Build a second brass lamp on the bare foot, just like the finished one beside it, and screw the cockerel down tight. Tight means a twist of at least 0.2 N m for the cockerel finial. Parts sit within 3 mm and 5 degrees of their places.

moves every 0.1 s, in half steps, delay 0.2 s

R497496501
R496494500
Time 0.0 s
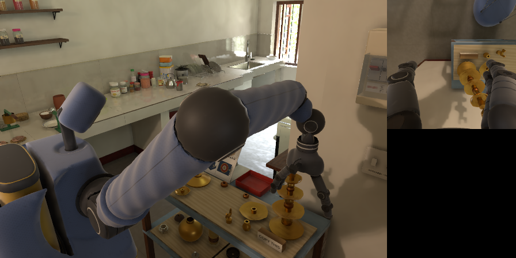C524 R582647441500600500435500576152t500408677i515590678m485590678e506545360

R496486500e505492499
R496472500e505480499
R497458501e505466499
R497450501e504460500
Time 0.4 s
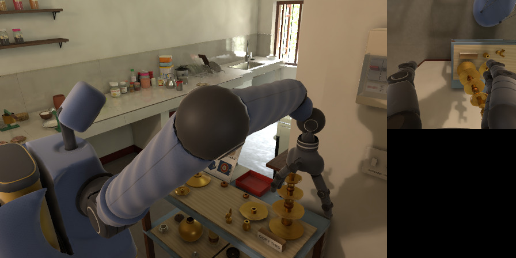C524 R582644441500600500435500576152t500408677i515590678m485590678e506543360

R497442501e501454503
R497446501e502458501
R496452500e504462500
R496456500e505462499
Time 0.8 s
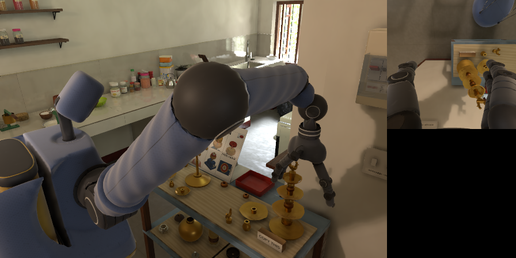C524 R582634441500600500435500576152t500408677i515590678m485590678e505533360

R497456501e505462499
R497456501e505462499
R495456501e505462499
R495454501e505460499
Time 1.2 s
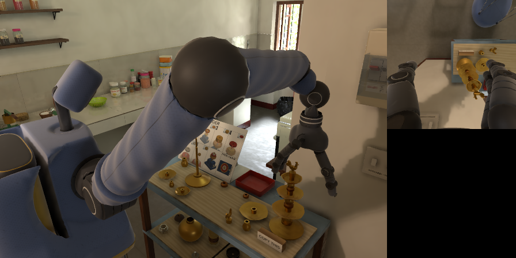C524 R582626441500600500435500576152t500408677i515590678m485590678e505526360

R497452501e505460499
R497452501e505460499
R497452501e505460499
R496454500e505460499
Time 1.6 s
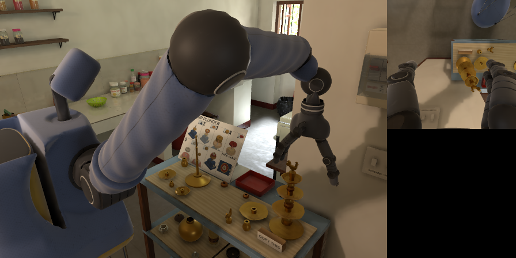C524 R582616441500600500435500576152t500408677i515590678m485590678e505515360

R496454500e505460499
R496454500e505462499
R497458501e507464497
R497470501e509472496
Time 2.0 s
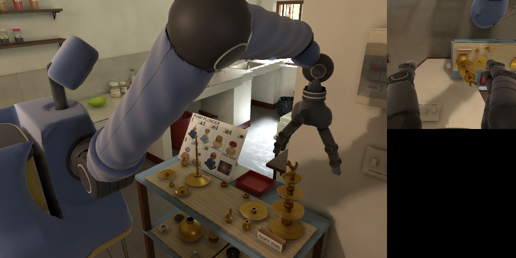C524 R582608441500600500435500576152t500408677i515590678m485590678e505508360

Re509486496
R496494500
hold
hold
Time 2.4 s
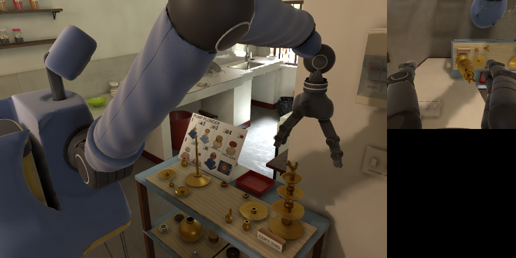C524 R582603441500600500435500576152t500408677i515590678m485590678e506501360

hold
hold
hold
hold
R497498498
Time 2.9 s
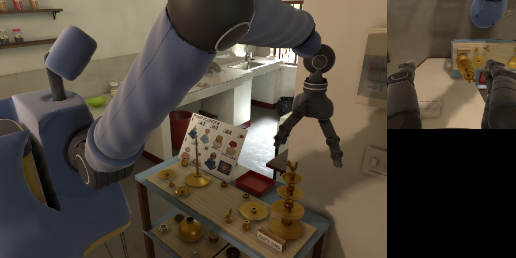C524 R582603441500600500435500576152t500408677i515590678m485590678e506501360

R496500495500502500500
R497500493503502499500
R495500492503504499500
R496502491503504499500
R496504491502504501500
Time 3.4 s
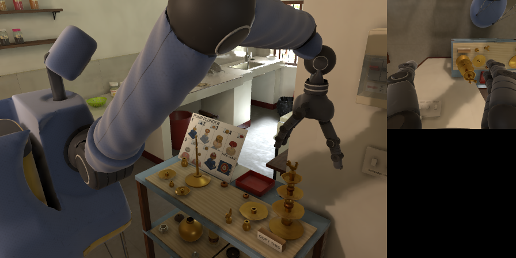C524 R582604439500600501436499577152t500408677i515590678m485590678e506503358

R497506489503504502500
R496506488504506500500
R495508485504506500500
R496510484504506500500
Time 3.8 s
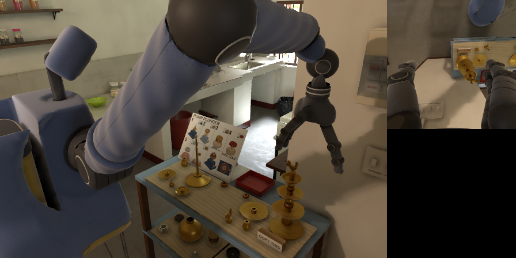C524 R582606437499600504439497579152t500408677i515590678m485590678e506506354

R496512484506506501500
R495514485506506501500
R495514485505508503500
R495518485505508503500e502528473
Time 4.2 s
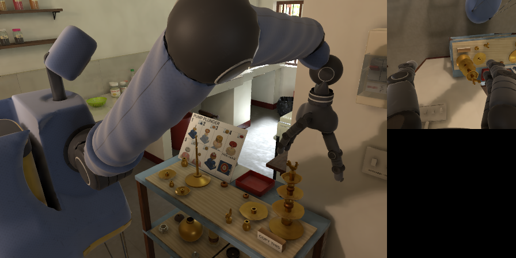C524 R582608434499600507442493581152t500408677i515590678m485590678e506510349

R495518485506508501500e500532469
R492520486508508502500e501538463
R492522486508508502500
R492526486507508504500
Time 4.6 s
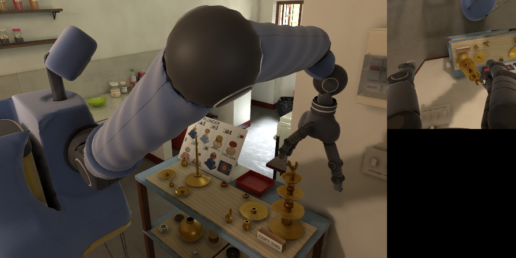C524 R581613431497599513448488584152t500408677i515590678m485590678e505517341

R492528490507508504500
R492528493509508505500
R492530498510510503500
R489532498510510503500
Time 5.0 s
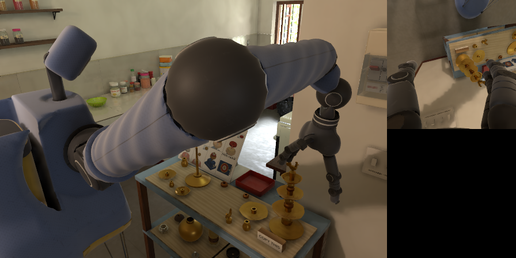C524 R580619429495598519453481586152t500408677i515590678m485590678e506526334

R488534500509508505500e511562467
R488534504509508505500e515564472
R489538510510508506500e515566472
R487538513510506506500e516566474
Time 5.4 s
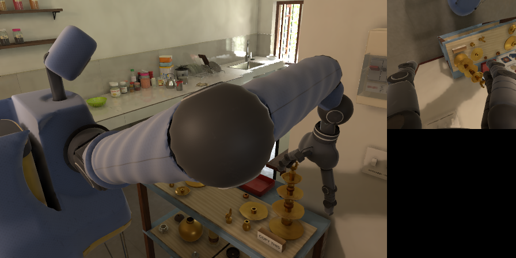C524 R579627429493596526460474588152t500408677i515590678m485590678e508538327

R485538517509506508500e516568477
R485538521509506508500e519570481
R484538526509506508500e521570485
R483538532510506506500e519574484
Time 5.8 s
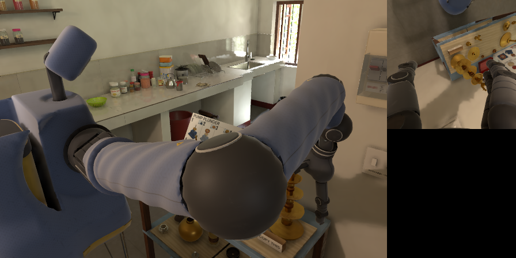C524 R577636432489594533466465587152t500408677i515590678m485590678e511552322

R482540538509504508500e523574488
R480538541511504509500e524570496
R479536546509504508500e524568498
R478534552509502508500e528574500
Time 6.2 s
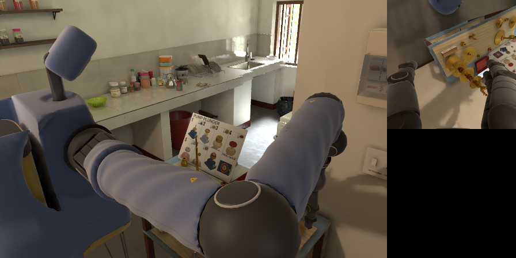C524 R574645440485590540471457586152t500408677i515590678m485590678e516567320

R476532555509500508500e529568506
R475530560509500508500e530566511
R472528565509500508500e532564517
R471526571509500508500e534564521
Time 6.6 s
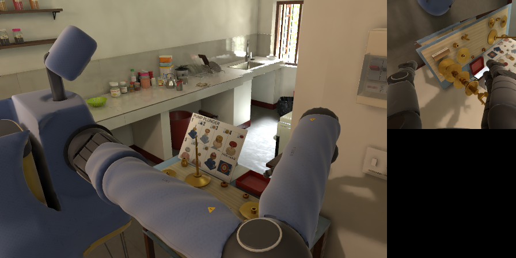C524 R569652451480586546475450583152t500408677i515590678m485590678e522582322

R468522572508498510500e536556526
R466518575506498509500e537554532
R464516579508496507500e536554533
R463510580508496507500e537550536
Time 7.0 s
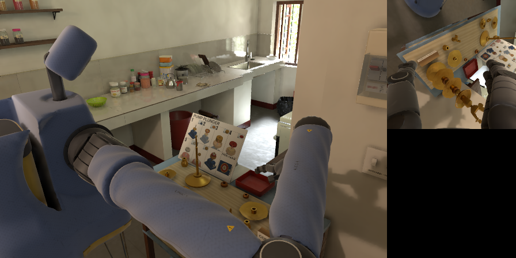C524 R563657466474582551478444580152t500408677i515590678m485590678e531596328

R460506581508496507500e539542540
R456504584506494506500e542536546
R454504584504494505500e543532552
R447498592504492505500e544534559
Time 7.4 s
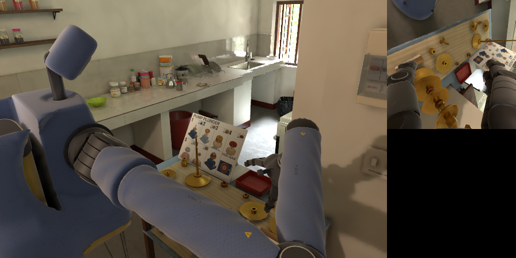C524 R556660483469579553478440577152t500408677i515590678m485590678e540606337

R444494592504492505500e547532566
R448494583504492505500e539524559
R445490579502492504500e538516561
R443488578502492501500e540512566
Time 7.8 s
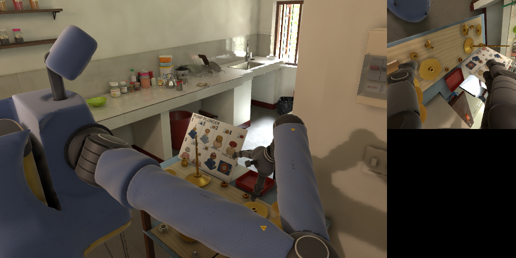C524 R546660501463576553476437574152t500408677i515590678m485590678e550613352

R440486576502492501500e541504571
R438486575500490500500e538500572
R438482572500490500500e535498573
R437482569498490499500e533494574
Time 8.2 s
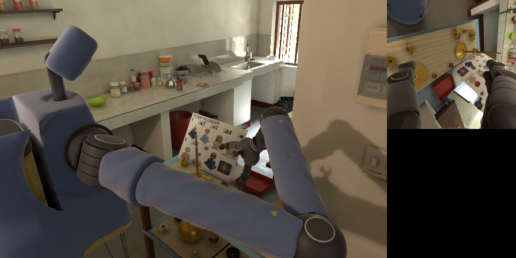C524 R535658515459576551473437572152t500408677i515590678m485590678e557615363

R436482564499490497500e531484572
R435482561498490496500e528478573
R434482556498492496500e527474575
R436482552496492495500e523472575
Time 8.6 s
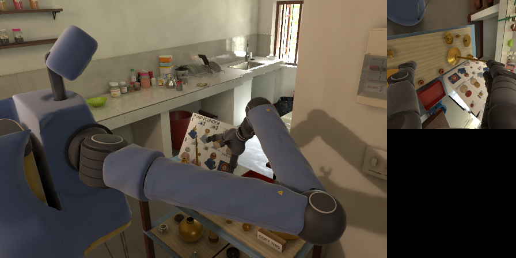C524 R521655531457577546466438571152t500408677i515590678m485590678e567611385

R436484548497490493500e522470576
R436486543497490493500e519464572
R437486542495492492500e515460575
R441486536495492492500e511454570
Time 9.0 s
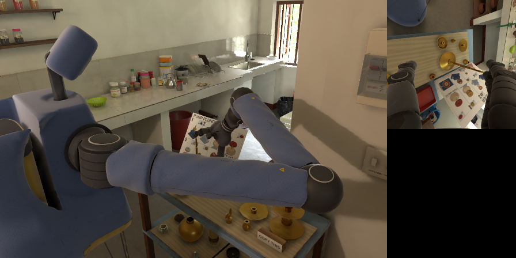C524 R510652540457580542459441570152t500408677i515590678m485590678e571606399

R443488533496492491500e509454566
R446490528495494490500e506452567
R445494525495494490500e502448567
R449494523495494490500e498442562
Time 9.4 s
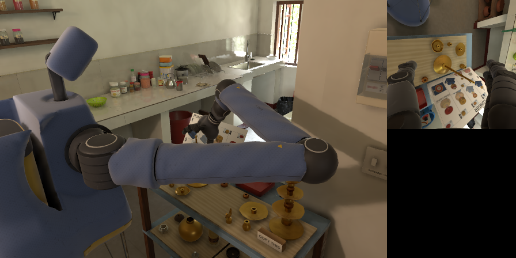C524 R498650547460584537452446569152t500408677i515590678m485590678e574596415

R451494519496494488500e494440560
R456496515494494487500e493444561
R458496512494494487500e491444558
R461498511494496487500e488442554
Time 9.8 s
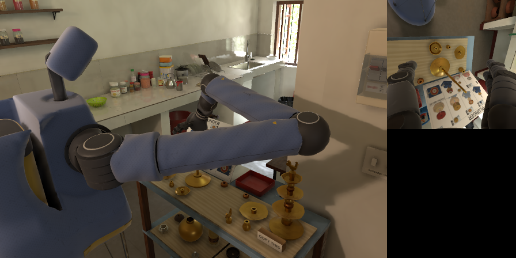C524 R488650552466589531444454569152t500408677i515590678m485590678e573581434

R464500509494496487500e485442552
R468500506494498487500e483440548
R471500506496498488500e480444544
R475500503497498486500e478442540
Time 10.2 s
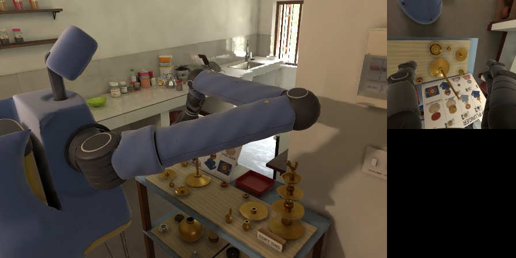C524 R481650554473593526439463570152t500408677i515590678m485590678e570568446

R478502501495498485500e478444540
R481502500495498485500e476446539
R483502501495498485500e474446538
R487502499497500486500e473450533
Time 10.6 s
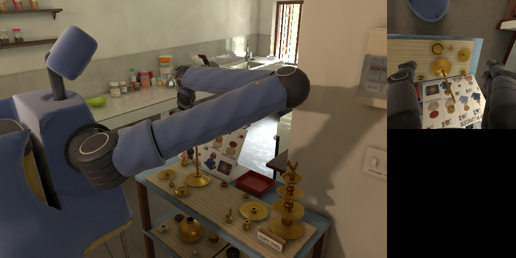C524 R477651554482596523435471570152t500408677i515590678m485590678e565555456

R489504498496500488500e473452528
R492502498496500488500e475454527
R492502498497500486500e473456528
R493502496497500486500e473458526
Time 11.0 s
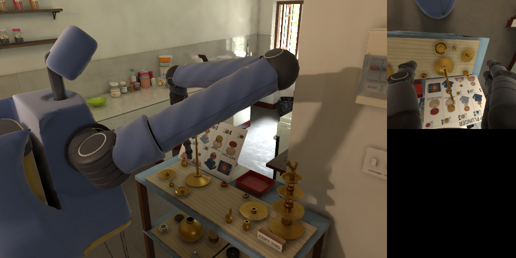C524 R476652554491598520432479571152t500408677i515590678m485590678e559544464

R496502495497500489500e472460518
R498500496497500489500e474462517
R499500497497502489500e474464519
R499500497497502489500e478468517
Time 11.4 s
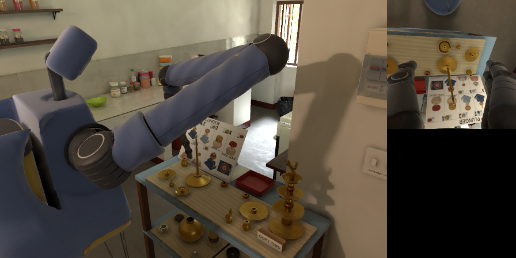C524 R476653553499598518431487571152t500408677i515590678m485590678e552535469

R500500496497500489500e477470514
R500500496499500490500e478472513
R499498497498502492500
R501498498498502492500e482478510
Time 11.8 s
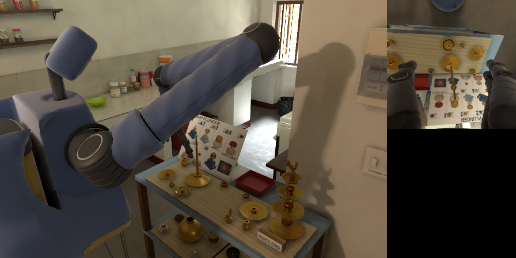C524 R476654552506598516430492571152t500408677i515590678m485590678e548530473

R501500498498500492500e483478509
R500498496499500495500
R500498496499500495500e489484503
R501498498499502495500e486484503
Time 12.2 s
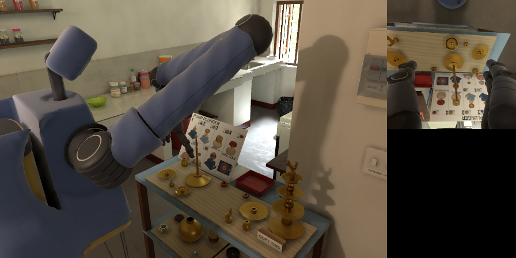C524 R477654552511598515431497572152t500408677i515590678m485590678e542523476

R500498500e488488504
R498498499499500497500
R498498499499500497500
R498498499
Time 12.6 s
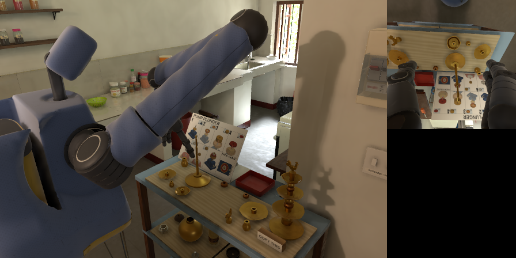C524 R478654551514598515431499573152t500408677i515590678m485590678e539520477

R498498499501500498500
hold
hold
hold
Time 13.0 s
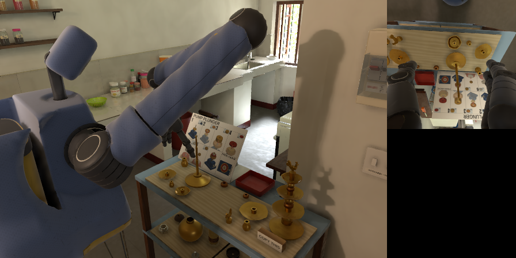C524 R479654551515598515431500573152t500408677i515590678m485590678e539520478

hold
hold
R495496501
R493496500
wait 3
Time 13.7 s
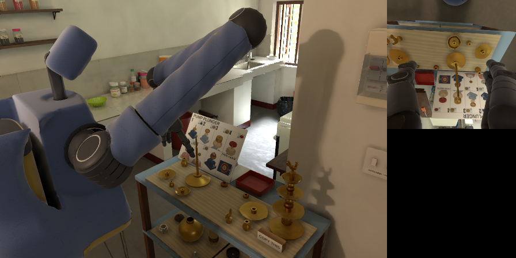C524 R478654551515598515431500573152t500408677i515590678m485590678e539519478

R497500505t500506500i500494500m500494500
R496506514t500512500i500488500m500488500
R494514529t500511500i500489500m500489500
R494522545t500510499i500490499m500490499
R492532568501500498500t500507499i500489499m500489499e486526562
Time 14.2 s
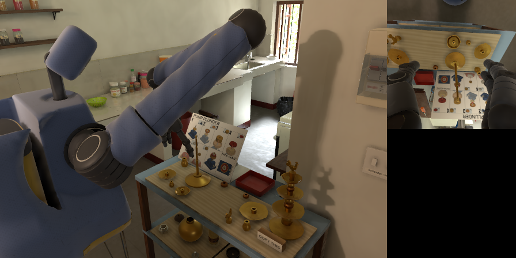C524 R478655554515598515431500573138t500419677i515579679m485579679e538521481

R488542586502500497500t500506500i500489500m500489500e478532578
R480546598t500506500i500488500m500488500e473540587
R477550600504500498500t500507500i500487500m500487500e472546588
R482548599505498496500t500508500i500488500m500488500e471546583
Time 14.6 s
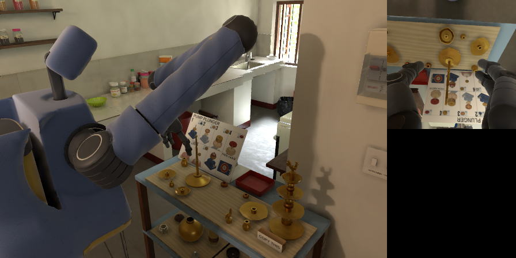C524 R477663568516598515431501573120t500426677i515568678m485568678e535525492

R489550599505498496500t500508500i500488500m500488500e472548577
R498554597505498496500t500508500i500488500m500488500e476554570
R503560595505500496500t500509500i500488500m500488500e478558566
R509566594507500497500t500510500i500488500m500488500e481562563
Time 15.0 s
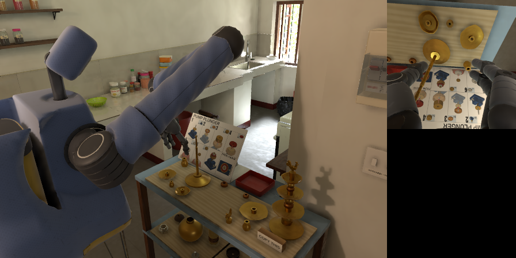C524 R475675591518597516431501572093t500436677i515552678m485552678e527536514

R512568592t500510500i500495500m500495500e481564559
R514566588504498498500t500510500i500495500m500495500
R515566579504498498500t500511500i500497500m500497500
R512558566t500506500i500499500m500499500
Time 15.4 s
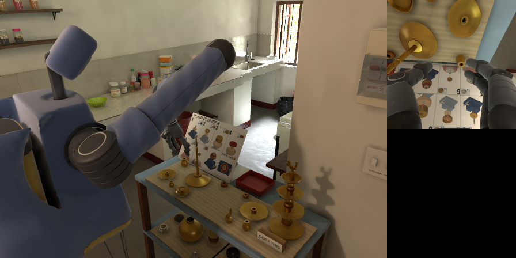C524 R478689611520596517431501572072t500448677i515542678m485542678e522549527

R507548551504500498500t500507499i500493499m500493499
R504534533t500503500i500499500m500499500e488532523
R500524516t500506499i500495499m500495499e494522513
R500510507t500515497i500490498m500490498e500512504
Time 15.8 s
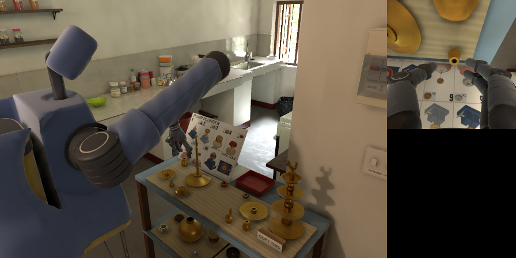C524 R480700622521596518430501572059t500457676i515538678m485538678e518559534

Rt500502500i500502500m500502500
hold
hold
R496506500t500497501
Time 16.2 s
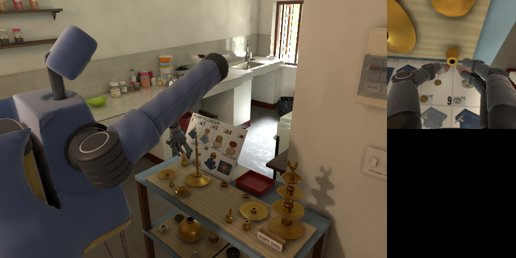C524 R480702623521596519430501572048t500464675i515534677m485534677e518560535

R496518500
R494534499502500501500
R492544498
R495544497
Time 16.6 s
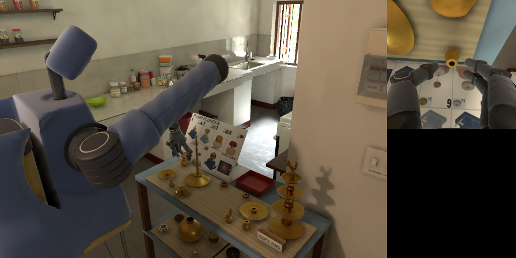C524 R479706623520596520430500572058t500459677i515539678m485539678e518563536

R498538499e499528509
R500528500
R497516501
R498506499
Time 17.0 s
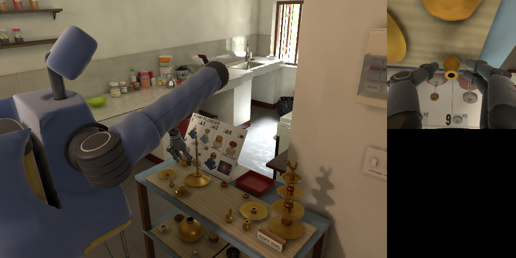C524 R479714623520596520430500572058t500459677i515539678m485539678e518569538

R498502499
hold
hold
R500498500500498500500t500508500i500492500m500492500
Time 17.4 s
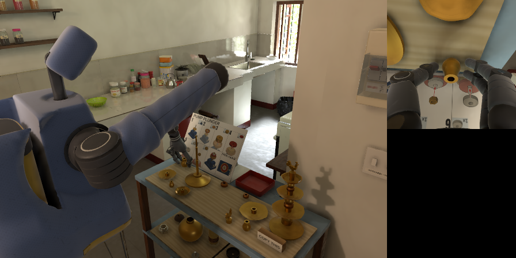C524 R479715623520596520430500572058t500459677i515540678m485539678e518569538

R503498499t500512500i500489500m500489500
Rt500512500i500489500m500489500
Rt500505500i500489500m500490500
Rt500505500i500496501m500496501
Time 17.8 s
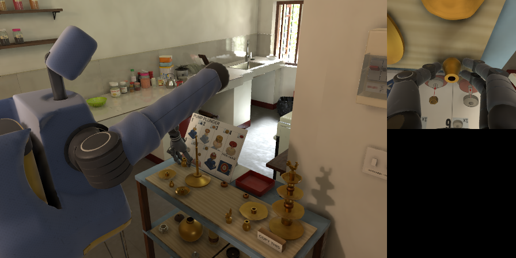C524 R480715623520596520430499571039t500469677i515531678m485530678e519569537

Rt500500499i500500501m500501500
Rt500512496i500494498m500493498
Rt500523492i500486495m500484495
R497498501t500530488i500478492m500477492
R497494501t500526489i500481493m500479492
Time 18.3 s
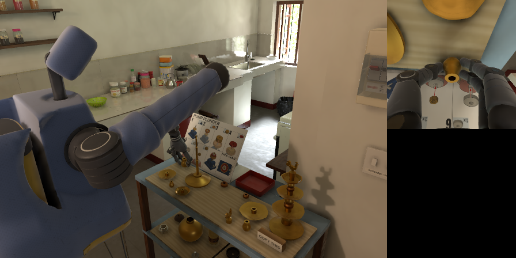C524 R480715623520596520430499571033t500472676i515527678m485528678e519569537

R497490501t500521492i500484495m500482494
R497482501
R497472501t500523491i500482494m500479493
R498460499t500526489i500479493m500477492
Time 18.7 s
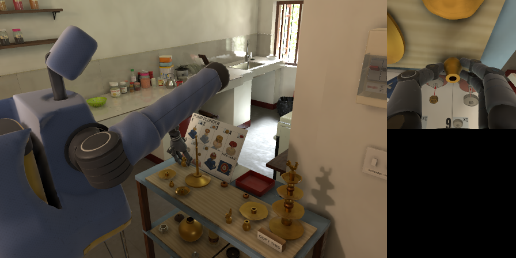C524 R480714623520596520430500571032t500473676i515527678m485528678e519569537

R499436495t500527489m500476492e502458485
R502414489m500478492e506442475
R505396480t500526489e514430462
R507386474t500525490i500481494m500479493e517426452
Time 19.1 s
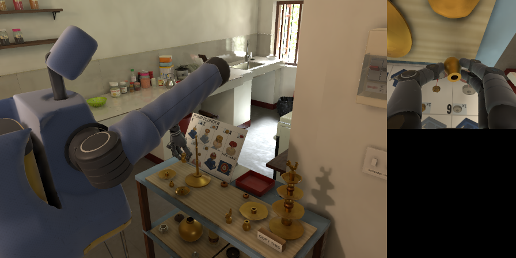C524 R480702622520596521430499571030t500474676i515526677m485527678e520560534

R509380477e514424450
R514378485499500502500e511428451
R517382484499500502500t500524491i500482494m500480493e510430448
R516386477t500523491e511432443
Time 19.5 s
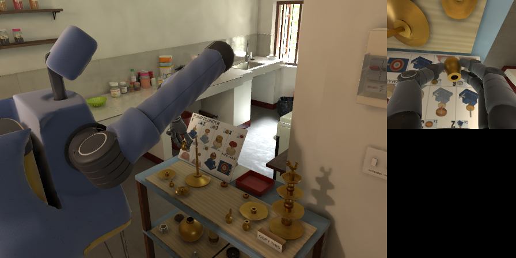C524 R483679617520596521430499571030t500474676i515526677m485527678e522544523

R517390464e515436437
R520396451500500500500e522440429
R527408439e530446420
R534422425e535454411
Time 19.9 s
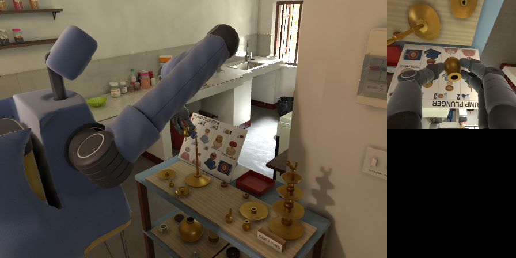C524 R486659612519596521430498571030t500474676i515526677m485527678e524532514

R537444412499502502500e541466405
R537464408e545478406
R534484417e540492422
R527496432e535500439
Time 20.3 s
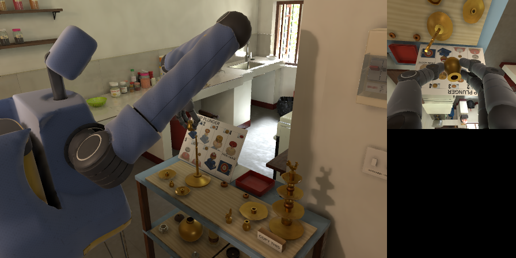C524 R494645593518596522430497571030t500474676i515526677m485527678e533521490

R516506454e526506462
R508506472e518506478
R501504487e511506490
Re506506494
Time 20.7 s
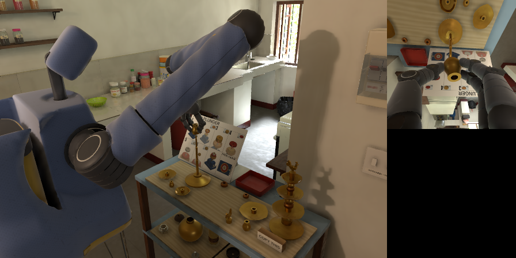C524 R499645582518596522430497571030t500474676i515526677m485527678e538521481

hold
hold
R498496499503500502500
R498498499504500505500
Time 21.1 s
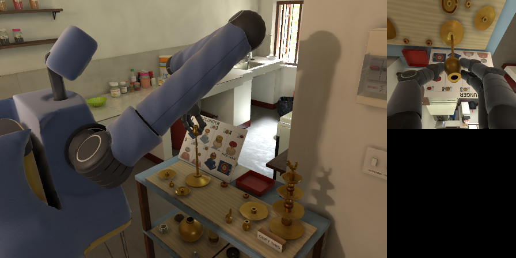C524 R499646582518596521430497571030t500474676i515526677m485527678e539521480

R500498500506500506500
R500498500508500507500
R497500501506500506500
R496504500
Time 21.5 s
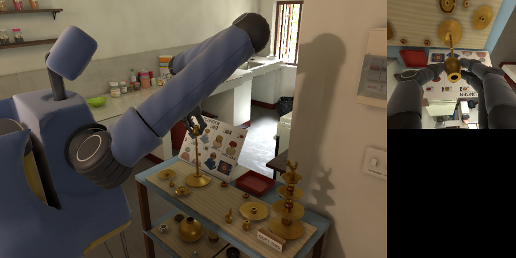C524 R500646582515596525430493571030t500474676i515526677m485527678e541523477

R497508501502500501500
R497510501
R498516499
R498526499e510518506
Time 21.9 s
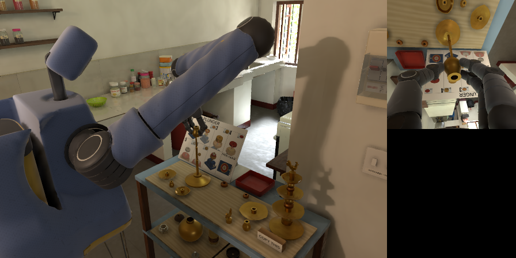C524 R500648582513596527430489571030t500474676i515526677m485527678e545526475

R498544499e512528514
R496562500e515538521
R496580500e521552527
R497588498e521558531
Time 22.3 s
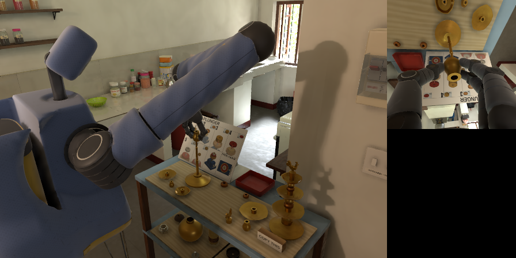C524 R500658582513596527430489571030t500474676i515526677m485527678e546531479

R494592499e520562533
R494594499e517566534
R495592501e514566534
R495588504e514566532
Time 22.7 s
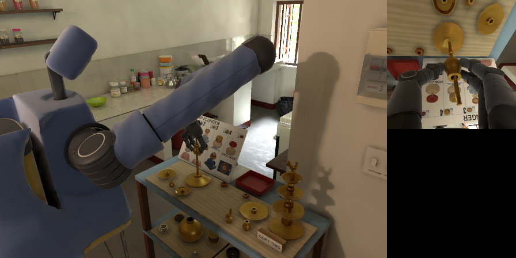C524 R499677582513596526430489571030t500474676i515526677m485527678e550543486

R495586504e513566529
R497584501i500484495m500484495e513568524
R500566500t500521492m500485495e511552516
R500548500t500520492i500485495
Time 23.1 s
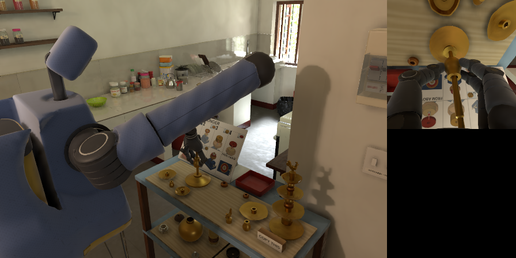C524 R499694582513596526430490571027t500475676i515525677m485525677e551553492

R500530500m500485495
R500518500t500520493i500485495
R500506500
hold
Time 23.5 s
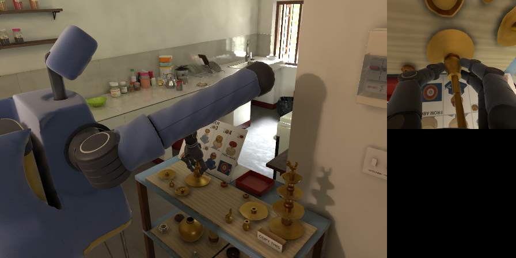C524 R500704582513596527430489571029t500475676i515526678m485527677e552562495

Rt500521492i500482494m500483495
hold
R499502502t500516494i500487496m500487496
Rt500505498i500495499m500495499
Rt500499500i500501500m500501500
Rt500498500i500502500m500502500
Rt500497500i500503500m500503500
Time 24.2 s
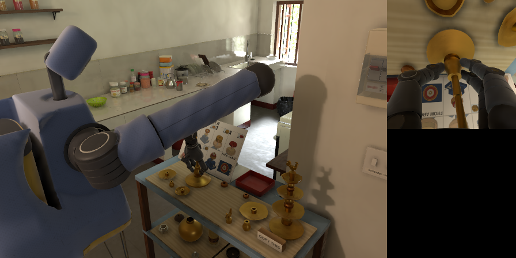C524 R500704582513595527430489571031t500474676i515527678m485527677e553563495

Rt500496500i500503500m500504500
Rt500486500i500511500m500512500
Rt500488500i500512499m500512500
Ri500509499m500507500
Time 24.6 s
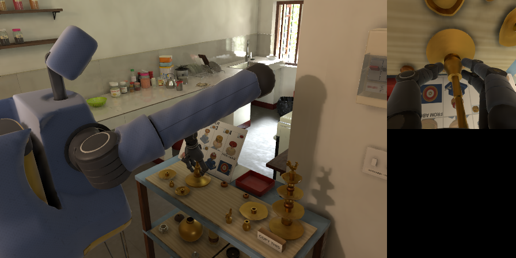C524 R500705582513595527430489571039t500470676i515532678m485532678e553563495

Rt500497500i500502500m500501500
hold
Ri500498501
R497496498
R493492496
R487490490
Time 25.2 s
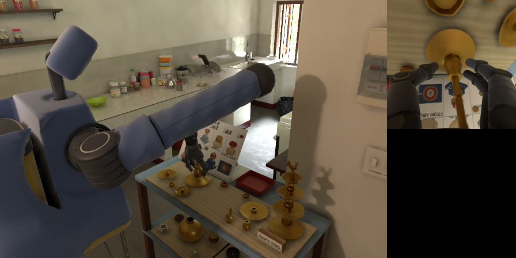C524 R500705582513595527430489571059t500459676i515540678m485540678e553563495

R476482478
R467476466e497480493
R464470455e498474487
R471470443e503474476
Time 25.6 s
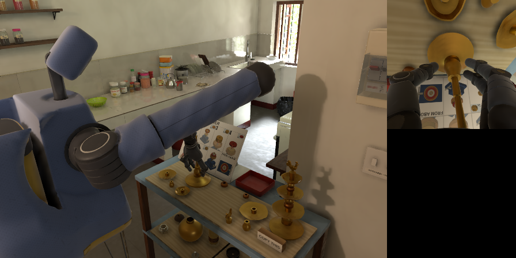C524 R497702579513595527430489571058t500459676i515540678m485540678e552560494

R498472431e520480447
R528480419496500500500e533484422
R556486415e543492398
R571492417493500500500e544500389
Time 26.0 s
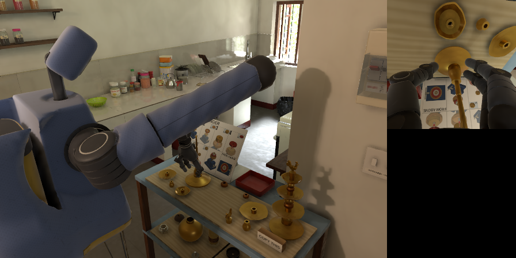C524 R493697568513595527430489571058t500459676i515540678m485540678e553556489

R583498421493500500500e541504382
R588504425491500499500e536506382
R591504427491500499500e532510381
R592504429492500498500e527512383
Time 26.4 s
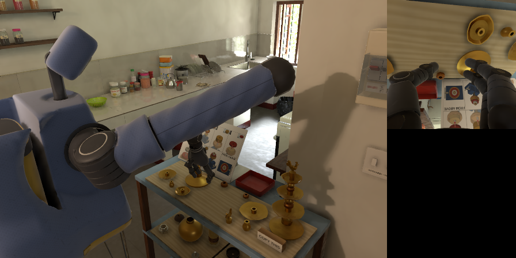C524 R510696549513596523430492571058t500459676i515540678m485540678e563554461

R593506435494500499500
R593506439494500499500e527554378
R596506441492500498500e530580373
R597510440492500498500e519572388
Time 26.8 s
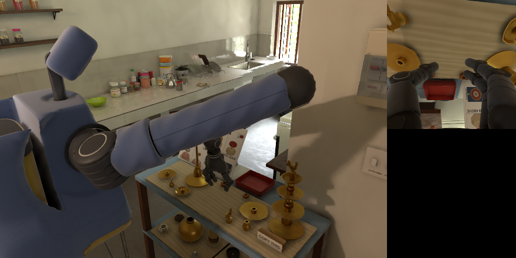C524 R527698536513597519430495571058t500459676i515540678m485540678e567557443

R597512444494502499500e507542404
R589510449e501542414
R575510457497500498500e502552419
R559512464
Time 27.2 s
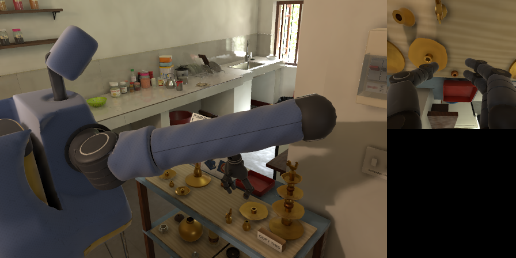C524 R551700522513598515430498571058t500459676i515540678m485540678e571571415

R540510477
R523508486
R509504494
R501500498
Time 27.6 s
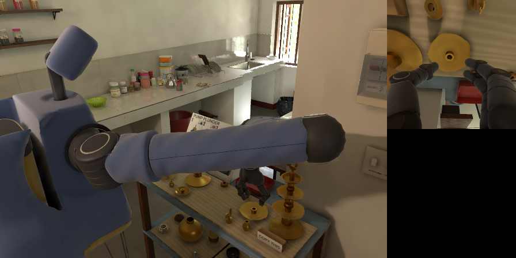C524 R562703515513598514430499571058t500459676i515540678m485540678e571577405

hold
hold
R496504500t500508501i500491500m500492501
R496512500t500511501i500488500m500488501
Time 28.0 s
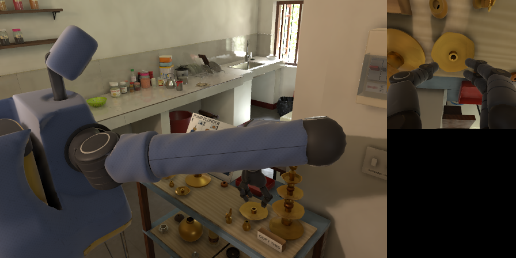C524 R563704514513598514430500571058t500459676i515540678m485540678e571577405

R492526498t500507500i500493500m500493500
R490536497t500508498i500493498m500493498
R490538497498500499500t500503500i500497500m500497500
R495532497t500508498i500494499m500493499e504516509
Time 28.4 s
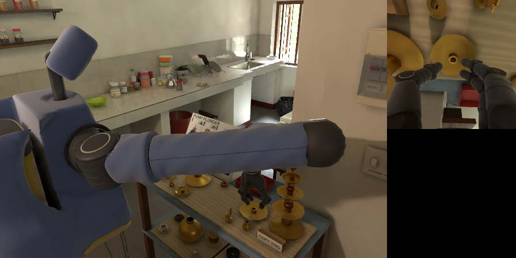C524 R562709514513598513430500571039t500469676i515530678m485530678e571580406

R497522501t500515495i500489497m500488497
R497514501t500499500i500500501m500500501
Ri500503501m500504501
Rt500490504m500507502
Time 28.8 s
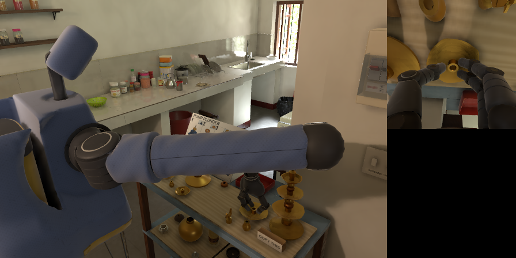C524 R562715514514598512430501571019t500480673i515522676m485521676e572582408

Rt500496502i500506502
Rm500501500
Rt500504500i500499501m500496500
R496498502501502498500t500513500i500490501m500488500
Rt500513500m500488500
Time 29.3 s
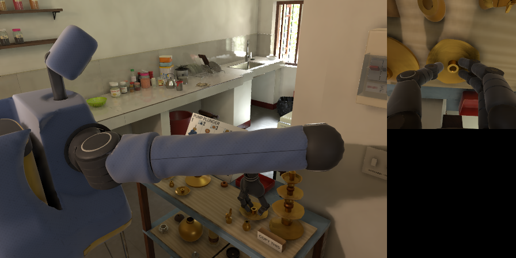C524 R562715513514598513430501571033t500470677i515525677m485528678e572583408

R497498501500502500500t500504499i500498500m500497499
Rt500511495i500493497m500492497
Rt500521489i500485493m500485493
Rt500527486i500480491m500479491
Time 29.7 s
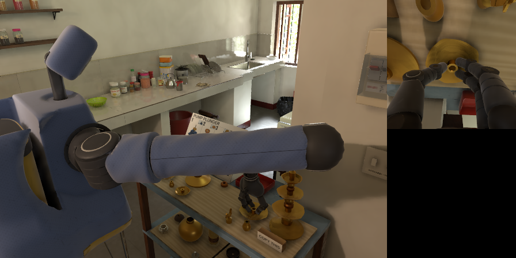C524 R562715514514598513431500572017t500479678i515518678m485519679e572583408

Rt500524489i500482493m500482493
Rt500519492i500486495m500484494
R497492501t500518493i500487496m500485495
hold
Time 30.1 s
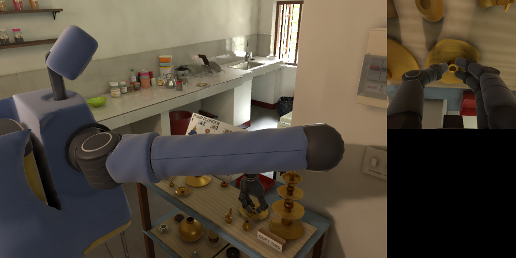C524 R562715514513598513431500572013t500482675i515517676m485518677e572583408

R497488501
R497482501
R497472501t500519491i500485494m500484493
R496462502t500518492i500486495m500485494
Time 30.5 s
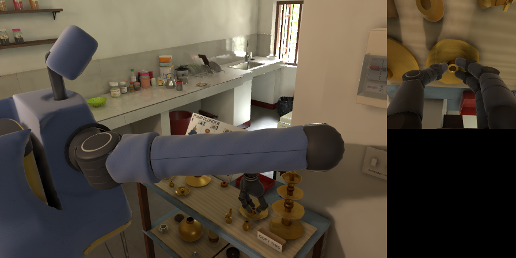C524 R562715514514598513431500572014t500482676i515517677m485518678e572583408

R488452512t500520491i500484494m500482493
R477444523t500523489i500482492m500480492e498470520
R463434541t500526487i500480491m500478491e499460537
R452426555e498456553
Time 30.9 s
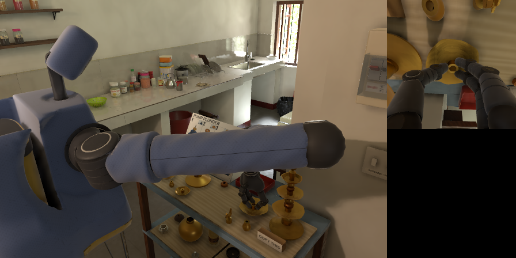C524 R561707515514598513431500572013t500482676i515517677m485518677e571578409

R447420564m500479491e497454563
R442420561500500500500e494452560
R442414561e492450556
R444410557e488448554
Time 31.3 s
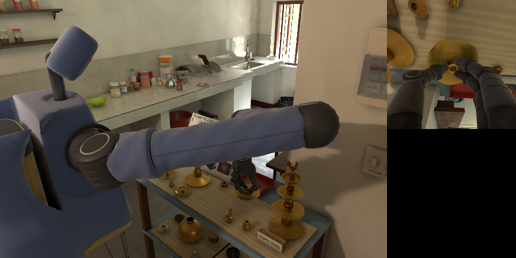C524 R552692527514598513431500572012t500482675i515516677m485517677e570567422

R446406558e486444550
R446406554501498503500e480444549
R446408551e480444541
R444406550
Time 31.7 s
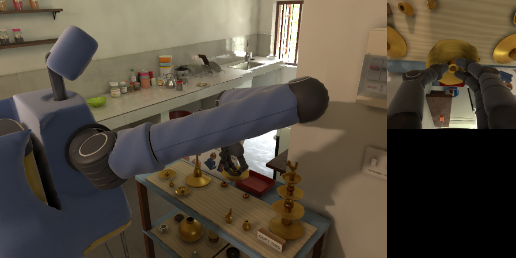C524 R541674538514598514431500572012t500482675i515516677m485517677e567555434

R442406549
R441408551502500501500e471442543
R439412554e455416548
R435418561e448414555
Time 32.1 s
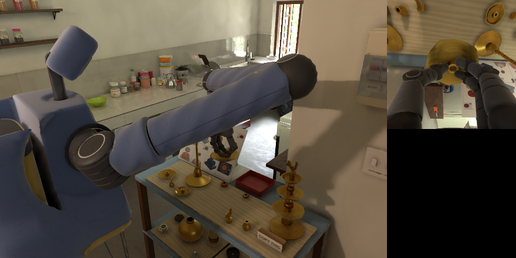C524 R531658548513598514430499572012t500483675i515516677m485517677e563546441

R429436571e455442571
R425458578e464470583
R425482581e468486591
R429500579502500501500e471498590
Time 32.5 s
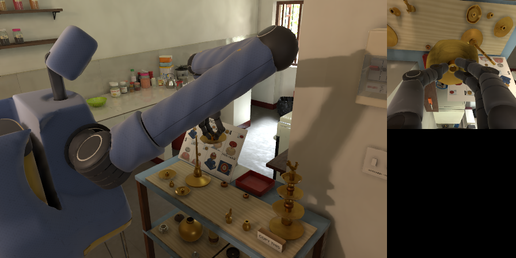C524 R518642560513598515430498572012t500483675i515516677m485517677e553529454

R442512568e477508577
R455516555e483512562
R468514537502498501500e491514541
R478510522e497512524
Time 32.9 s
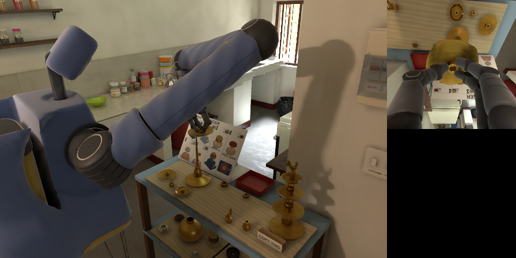C524 R503642578513598514431498572012t500483675i515516677m485517677e545528477

R488506509
hold
Rt500524488i500480491
hold
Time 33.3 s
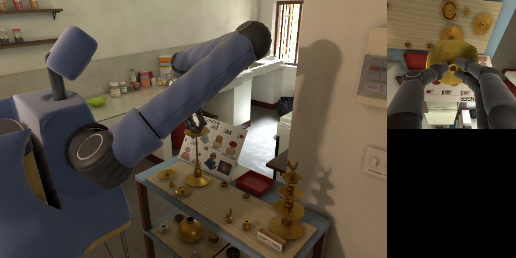C524 R500645582512598515430498571012t500483675i515516677m485517677e544529481

hold
R497498501499500502500
R497502501497500505500
R497504501496500507500
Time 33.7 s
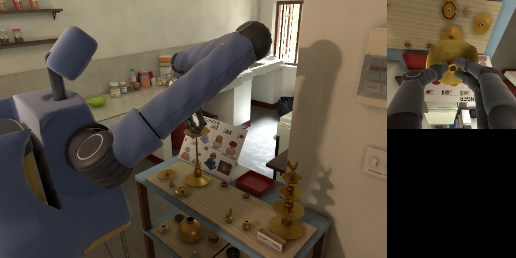C524 R500645582512598515430497571012t500483675i515516677m485517677e544529481

R498504499496500507500
R497504501
R496506500
R494508499
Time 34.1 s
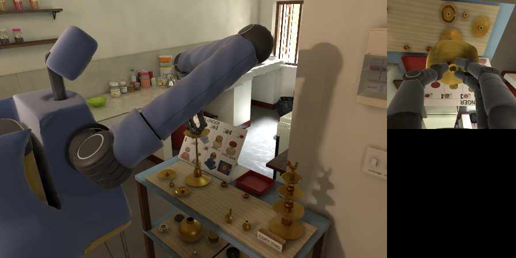C524 R500647582507599512430496571012t500483675i515516677m485517677e546531481

R496510500
R497518501
R497528501
R496548500504500498500e512528512
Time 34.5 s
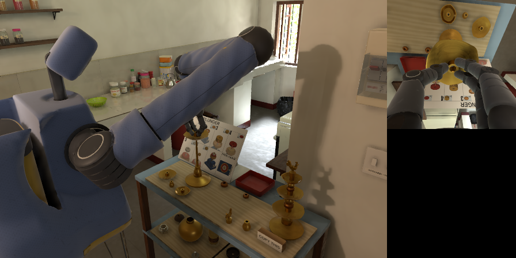C524 R500650582507599512430496571012t500483675i515516677m485517677e546534482

R495564501506500494500e513536517
R496576500510500492500e513544522
R496580500511502490500e513548522
R495582497511502490500e514552523
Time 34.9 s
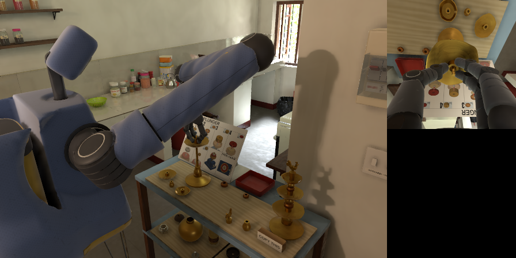C524 R500661582510598515430496571012t500483675i515516677m485517677e548538485

R497584498510500492500t500521490i500479491m500480491e514556523
R497578498509498496500e518556513
R497570498506500501500e520558505
R499558497503500502500e517548503
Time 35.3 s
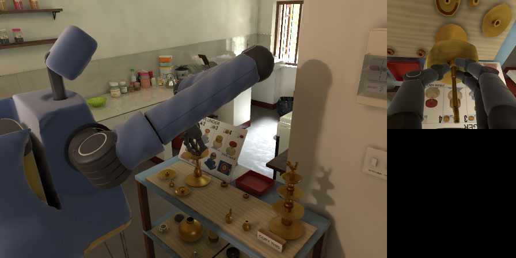C524 R499681582515596522430495571008t500484675i515515677m485515677e550551491

R498546499
R498528499
R497518498
hold
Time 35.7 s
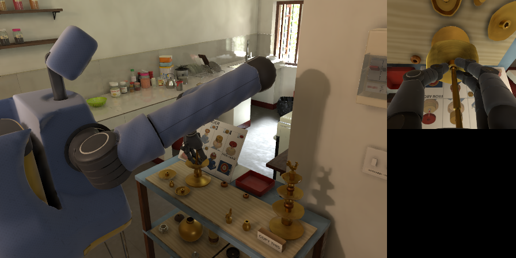C524 R500691582514596523430493571010t500483675i515516677m485516677e553558493

hold
hold
R497500501t500512495i500489496m500489495
Rt500499500i500499500m500499500
Rt500499500i500501500m500501500
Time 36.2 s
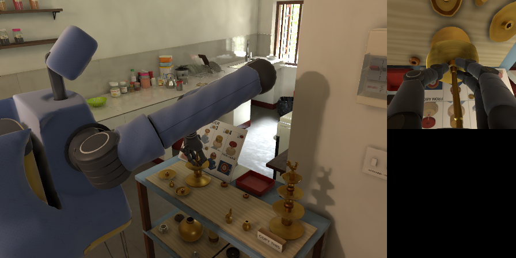C524 R500692582514596523430493571010t500483675i515516677m485516677e553559493

Rt500498500i500503500m500503500
R498498499t500497500i500503500m500503500
Rt500492500i500509500m500508499
Rt500490501i500512501m500511500
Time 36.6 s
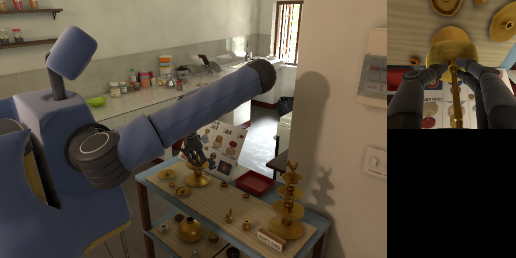C524 R500693582514596523430493571015t500480676i515518677m485519678e553559493

Ri500511501m500511500
Rt500495501i500505501m500505501
Rt500496500m500501500
Ri500499500m500498500
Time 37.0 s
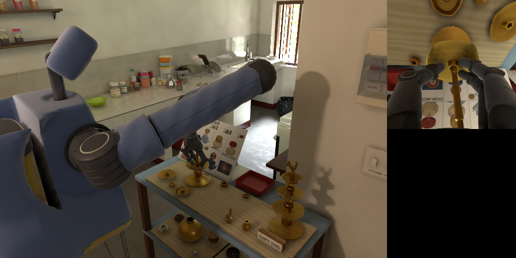C524 R500692582514596524430493571036t500472676i515529678m485530678e553559493

R497498501t500497500
R496496500m500499500
R492492498
R486482492t500503499i500497499m500497499
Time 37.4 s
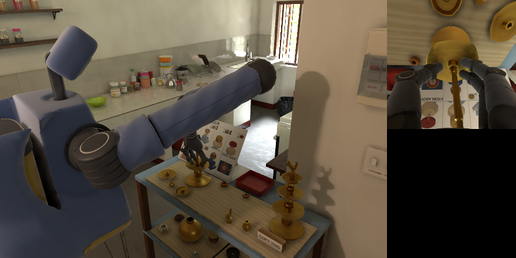C524 R500692582514596524430493571038t500469676i515529678m485529678e553559493

R479468488t500507499i500495499m500495499
R472458481t500501500i500499500m500499500
R468452476t500499501i500502501m500502501
R471454464498502499500e496466484
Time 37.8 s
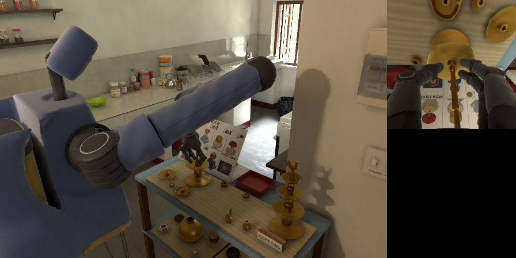C524 R496687579514596524430493571031t500472676i515526677m485526677e552555492

R479458445497504501500e500462469
R498468433496508502500m500501500
R525480431493510503500
R556494443492514505500
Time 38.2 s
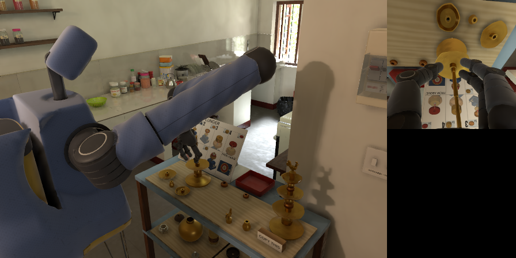C524 R493679569515596523432493573036t500470677i515529678m485529678e552547486

R581504458491516504500e536514426
R596516476490518505500e529516436
R598526492490520505500
R597534505490520505500
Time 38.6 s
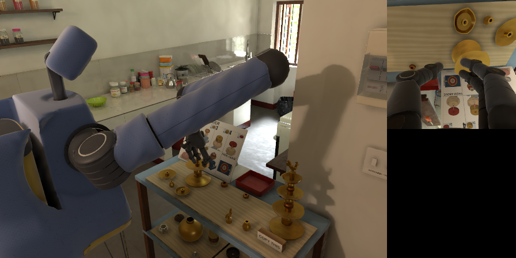C524 R508680559513598516440495580037t500470677i515529678m485529678e558549471

R593546516491520504500
R581556525492518505500
R563564531495516504500e509552524
R540566531496512502500e504548533
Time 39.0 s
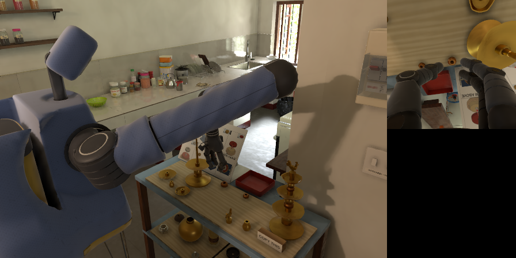C524 R526688561511599508451498587037t500470677i515529678m485529678e562555468

R518562525497510501500e502548536
R503550518e501542529
R497534510e502528515
R495518504
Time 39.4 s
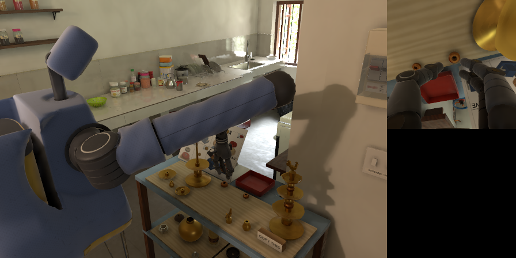C524 R534702566508600503459500591037t500470677i515529678m485529678e563565473

R496506500
hold
hold
hold
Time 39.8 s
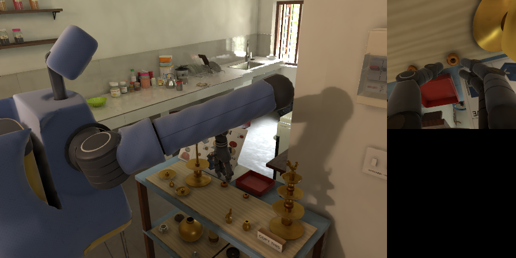C524 R534705567509600504459500591037t500470677i515529678m485529678e563568476

R496504500t500496500i500504500m500504500
R495514501
R496528502
R498538503
R496538502
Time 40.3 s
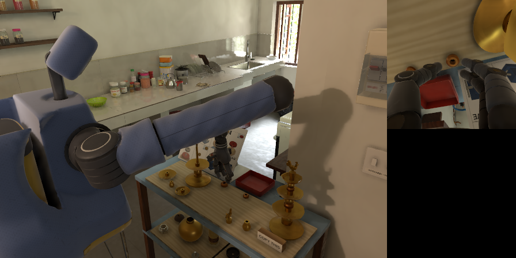C524 R534708568509600504459500591044t500466677i515532678m485532678e563571477

R496532502
R497520501
R497514498e500510504
R498506499
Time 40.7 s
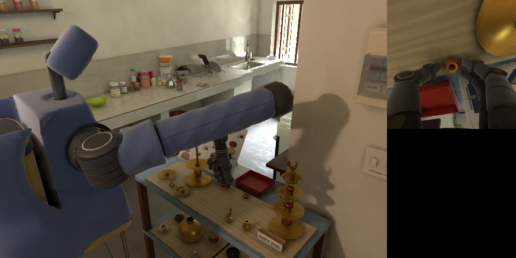C524 R534716568509600504459500591044t500466677i515533678m485533678e564576479

hold
hold
Rt500509500i500492501m500491500
R496502500498498499500t500512500i500489501m500487500
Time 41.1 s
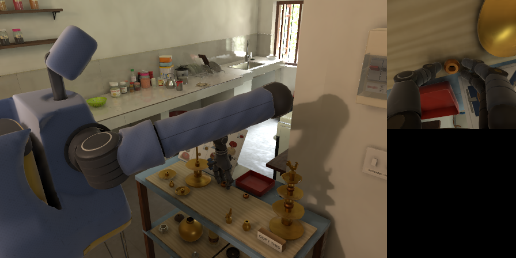C524 R534716568508600505459499591044t500466677i515533678m485533678e564576478

Rt500512500m500487500
Rt500499500i500488500m500494500
Rt500502499i500498499m500498499
Rt500507497i500497498m500496497
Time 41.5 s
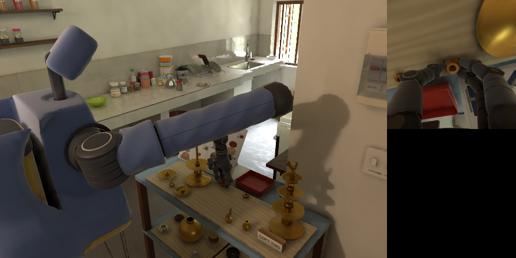C524 R533716568508600505458499591028t500474677i515527679m485523679e564576478

Rt500512496i500495497m500494497
hold
Ri500493499m500492498
hold
R497500498
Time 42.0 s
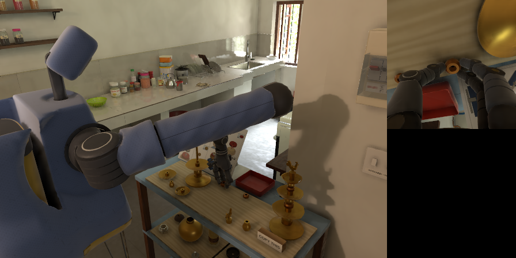C524 R534716568508600505459499591027t500476676i515527677m485524678e564576478

hold
R497498498
R497496498
R497492498
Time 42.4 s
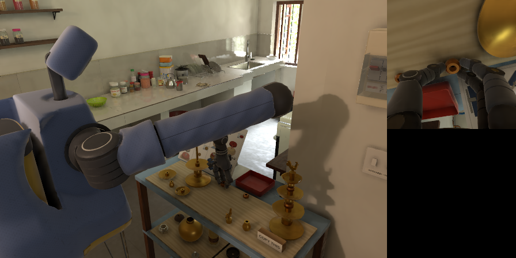C524 R534716568508600505459499591027t500476676i515527678m485524678e564576478

R498486499
R497476501
R496462502
R496436502
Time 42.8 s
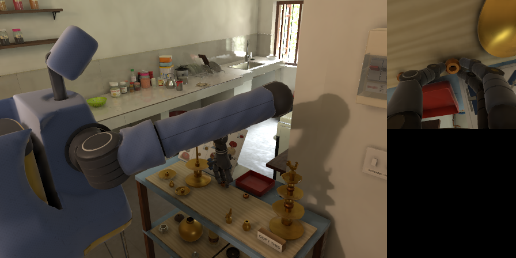C524 R534714568508600504458500591027t500476676i515527678m485523678e563574478

R496412502500498500500e493446484
R492396502500494500500e490436482
R489386503500492500500e487432478
R487384502500488500500e487432476
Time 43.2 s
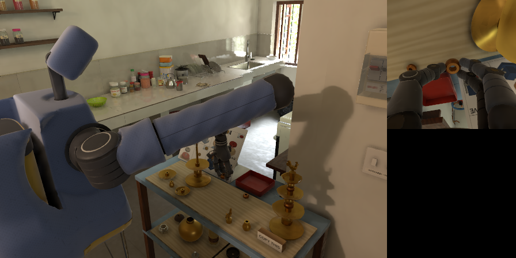C524 R533698568509600505456499590027t500476676i515527678m485523678e562564475

R486382503499486502500e485432475
R484380507499484502500e483436478
R479382511499484502500e478436482
R471384517500484500500e475436492
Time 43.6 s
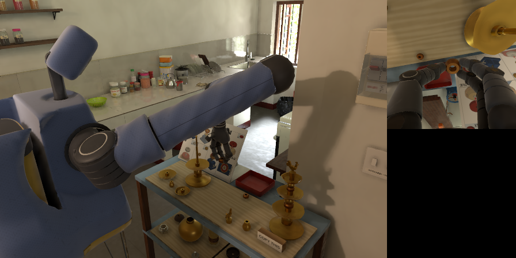C524 R531677569508600506449499586026t500476676i515527678m485523678e560552470

R458390524500482500500e470440503
R442398530500482500500e467446515
R429414532499484502500e466454526
R416436538499486502500e463464541
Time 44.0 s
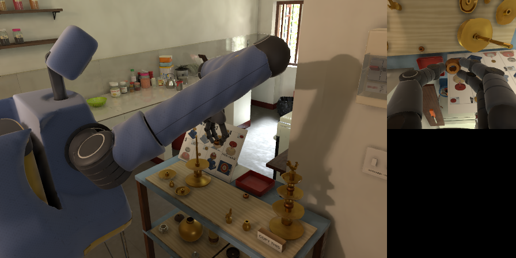C524 R524654573507599507439498579026t500476676i515526678m485523678e554538468

R409462538499488502500e467478550
R414488534500492500500e475494553
R431506526500494500500e482502545
R454514514
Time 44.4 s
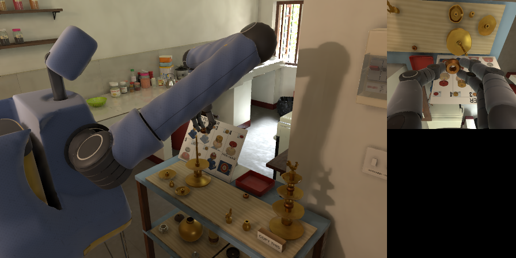C524 R506643581506600508431498573026t500476676i515526678m485523678e545529479

R471512508
R486506503
hold
R496496500502500501500
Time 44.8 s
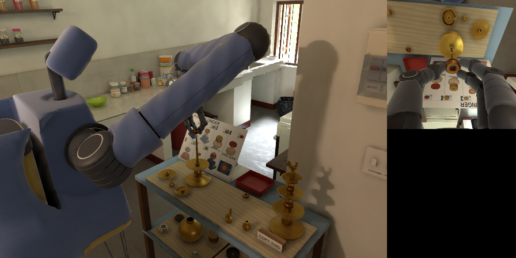C524 R499646583505600508430498572026t500476676i515526678m485523678e543530484

R496496500
hold
R497498501
R500502500499500502500
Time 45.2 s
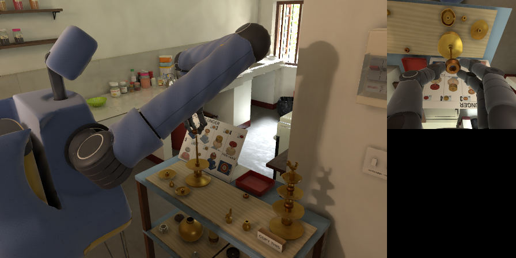C524 R499646583505600508430497572026t500476676i515526678m485523678e544530483

R503506499
R504508498499500502500
R503510499499500502500
R500510500
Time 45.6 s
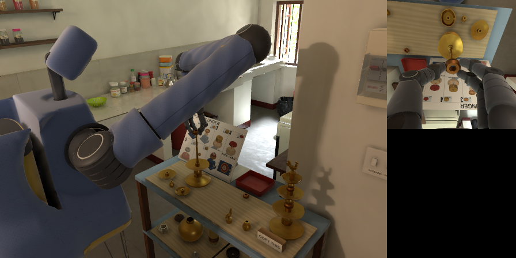C524 R500647583504600508430497572026t500476676i515526678m485523678e544531483

R497510501
R497512501
R498514499
R498526499
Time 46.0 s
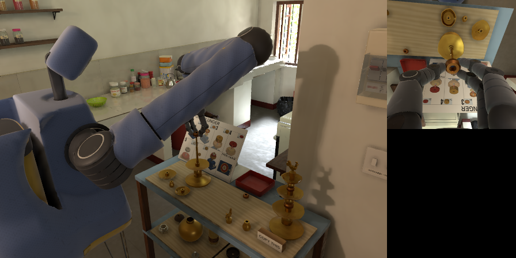C524 R500650583503600507430497572026t500476676i515526678m485523678e546534484

R497540498501500498500e509522508
R495562497507500492500e512532512
R494578499513500487500e514540515
R495586497517500484500e515546518
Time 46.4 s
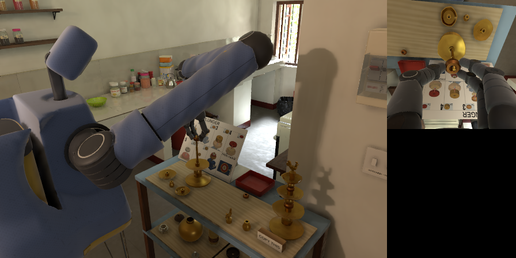C524 R501659583505599509430497572026t500476676i515526678m485523678e547538486

R494586499518500485500e514548520
R497580498515502490500
R498572499512500496500
R500558500507500500500
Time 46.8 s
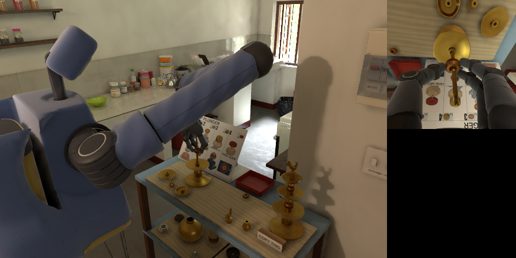C524 R500677583514597520431496572026t500476676i515527678m485523678e549547490

R497546501
R497530501
R497520501t500507498i500491498e505514503
R500506500
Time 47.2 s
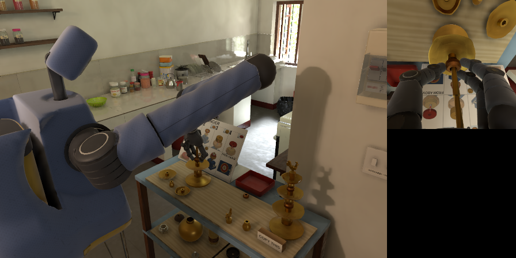C524 R500688583514596522431493572025t500477676i515528678m485522678e552556492

hold
hold
Rt500505499i500493498m500496499
Rt500502500i500498500m500499500
Rt500499500i500501500m500501500
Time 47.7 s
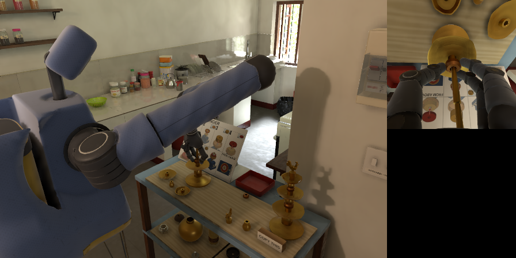C524 R500688583514596523430493571025t500477676i515528678m485521677e552556492

R498502499t500498500i500502500m500502500
Rt500497500i500503500m500503500
Rt500496500i500503500m500504500
Rt500492500i500507499m500510500
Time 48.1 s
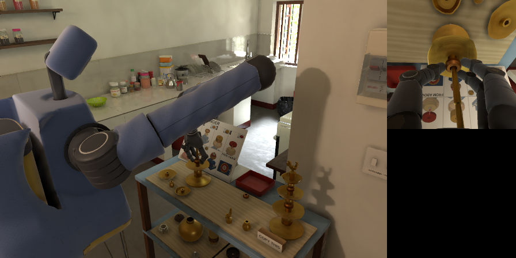C524 R501689583514596523431493572030t500475676i515530679m485524678e552556492

Rt500492500i500505499m500511500
Ri500501499m500507500
Ri500498500m500502500
hold
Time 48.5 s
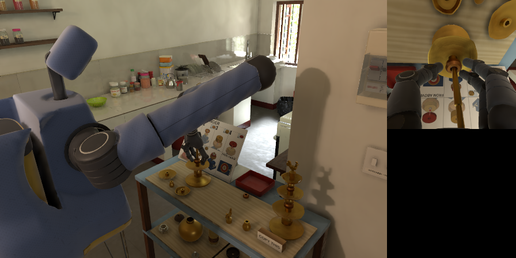C524 R501689582514596523431493572045t500467676i515536678m485533678e552556492

R497496501
hold
R493492496
R486490489
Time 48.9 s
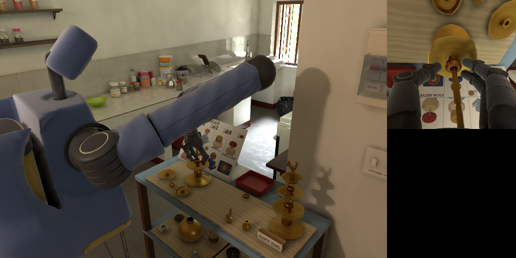C524 R501689583514596523430493572046t500465676i515534678m485534678e552556492

R475482480
R468476471
R469476467
R473480463e499482486
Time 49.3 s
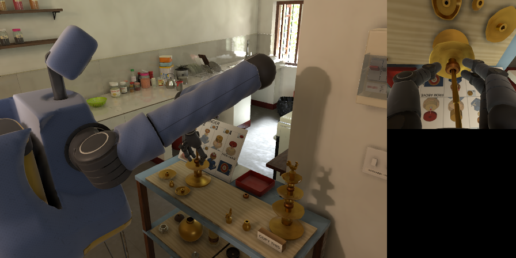C524 R497686580514596523431493572046t500465676i515534678m485534678e552554492

R485486447500504500500
R497490428498510499500
R510492410497518501500
R521494400497524501500e524490437
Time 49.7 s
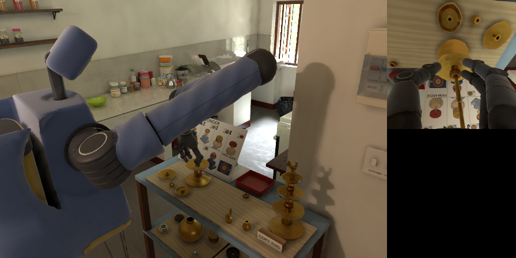C524 R494683568515596523433493574046t500465676i515534678m485534678e553550486

R533498396497530501500e524490430
R542498397496532500500e524492426
R551500400496534500500e525496417
R560500405496536500500
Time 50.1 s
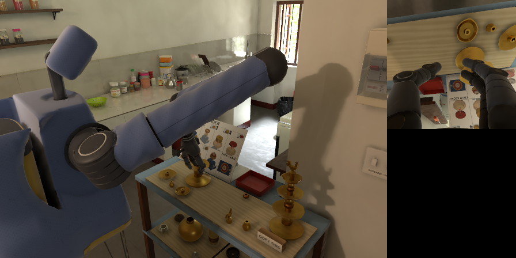C524 R499682549518596519446494584046t500465676i515534678m485534678e556548476

R568502410496540500500
R573502418496540500500
R577504423496540500500e520510405
R580506427496538500500e516510404
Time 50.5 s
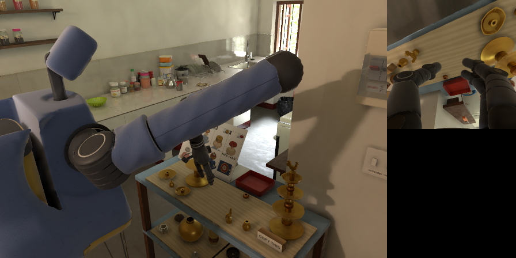C524 R515683527522597511474495596046t500465676i515534678m485534678e563548452

R583510429496538500500
R585514430496538500500
R585520425496536500500e513532401
R580528422496532500500e511536401
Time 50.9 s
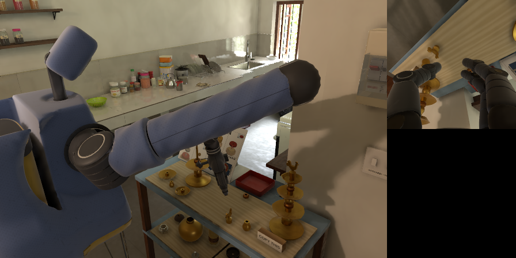C524 R530685513523597503497497600046t500465676i515534678m485534678e565550437

R566538421497528501500e507542408
R548550424498524499500
R529554440498518499500
R512552461498512499500
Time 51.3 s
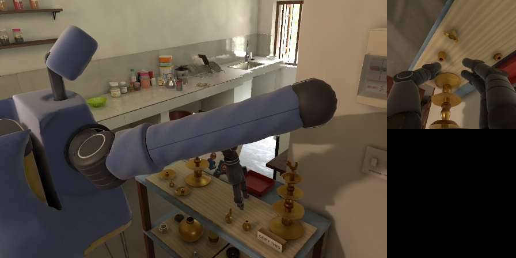C524 R547694495521598496522499598046t500465676i515534678m485534678e568560413

R504542479
R499530490
R498514496
hold
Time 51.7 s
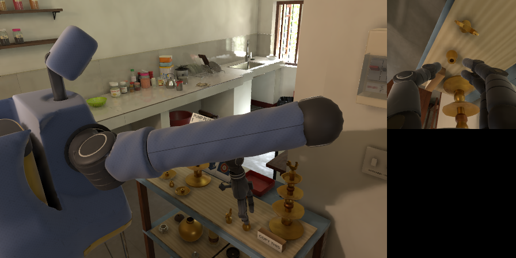C524 R549703489521598494527500596046t500465676i515534678m485534678e569566409

hold
hold
R496504502500502500500e501502503
R496514502
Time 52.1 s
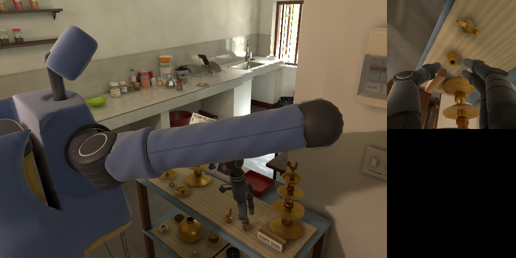C524 R549704488522597494527500596046t500465676i515534678m485534678e569568409

R496526502
R495534501
R495534501
R496530500
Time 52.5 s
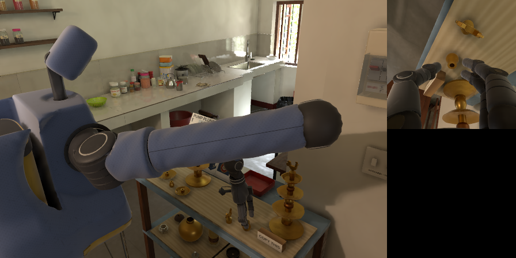C524 R549710489521598494528500596046t500465676i515534678m485534678e570570412

R497522501
R497514498
R498506499
hold
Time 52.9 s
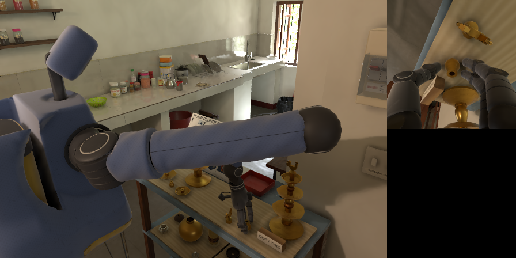C524 R549715489521598494528500596046t500465676i515534678m485534678e571574413

hold
R498500499498498499500t500504500i500496500m500497500
Rt500511500i500489500m500489500e500498500
R497500498498498499500t500511500
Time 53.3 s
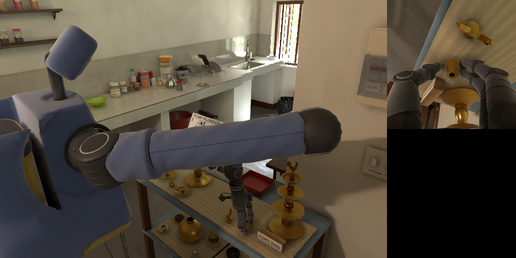C524 R549716489521598494527500596045t500466676i515533678m485533678e571574413

R497500498t500511500i500488500m500489500
Rt500501500i500500499m500500499
Rt500510495i500494497m500493497
Rt500521490i500486494m500485494
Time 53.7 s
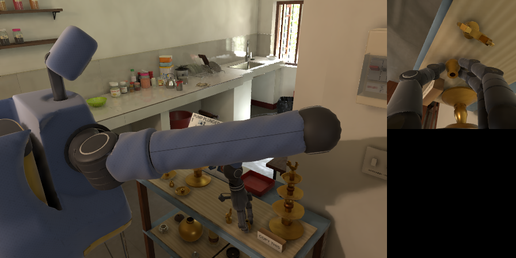C524 R549715489522597494526500596027t500475677i515524678m485525678e571574413

R496496500t500524489i500483494m500481493
R496494500t500517493i500487496m500485495
R496492500i500486496m500484495
R497488501t500516494m500485495
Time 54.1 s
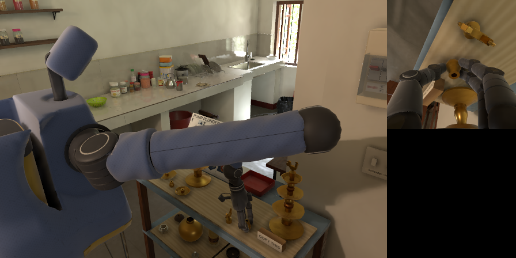C524 R549716489522597494526500596023t500478675i515524676m485524677e571574414

R497482501
R497474501
R499462502
R503446511500498500500t500519492i500485495m500483494e493470481
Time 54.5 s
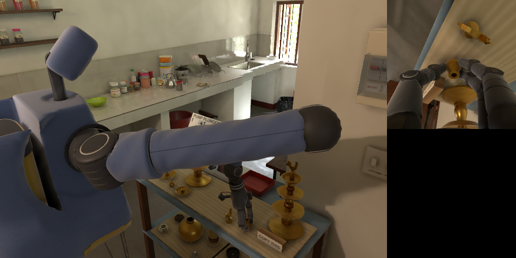C524 R549713489522597494526500596023t500478675i515524677m485523677e571572413

R504432521500494500500t500522490i500482494m500481493e490460485
R501418533500488500500t500525489i500480493m500479492e488452493
R497406543500484500500e485446502
R488398554500480500500m500480493
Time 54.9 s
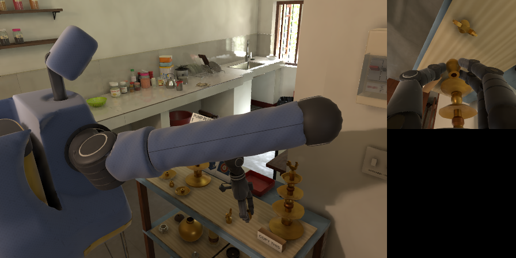C524 R550702491522597495523500597023t500478675i515523677m485523677e569567411

R478398559500476500500
R468404560498474499500e484444530
R462410563500472500500e480440533
R457416567500470500500
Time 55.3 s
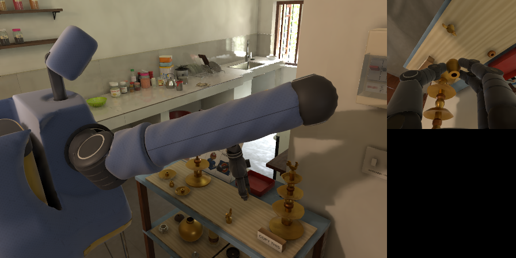C524 R547682503522597499508499600022t500478675i515523677m485523677e566554414

R453420570500470500500
R448424574500468500500
R443430578502468501500e480456549
R441438581502468501500e479458555
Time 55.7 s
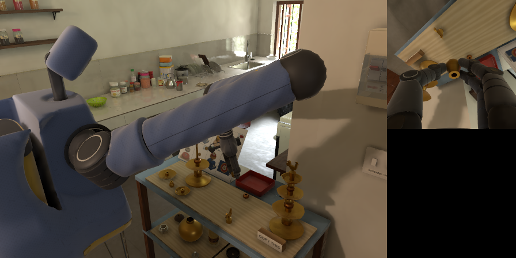C524 R537663519522597504483500599022t500479675i515523677m485523677e561539426

R438446584502468501500e477462561
R437452586500466500500e480470565
R439452589502468501500e478474564
R441458590502470501500e480478565
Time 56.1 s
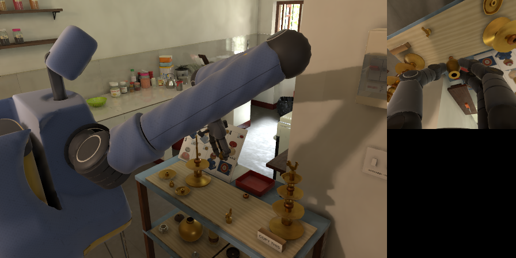C524 R525652536521597509460500592022t500479675i515523677m485523677e555530441

R442466591502472501500e479484569
R440474595502472501500e478488575
R439480596502474501500e476492579
R440486595502478501500e474498582
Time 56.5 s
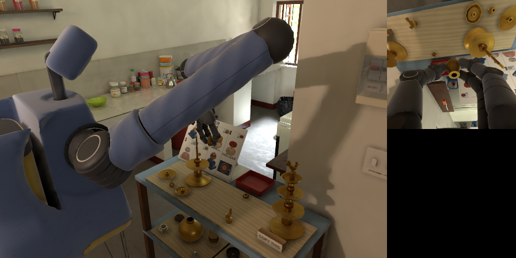C524 R515646553518597513444499583022t500479675i515523677m485523677e551525452

R442494591502482501500e475504581
R452500579502486501500e479508569
R463502564502490501500e483510555
R478506545e491512539
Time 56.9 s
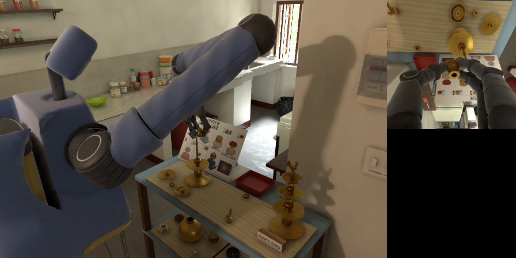C524 R502644575515598516432499573022t500479675i515523677m485523677e543523475

R485508528
hold
R495500504
hold
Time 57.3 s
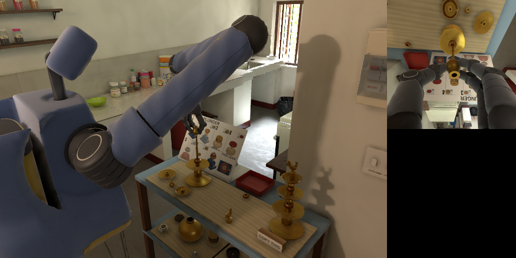C524 R499646582514598516430498572022t500479675i515523677m485523677e541525481

hold
R497498501504500500500
R497500501507500500500
R500500500510500499500
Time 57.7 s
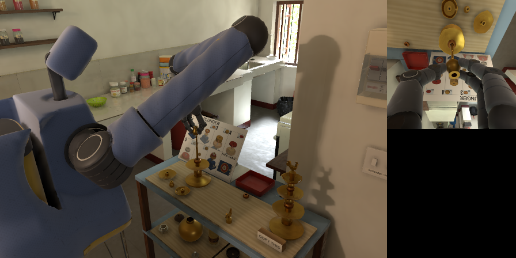C524 R499646582514597517430498572022t500479675i515523677m485523677e541525481

R500500500509500501500
R500502500
R497506501504498500500
R496508502
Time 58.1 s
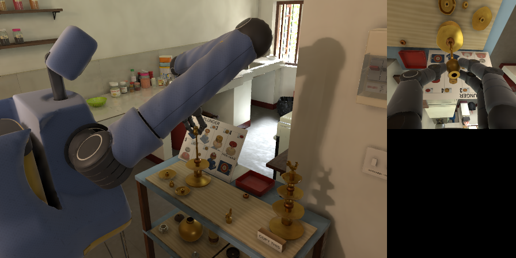C524 R500647582514596523430493571022t500479675i515523677m485523677e544527478

R496510500
R496514500
R497522498t500523490m500479492
R498540499e507524516
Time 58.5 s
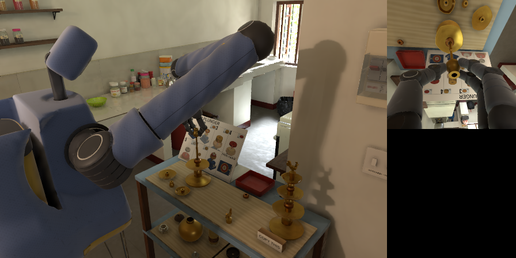C524 R500650582514596524430492571022t500479675i515523677m485523677e545529478

R500560500
R499574502
R497582501
R497582501e513552529
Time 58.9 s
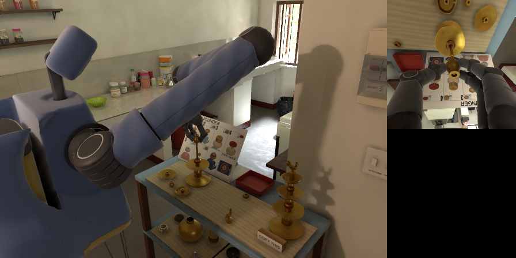C524 R500662582514596524430492571022t500479675i515523677m485522677e547536482

R499576502
R499560502
R499544502
R499530502
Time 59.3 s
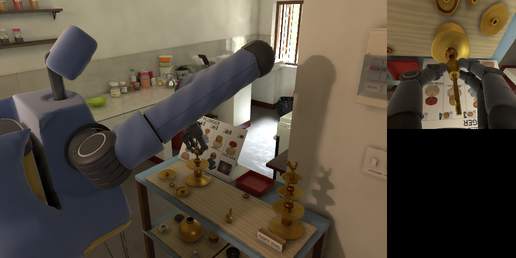C524 R500677582514596524430492571022t500478675i515523677m485522677e549543487

R499518502
R499508502
hold
hold
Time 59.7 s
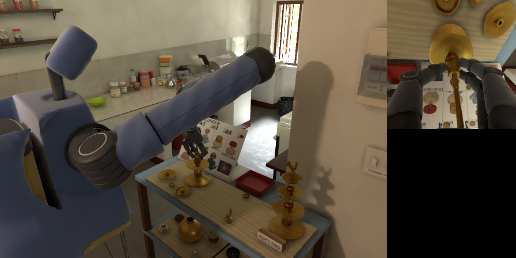C524 R500683582514596524430492571022t500479675i515523677m485522677e551549490

Rt500512496i500490497m500490497
Rt500499500i500499500m500499500
Rt500499500i500501500m500501500
Rt500498500i500503500m500503500
Rt500497500i500503500m500504500
Rt500491500i500508500m500509500
Rt500488501i500510501m500511501
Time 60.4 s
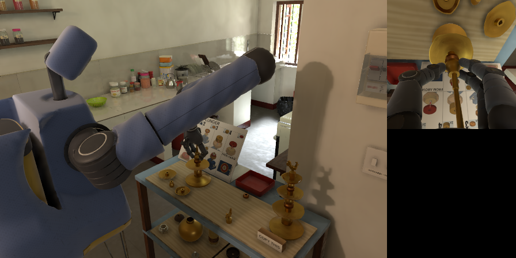C524 R500683583514596525430492571026t500476675i515526677m485523677e551550490

Rt500491501m500508501
Ri500503501
hold
hold
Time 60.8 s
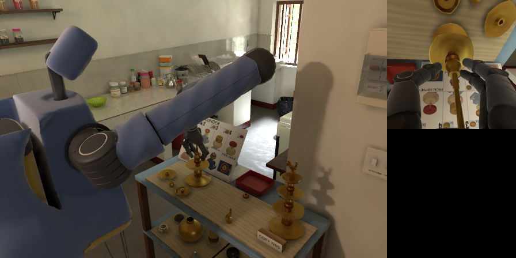C524 R500683583514596524430492571048t500465676i515536678m485534678e551550490

Ri500499500
R495494497
R491492495
R482488487
R472482476e493482496
R463476468e490476497
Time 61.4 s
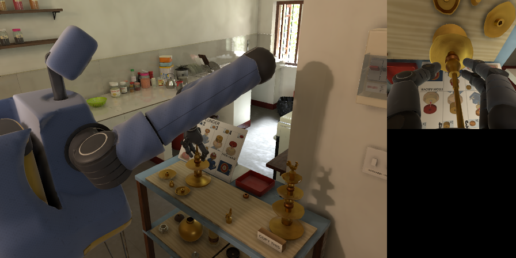C524 R500682582514596525430492571048t500464676i515535678m485534678e551549489

R454474468
R440484475497500501500
R423500493493502503500
R411514516487502506500
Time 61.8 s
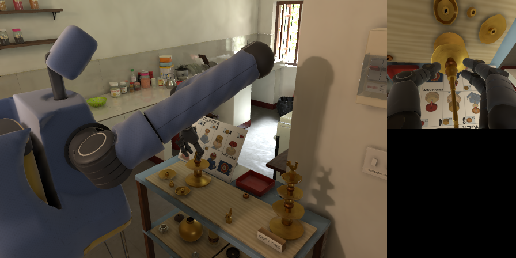C524 R492678576514596525430492571048t500464676i515535678m485534678e548544490

R408524536483500509500e452520588
R415538551482500510500e452532590
R426554560482500510500e453552593
R438564560482500510500e459566587
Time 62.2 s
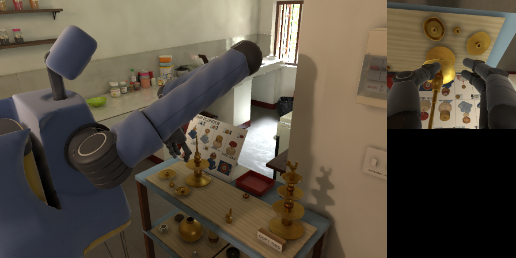C524 R477681578511598517430495572048t500464676i515535678m485534678e541545503

R449568558485498510500e463570576
R456564550488498509500e469566563
R465556539491500506500e472556551
R475542527
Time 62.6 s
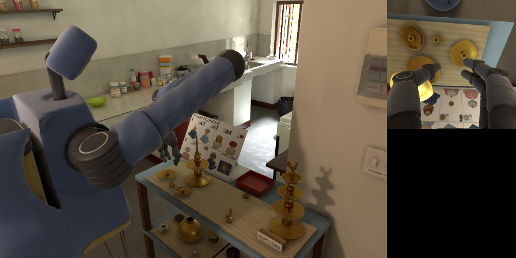C524 R462696592503600503430500572048t500464676i515535678m485534678e529560525

R483528516
R490516508
hold
R497500501500500500500
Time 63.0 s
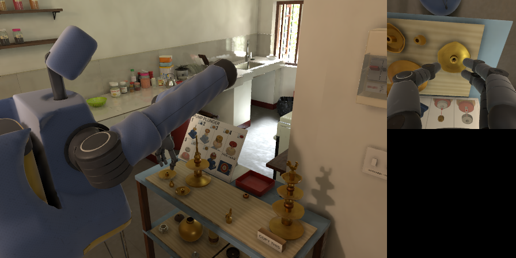C524 R458704597501600500431501572048t500464676i515535678m485534678e525566531

hold
hold
R497508498t500508500i500494500m500492500
R496522495t500510500m500490500
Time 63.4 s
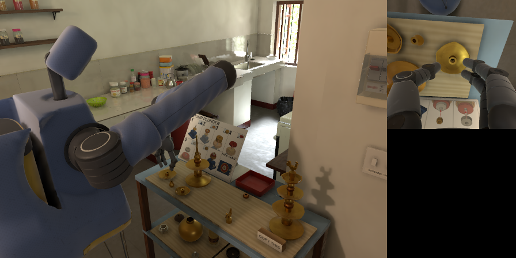C524 R457705597500600500431500572048t500464676i515535678m485534678e525566531

R496536495t500505500m500495500
R497542498499500502500t500504500i500494500m500495500
R496536500i500498500m500498500e500526507
R497524501t500509498i500493498m500493498
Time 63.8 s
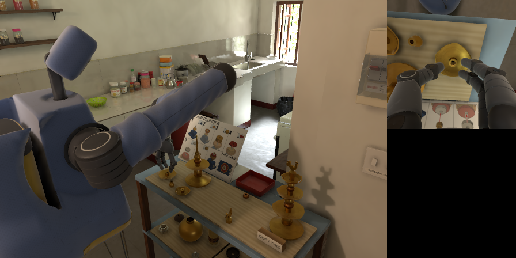C524 R457710596500600500430500572034t500472676i515529678m485527678e526572532

R496510500t500502499i500497499m500498499
Rt500507498i500492498m500494498
Rt500496501i500500501m500502501
hold
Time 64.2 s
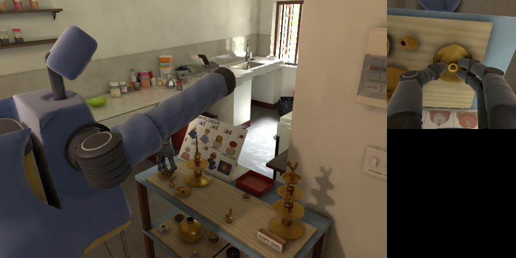C524 R457715597500600499431500572023t500478675i515524677m485522677e525573533

Rt500500501i500499501m500499501
R498498499500498500500t500503501i500496501m500497501
Ri500495500m500496500
R498498499500498500500t500504500i500495500m500496500
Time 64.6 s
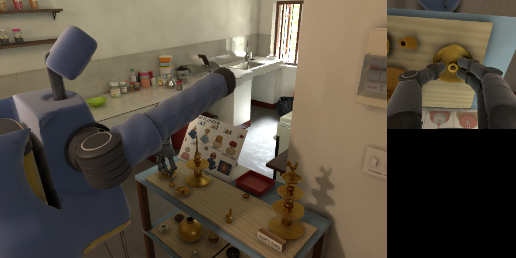C524 R457715597500600499431500572025t500475676i515523678m485523678e525573533

Rt500505500i500494500m500495500
Rt500505500i500495500m500495500
Rt500504500i500494500m500501500
Rt500505498i500496498m500496498
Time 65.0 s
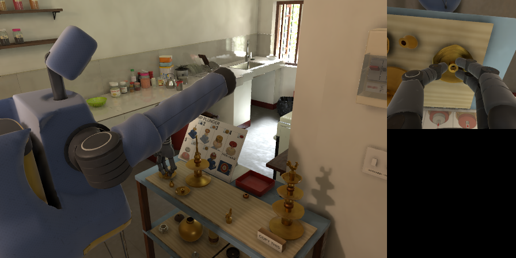C524 R457715596499600499430500571015t500481676i515517678m485519678e526573533

Rt500515493i500488495m500487495
R497498501t500524488i500481491m500479492
R497494501t500519491i500485494m500484494
R497490501t500519491i500485494m500484494
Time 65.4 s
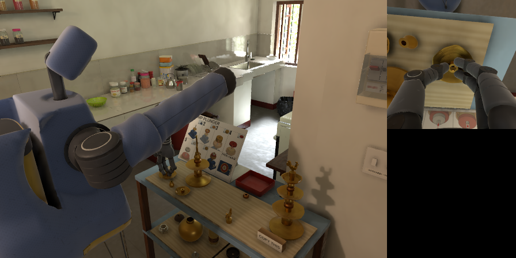C524 R457715596499600499430500571008t500484676i515514678m485516678e526573533

R497486498t500520491m500483494
R497478498i500484493m500483493
R498468499t500521490m500482493
R500448500t500522489i500482492m500481492
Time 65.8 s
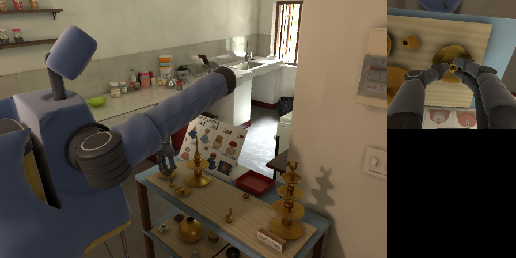C524 R457713596499600499429500571008t500484676i515513678m485516678e526572532

R504430498t500525487i500480491m500479490e504454481
R515410495t500526486i500479490m500477489e509438470
R525400494e519434458
R530394493502500501500m500478490e520434451
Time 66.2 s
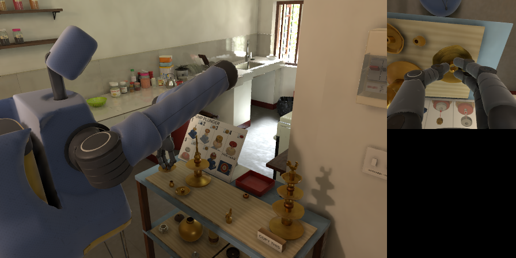C524 R459699596500600500429500571007t500485675i515513678m485516678e527562528

R529394494e519434449
R529394494e513434452
R531394495e510438452
R531394495500502500500e508442451
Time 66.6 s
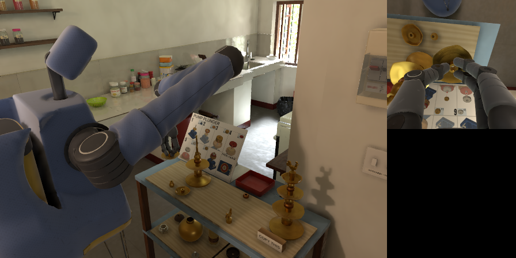C524 R464681595499600501429498571007t500485675i515513678m485516678e530551520

R533394496e508442449
R539396493e507442446
R544400489e509446442
R557412483500500500500e515456437
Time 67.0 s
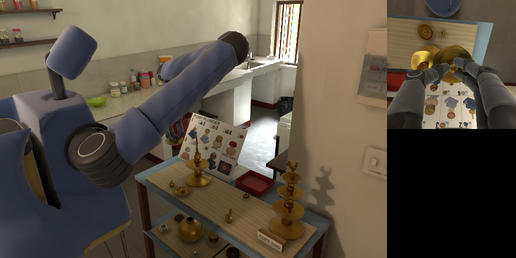C524 R473656593499600502430498571007t500485675i515513678m485516678e533535506

R570426477e523464432
R579452470e530482434
R578478468e533494441
R566504468e532508451
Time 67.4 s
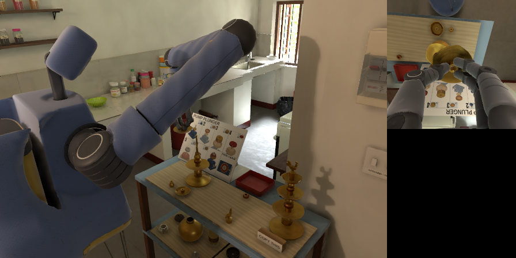C524 R487641588498600502430497571007t500485675i515513678m485516678e537527492

R551514474500500500500e527512463
R532516482
R518512490
hold
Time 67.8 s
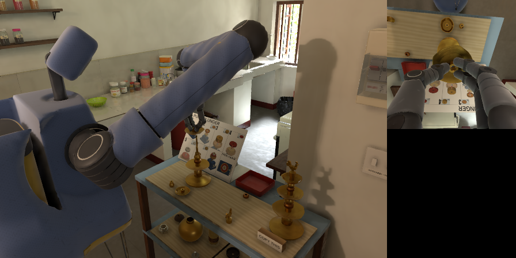C524 R500644583498600502430497571007t500485675i515513678m485516678e543528483

hold
hold
hold
R497500501502500501500
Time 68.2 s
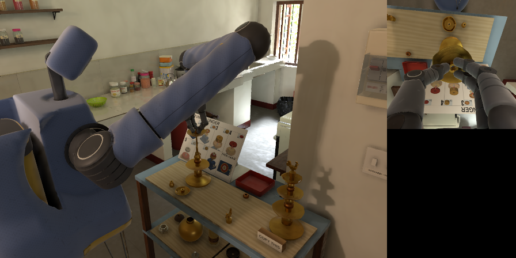C524 R500645582498600502430497571007t500485675i515513678m485516678e543529483

R497506501503500502500
R496508502503500502500
R496508502
R497508501
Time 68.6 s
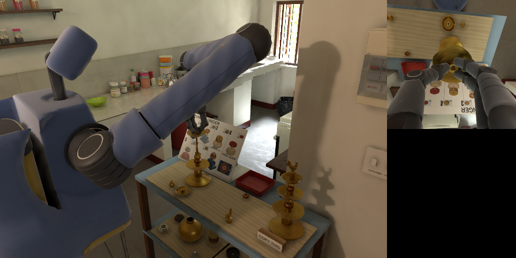C524 R500646582497600504430495571007t500485675i515513678m485516678e544530482

R497510501
R497516501
R497524501t500525487m500477489
R496542500e510526511
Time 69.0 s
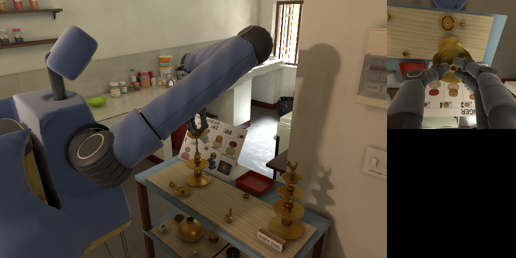C524 R500649583497600504430495571007t500485675i515513678m485516678e545533483

R496556500e512534514
R496564500e515542518
R496564500e516544517
R496554500e513538513
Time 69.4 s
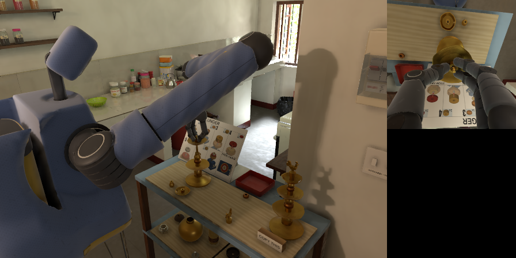C524 R500661583497600504430495571007t500485675i515513678m485516678e547539486

R497542498e511530509
R497526501e508522507
R497516501e505516503
R497506501e504510500
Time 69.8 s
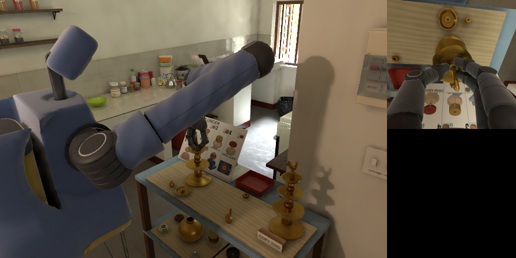C524 R500670582497600504430495571007t500485675i515513677m485516678e549544488

Re503504499
hold
hold
R497498501t500519491i500484493m500482492
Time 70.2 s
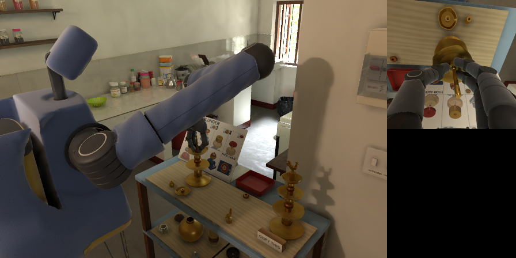C524 R500672583497600504430495571008t500484675i515513678m485516678e549546489

Rt500507498i500495498m500494498
R497496501t500499500i500501500m500501500
Rt500498500i500502500m500502500
Rt500497500i500503500m500503500
Rt500496500i500504500m500504500
Rt500490500i500512500m500509500
Rt500492500i500513500m500507500
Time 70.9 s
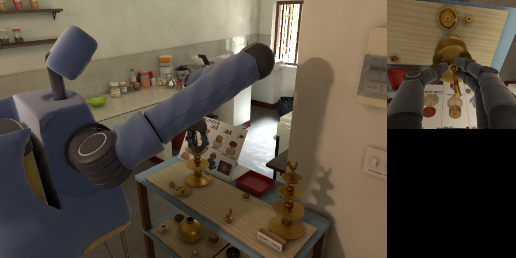C524 R500672583497600504430495571014t500481676i515516678m485519678e549546489

Ri500508500
Rt500498501i500502500
hold
hold
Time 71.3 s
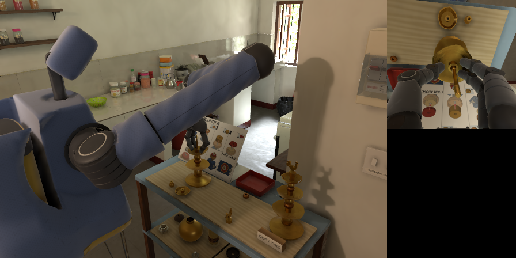C524 R500672583497600504430495571032t500472677i515527678m485526678e549546489

R497496498
R495492497
R491486495
R484474488
R478462482
R472454476
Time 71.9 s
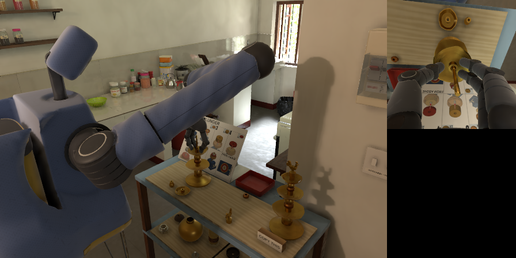C524 R499669581497600504430495571032t500472677i515527678m485526678e549544488

R471452471e497470475
R476460451e502470462
R488472432
R510492422497498501500
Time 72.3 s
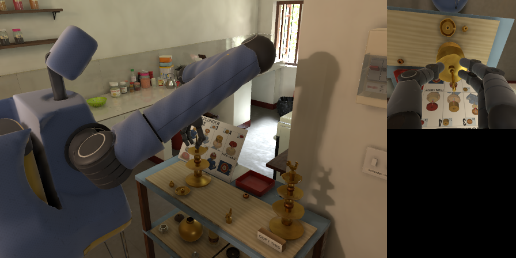C524 R494660574497600505430495571032t500472677i515527678m485526678e549538482

R533512422
R560530436497498501500e535524430
R578540452497498498500e535530439
R588548467497496498500e530534450
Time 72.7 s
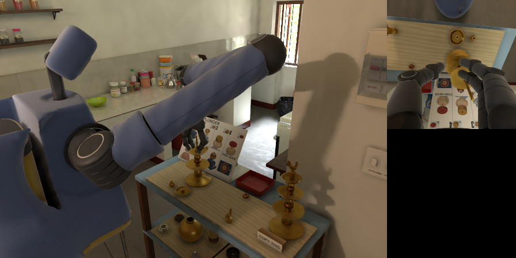C524 R499661560497600504429495571032t500472677i515527678m485526678e553538471

R587552476497496498500e529538459
R590556479e526540464
R591560480498496496500e526542469
R588564483e522542476
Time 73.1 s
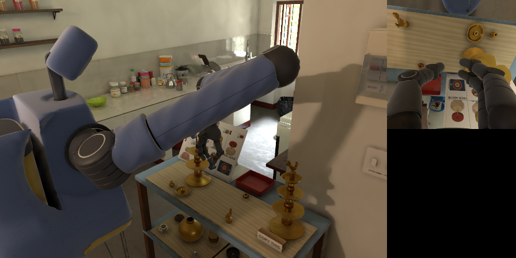C524 R520673553497600502428497569032t500472677i515527678m485526678e561546458

R584564488499496497500
R583564487
R583564482499498495500
R579562478499498495500
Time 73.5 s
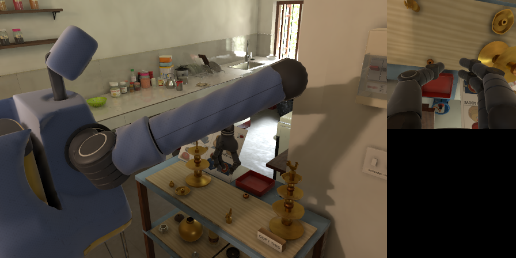C524 R536686550498600501426498567032t500472677i515527678m485526678e564552455

R571560475e514536481
R559552475501498498500
R546544479
R527530486
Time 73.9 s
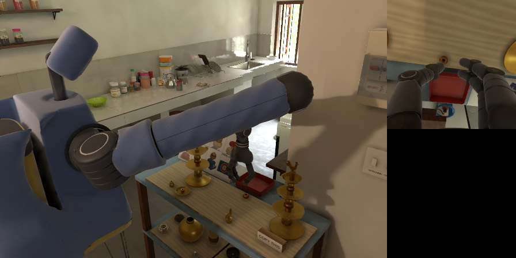C524 R553699545499600500425500566032t500472677i515527678m485526678e567561451

R514520492
R504508498
hold
hold
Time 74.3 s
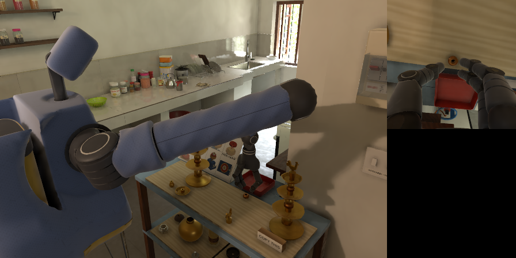C524 R559706542499600500425500566032t500472677i515527678m485526678e569566448

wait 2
R495504501
R495514501e507532504
R493528503498500499500e512548500
R493536503e510550506
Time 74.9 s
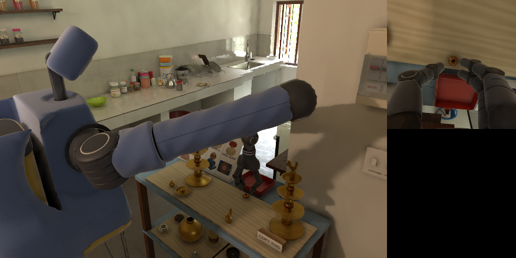C524 R559707542500600500425500566032t500472677i515527678m485526678e570568448

R496536502
R496530502
R496522500
R496514500
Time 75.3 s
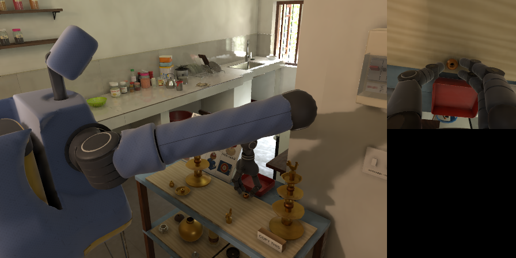C524 R558714543500600499425500566032t500472677i515527678m485526678e571575450

R498506499
Rt500499500
hold
hold
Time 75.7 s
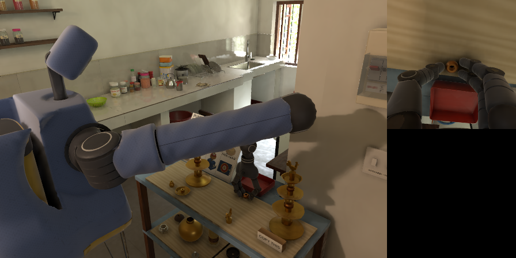C524 R558716543500600499425501566032t500473677i515527678m485526678e571577450

R497502501t500509500i500492500m500492500
R497502501500502500500t500512500i500489500m500489500
Rt500512500i500488500m500488500
Rt500501499i500500499m500500499
Rt500504497i500499498m500499498
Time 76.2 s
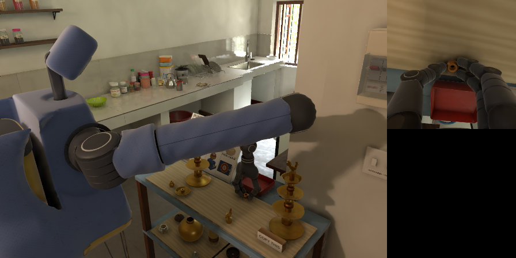C524 R558716543500600499425501566020t500478678i515520679m485520679e571577450

Rt500505497i500498498m500499498
hold
Rt500506498i500496499m500497499
hold
hold
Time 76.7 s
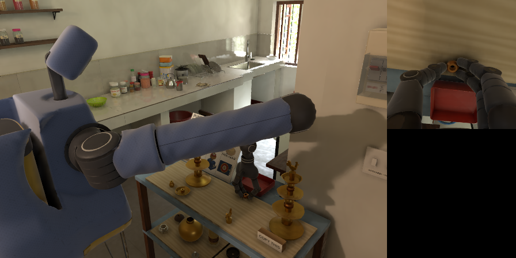C524 R558717543500600499425501566021t500477676i515521677m485521677e571577450

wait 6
R496500500
hold
R496498500
R496494500
R496492500
R497486498
R497476498
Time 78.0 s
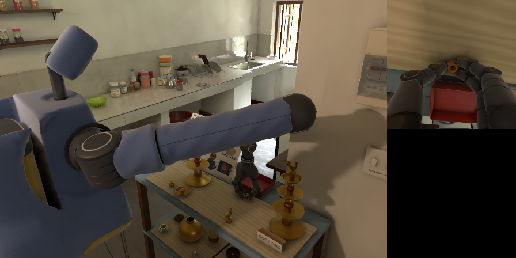C524 R558716543500600499425501566020t500478676i515521677m485521677e571577450

R497466501
R494450506e495472497
R486432512e492462502
R469418524500502500500e488456512
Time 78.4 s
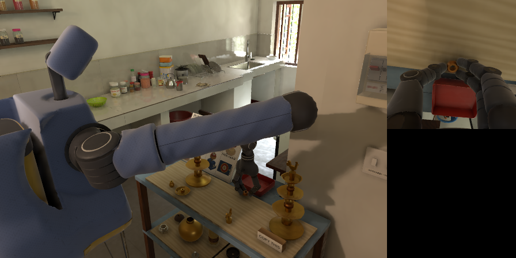C524 R558710543500600500425500566020t500478676i515521677m485521677e571573448

R454412533e487454518
R445410537500502500500e484456526
R439408538500502500500e482452526
R442410535499502502500
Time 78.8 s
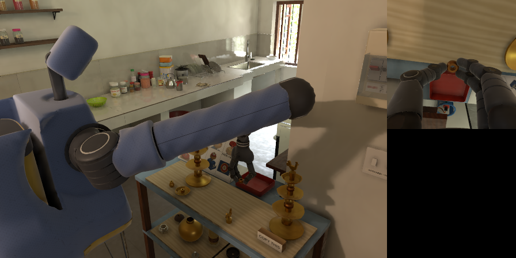C524 R550693549500600500426500567020t500478676i515521677m485521677e568562451

R443410533499502502500
R444408527499504502500
R446404523e480452514
R446404523501502503500e478448510
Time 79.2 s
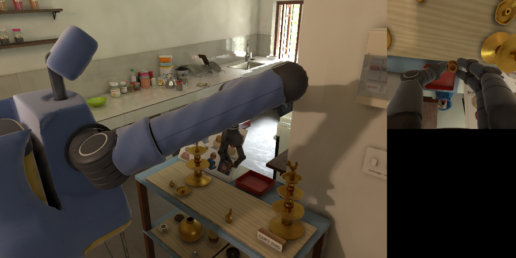C524 R538674556500600500427500569020t500478676i515521677m485521677e564552456

R441406528501502503500e472444518
R437414534e457424528
R432424539500502500500e453428539
R426436549500504500500e459450548
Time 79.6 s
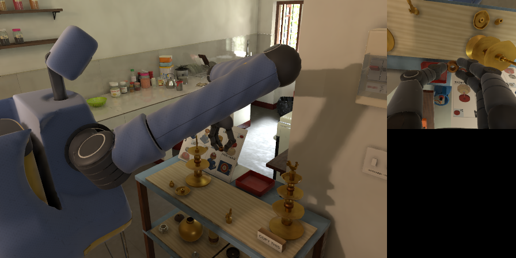C524 R527655561499600501428498570020t500478676i515521677m485521677e557538460

R421450557e468474558
R422470560e471488567
R424486559501502503500e472496570
R435496554
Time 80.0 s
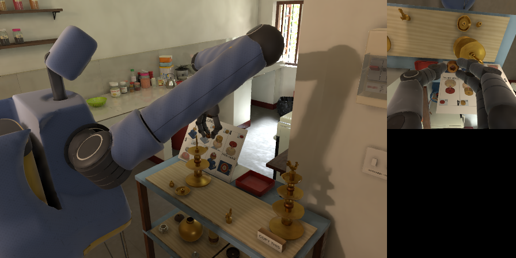C524 R513645571499600501430499571020t500478676i515521677m485521677e550531469

R448504543
R465508528
R476508516
R486504508
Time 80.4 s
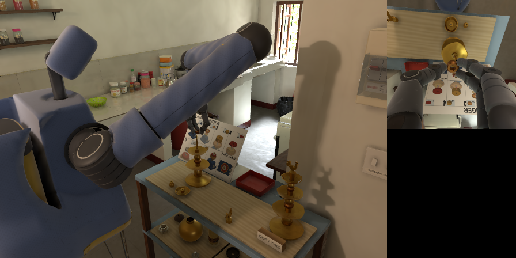C524 R501646581498600501430498572020t500478676i515521677m485521677e544530482

hold
hold
hold
R501500503499500497500
R503504502
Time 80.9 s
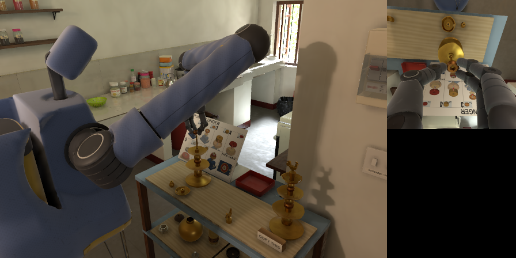C524 R499647583498600502430497572020t500478676i515521677m485521677e544531485

R502508504
R499512502
R497512501
R496514500
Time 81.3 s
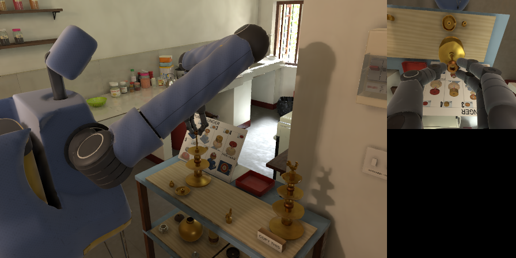C524 R500648583499600501430498572020t500478676i515521677m485521677e543532486

R496520500
R497530498e503516511
R497546501
R497560501
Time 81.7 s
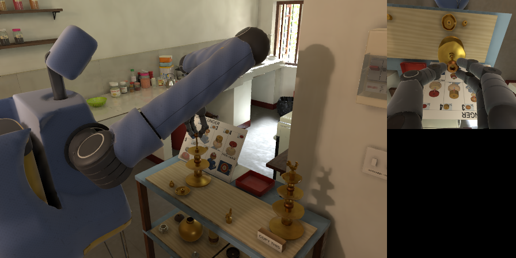C524 R500653583499600501430499572020t500478676i515521677m485521677e544535487

R497560501
R497548501
R497532501
R498518499
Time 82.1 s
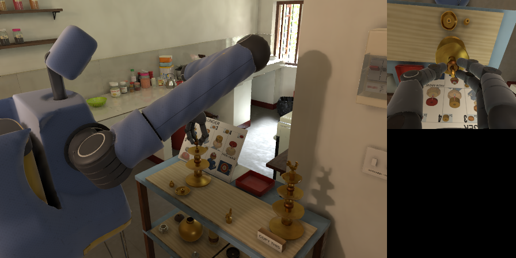C524 R501665584499600501430499572020t500478676i515521677m485521677e547542491

R497508498t500501500m500499500
Rt500500501
R497504501i500497499
hold
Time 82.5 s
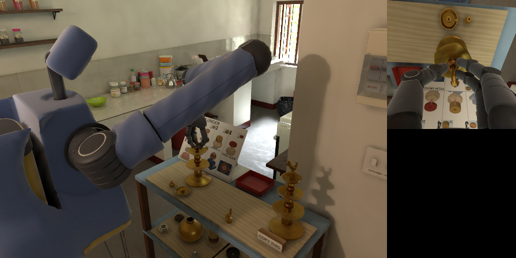C524 R500668583499600501430498572016t500481675i515520677m485518677e547543491

Ri500498500
Rt500501500i500499500
Rt500500499i500501500m500501500
Rt500498499i500503500m500502500
Rt500497499i500504500m500504500
Rt500496500i500504500m500505500
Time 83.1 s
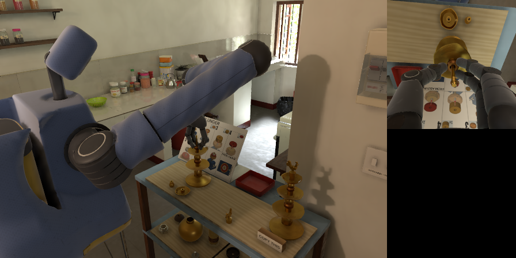C524 R501668583499600501430498572018t500479676i515520677m485518677e547544491

Rt500494501i500506501m500506501
R496496500i500506501m500506501
Rt500496501i500503501
hold
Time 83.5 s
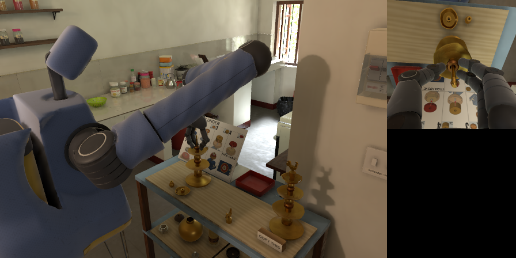C524 R501669584499600501430498572027t500475675i515525677m485523677e547544491

hold
hold
R496496500
R492494498e495492501
R488488493e494488499
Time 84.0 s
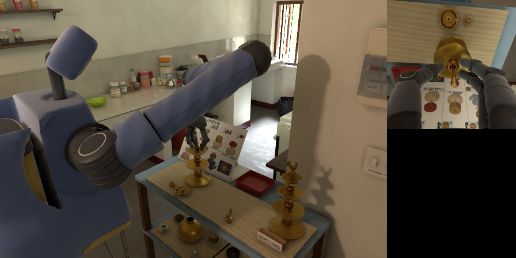C524 R500668583499600501430498572034t500471676i515528678m485527678e547544491

R479474485e495486492
R471462478
R470462477
R467470478498500499500
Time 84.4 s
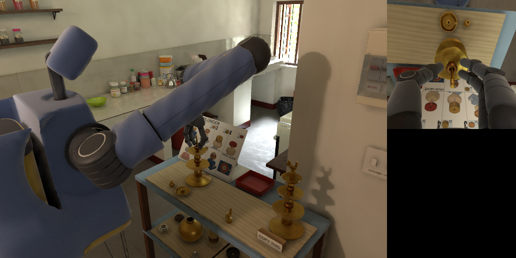C524 R497664581499600502430498572034t500471676i515528678m485527678e546540489

R453488477498508499500
R434506474498518499500
R426526476500530500500e495520527
R426538479500536500500e494528536
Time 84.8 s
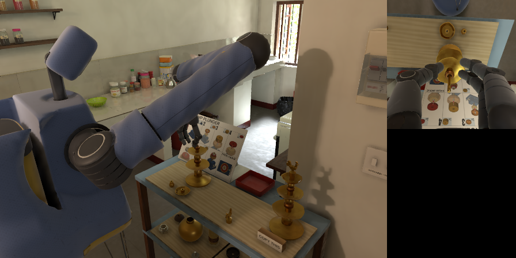C524 R490661576500600501433499574034t500471676i515528678m485527678e545537489

R434548481497538501500e498540541
R444554487499538502500e498546541
R453558493499538502500
R460560492500538500500
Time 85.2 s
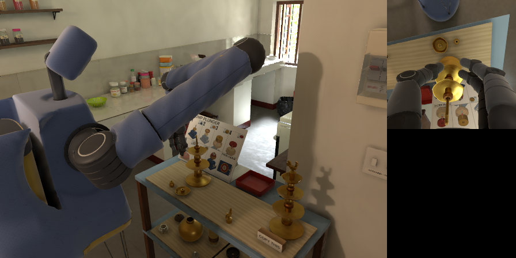C524 R475671572500600501458500591034t500471676i515528678m485527678e543545498

R465564495500538500500
R472568500500538500500
R477576500500538500500e500564535
R477580500500538500500e502566532
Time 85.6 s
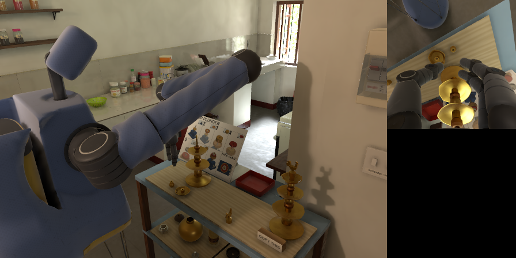C524 R468685571500600500484500599034t500471676i515528678m485527678e543556507

R480576498500532500500e502564527
R485568498500524500500e505558519
R489550498
R494532499502506501500
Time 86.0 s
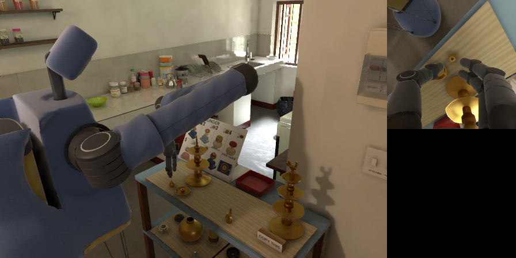C524 R465699571500600499506501600034t500471676i515528678m485527678e542566512

R497512501
hold
hold
R498510499
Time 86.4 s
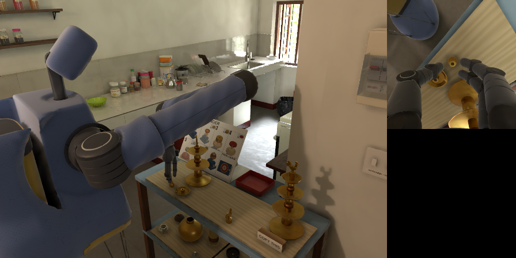C524 R464705571500600500510500599034t500471676i515528678m485527678e543573514

R500524500
R502540501499500497500
R502544501
R498536499e500528507
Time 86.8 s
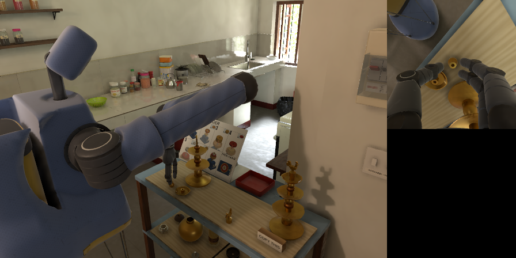C524 R465710571500600500510500599034t500471676i515528678m485527678e543576515

R498522499e501516503
R497508501e503506499
R496502500
hold
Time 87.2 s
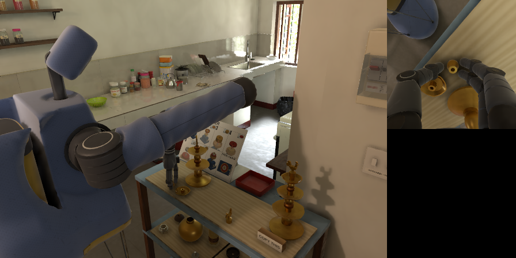C524 R465716571501600500510500599034t500471676i515528678m485527678e542580517

hold
R495498501500498500500t500504500i500496500m500497500
Rt500512500i500488500m500489500
R495498501500498500500
Rt500510500i500489500m500489500
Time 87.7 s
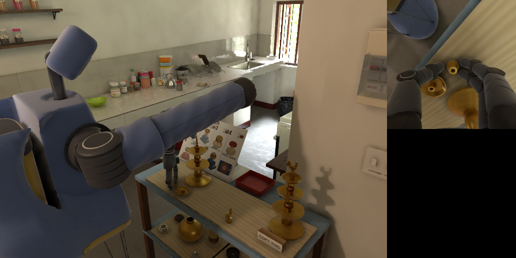C524 R465716571501600500509500600031t500473676i515526678m485526678e542580517

Rt500507497i500495498m500496498
Rt500517491i500488494m500488494
Rt500526486i500481491m500481491
R497496501i500481491
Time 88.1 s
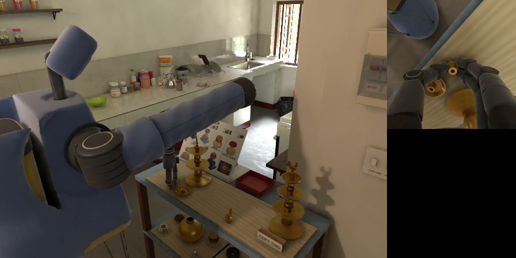C524 R464716571501600500509500600015t500481677i515518678m485519678e542580517

Rt500526487i500479491m500479491
R497492501
R498490499
R498484499
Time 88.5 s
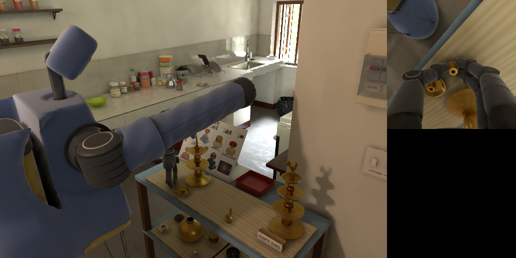C524 R464716571500600500509500600013t500483675i515517677m485518677e542580517

R496476500
R497462501
R504442505500496500500e503456483
R509420508500490500500e503438476
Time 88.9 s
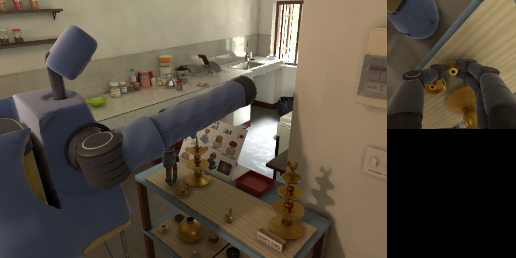C524 R464712571500600500509500600013t500483675i515517677m485518677e542577516

R513400510500480500500e503426469
R511390509500472500500e500418465
R506386506500468500500e499418462
R501386498500464500500e496420460
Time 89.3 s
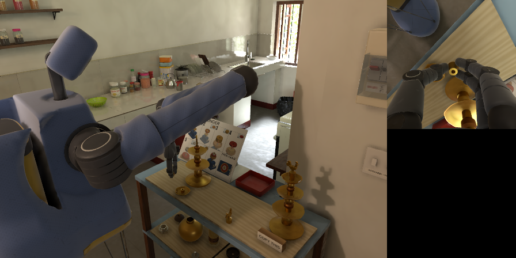C524 R467695572500600500499500600013t500483675i515517677m485518677e543561510

R503390495500462500500e496424456
R508392495500460500500e497424451
R524396498500462500500e502432443
R540402503499462502500e508440437
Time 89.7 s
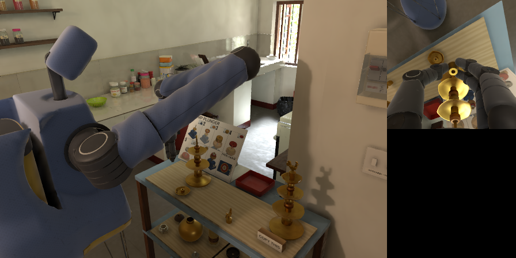C524 R468672572500600502473498596013t500483675i515517677m485518677e542544501

R559414515499462502500e508452440
R572428525500462500500e508462449
R581446533500466500500e506474459
R580460537500472500500e504482470
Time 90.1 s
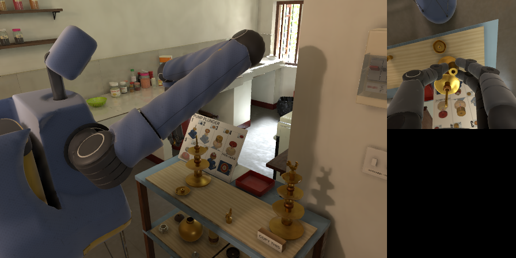C524 R478653573499600502447498585012t500483675i515517677m485518677e543533488

R575474534500478500500
R563484527501486498500
R544494520501492498500
R527500514
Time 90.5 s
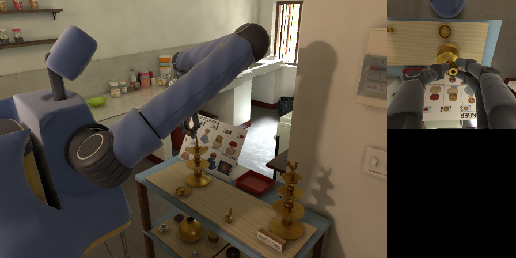C524 R495646580497600502432497573012t500483675i515517677m485518677e544531484

R510502506
hold
hold
hold
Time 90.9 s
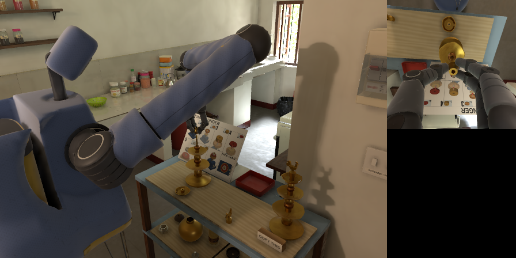C524 R501646583498600502430497571012t500483675i515517677m485518677e544531484

R496502502499500497500
R496506502497500493500
R493510503497500493500
R493510503499500495500
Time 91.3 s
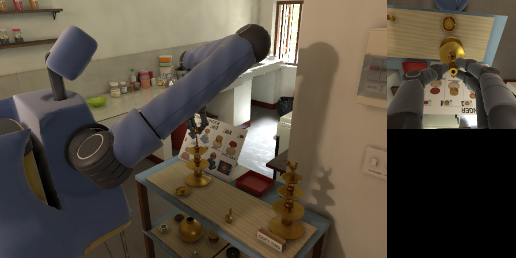C524 R501646583499600502430498571012t500483675i515517677m485518677e543531485

R496510500
R497510498
R497514501e503508507
R496520502e501510510
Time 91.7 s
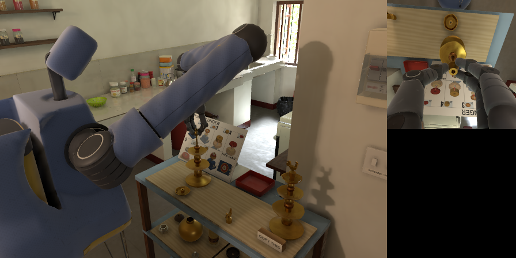C524 R500649583502600500430501571012t500483675i515517677m485518677e542532487

R496532502
R496546502
R498550503
R496544502
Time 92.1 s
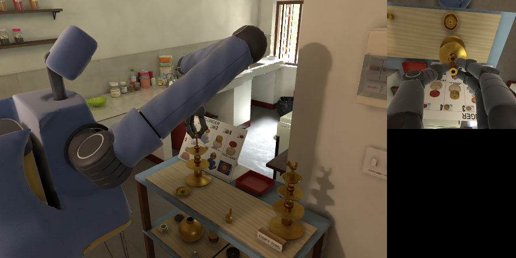C524 R500655583502600500430501571012t500483675i515517677m485518677e543535490

R499532502
R499520502
R499508502
hold
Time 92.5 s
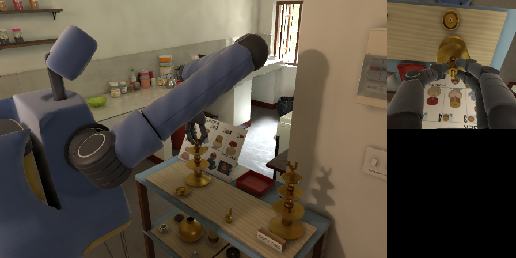C524 R500663583502600500430501571012t500483675i515517677m485518677e545540492

hold
Rt500519492i500484494m500484494
Rt500507497i500495498m500494498
Rt500499500i500501500m500501500
Rt500498500i500502500m500502500
Rt500497500i500503500m500503500
Rt500497500i500504500m500504500
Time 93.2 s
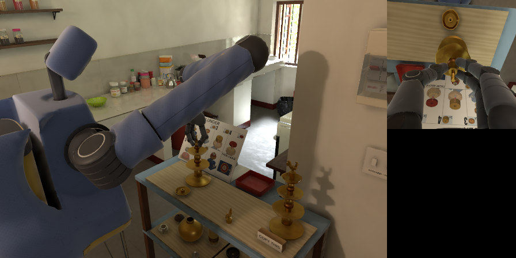C524 R500664583502600500430501571016t500481676i515519677m485519677e545540492

Rt500489500i500510500m500510500
Ri500511500m500508501
Rt500492501i500508501m500506501
Ri500503501m500503501
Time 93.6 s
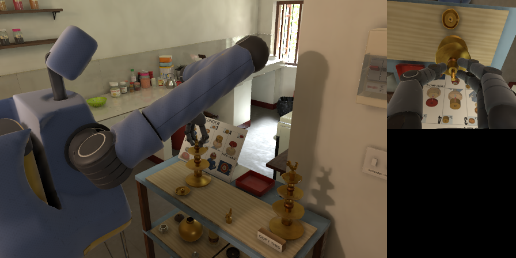C524 R501664583502600500430501571029t500474676i515526678m485525677e545540492

hold
Ri500499500
R496496500
R492494498
R490488494
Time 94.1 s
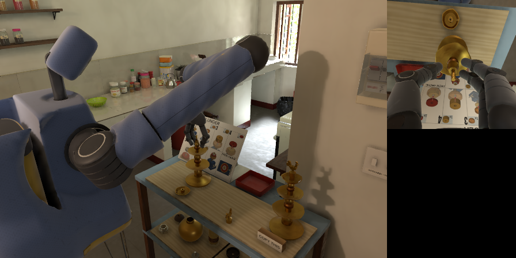C524 R501664583502600500430501571039t500468677i515531678m485530678e545540492

R482478487e495484492
R476468481
R471462478
R469466474
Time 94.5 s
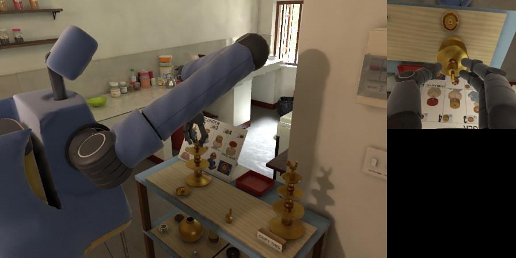C524 R498660581502600501430501571039t500468677i515531678m485530678e544537490

R461482465
R455502454
R450526444e511512493
R449550437e515524498
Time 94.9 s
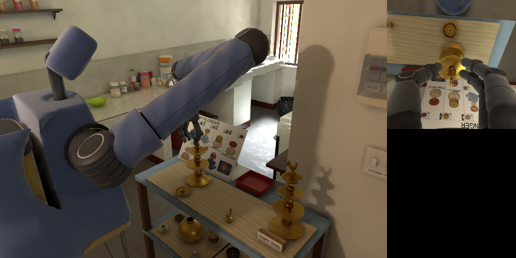C524 R490657573502600501430501571039t500468677i515531678m485530678e545534487

R455572443498500503500e522544506
R463588452e524560514
R477598465e525572520
R483604474e522576525
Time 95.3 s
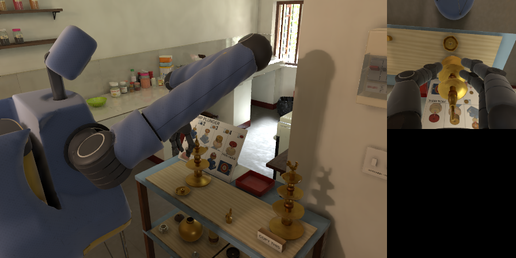C524 R482671562501600500430501572039t500468677i515531678m485530678e548542488

R490604482499502502500e520578524
R494598487e521576520
R496582491e517566515
R498562492e513550510
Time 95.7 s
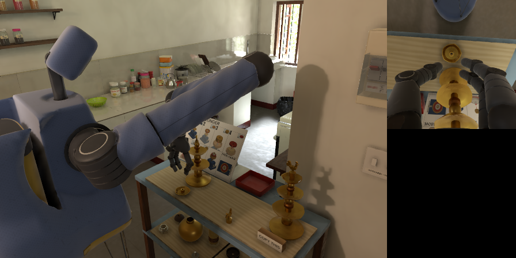C524 R480693558500600499431501572039t500468677i515531678m485530678e551557494

R498542496e508536507
R496528500e507528504
R495512501e504514500
hold
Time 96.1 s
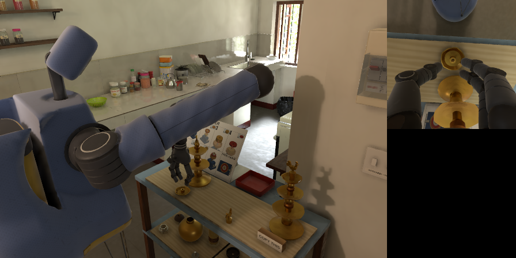C524 R480703557500600499431501572039t500468677i515531678m485530678e552565497

R497498501
hold
R497500501t500504500i500495500m500495500
R497506501t500505500i500494500
R497514501t500505500i500494500m500495500
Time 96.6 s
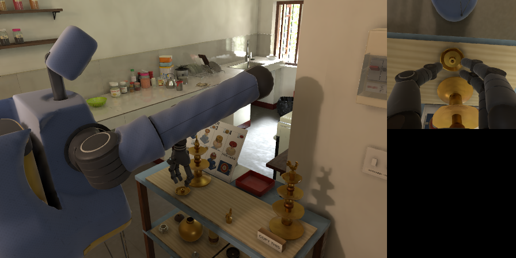C524 R480704557500600500431500572038t500469677i515530678m485529678e552566497

R498528499t500505500i500495500m500495500
R499538497502500501500t500504499i500497499m500497499
R498538499t500511496i500492497m500491497
R497532501t500503499i500497499m500497499e500524507
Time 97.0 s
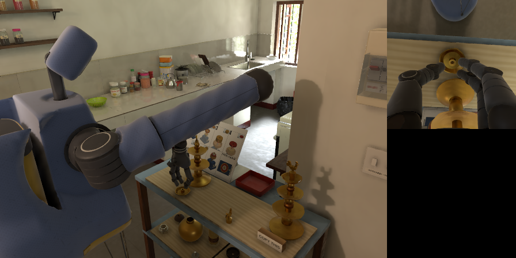C524 R480710557500600500431500572025t500475677i515523678m485523678e553570498

R496522502t500506498i500494499m500495499e497514510
R497514501t500496503i500503502m500503502e501514503
R498506499t500496502e505512496
Ri500504501
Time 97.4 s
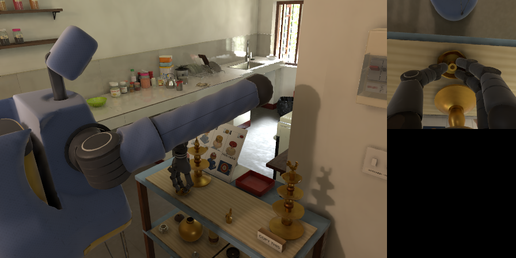C524 R480715557500600500431500572015t500481674i515518677m485518677e553573500

hold
Rt500497501m500503501
Rt500502501i500497501m500497501
R496498500500498500500t500503501i500496501m500496501
Rt500504500m500495500
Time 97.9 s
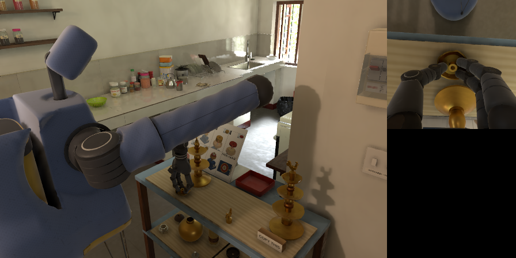C524 R480716557500600500431500572018t500479676i515520678m485520678e553574500

Rt500505500i500494500m500493500
Rt500505500i500494500m500494500
Rt500499500i500494500m500498500
R497500501t500502499i500498499m500497499
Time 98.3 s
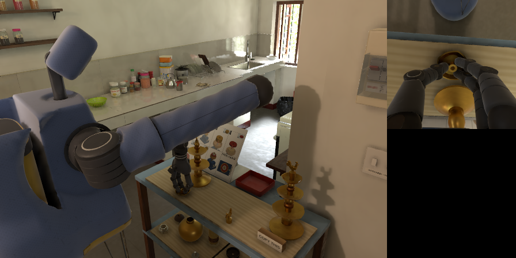C524 R480715557499600500430499571009t500483677i515515679m485514679e553574500

R497500501t500512495i500492496m500489496
R497498501t500524489i500484492m500482492
R497496501t500531484i500478489m500476488
R497494501t500529485
R496490500i500477489m500481491
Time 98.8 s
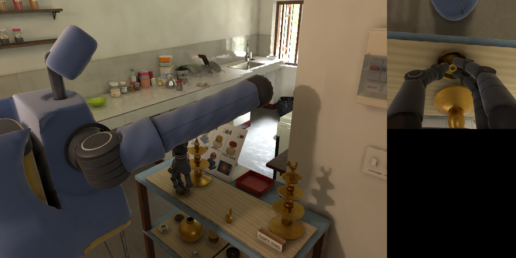C524 R480716557499600500430499571005t500484676i515512678m485512678e553574500

R496486500i500476489m500484493
R497478501
R497470501
R497452501
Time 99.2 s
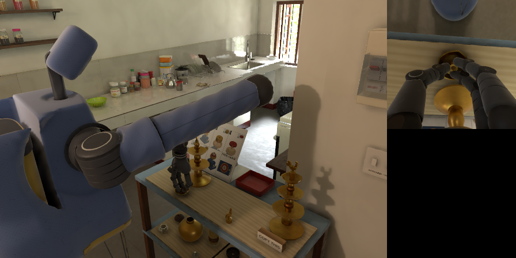C524 R480714557499600500430499571001t500487676i515513678m485507676e553573499

R495432501
R493410503e492434479
R494398506e490424473
R499390506e491422464
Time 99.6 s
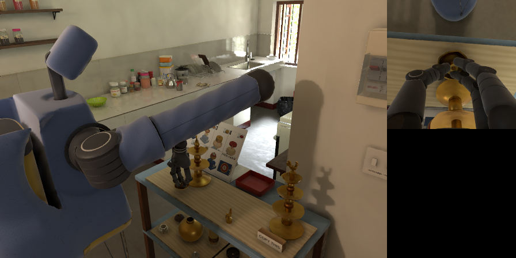C524 R479703557499600501430499571001t500487676i515513678m485507677e552563496

R502392504e494428459
R504390505i500475488m500485493e494430456
R505392510500500500500e495434455
R510394515e491438457
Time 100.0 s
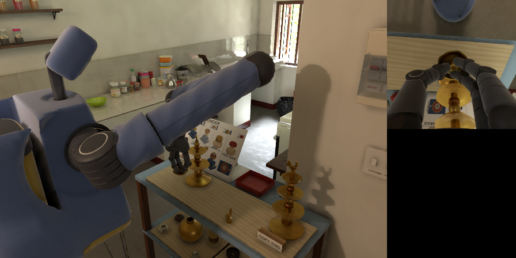C524 R480684558500600501430499571001t500487676i515513678m485507677e551551490

R516394519500500500500e490442459
R520396529499500502500e488446462
R527398537e485450467
R535408547e482458480
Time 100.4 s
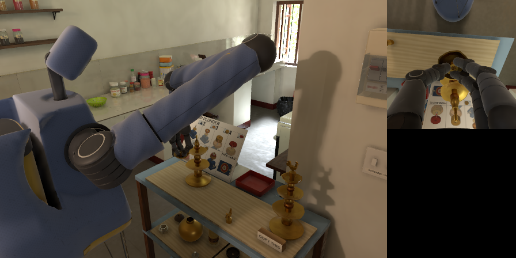C524 R482662560500600502430499571001t500487676i515513678m485507677e548537482

R540424554500500500500e484468492
R544452562e488484509
R548478564e490498520
R543504556e496512526
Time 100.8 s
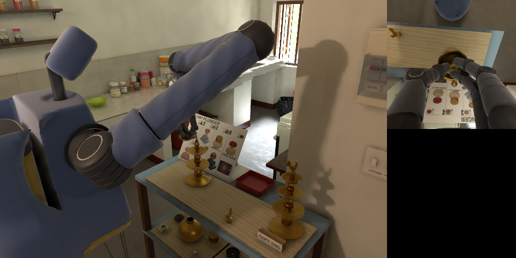C524 R491642571498600501430498571001t500487676i515513678m485507677e544527478

R532520543e502520524
R518524528e506520518
R508518514i500474487m500486494e505516510
R500508507e504510505
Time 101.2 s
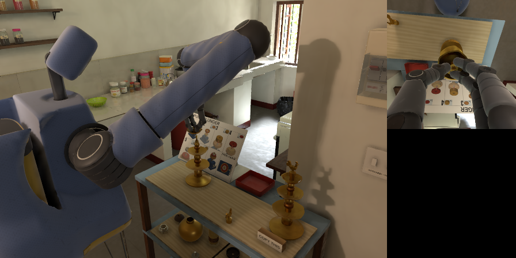C524 R500643581498600501430498571001t500487676i515513678m485507677e543529483

Re503506499
hold
hold
R497500501501500503500
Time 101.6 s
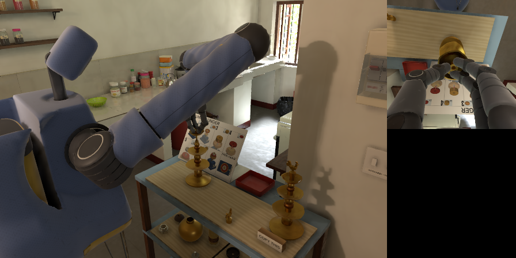C524 R501646583498600501430498571001t500487676i515513678m485507677e543530484

R497504501501500505500
R498506499
R497508501501500503500
R496508502
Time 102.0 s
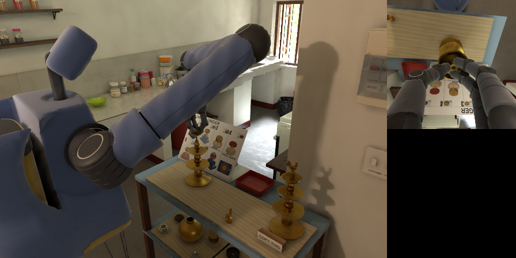C524 R501646583496600502430496571001t500487676i515513678m485507677e545532483

R496510502
R496512500
R496514500
R497522501
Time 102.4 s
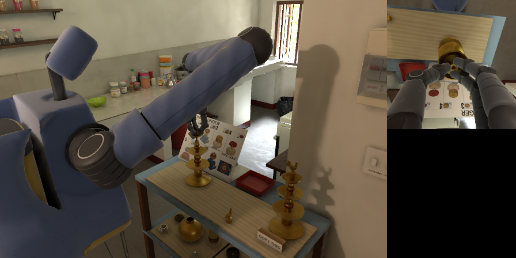C524 R501649583495600502430495571000t500487676i515513678m485507677e546534484

R497526501
R496522500e505514508
R496516500i500473486m500487494e501508505
hold
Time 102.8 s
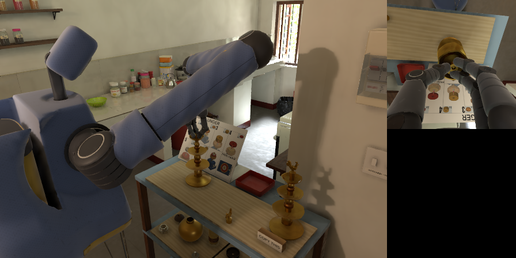C524 R501653583495600502430495571000t500487676i515513678m485507677e547536485

hold
hold
hold
R496498500t500520490i500479490m500491496
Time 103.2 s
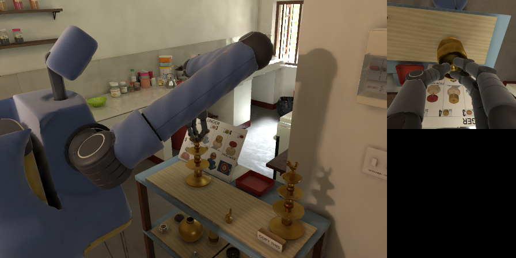C524 R501656583495600502430495571000t500487676i515513678m485507677e547537485

Rt500507497i500493497m500497499
Rt500499500i500501500m500501500
R496496502t500498500i500502500m500502500
Rt500497500i500503500m500503500
Rt500496500i500503500m500505500
Rt500491500i500507499m500515501
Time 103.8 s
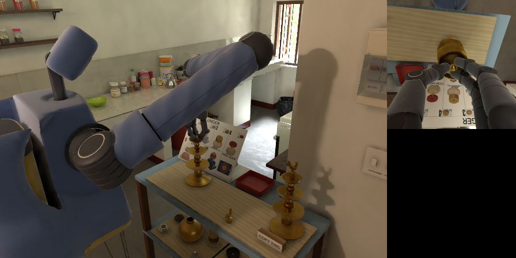C524 R501656583495600502430495571005t500484676i515516679m485508677e547537485

Rt500491500i500507499m500517501
Rt500495500m500516501
Rt500497501i500502500m500505501
Rm500503501
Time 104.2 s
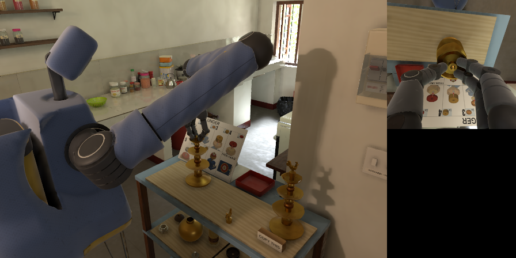C524 R500655583495600502430495571020t500478676i515522678m485519677e547537485

Rt500500501i500498500m500500501
Rt500505499i500495499m500496499
R496494500t500509497i500492498m500493498
R494484499t500506498i500494499m500494499
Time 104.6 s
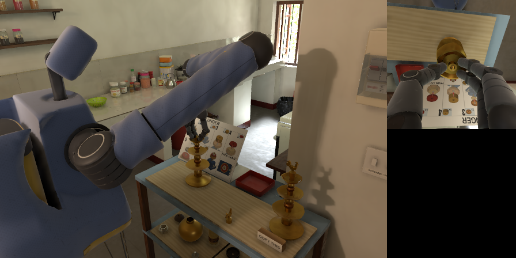C524 R501655583495600502430495571023t500478676i515523678m485523677e547537485

R490468497t500494502i500503501m500503501
R488458493t500490503m500505502
R489458491t500492502
R492462486
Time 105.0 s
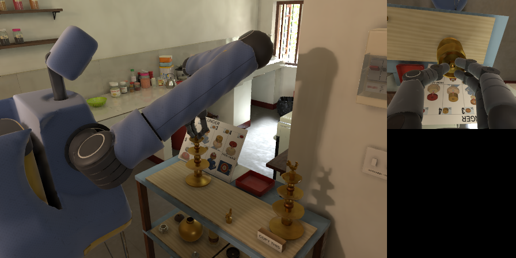C524 R500652583495600502430495571012t500483674i515517677m485518677e546535484

R500472469
R509480447e516488451
R517488422e525492428
R523492404498498499500e529496413
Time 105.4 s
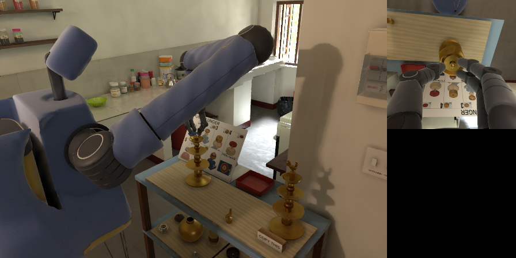C524 R499645579495600502430495571024t500476676i515522678m485522678e546532480

R524500398498496499500e530504408
R526508399498494499500e530508408
R531524402498494499500e531518411
R535542407497494498500
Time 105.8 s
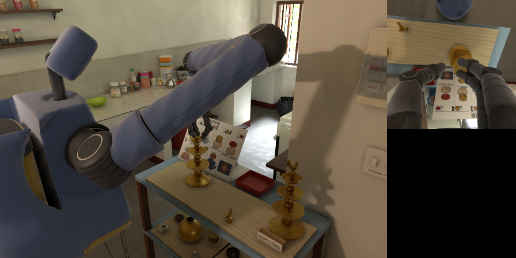C524 R504644561496600503429495570024t500475676i515522678m485522678e551530462

R536562417497494498500
R535574427497492498500
R534580436497492498500e531550453
R532580442499494497500e527550456
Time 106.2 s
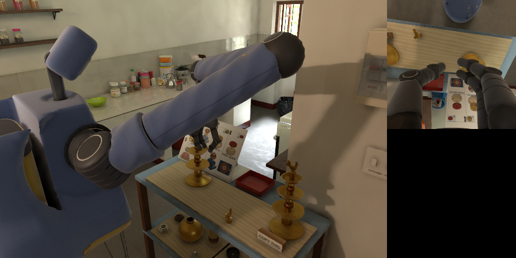C524 R513655539497600502425497567024t500475676i515522678m485522678e560538442

R532580440499494497500e525554454
R530580434499494497500e526558446
R532576428499494497500e522556436
R532572424499494497500e519554430
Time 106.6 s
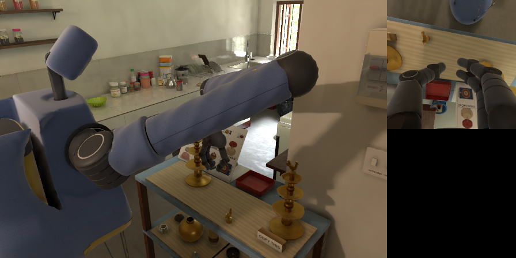C524 R520672526498600500422498563024t500475676i515522678m485522678e565549433

R532566424499496497500e516554428
R528558426499496497500e513548421
R524548437
R518536450499498497500t500501500
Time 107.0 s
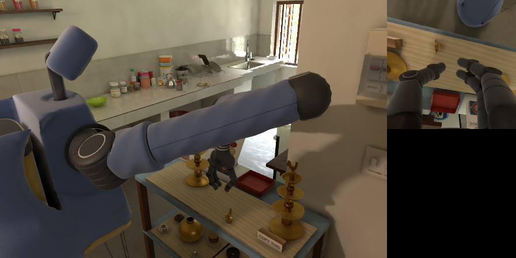C524 R527686513499600500420499560024t500475676i515522678m485522678e568557422

R511526467
R505518480
R502508492
R499500497
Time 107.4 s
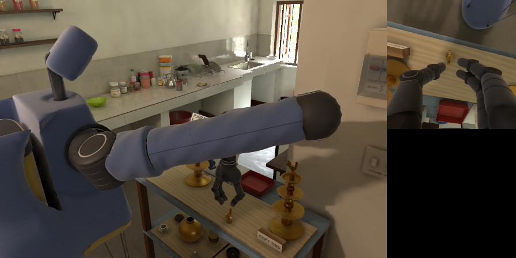C524 R531695501499600500419500559023t500476676i515522678m485522678e569565411

hold
hold
R497498501t500495500i500505500m500505500
Rt500487500i500513500m500513500
R498500499t500479500i500521500m500521500
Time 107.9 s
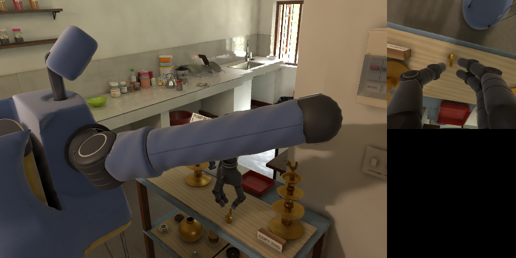C524 R532696500500600500419500559023t500476676i515522678m485522678e569565410

Rm500517500
hold
hold
R497498501
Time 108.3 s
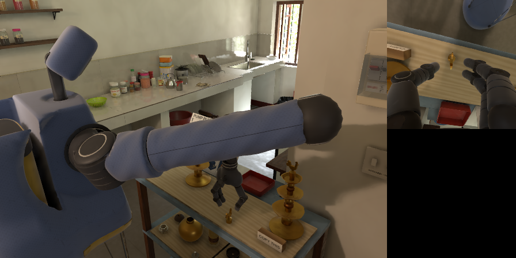C524 R532696500500600500419500559062t500457676i515541678m485541678e569565410

R497504501
R497516501
R500532500
R504548500501500498500e511548497
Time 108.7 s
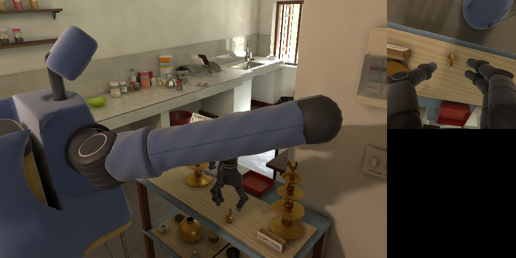C524 R532698500500600500419500559066t500455676i515544678m485543678e569566410

R503558502e513568498
R499560502
R497552501
R496538500
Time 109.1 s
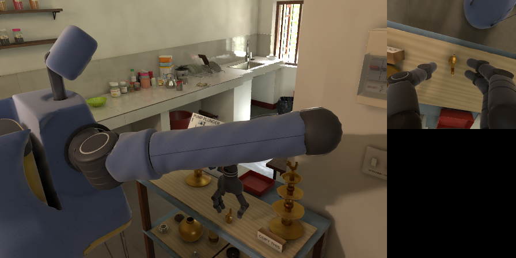C524 R533708501500600500419500559066t500455676i515544678m485543678e571574412

R496526500
R497514501
R498506499
hold
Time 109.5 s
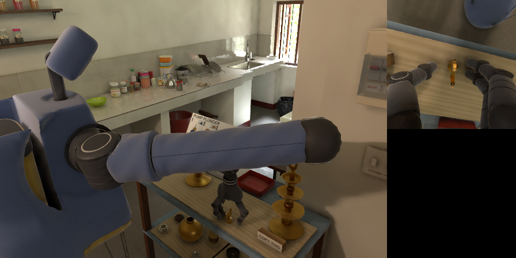C524 R533716501500600500419500559066t500455676i515544678m485543678e572581413

hold
hold
Rt500508500i500492500m500492500
R497500501498498499500t500512500i500488500m500488500
Rt500512500m500488500
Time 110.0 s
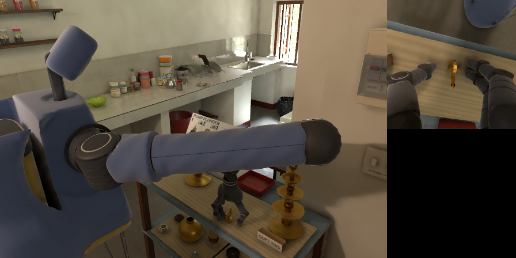C524 R533717500500600500419500559066t500455676i515544678m485544678e572582413

R498500499t500512500i500488500m500488500
Rt500512500i500488500m500488500
Rt500512500i500488500m500488500
Rt500512500i500488500m500488500
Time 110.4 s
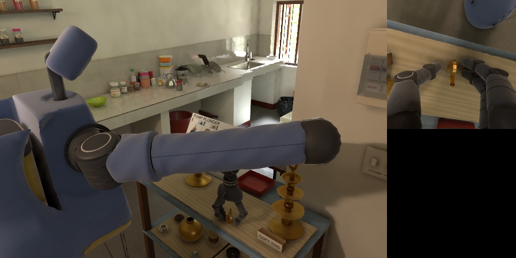C524 R533717501500600500419500558043t500468676i515533678m485533678e572582413

Rt500510500i500488500m500488500
R497500501t500505498i500496499m500496499
Rt500514493i500490495m500491495
Rt500524487i500482491m500484492
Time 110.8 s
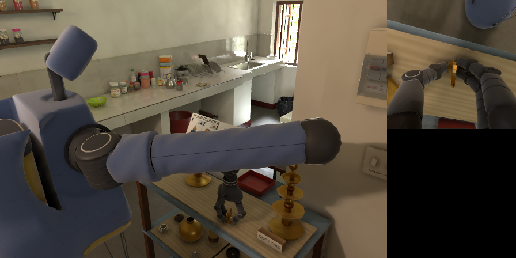C524 R533716500500600500419500558017t500480677i515520679m485519679e572581413

Rt500526487i500480491m500482492
R498496499t500525488i500478491m500482493
R497494501
R497490501i500477491
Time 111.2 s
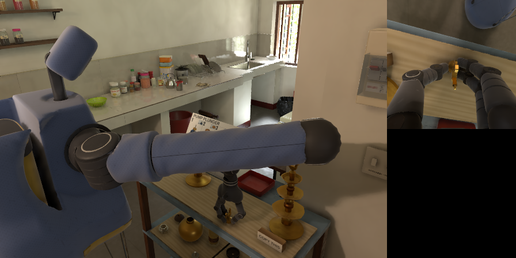C524 R533717500500600500419500558013t500483675i515520677m485517676e572582413

R497484501
R497476501
R496466502500498500500
R493450512500486500500e496470495
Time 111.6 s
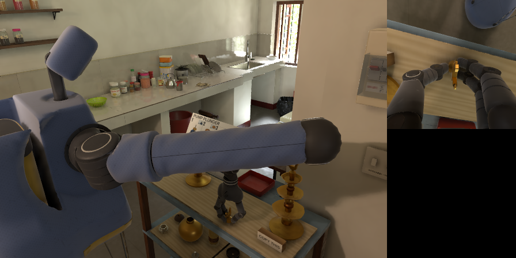C524 R533715500500600500419501558012t500483675i515520677m485517676e572581413

R487436525500472500500e495456509
R478424545500448500500e494448534
R472420562498424499500e494444557
R470420568498408499500e491444565
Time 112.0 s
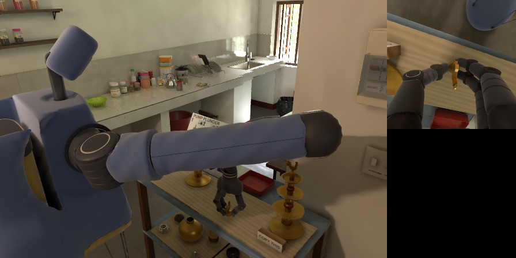C524 R532704504500600500411500546012t500483675i515520677m485517676e571572416

R471428567497402501500e490446559
R475430564499400502500e487448553
R479434562499400502500e485448547
R481436559500400500500e483452543
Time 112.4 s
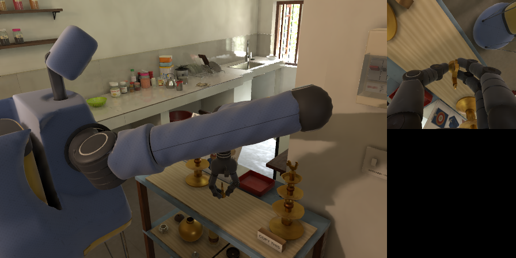C524 R527691516501600500400501490012t500483675i515520677m485517676e569562427

R483436555500400500500e483452536
R486436550500398500500e480454533
R488438547500398500500e481454528
R489436545500400500500e478454524
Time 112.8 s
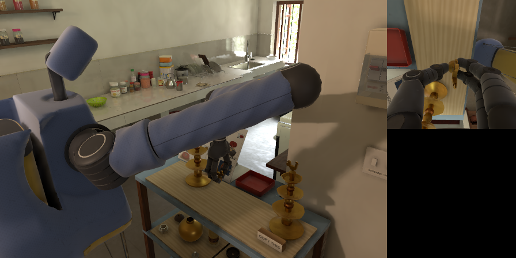C524 R523676529500600500439500421012t500483675i515520677m485517676e564548440

R489432545500400500500e477452523
R486436546500400500500e475454527
R481440551500398500500e474456536
R476448555499400502500e471460543
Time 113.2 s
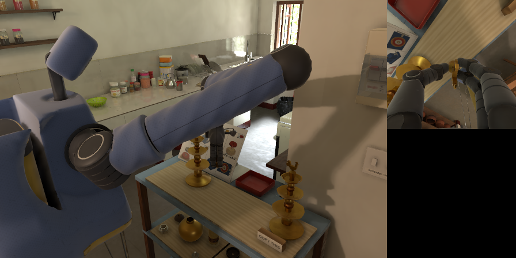C524 R522665537500600500498500400012t500483675i515520677m485517676e560540444

R473450561500398500500e468458549
R468456565500400500500e467462555
R465462570500400500500e464466560
R459472576500400500500e460470569
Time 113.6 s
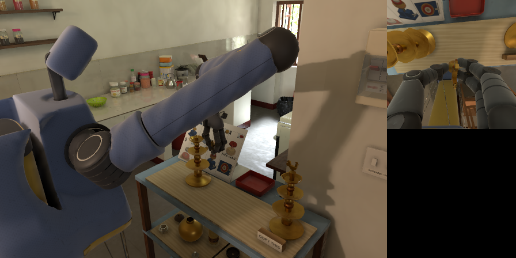C524 R518654549500600500566500425012t500483675i515520677m485517676e554530454

R453478581500400500500e456472576
R449480584502406501500t500523489i500476490m500484494e454476580
R448484586502416501500e453480577
R454490573502438501500
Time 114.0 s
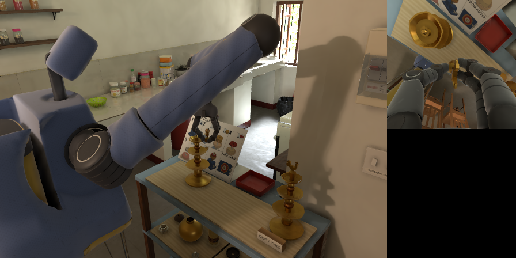C524 R509647567500600499600500496012t500484675i515520677m485517676e542521473

R461496556502458501500
R473502537500478500500
R481504524
hold
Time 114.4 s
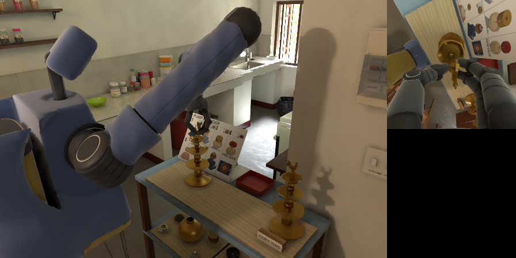C524 R501646580500600499594500534012t500484675i515520677m485517676e535519483

R495498504
R497496501503500499500
hold
hold
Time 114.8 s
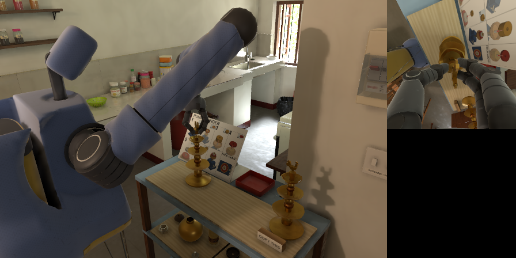C524 R499647583500600499593500538012t500484675i515520677m485517676e534519487

R495504501
R495510501
R496512500
R497510498500502500500
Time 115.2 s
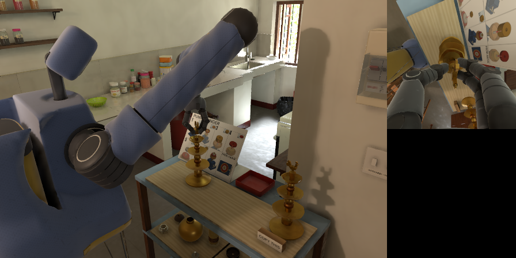C524 R499648583500600500593500538012t500484675i515520677m485517676e534520487

R497508498500506500500
R496506500500512500500
R497508501500524500500
R496508502500536500500
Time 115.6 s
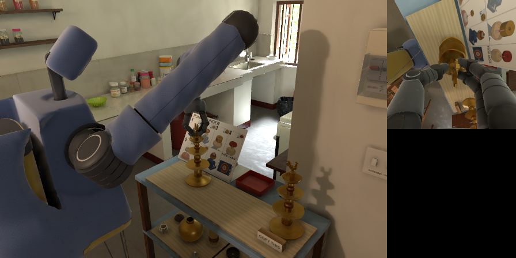C524 R499650583500600500594500535012t500483675i515520677m485516676e535522488

R496504502500552500500
R497504501500566500500
R499504502500576500500e513524506
R501504503498584499500
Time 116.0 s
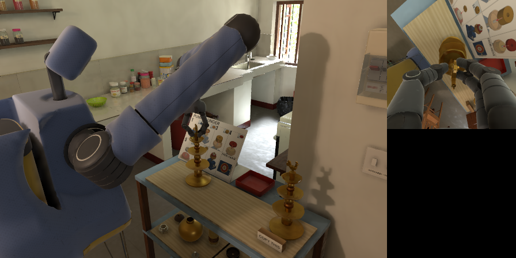C524 R499651583500600500600500506012t500483675i515519677m485516676e538525488

R501504505498594499500
R501504505500600500500
R500504507500602500500
R500504507500604500500e516532508
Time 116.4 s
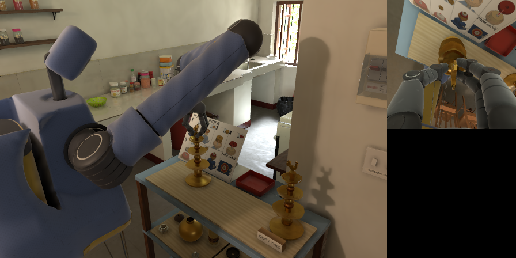C524 R499651584500600500584500446012t500483675i515519677m485516676e541531489

R499504506500606500500
R498502503500604500500
R498504503500604500500e518534501
R497504501500604500500
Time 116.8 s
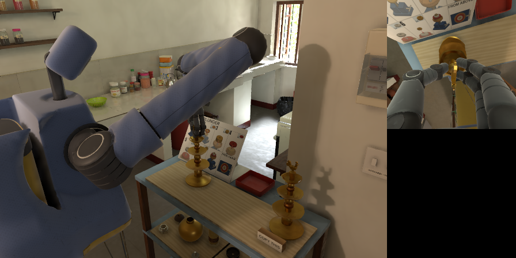C524 R499651584500600500526500403012t500483675i515519677m485516676e544536490

R498504499500602500500
R500504500500604500500e517532499
R501504498500604500500
R501502498500602500500
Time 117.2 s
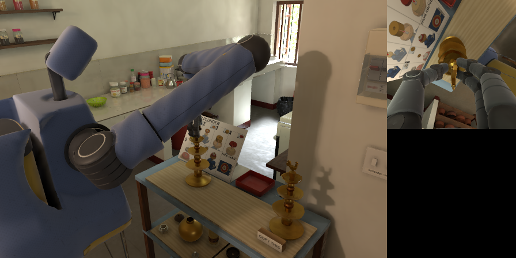C524 R499651584500600500463500407012t500483675i515519677m485515676e546541490

R500504500500598500500e514528499
R500504500500594500500e499494497
R498504499501594498500e498488496
R497504498501598498500
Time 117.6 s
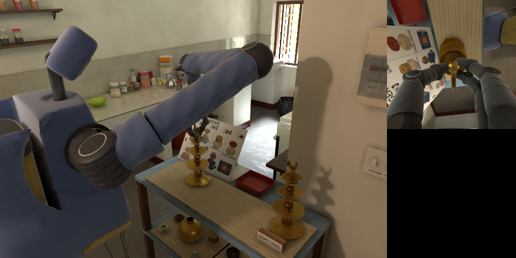C524 R500651584500600500410500456012t500483675i515519677m485516676e549545490

R497504498500598500500e514524497
R497504498500594500500i500476490m500487495e502502497
R497504498500592500500e495486497
R494504499501596498500
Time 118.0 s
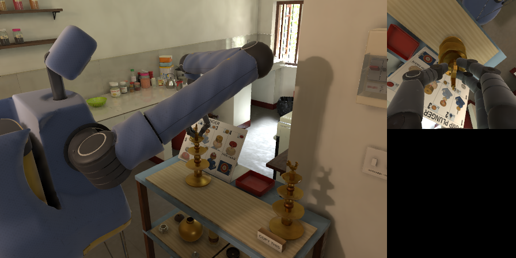C524 R501651584500600500405500530012t500483675i515519677m485515676e549544489

R495504497501598498500e510520499
R497504498500598500500e510522499
R496504500500596500500e497492498
R494504499500594500500e496490500
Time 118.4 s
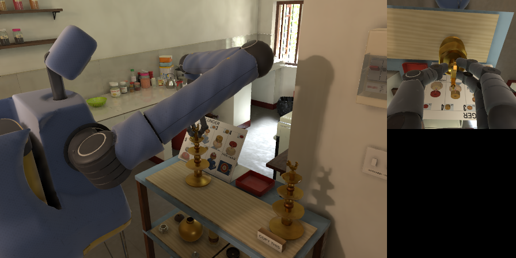C524 R501651583500600500445500584012t500483675i515519677m485515676e549545488

R493504500501594498500
R495504501500598500500e509522505
R495504501500590500500e500506504
R495504501500572500500e486474501
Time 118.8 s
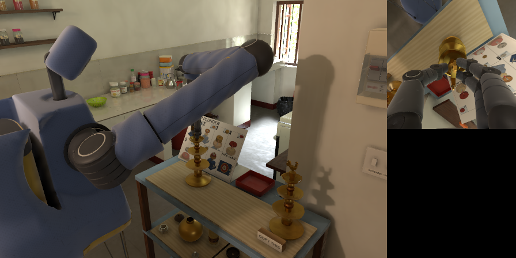C524 R500651583500600500501500600012t500483675i515519677m485515676e549544488

R495502501500548500500e481466500
hold
hold
hold
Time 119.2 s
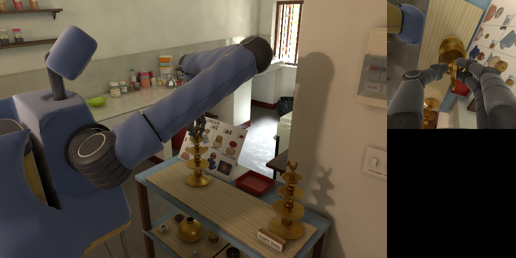C524 R500651582500600500553500585012t500483675i515519676m485515676e546539488

R497504501t500513495i500488496m500494498e496494502
R496504502499498497500t500501500i500499500m500500501e489482503
Rt500499500i500501500m500502500e486480503
R495504501500496500500t500498500i500503500m500503500e490484501
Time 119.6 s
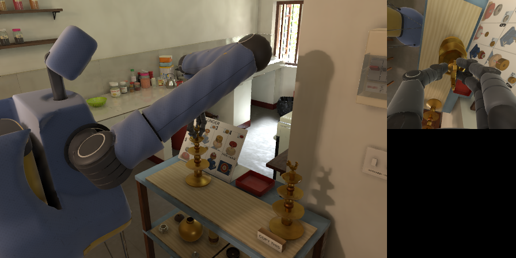C524 R500651582500600500553500585012t500482675i515519677m485515676e545537488

R496504500500490500500t500497500i500504500m500504500e496490500
R496500500500480500500t500492500i500509501m500511501e497496501
R497498501500454500500t500489500i500509501m500513501
R498496499500428500500t500492500i500505501m500512501e490484497
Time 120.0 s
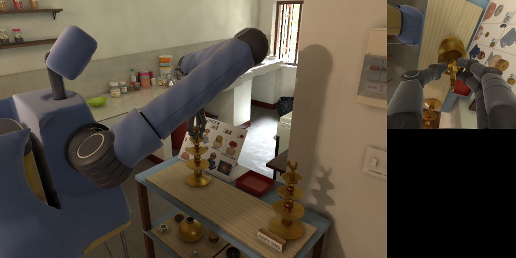C524 R500652583501600500548500588020t500478676i515523677m485518677e543534488

R499496497500410500500m500505501
R498496499500404500500e485476498
R499496502500404500500e491486499
R498496503500408500500t500500501
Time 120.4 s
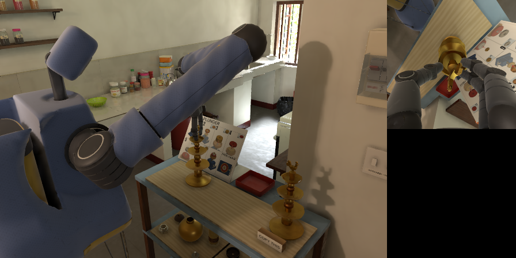C524 R500652583500600500497500600038t500469676i515529678m485530678e541529487

R499498502500410500500
R499498502500408500500
R499496502500404500500
R498496503500400500500e479474504
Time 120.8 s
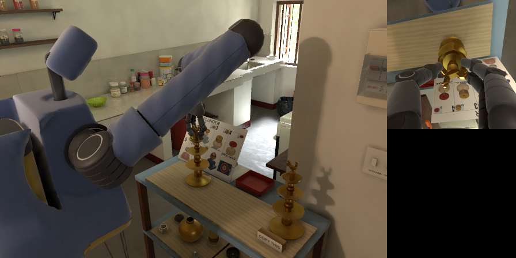C524 R500652583500600500435500576038t500469677i515529678m485530678e539526487

R498498503500400500500
R496496502501400498500
R496496502501398498500e475472506
R497496505500396500500
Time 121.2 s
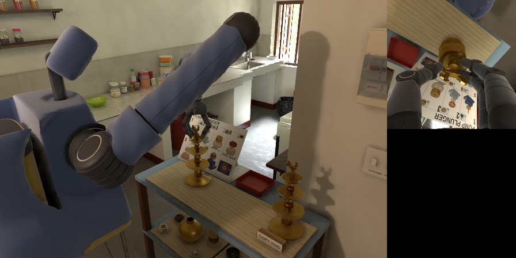C524 R500652584500600500401500515038t500469677i515529678m485530678e534521488

R497496505500396500500e471472508
R496498502500398500500
R496496502500396500500e468472506
R495498501500396500500
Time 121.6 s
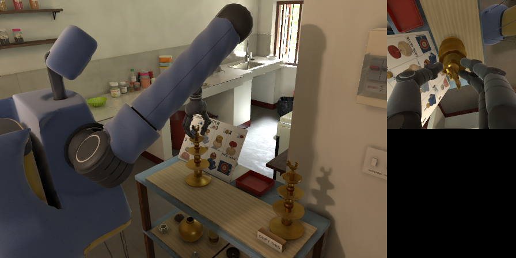C524 R500651584500600500418500443038t500469677i515529678m485530678e528514489

R495496501500396500500e467472508
R495496501500396500500
R495496501500396500500e465472507
R494498499500396500500
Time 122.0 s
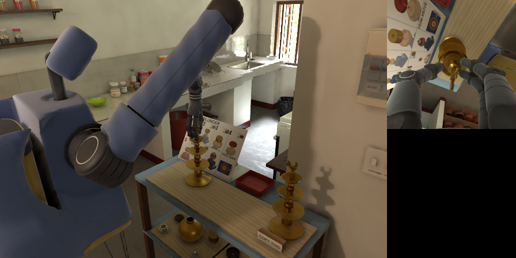C524 R500651584500600499479499402038t500469677i515529678m485530678e520507491

R494498499502396501500e463474508
R494498499502396501500
R494496499500396500500
R494496499500398500500e461476511
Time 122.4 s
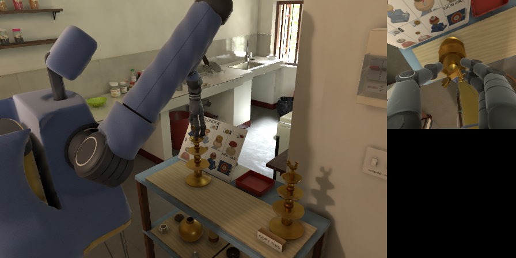C524 R499651584500600500552500414038t500469677i515529678m485530678e512501492

R496496500500396500500
R495496497500396500500
R496496495500396500500e459480510
R498498496500396500500
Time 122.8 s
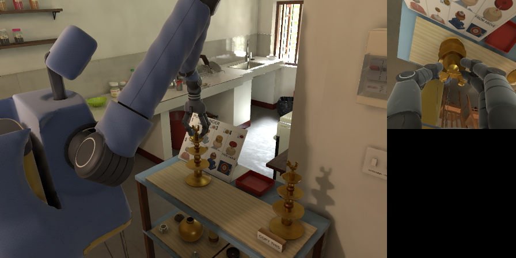C524 R499651584500600500596500473038t500469677i515529678m485530678e503495494

R498496499500410500500e482494506
R497498498500432500500e521512496
R498498499500460500500e532516494
R498500499500484500500
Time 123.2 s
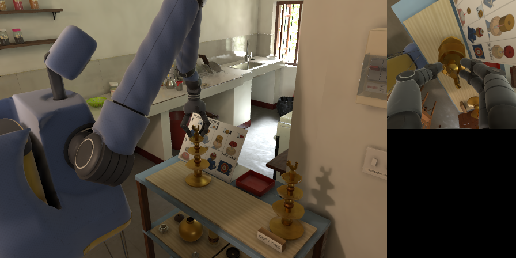C524 R499651584501600500592500540038t500469677i515529678m485530678e499493494

R496498500500496500500
hold
Rt500502500i500499500m500498500
R497498501500502500500t500511500i500490500m500490500
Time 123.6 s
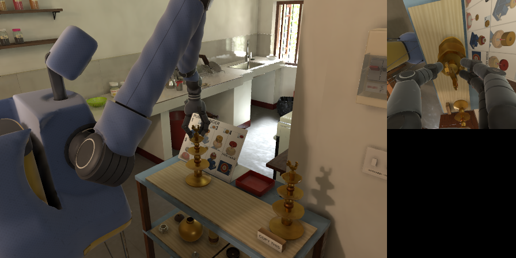C524 R499651583500600500586500551038t500469677i515529678m485530678e501494493

Rt500513500i500488500m500488500e522514499
R497498501500504500500t500513500i500488500m500488500e530518497
R497496501500504500500t500506500i500495500m500494500e530518497
R497496501500506500500t500500499i500495500m500500499e522514502
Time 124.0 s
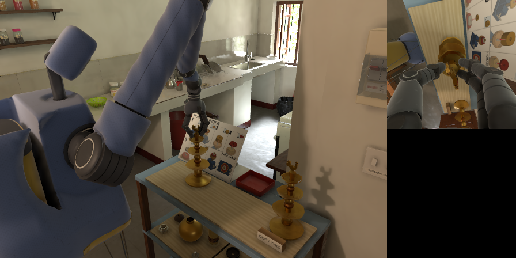C524 R499651583500600500586500550019t500479677i515520678m485521678e504495492

R497498501500510500500t500510496i500495498m500493497e515512502
R496498502500532500500t500520491i500488495m500486494e533524499
R495496501500562500500t500524489i500486493m500483493e560542494
R496496502500586500500t500522490i500486494m500483494
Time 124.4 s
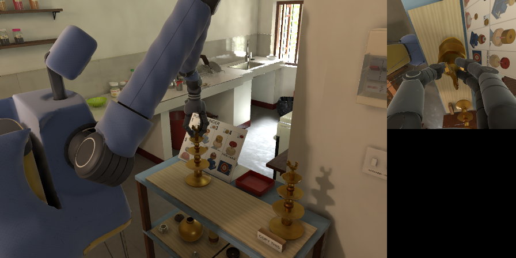C524 R499651583500600500589500546016t500480677i515517678m485519678e507497492

R498496503498600499500t500523489i500484493m500481492
R498494503498604499500t500526487i500482493m500479492
R498494503500606500500
R496494502501606498500
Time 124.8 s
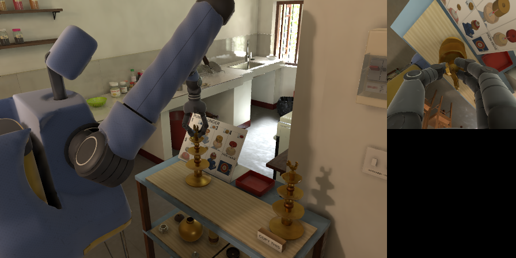C524 R499651584500600499599500483012t500482676i515515677m485518678e519506491

R497494501498606499500i500483492e532532501
R497494501498606499500
R497494501500606500500t500525488i500484493m500480492
R497494501501606498500e533534496
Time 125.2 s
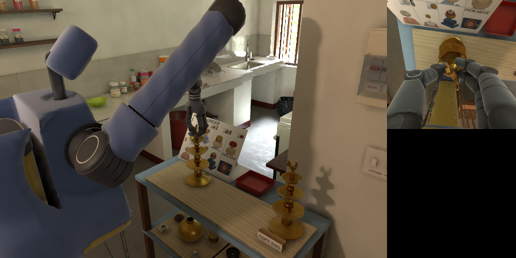C524 R499651584499600499559500420011t500483676i515515677m485518678e527513490

R498494499500604500500
R496494500500602500500e526532499
R496494500500602500500
R496494500498602499500t500524489m500481492
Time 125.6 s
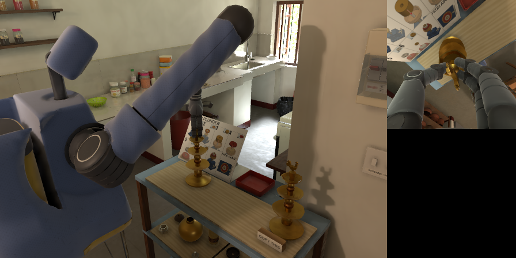C524 R500651584500600500497500400011t500483676i515515677m485518678e532518489

R496494500500602500500e523532500
R494494499500600500500
R494494499500600500500e519528500
R494494499500596500500e509514501
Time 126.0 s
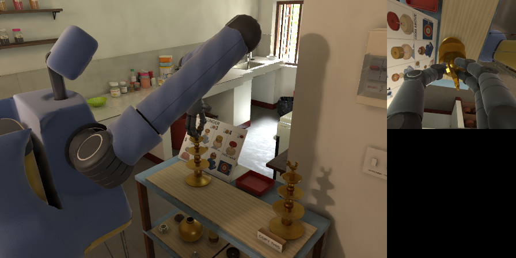C524 R500651584499600500424500435011t500483676i515515677m485518678e539526488

R493494500500592500500
R493494500500592500500e511518502
R493494500500596500500
R493494500500600500500
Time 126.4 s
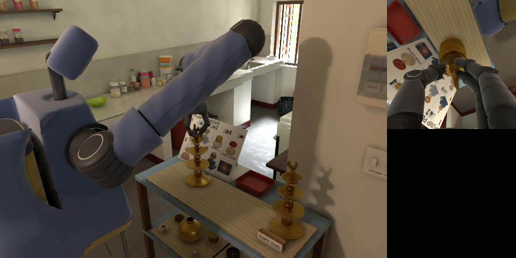C524 R500651583500600500400500498011t500483677i515515677m485517678e541529487

R493494500500602500500e517528503
R492494502500602500500
R492494502500600500500e511524505
R492492502500602500500
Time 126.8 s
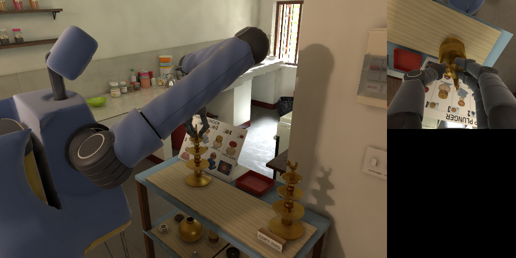C524 R500651583500600500418500558011t500483677i515515677m485517678e544534487

R493492503500602500500
R492494505500602500500t500523489i500485494m500482493e511526505
R492494505500594500500e505510503
R493492503500576500500e490482501
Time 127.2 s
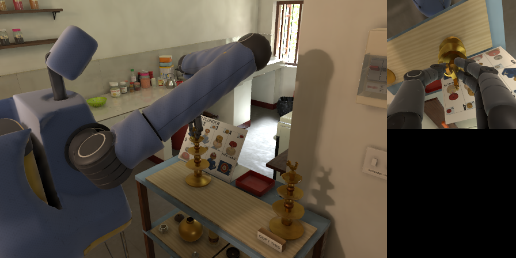C524 R500651583500600500487500599011t500482677i515515677m485517678e547540489

R495492504500556500500e480464498
R495492504500528500500e486472496
Re495488497
Ri500486494
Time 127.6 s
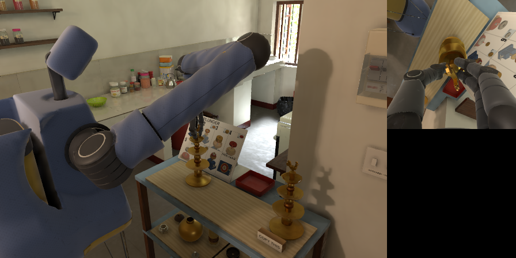C524 R499651583500600499536500593011t500482677i515515677m485517678e544535489

Rt500522489m500483493
Rt500515494i500491496m500489496
Rt500504499i500498499m500497499
R496494502501496498500t500499500i500501500m500501500
Rt500498500i500502500m500502500
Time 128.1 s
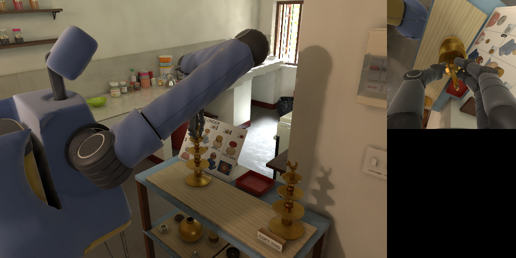C524 R499651583500600500537500593012t500481677i515515678m485518678e544535489

R497494501500494500500t500497499i500504500m500504500
R497496501500488500500t500496499i500506500m500505500
R498496499500476500500t500489499i500513500m500512500
R498498499500450500500i500511500m500508499
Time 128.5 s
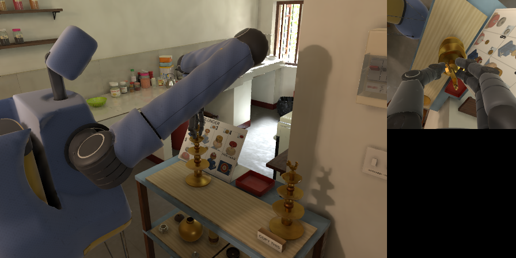C524 R499651583500600500533500594021t500477677i515519678m485521678e544534488

R498498499500426500500t500494500i500507500m500505500e493484496
R498498499500408500500
R498496499500402500500e486474496
R500498500500400500500
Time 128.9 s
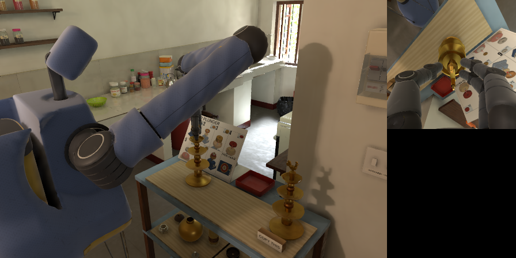C524 R500651583500600500485500599038t500468677i515529678m485529678e542531488

R499496502500398500500e483474497
R499498502500398500500
R499496502501400498500e482474499
R499496502500400500500
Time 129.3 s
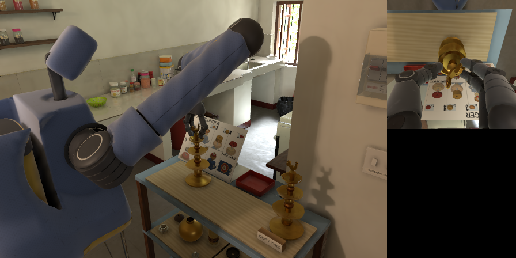C524 R500651583500600500423500563038t500469677i515529678m485529678e538525487

R499498502500400500500e480474502
R498498503500398500500
R496498502500398500500e476474504
R496496502500398500500
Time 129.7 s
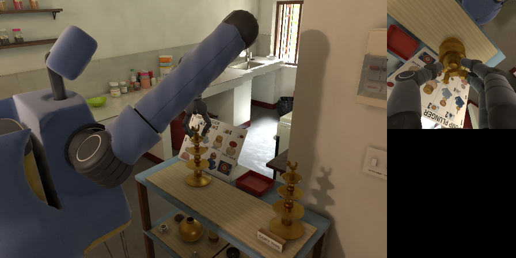C524 R500651583500600500400500496038t500469677i515529678m485529678e534519488

R496496502500400500500e475474503
R496498502500400500500
R493498503503398499500e471472506
R493498503502396501500
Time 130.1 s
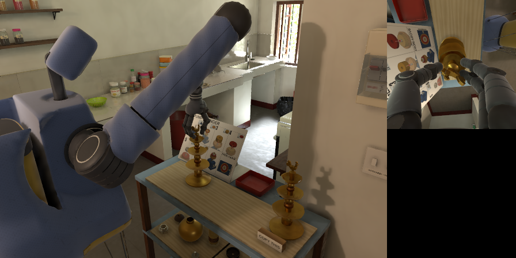C524 R500651584500600500429499430038t500469677i515529678m485529678e528513489

R495496501500394500500
R495498501500394500500e464474509
R495496501501396498500
R494496499500396500500
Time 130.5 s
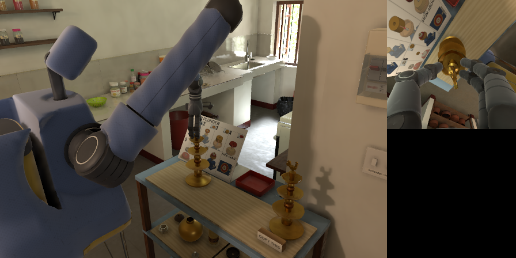C524 R500651584500600500488500401038t500469677i515529678m485529678e523509490

R492496498500394500500e464474509
R494498499500394500500e462472509
R494496499500394500500
R496498500500394500500e460476508
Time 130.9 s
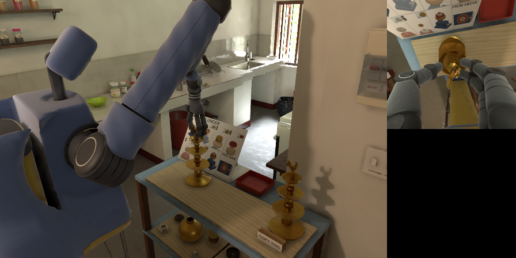C524 R499651584500600500567500426038t500469677i515529678m485529678e511500492

R497498498502394501500
R497498498500396500500e459478510
R498496496500396500500
R495496497500400500500
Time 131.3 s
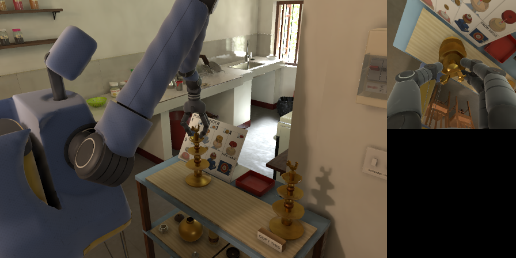C524 R499651584500600500599500484038t500469677i515529678m485529678e505496493

R495496497500420500500e502500501
R497498498500444500500e528516496
R499500497500472500500
R498500499
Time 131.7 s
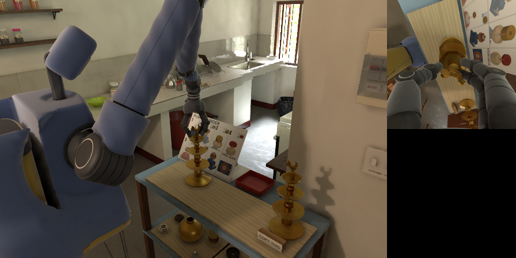C524 R499650583500600500587500550038t500469677i515529678m485529678e500493493

hold
hold
hold
R497498501500502500500t500502500i500499500m500498500
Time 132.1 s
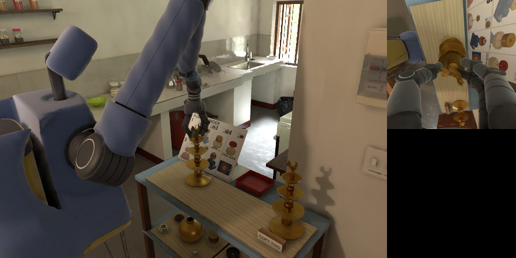C524 R499651583500600500585500553038t500469677i515529678m485529678e501494493

R497498501500504500500t500510500i500491500m500489500
R497496501t500512500i500489500m500488500
R497496501500504500500t500512500i500489500m500487500
R497498501500508500500t500505500i500494500m500494500e522512499
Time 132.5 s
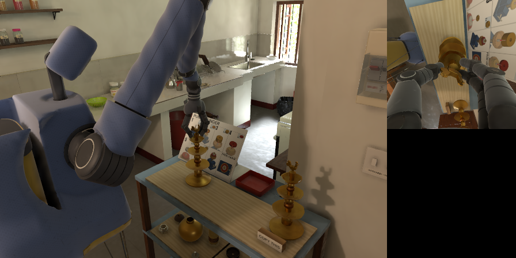C524 R499651583500600500586500552028t500474677i515525678m485524678e501494493

R496498500500516500500t500499500i500495500m500500499e540522496
R497500501500540500500t500510496i500493497m500490496e568542492
R496500502500568500500t500521491i500485494m500482493e584558492
R498500503500592500500t500528486i500479491m500475490
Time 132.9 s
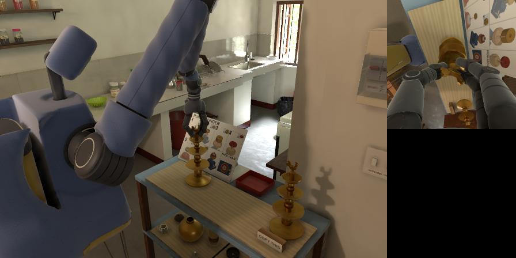C524 R499650583500600500592500539017t500480677i515518678m485520679e509498491

R497498505498602499500t500528486i500479491m500476490
R497498505498606499500t500528486
R497498505500606500500
R500498504500606500500e536536498
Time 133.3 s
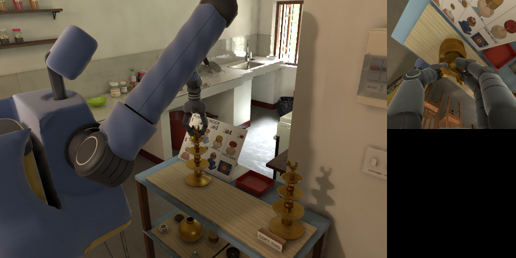C524 R499651584500600500595500470013t500482676i515517677m485517678e521507490

R501498503500606500500
R501498503500606500500
R501498503500606500500e533536499
R501498503500608500500
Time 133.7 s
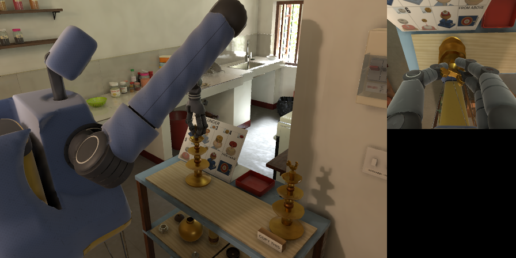C524 R499651584500600500556500417012t500482676i515517677m485517678e526512489

R501498503500604500500
R500498500500602500500e528534500
R500498500500602500500
R498496499500602500500
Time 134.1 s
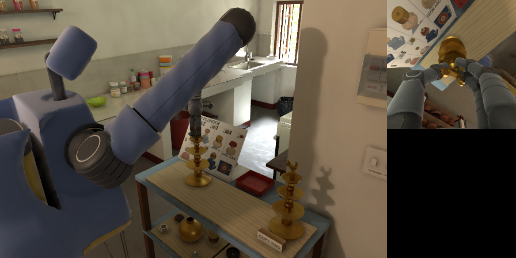C524 R500651584500600500474500403012t500482676i515517677m485517678e534521488

R498496499500602500500e524532498
R498498499500602500500
R498498499500600500500e512518500
R498498499500596500500e507512500
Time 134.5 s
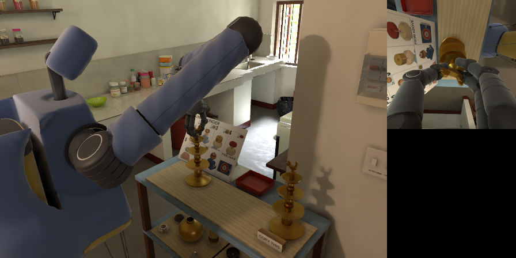C524 R500651584500600500416500446012t500482676i515517677m485517678e539527488

R496498500500592500500
R496498500500592500500e518526501
R496498500500596500500
R494498499500600500500e515528502
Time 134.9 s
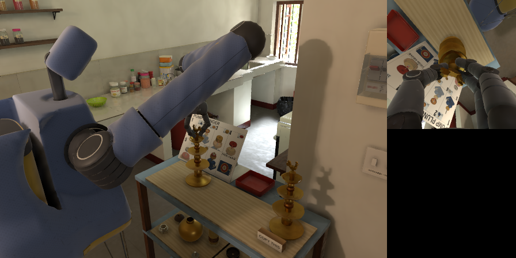C524 R500651584500600500400500503012t500482676i515517677m485517678e541529487

R494498499500602500500i500478490
R495498501500602500500
R495498501500602500500e513528506
R495500501498602499500
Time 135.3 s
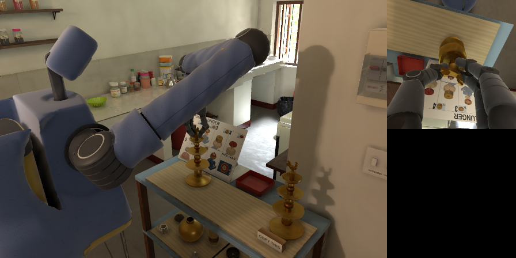C524 R500651583500600501427499568012t500482676i515517677m485517678e544534487

R493498503498602499500e510524506
R493498503500602500500
R493498503500592500500e503506502
R496498502500572500500e486472501
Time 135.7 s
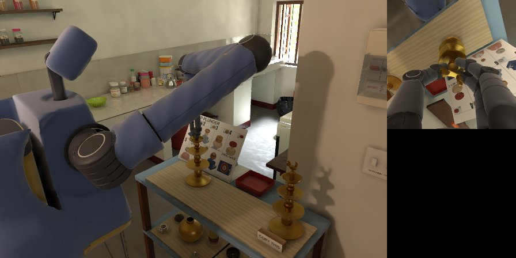C524 R500651583500600500492500600012t500482676i515517677m485517678e547540488

R496498502501546498500e479462499
R496498502501522498500
hold
hold
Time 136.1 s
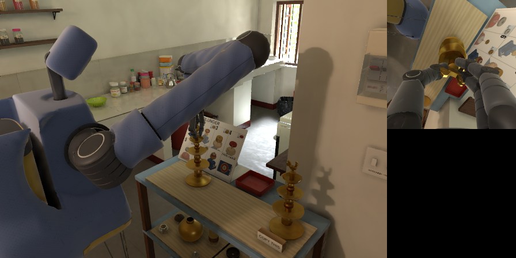C524 R499651583500600500537500593012t500482676i515517677m485517678e545536488

R496498502500496500500t500521490i500484493m500483493
Rt500507497i500494498m500494498
R498498503500496500500t500499500i500501500m500501500
R497498501500494500500t500498500i500502500m500502500
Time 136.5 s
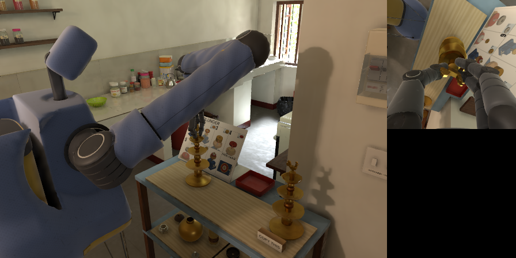C524 R499651583500600500537500593013t500481676i515517677m485517678e545536488

R497498501500488500500t500498500i500504500m500504500
R497498501500480500500t500497500i500504500m500505500
R498498499500454500500t500490500i500511500m500512500e494488499
R498498499500428500500t500489500i500509501m500510500
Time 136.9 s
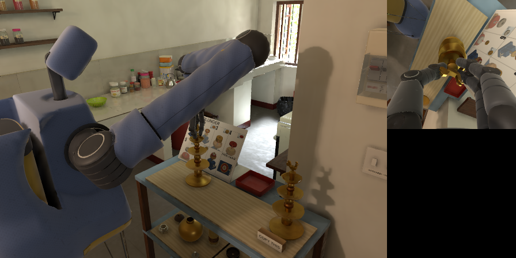C524 R500651583500600500529500596020t500477676i515520677m485520678e544536488

R498496499501410498500t500493500m500507500e489478495
R497496501501404498500t500498500m500502500
R500498500500402500500t500501500i500501500e485476498
R499498502500402500500
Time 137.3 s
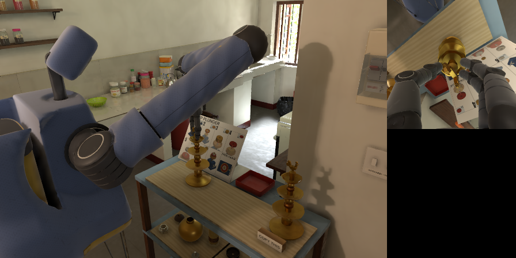C524 R500651583500600500479500598039t500468676i515529678m485530678e543532488

R501498503500400500500e484476500
R499498502500400500500
R498496503500402500500e483476501
R498498503500402500500
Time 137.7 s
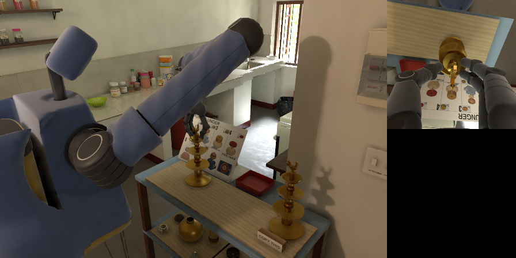C524 R500651583500600500420500560038t500469676i515529678m485530678e539527487

R498498503500398500500e477472503
R498498503500396500500
R496496502501396498500e475472503
R496496502502396501500
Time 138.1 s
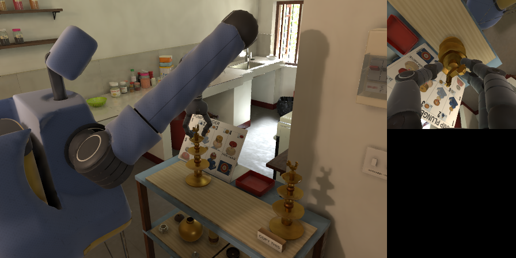C524 R501651584499600500400499491038t500469676i515529678m485530678e535521488

R495496501502396501500e474472505
R496498502500396500500
R495498501501396498500e466470510
R495498501500398500500
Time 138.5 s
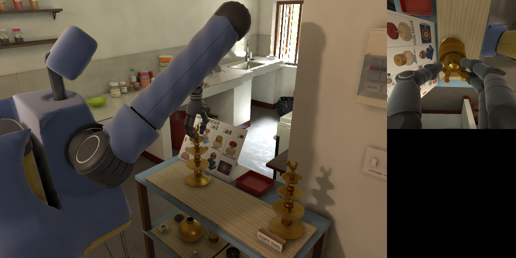C524 R500651584499600500441499419038t500469676i515529678m485530678e527512489

R493496500500398500500e468472506
R495498501500396500500
R495496501502396501500e464472509
R494498499502396501500
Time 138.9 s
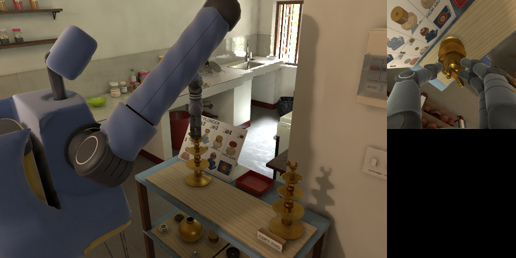C524 R500651584500600499511499401038t500469676i515529678m485530678e519506491

R495496497500396500500
R495498497500396500500e459476510
R496496500500394500500
R495496497500392500500
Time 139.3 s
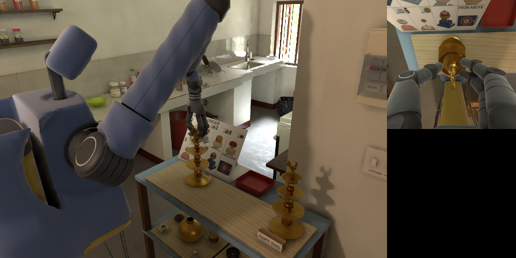C524 R499651584500600499577500436038t500469676i515529678m485530678e511500492

R495498497502392501500e459476510
R497498498502406501500e481490505
R498498499500428500500e518510497
R499498497500456500500e534520495
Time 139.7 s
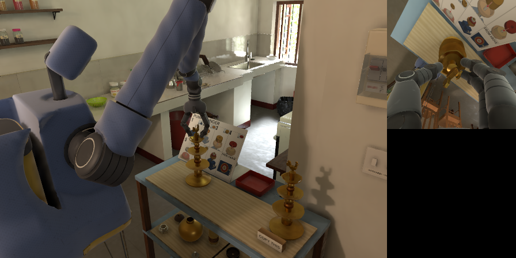C524 R499651584500600500600500498038t500469676i515529678m485530678e503495493

R498498499500480500500
hold
hold
R495496501
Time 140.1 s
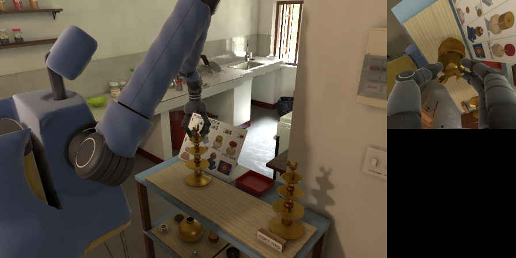C524 R500651583500600500597500526038t500469676i515529678m485530678e506497492

Ri500499500m500499500
R498498499500502500500t500509500i500491500m500490500e513510501
Rt500511500i500488500m500487500e522516499
R497498501500504500500t500512500i500488500m500487500e527518498
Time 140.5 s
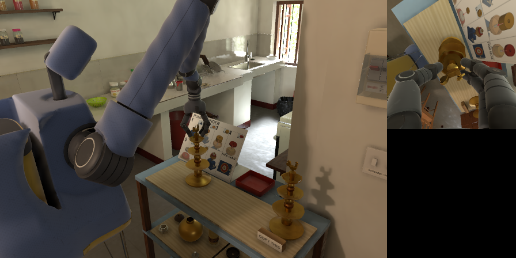C524 R499651583500600500597500525035t500470676i515528678m485528678e506497492

Rt500501500i500499500m500498500e526520499
R495498501500506500500t500507497i500495497m500495497e526520499
R495500501500510500500t500518492i500488495m500487494e529522499
R497498501501532498500t500524489i500482493m500481492e546534497
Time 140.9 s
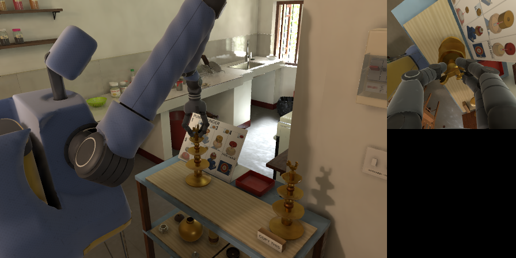C524 R499651583500600500597500523019t500478677i515519678m485519679e510499491

R496498502501560498500t500519492i500486495m500484494
R498498503500584500500t500519492m500483494
R498496503500598500500t500522490i500484494m500481492
R498496503500604500500t500526487i500481492m500478490
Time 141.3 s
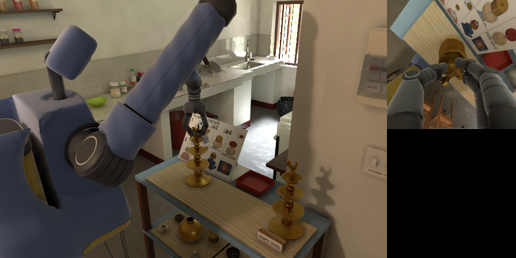C524 R499651584500600500599500484013t500481675i515516677m485517677e520506490

R498496503500604500500e533536499
R498496503500606500500
R499496502500606500500
R499496502500604500500e529534501
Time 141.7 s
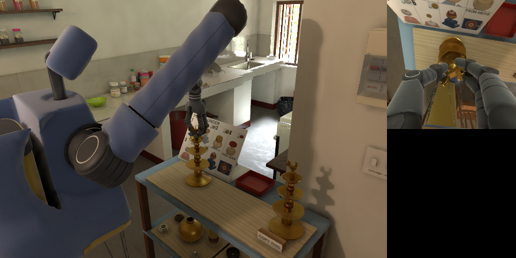C524 R499651584500600500561501421013t500482675i515516677m485517677e527513489

R499496502500604500500
R499496502500606500500e527532502
R497496501500604500500
R497496501500602500500
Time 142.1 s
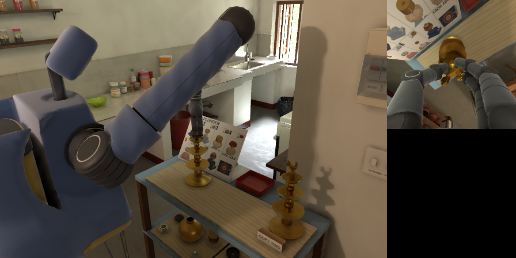C524 R500651584500600501490501401012t500482675i515516677m485517677e534520488

R497498501500602500500e523534500
R497498501500600500500
R497498501500600500500e521530501
R496498500500598500500e510514499
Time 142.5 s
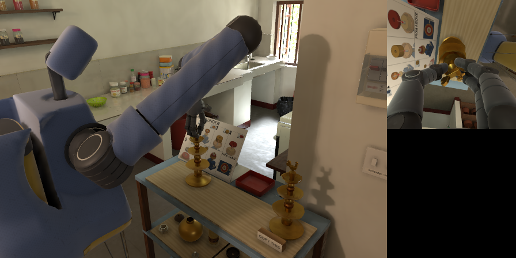C524 R500651584500600501426500433012t500482675i515516677m485517677e539526488

R496498500500594500500
R496498500500592500500e512518500
R496498500500594500500
R496498500500596500500
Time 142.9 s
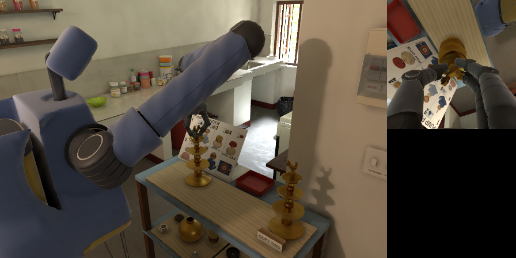C524 R500651583500600501401500487012t500482675i515516677m485517677e540529488

R496498500500598500500e518528501
R496498500500600500500
R494498499500602500500e514528504
R496498500500600500500
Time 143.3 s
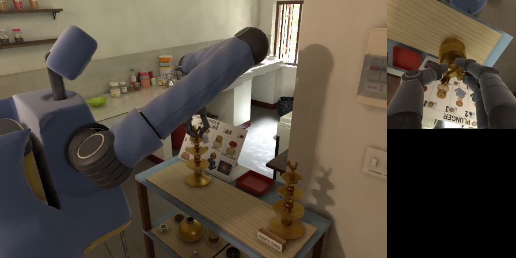C524 R500651583500600500421500561012t500482675i515516677m485517677e544535488

R496498500500600500500e512526503
R495498501500600500500
R495498501500602500500e511526505
R495498501500594500500e505512503
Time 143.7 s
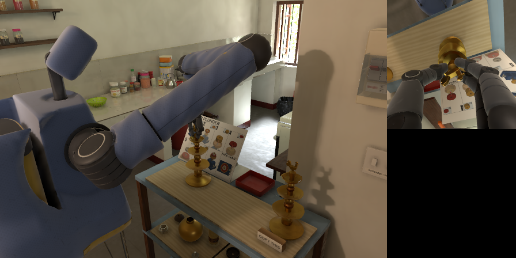C524 R500651583500600500482500598012t500482675i515516677m485517677e547540488

R496498502500576500500e490482501
R496498502500554500500e482464499
R497498501500526500500
hold
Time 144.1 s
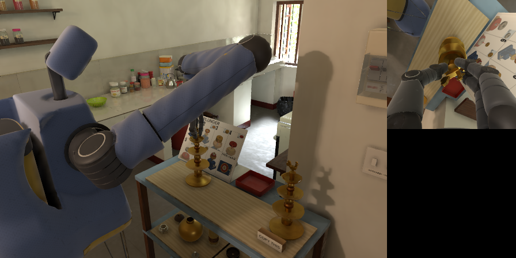C524 R499652583500600500537500593012t500482675i515515677m485517677e545537489

R497498501500500500500t500524489i500482492m500479491
hold
R497498501t500525488
Rt500516494i500489496m500487495
R497498501501498498500t500503499i500498499m500498499
R497498501501496498500t500499500i500501500m500501500
R497500501500496500500t500498500i500502500m500502500
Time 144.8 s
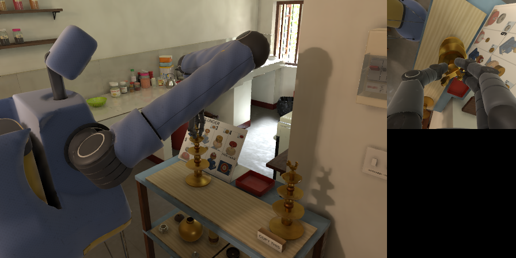C524 R499652583500600500540500592013t500481675i515516677m485517677e545537489

R497500501500494500500t500497500i500503500m500503500
R497498501500488500500t500494500i500508500m500507500
R497496498500474500500t500490500i500512500m500510500
R497496498500448500500t500492501i500510501e492486498
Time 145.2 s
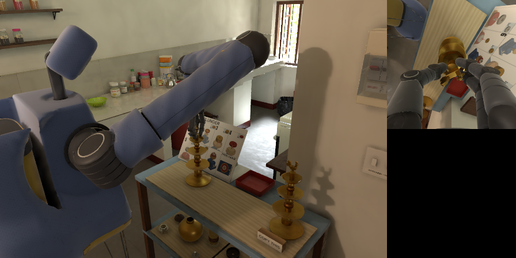C524 R500652583500600500537500593019t500477676i515519677m485520677e545536489

R498498499500424500500t500496501
R498498499501406498500i500502501e485476498
R499496502501400498500
R500496500500398500500e484476500
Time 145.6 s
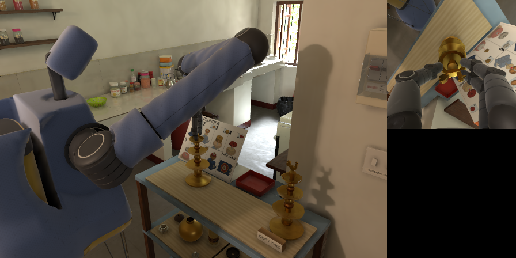C524 R500652583500600500504500600037t500469676i515529678m485529678e543534488

R499498502498398499500
R499498502500400500500e483476501
R499498502500400500500
R499496502500398500500e482474499
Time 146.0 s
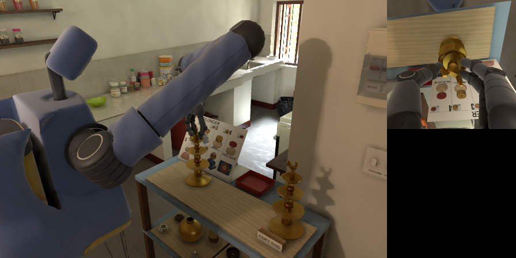C524 R500651583500600500436500577038t500469677i515530678m485529678e540528488

R499498502500398500500
R496498502501398498500e479474504
R496498502501398498500
R496498502500398500500e476474504
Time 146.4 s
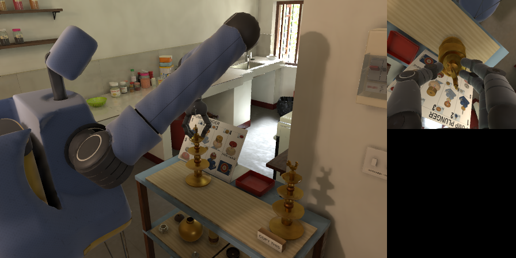C524 R500652584500600500400500505038t500470677i515530678m485530678e534521488

R497498501500400500500
R496496502500400500500
R493496503500398500500e471472506
R493498503500398500500
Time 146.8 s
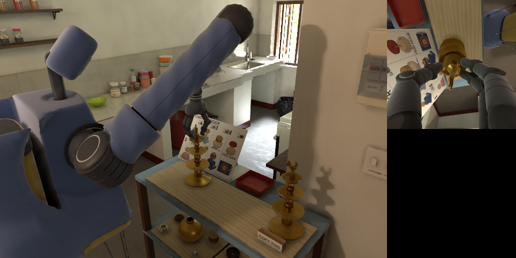C524 R500652584500600500423500437038t500470677i515530678m485530678e529515488

R495496501501398498500
R495496501501396498500e468472506
R494496499500396500500
R494496499500394500500e464472509
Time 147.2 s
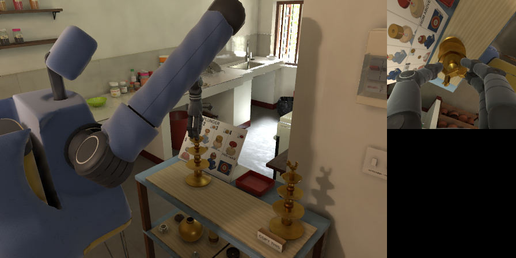C524 R500652584500600500477500403038t500470677i515530678m485530678e524510489

R494498499500394500500
R496498500500394500500e462474509
R496498500500394500500
R497498498500394500500
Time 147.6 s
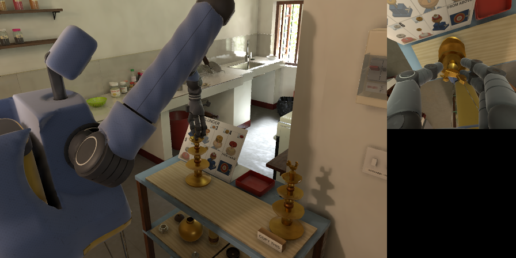C524 R499651584500600500551500414038t500470677i515530678m485530678e516503491

R495496497500394500500e459476510
R495496497500394500500
R497496498500394500500
R497498498500400500500
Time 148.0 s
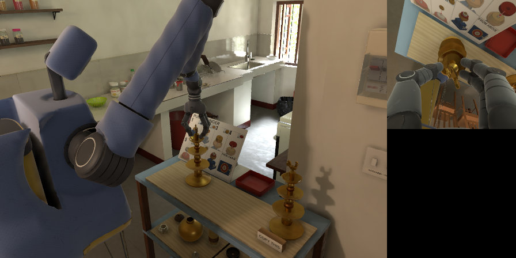C524 R499651583500600500599500483038t500470677i515530678m485530678e504496493

R498498499500420500500e498502503
R498498499500444500500e528516496
R498500499500472500500
R498498499
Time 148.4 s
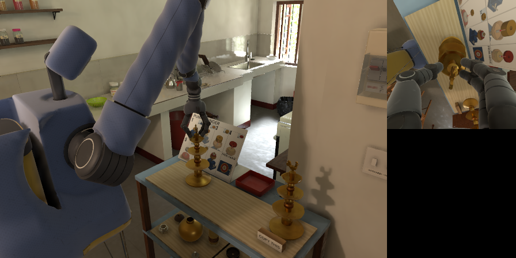C524 R499651583500600500589500546038t500470677i515530678m485530678e502495493

hold
hold
hold
Rt500502500i500498500m500499501
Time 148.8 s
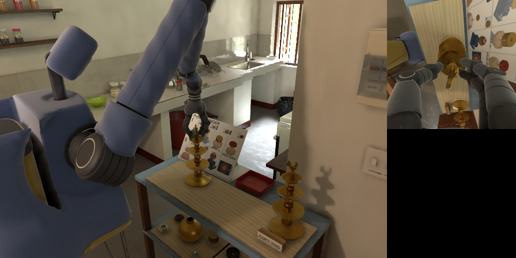C524 R499651583500600500585500552038t500470677i515530678m485530678e503495493

R498498499500502500500t500510500i500490500m500491501
R497498501500504500500t500512500i500488500m500489500
R497498501500504500500t500512500i500488500m500487500
R495498501500508500500t500503499i500497499m500496499
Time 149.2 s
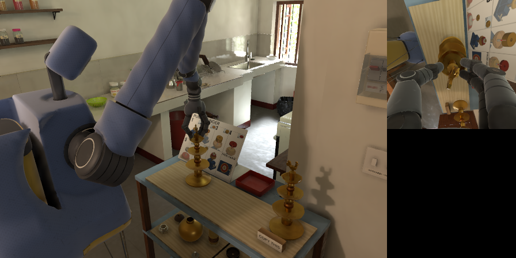C524 R499651583500600500585500552033t500472677i515527678m485528678e503495493

R495498501500516500500t500511495i500492497m500492497e521514501
R496498502500542500500t500522489i500485493m500485493e558538493
R497498505500570500500t500527486i500479491m500479491e593564489
R500496504500592500500t500525487m500479491
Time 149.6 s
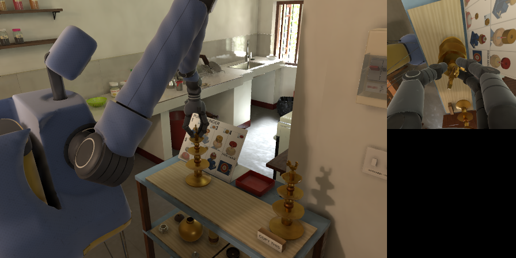C524 R499652583500600500590500543015t500481676i515518678m485519678e508498492

R500496504501602498500t500526487i500480492m500478491
R497496505499606497500
R498496503498606499500
R500496504500604500500
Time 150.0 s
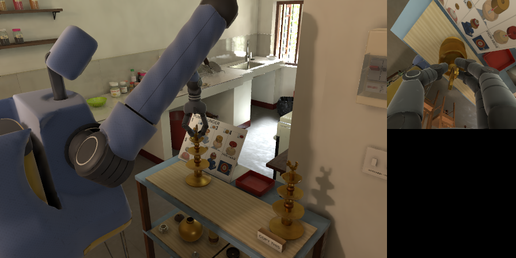C524 R499652584499600500599501488012t500482675i515516677m485517677e520506490

R501496503501604498500
R499496502501604498500e531534500
R499498502500602500500
R499498502500602500500
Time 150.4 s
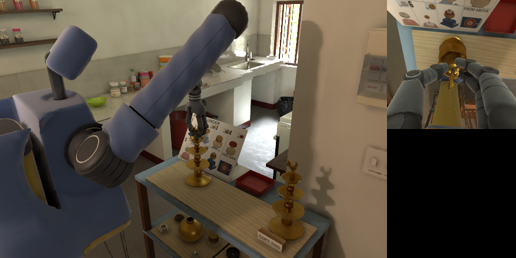C524 R499652584500600500557500418012t500483675i515516677m485518677e529516489

R499498502500602500500e527534502
R499498502500602500500
R498498499498602499500
R498498499498602499500e523532500
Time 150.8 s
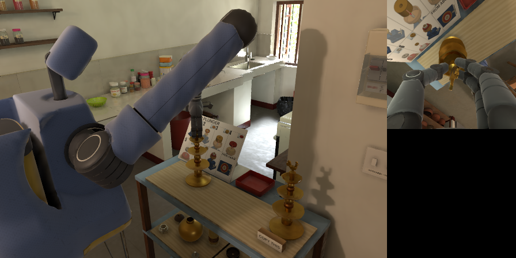C524 R500652584500600500495500400012t500483675i515516677m485518677e534521489

R498498499500602500500
R497498498500596500500e520528498
R497498498500590500500e509514501
R496498500500592500500e506510501
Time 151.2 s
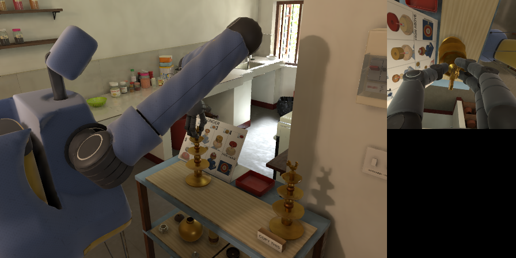C524 R500652584500600500429500429012t500483675i515516677m485518677e539527488

R496498500500596500500
R494498499500600500500e518528501
R494498499500602500500
R494498499500602500500
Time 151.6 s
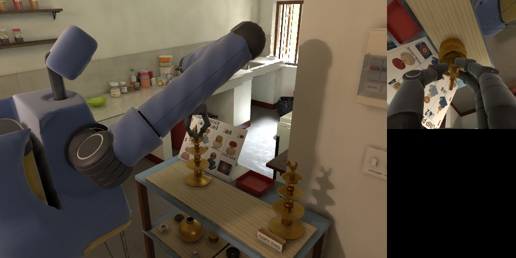C524 R501652584500600501401500489012t500483675i515516677m485518677e541530488

R493498500500602500500e515530502
R493498500500600500500
R493498500500598500500e511526505
R493498503500598500500
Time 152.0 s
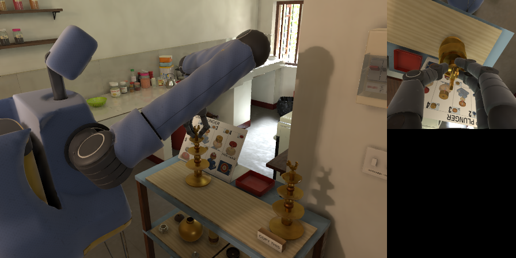C524 R500652583500600501425500566011t500483675i515516677m485518677e545537488

R493498503500600500500e510526506
R493498503499600502500
R495498504500600500500e511524505
R495500504500582500500e499496502
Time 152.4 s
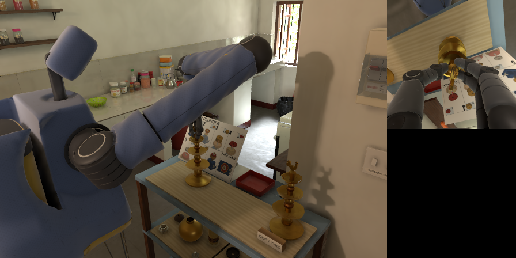C524 R500652583501600500485500599011t500483675i515515677m485518677e547542489

R495500504500558500500e482464499
R497500501500532500500t500525488i500483492m500477490e484468495
Ri500485493m500476489
hold
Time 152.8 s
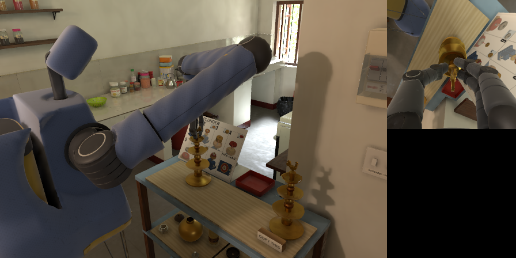C524 R499652583500600500532500595011t500483675i515513676m485519677e546539489

hold
Rt500516494i500492497m500484495
R501498498500498500500t500503499i500499499m500497499
Rt500499500i500501500m500501500
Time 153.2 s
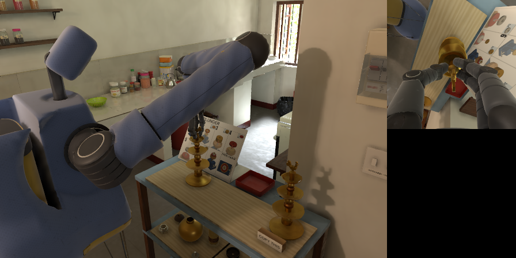C524 R499652583500600500537500593011t500483675i515513676m485519677e545537489

R498498499500496500500t500498500i500503500m500502500
R500498500500492500500t500497500i500504500m500503500
R501496498500482500500t500494500i500510500m500505500
R503496499500462500500t500489500i500516501m500510500
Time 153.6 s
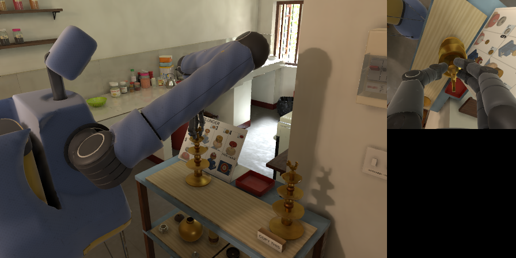C524 R499652583500600500535500594016t500480676i515514676m485522678e545537489

R502496501500442500500i500516501m500506500e492484498
R500496500500422500500i500510501
R498496499500412500500t500498501i500502501e487476499
R497496501500408500500
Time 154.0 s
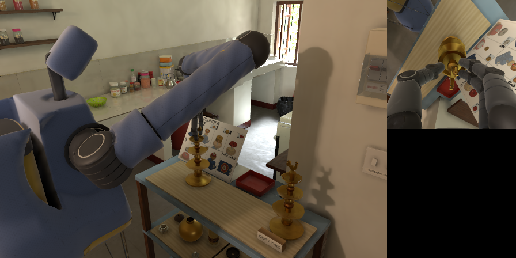C524 R500652583500600500504500600037t500470676i515530677m485530678e543534488

R499494502500410500500i500498500
R499496502500426500500e489484498
R500496500501448498500i500499500
R497496501501474498500
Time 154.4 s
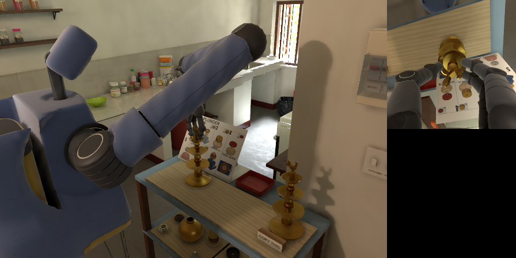C524 R500652584500600500443500582039t500469677i515530678m485530678e541529488

hold
hold
R496500500t500505500i500496500m500497501
R496500500500502500500t500513500i500488500m500489501
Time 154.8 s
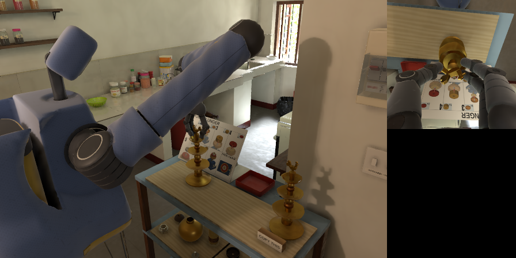C524 R501651584500600501430500571038t500469677i515530678m485530678e540528488

R496498500500504500500t500513500i500488500
R498498499500504500500t500511500i500488500m500487500
R497498501500508500500i500494500m500494500
R496500500500514500500t500502499i500498499m500498499
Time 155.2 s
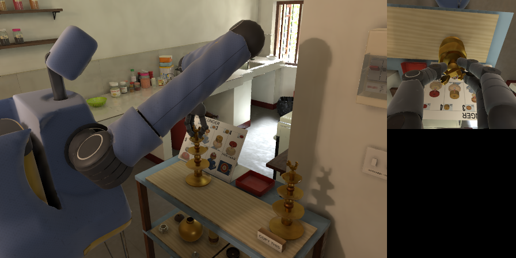C524 R501652584500600501431500573017t500481677i515520679m485520679e540528487

R496500500500530500500t500512495i500491496m500492496
R495502501500550500500t500521490i500485493m500485493e509516505
R495502501498568499500t500523489i500483493m500482493
R493502500498574499500t500525488i500483493m500481492
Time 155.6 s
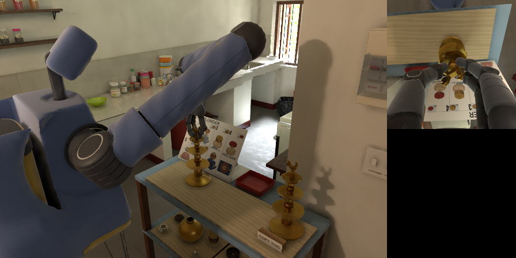C524 R500652583500600501444499583014t500482677i515518678m485519678e541530487

R495502501500562500500t500527486i500483493m500479491
R498500503500540500500m500478491e506514501
R499500502500520500500i500487495
Rt500527486
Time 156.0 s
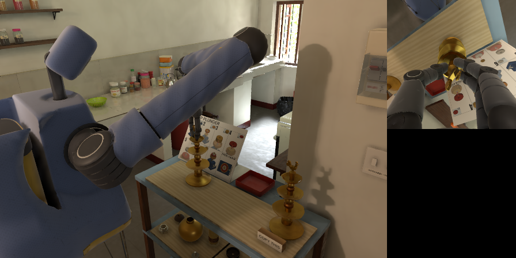C524 R499653583500600500485500599011t500483676i515513676m485518678e543534488

Ri500487495m500478491
hold
R501498503498504499500
R499498502498512499500
R499500502499522497500
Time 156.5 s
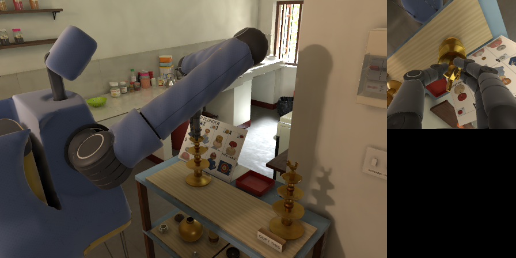C524 R499653583500600500491500600010t500483676i515513676m485518678e543534488

R499500502501538498500
R499498502500554500500e507514504
R498498503500568500500i500489496m500477490
R498500503498574499500e506518509
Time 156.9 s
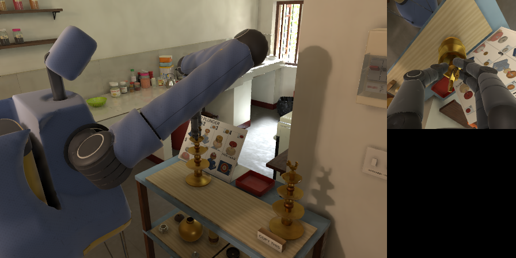C524 R499653583500600501509499600010t500483676i515512676m485519678e544535489

R500500500498562499500i500492497m500473489e498500503
R501498498500540500500t500525488i500495498m500471488e487478499
R501498498500522500500
Rt500523489i500497499
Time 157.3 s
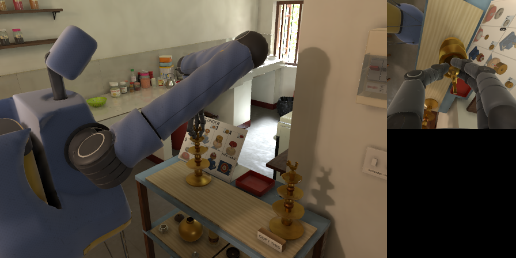C524 R499653584501600500551500586007t500485675i515507675m485522679e544537490

hold
Rt500521489i500498499
Rt500516492i500499499m500477491
Rt500506498i500499500m500492498
Rt500499500i500501500m500501500
Rt500498500i500502500m500501500
Rt500497500i500503500m500502500
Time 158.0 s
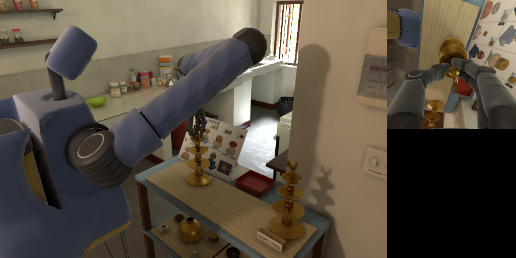C524 R499653584501600500556499583009t500485676i515509675m485525679e543534489

R500498496t500496500i500505500m500503500
Rt500486500i500520502m500510499
Rt500478500i500528502m500520498
Rt500473501i500539502m500524499
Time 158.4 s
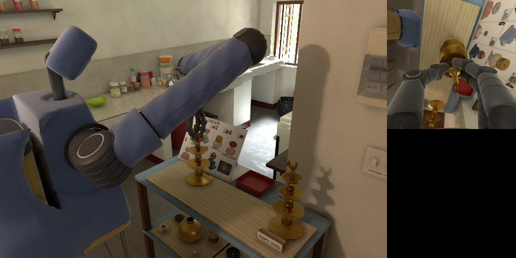C524 R499653584500600500556500583020t500479676i515513675m485530679e543534489

Rt500479501i500535500m500516500
Ri500516500m500505500
Rt500495500i500502501
R495496501i500495501m500498500
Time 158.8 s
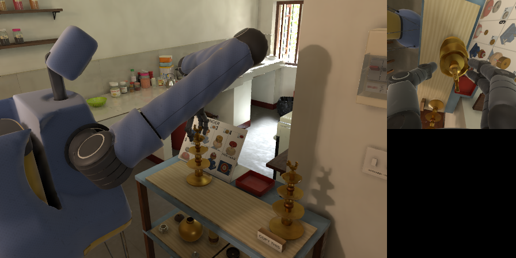C524 R500653583500600500557500582077t500452677i515553677m485550678e543534489

R496486500
R497472498m500499500
R497448498e488472488
R496430500500498500500e483460485
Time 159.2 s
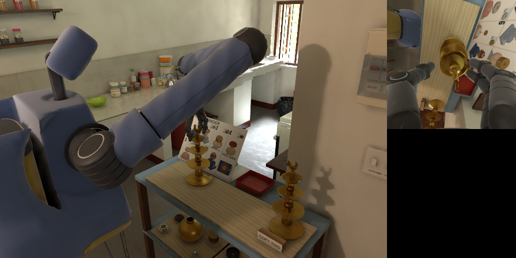C524 R499650583500600500557500582075t500451677i515549678m485549678e543533489

R492424498500492500500
R490430494500486500500
R486444489498478499500
R481458486498468499500
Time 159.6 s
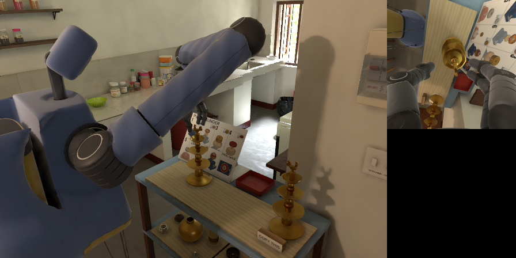C524 R499636583500600500552500585075t500451677i515548678m485549678e539524484

R475472480500464500500e489476484
R471478475500464500500e491478480
R466480468500464500500e494480480
R460482462500464500500e496482479
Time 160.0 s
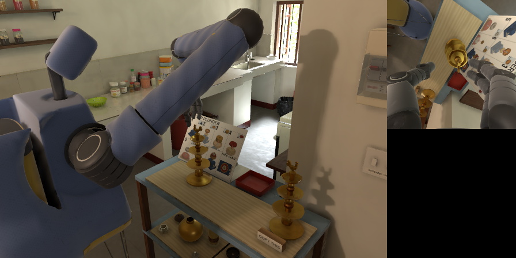C524 R494630579501600500530499595075t500451677i515548678m485549678e537518481

R457484460499472502500
R456486461497480501500
R464488471497488501500
R475494480
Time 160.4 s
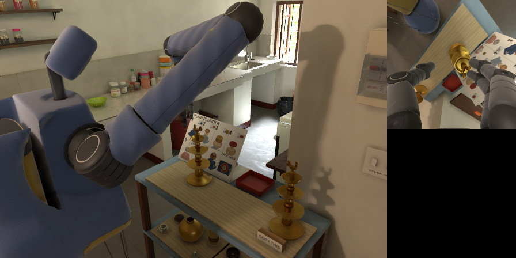C524 R487627572500600500511499599075t500451677i515548678m485549678e536515477

R486498489
R493498496500500500500
hold
hold
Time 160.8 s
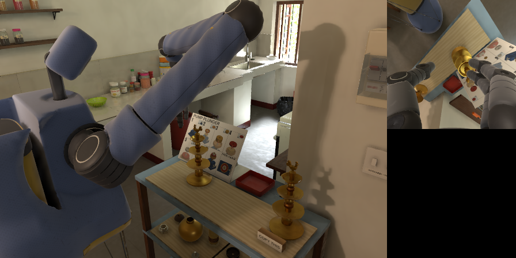C524 R483626568501600500507500600075t500451677i515548678m485549678e536514475

hold
hold
hold
hold
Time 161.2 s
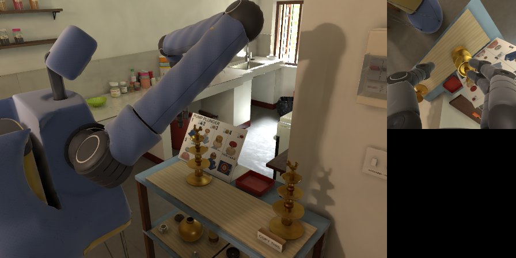C524 R483626568501600500507500600075t500451677i515548678m485549678e536514475

hold
hold
hold
hold
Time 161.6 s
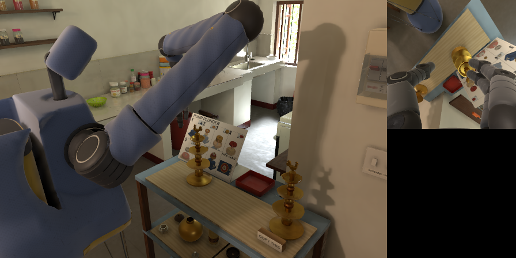C524 R483626568501600500507500600075t500451677i515548678m485549678e536514475

done
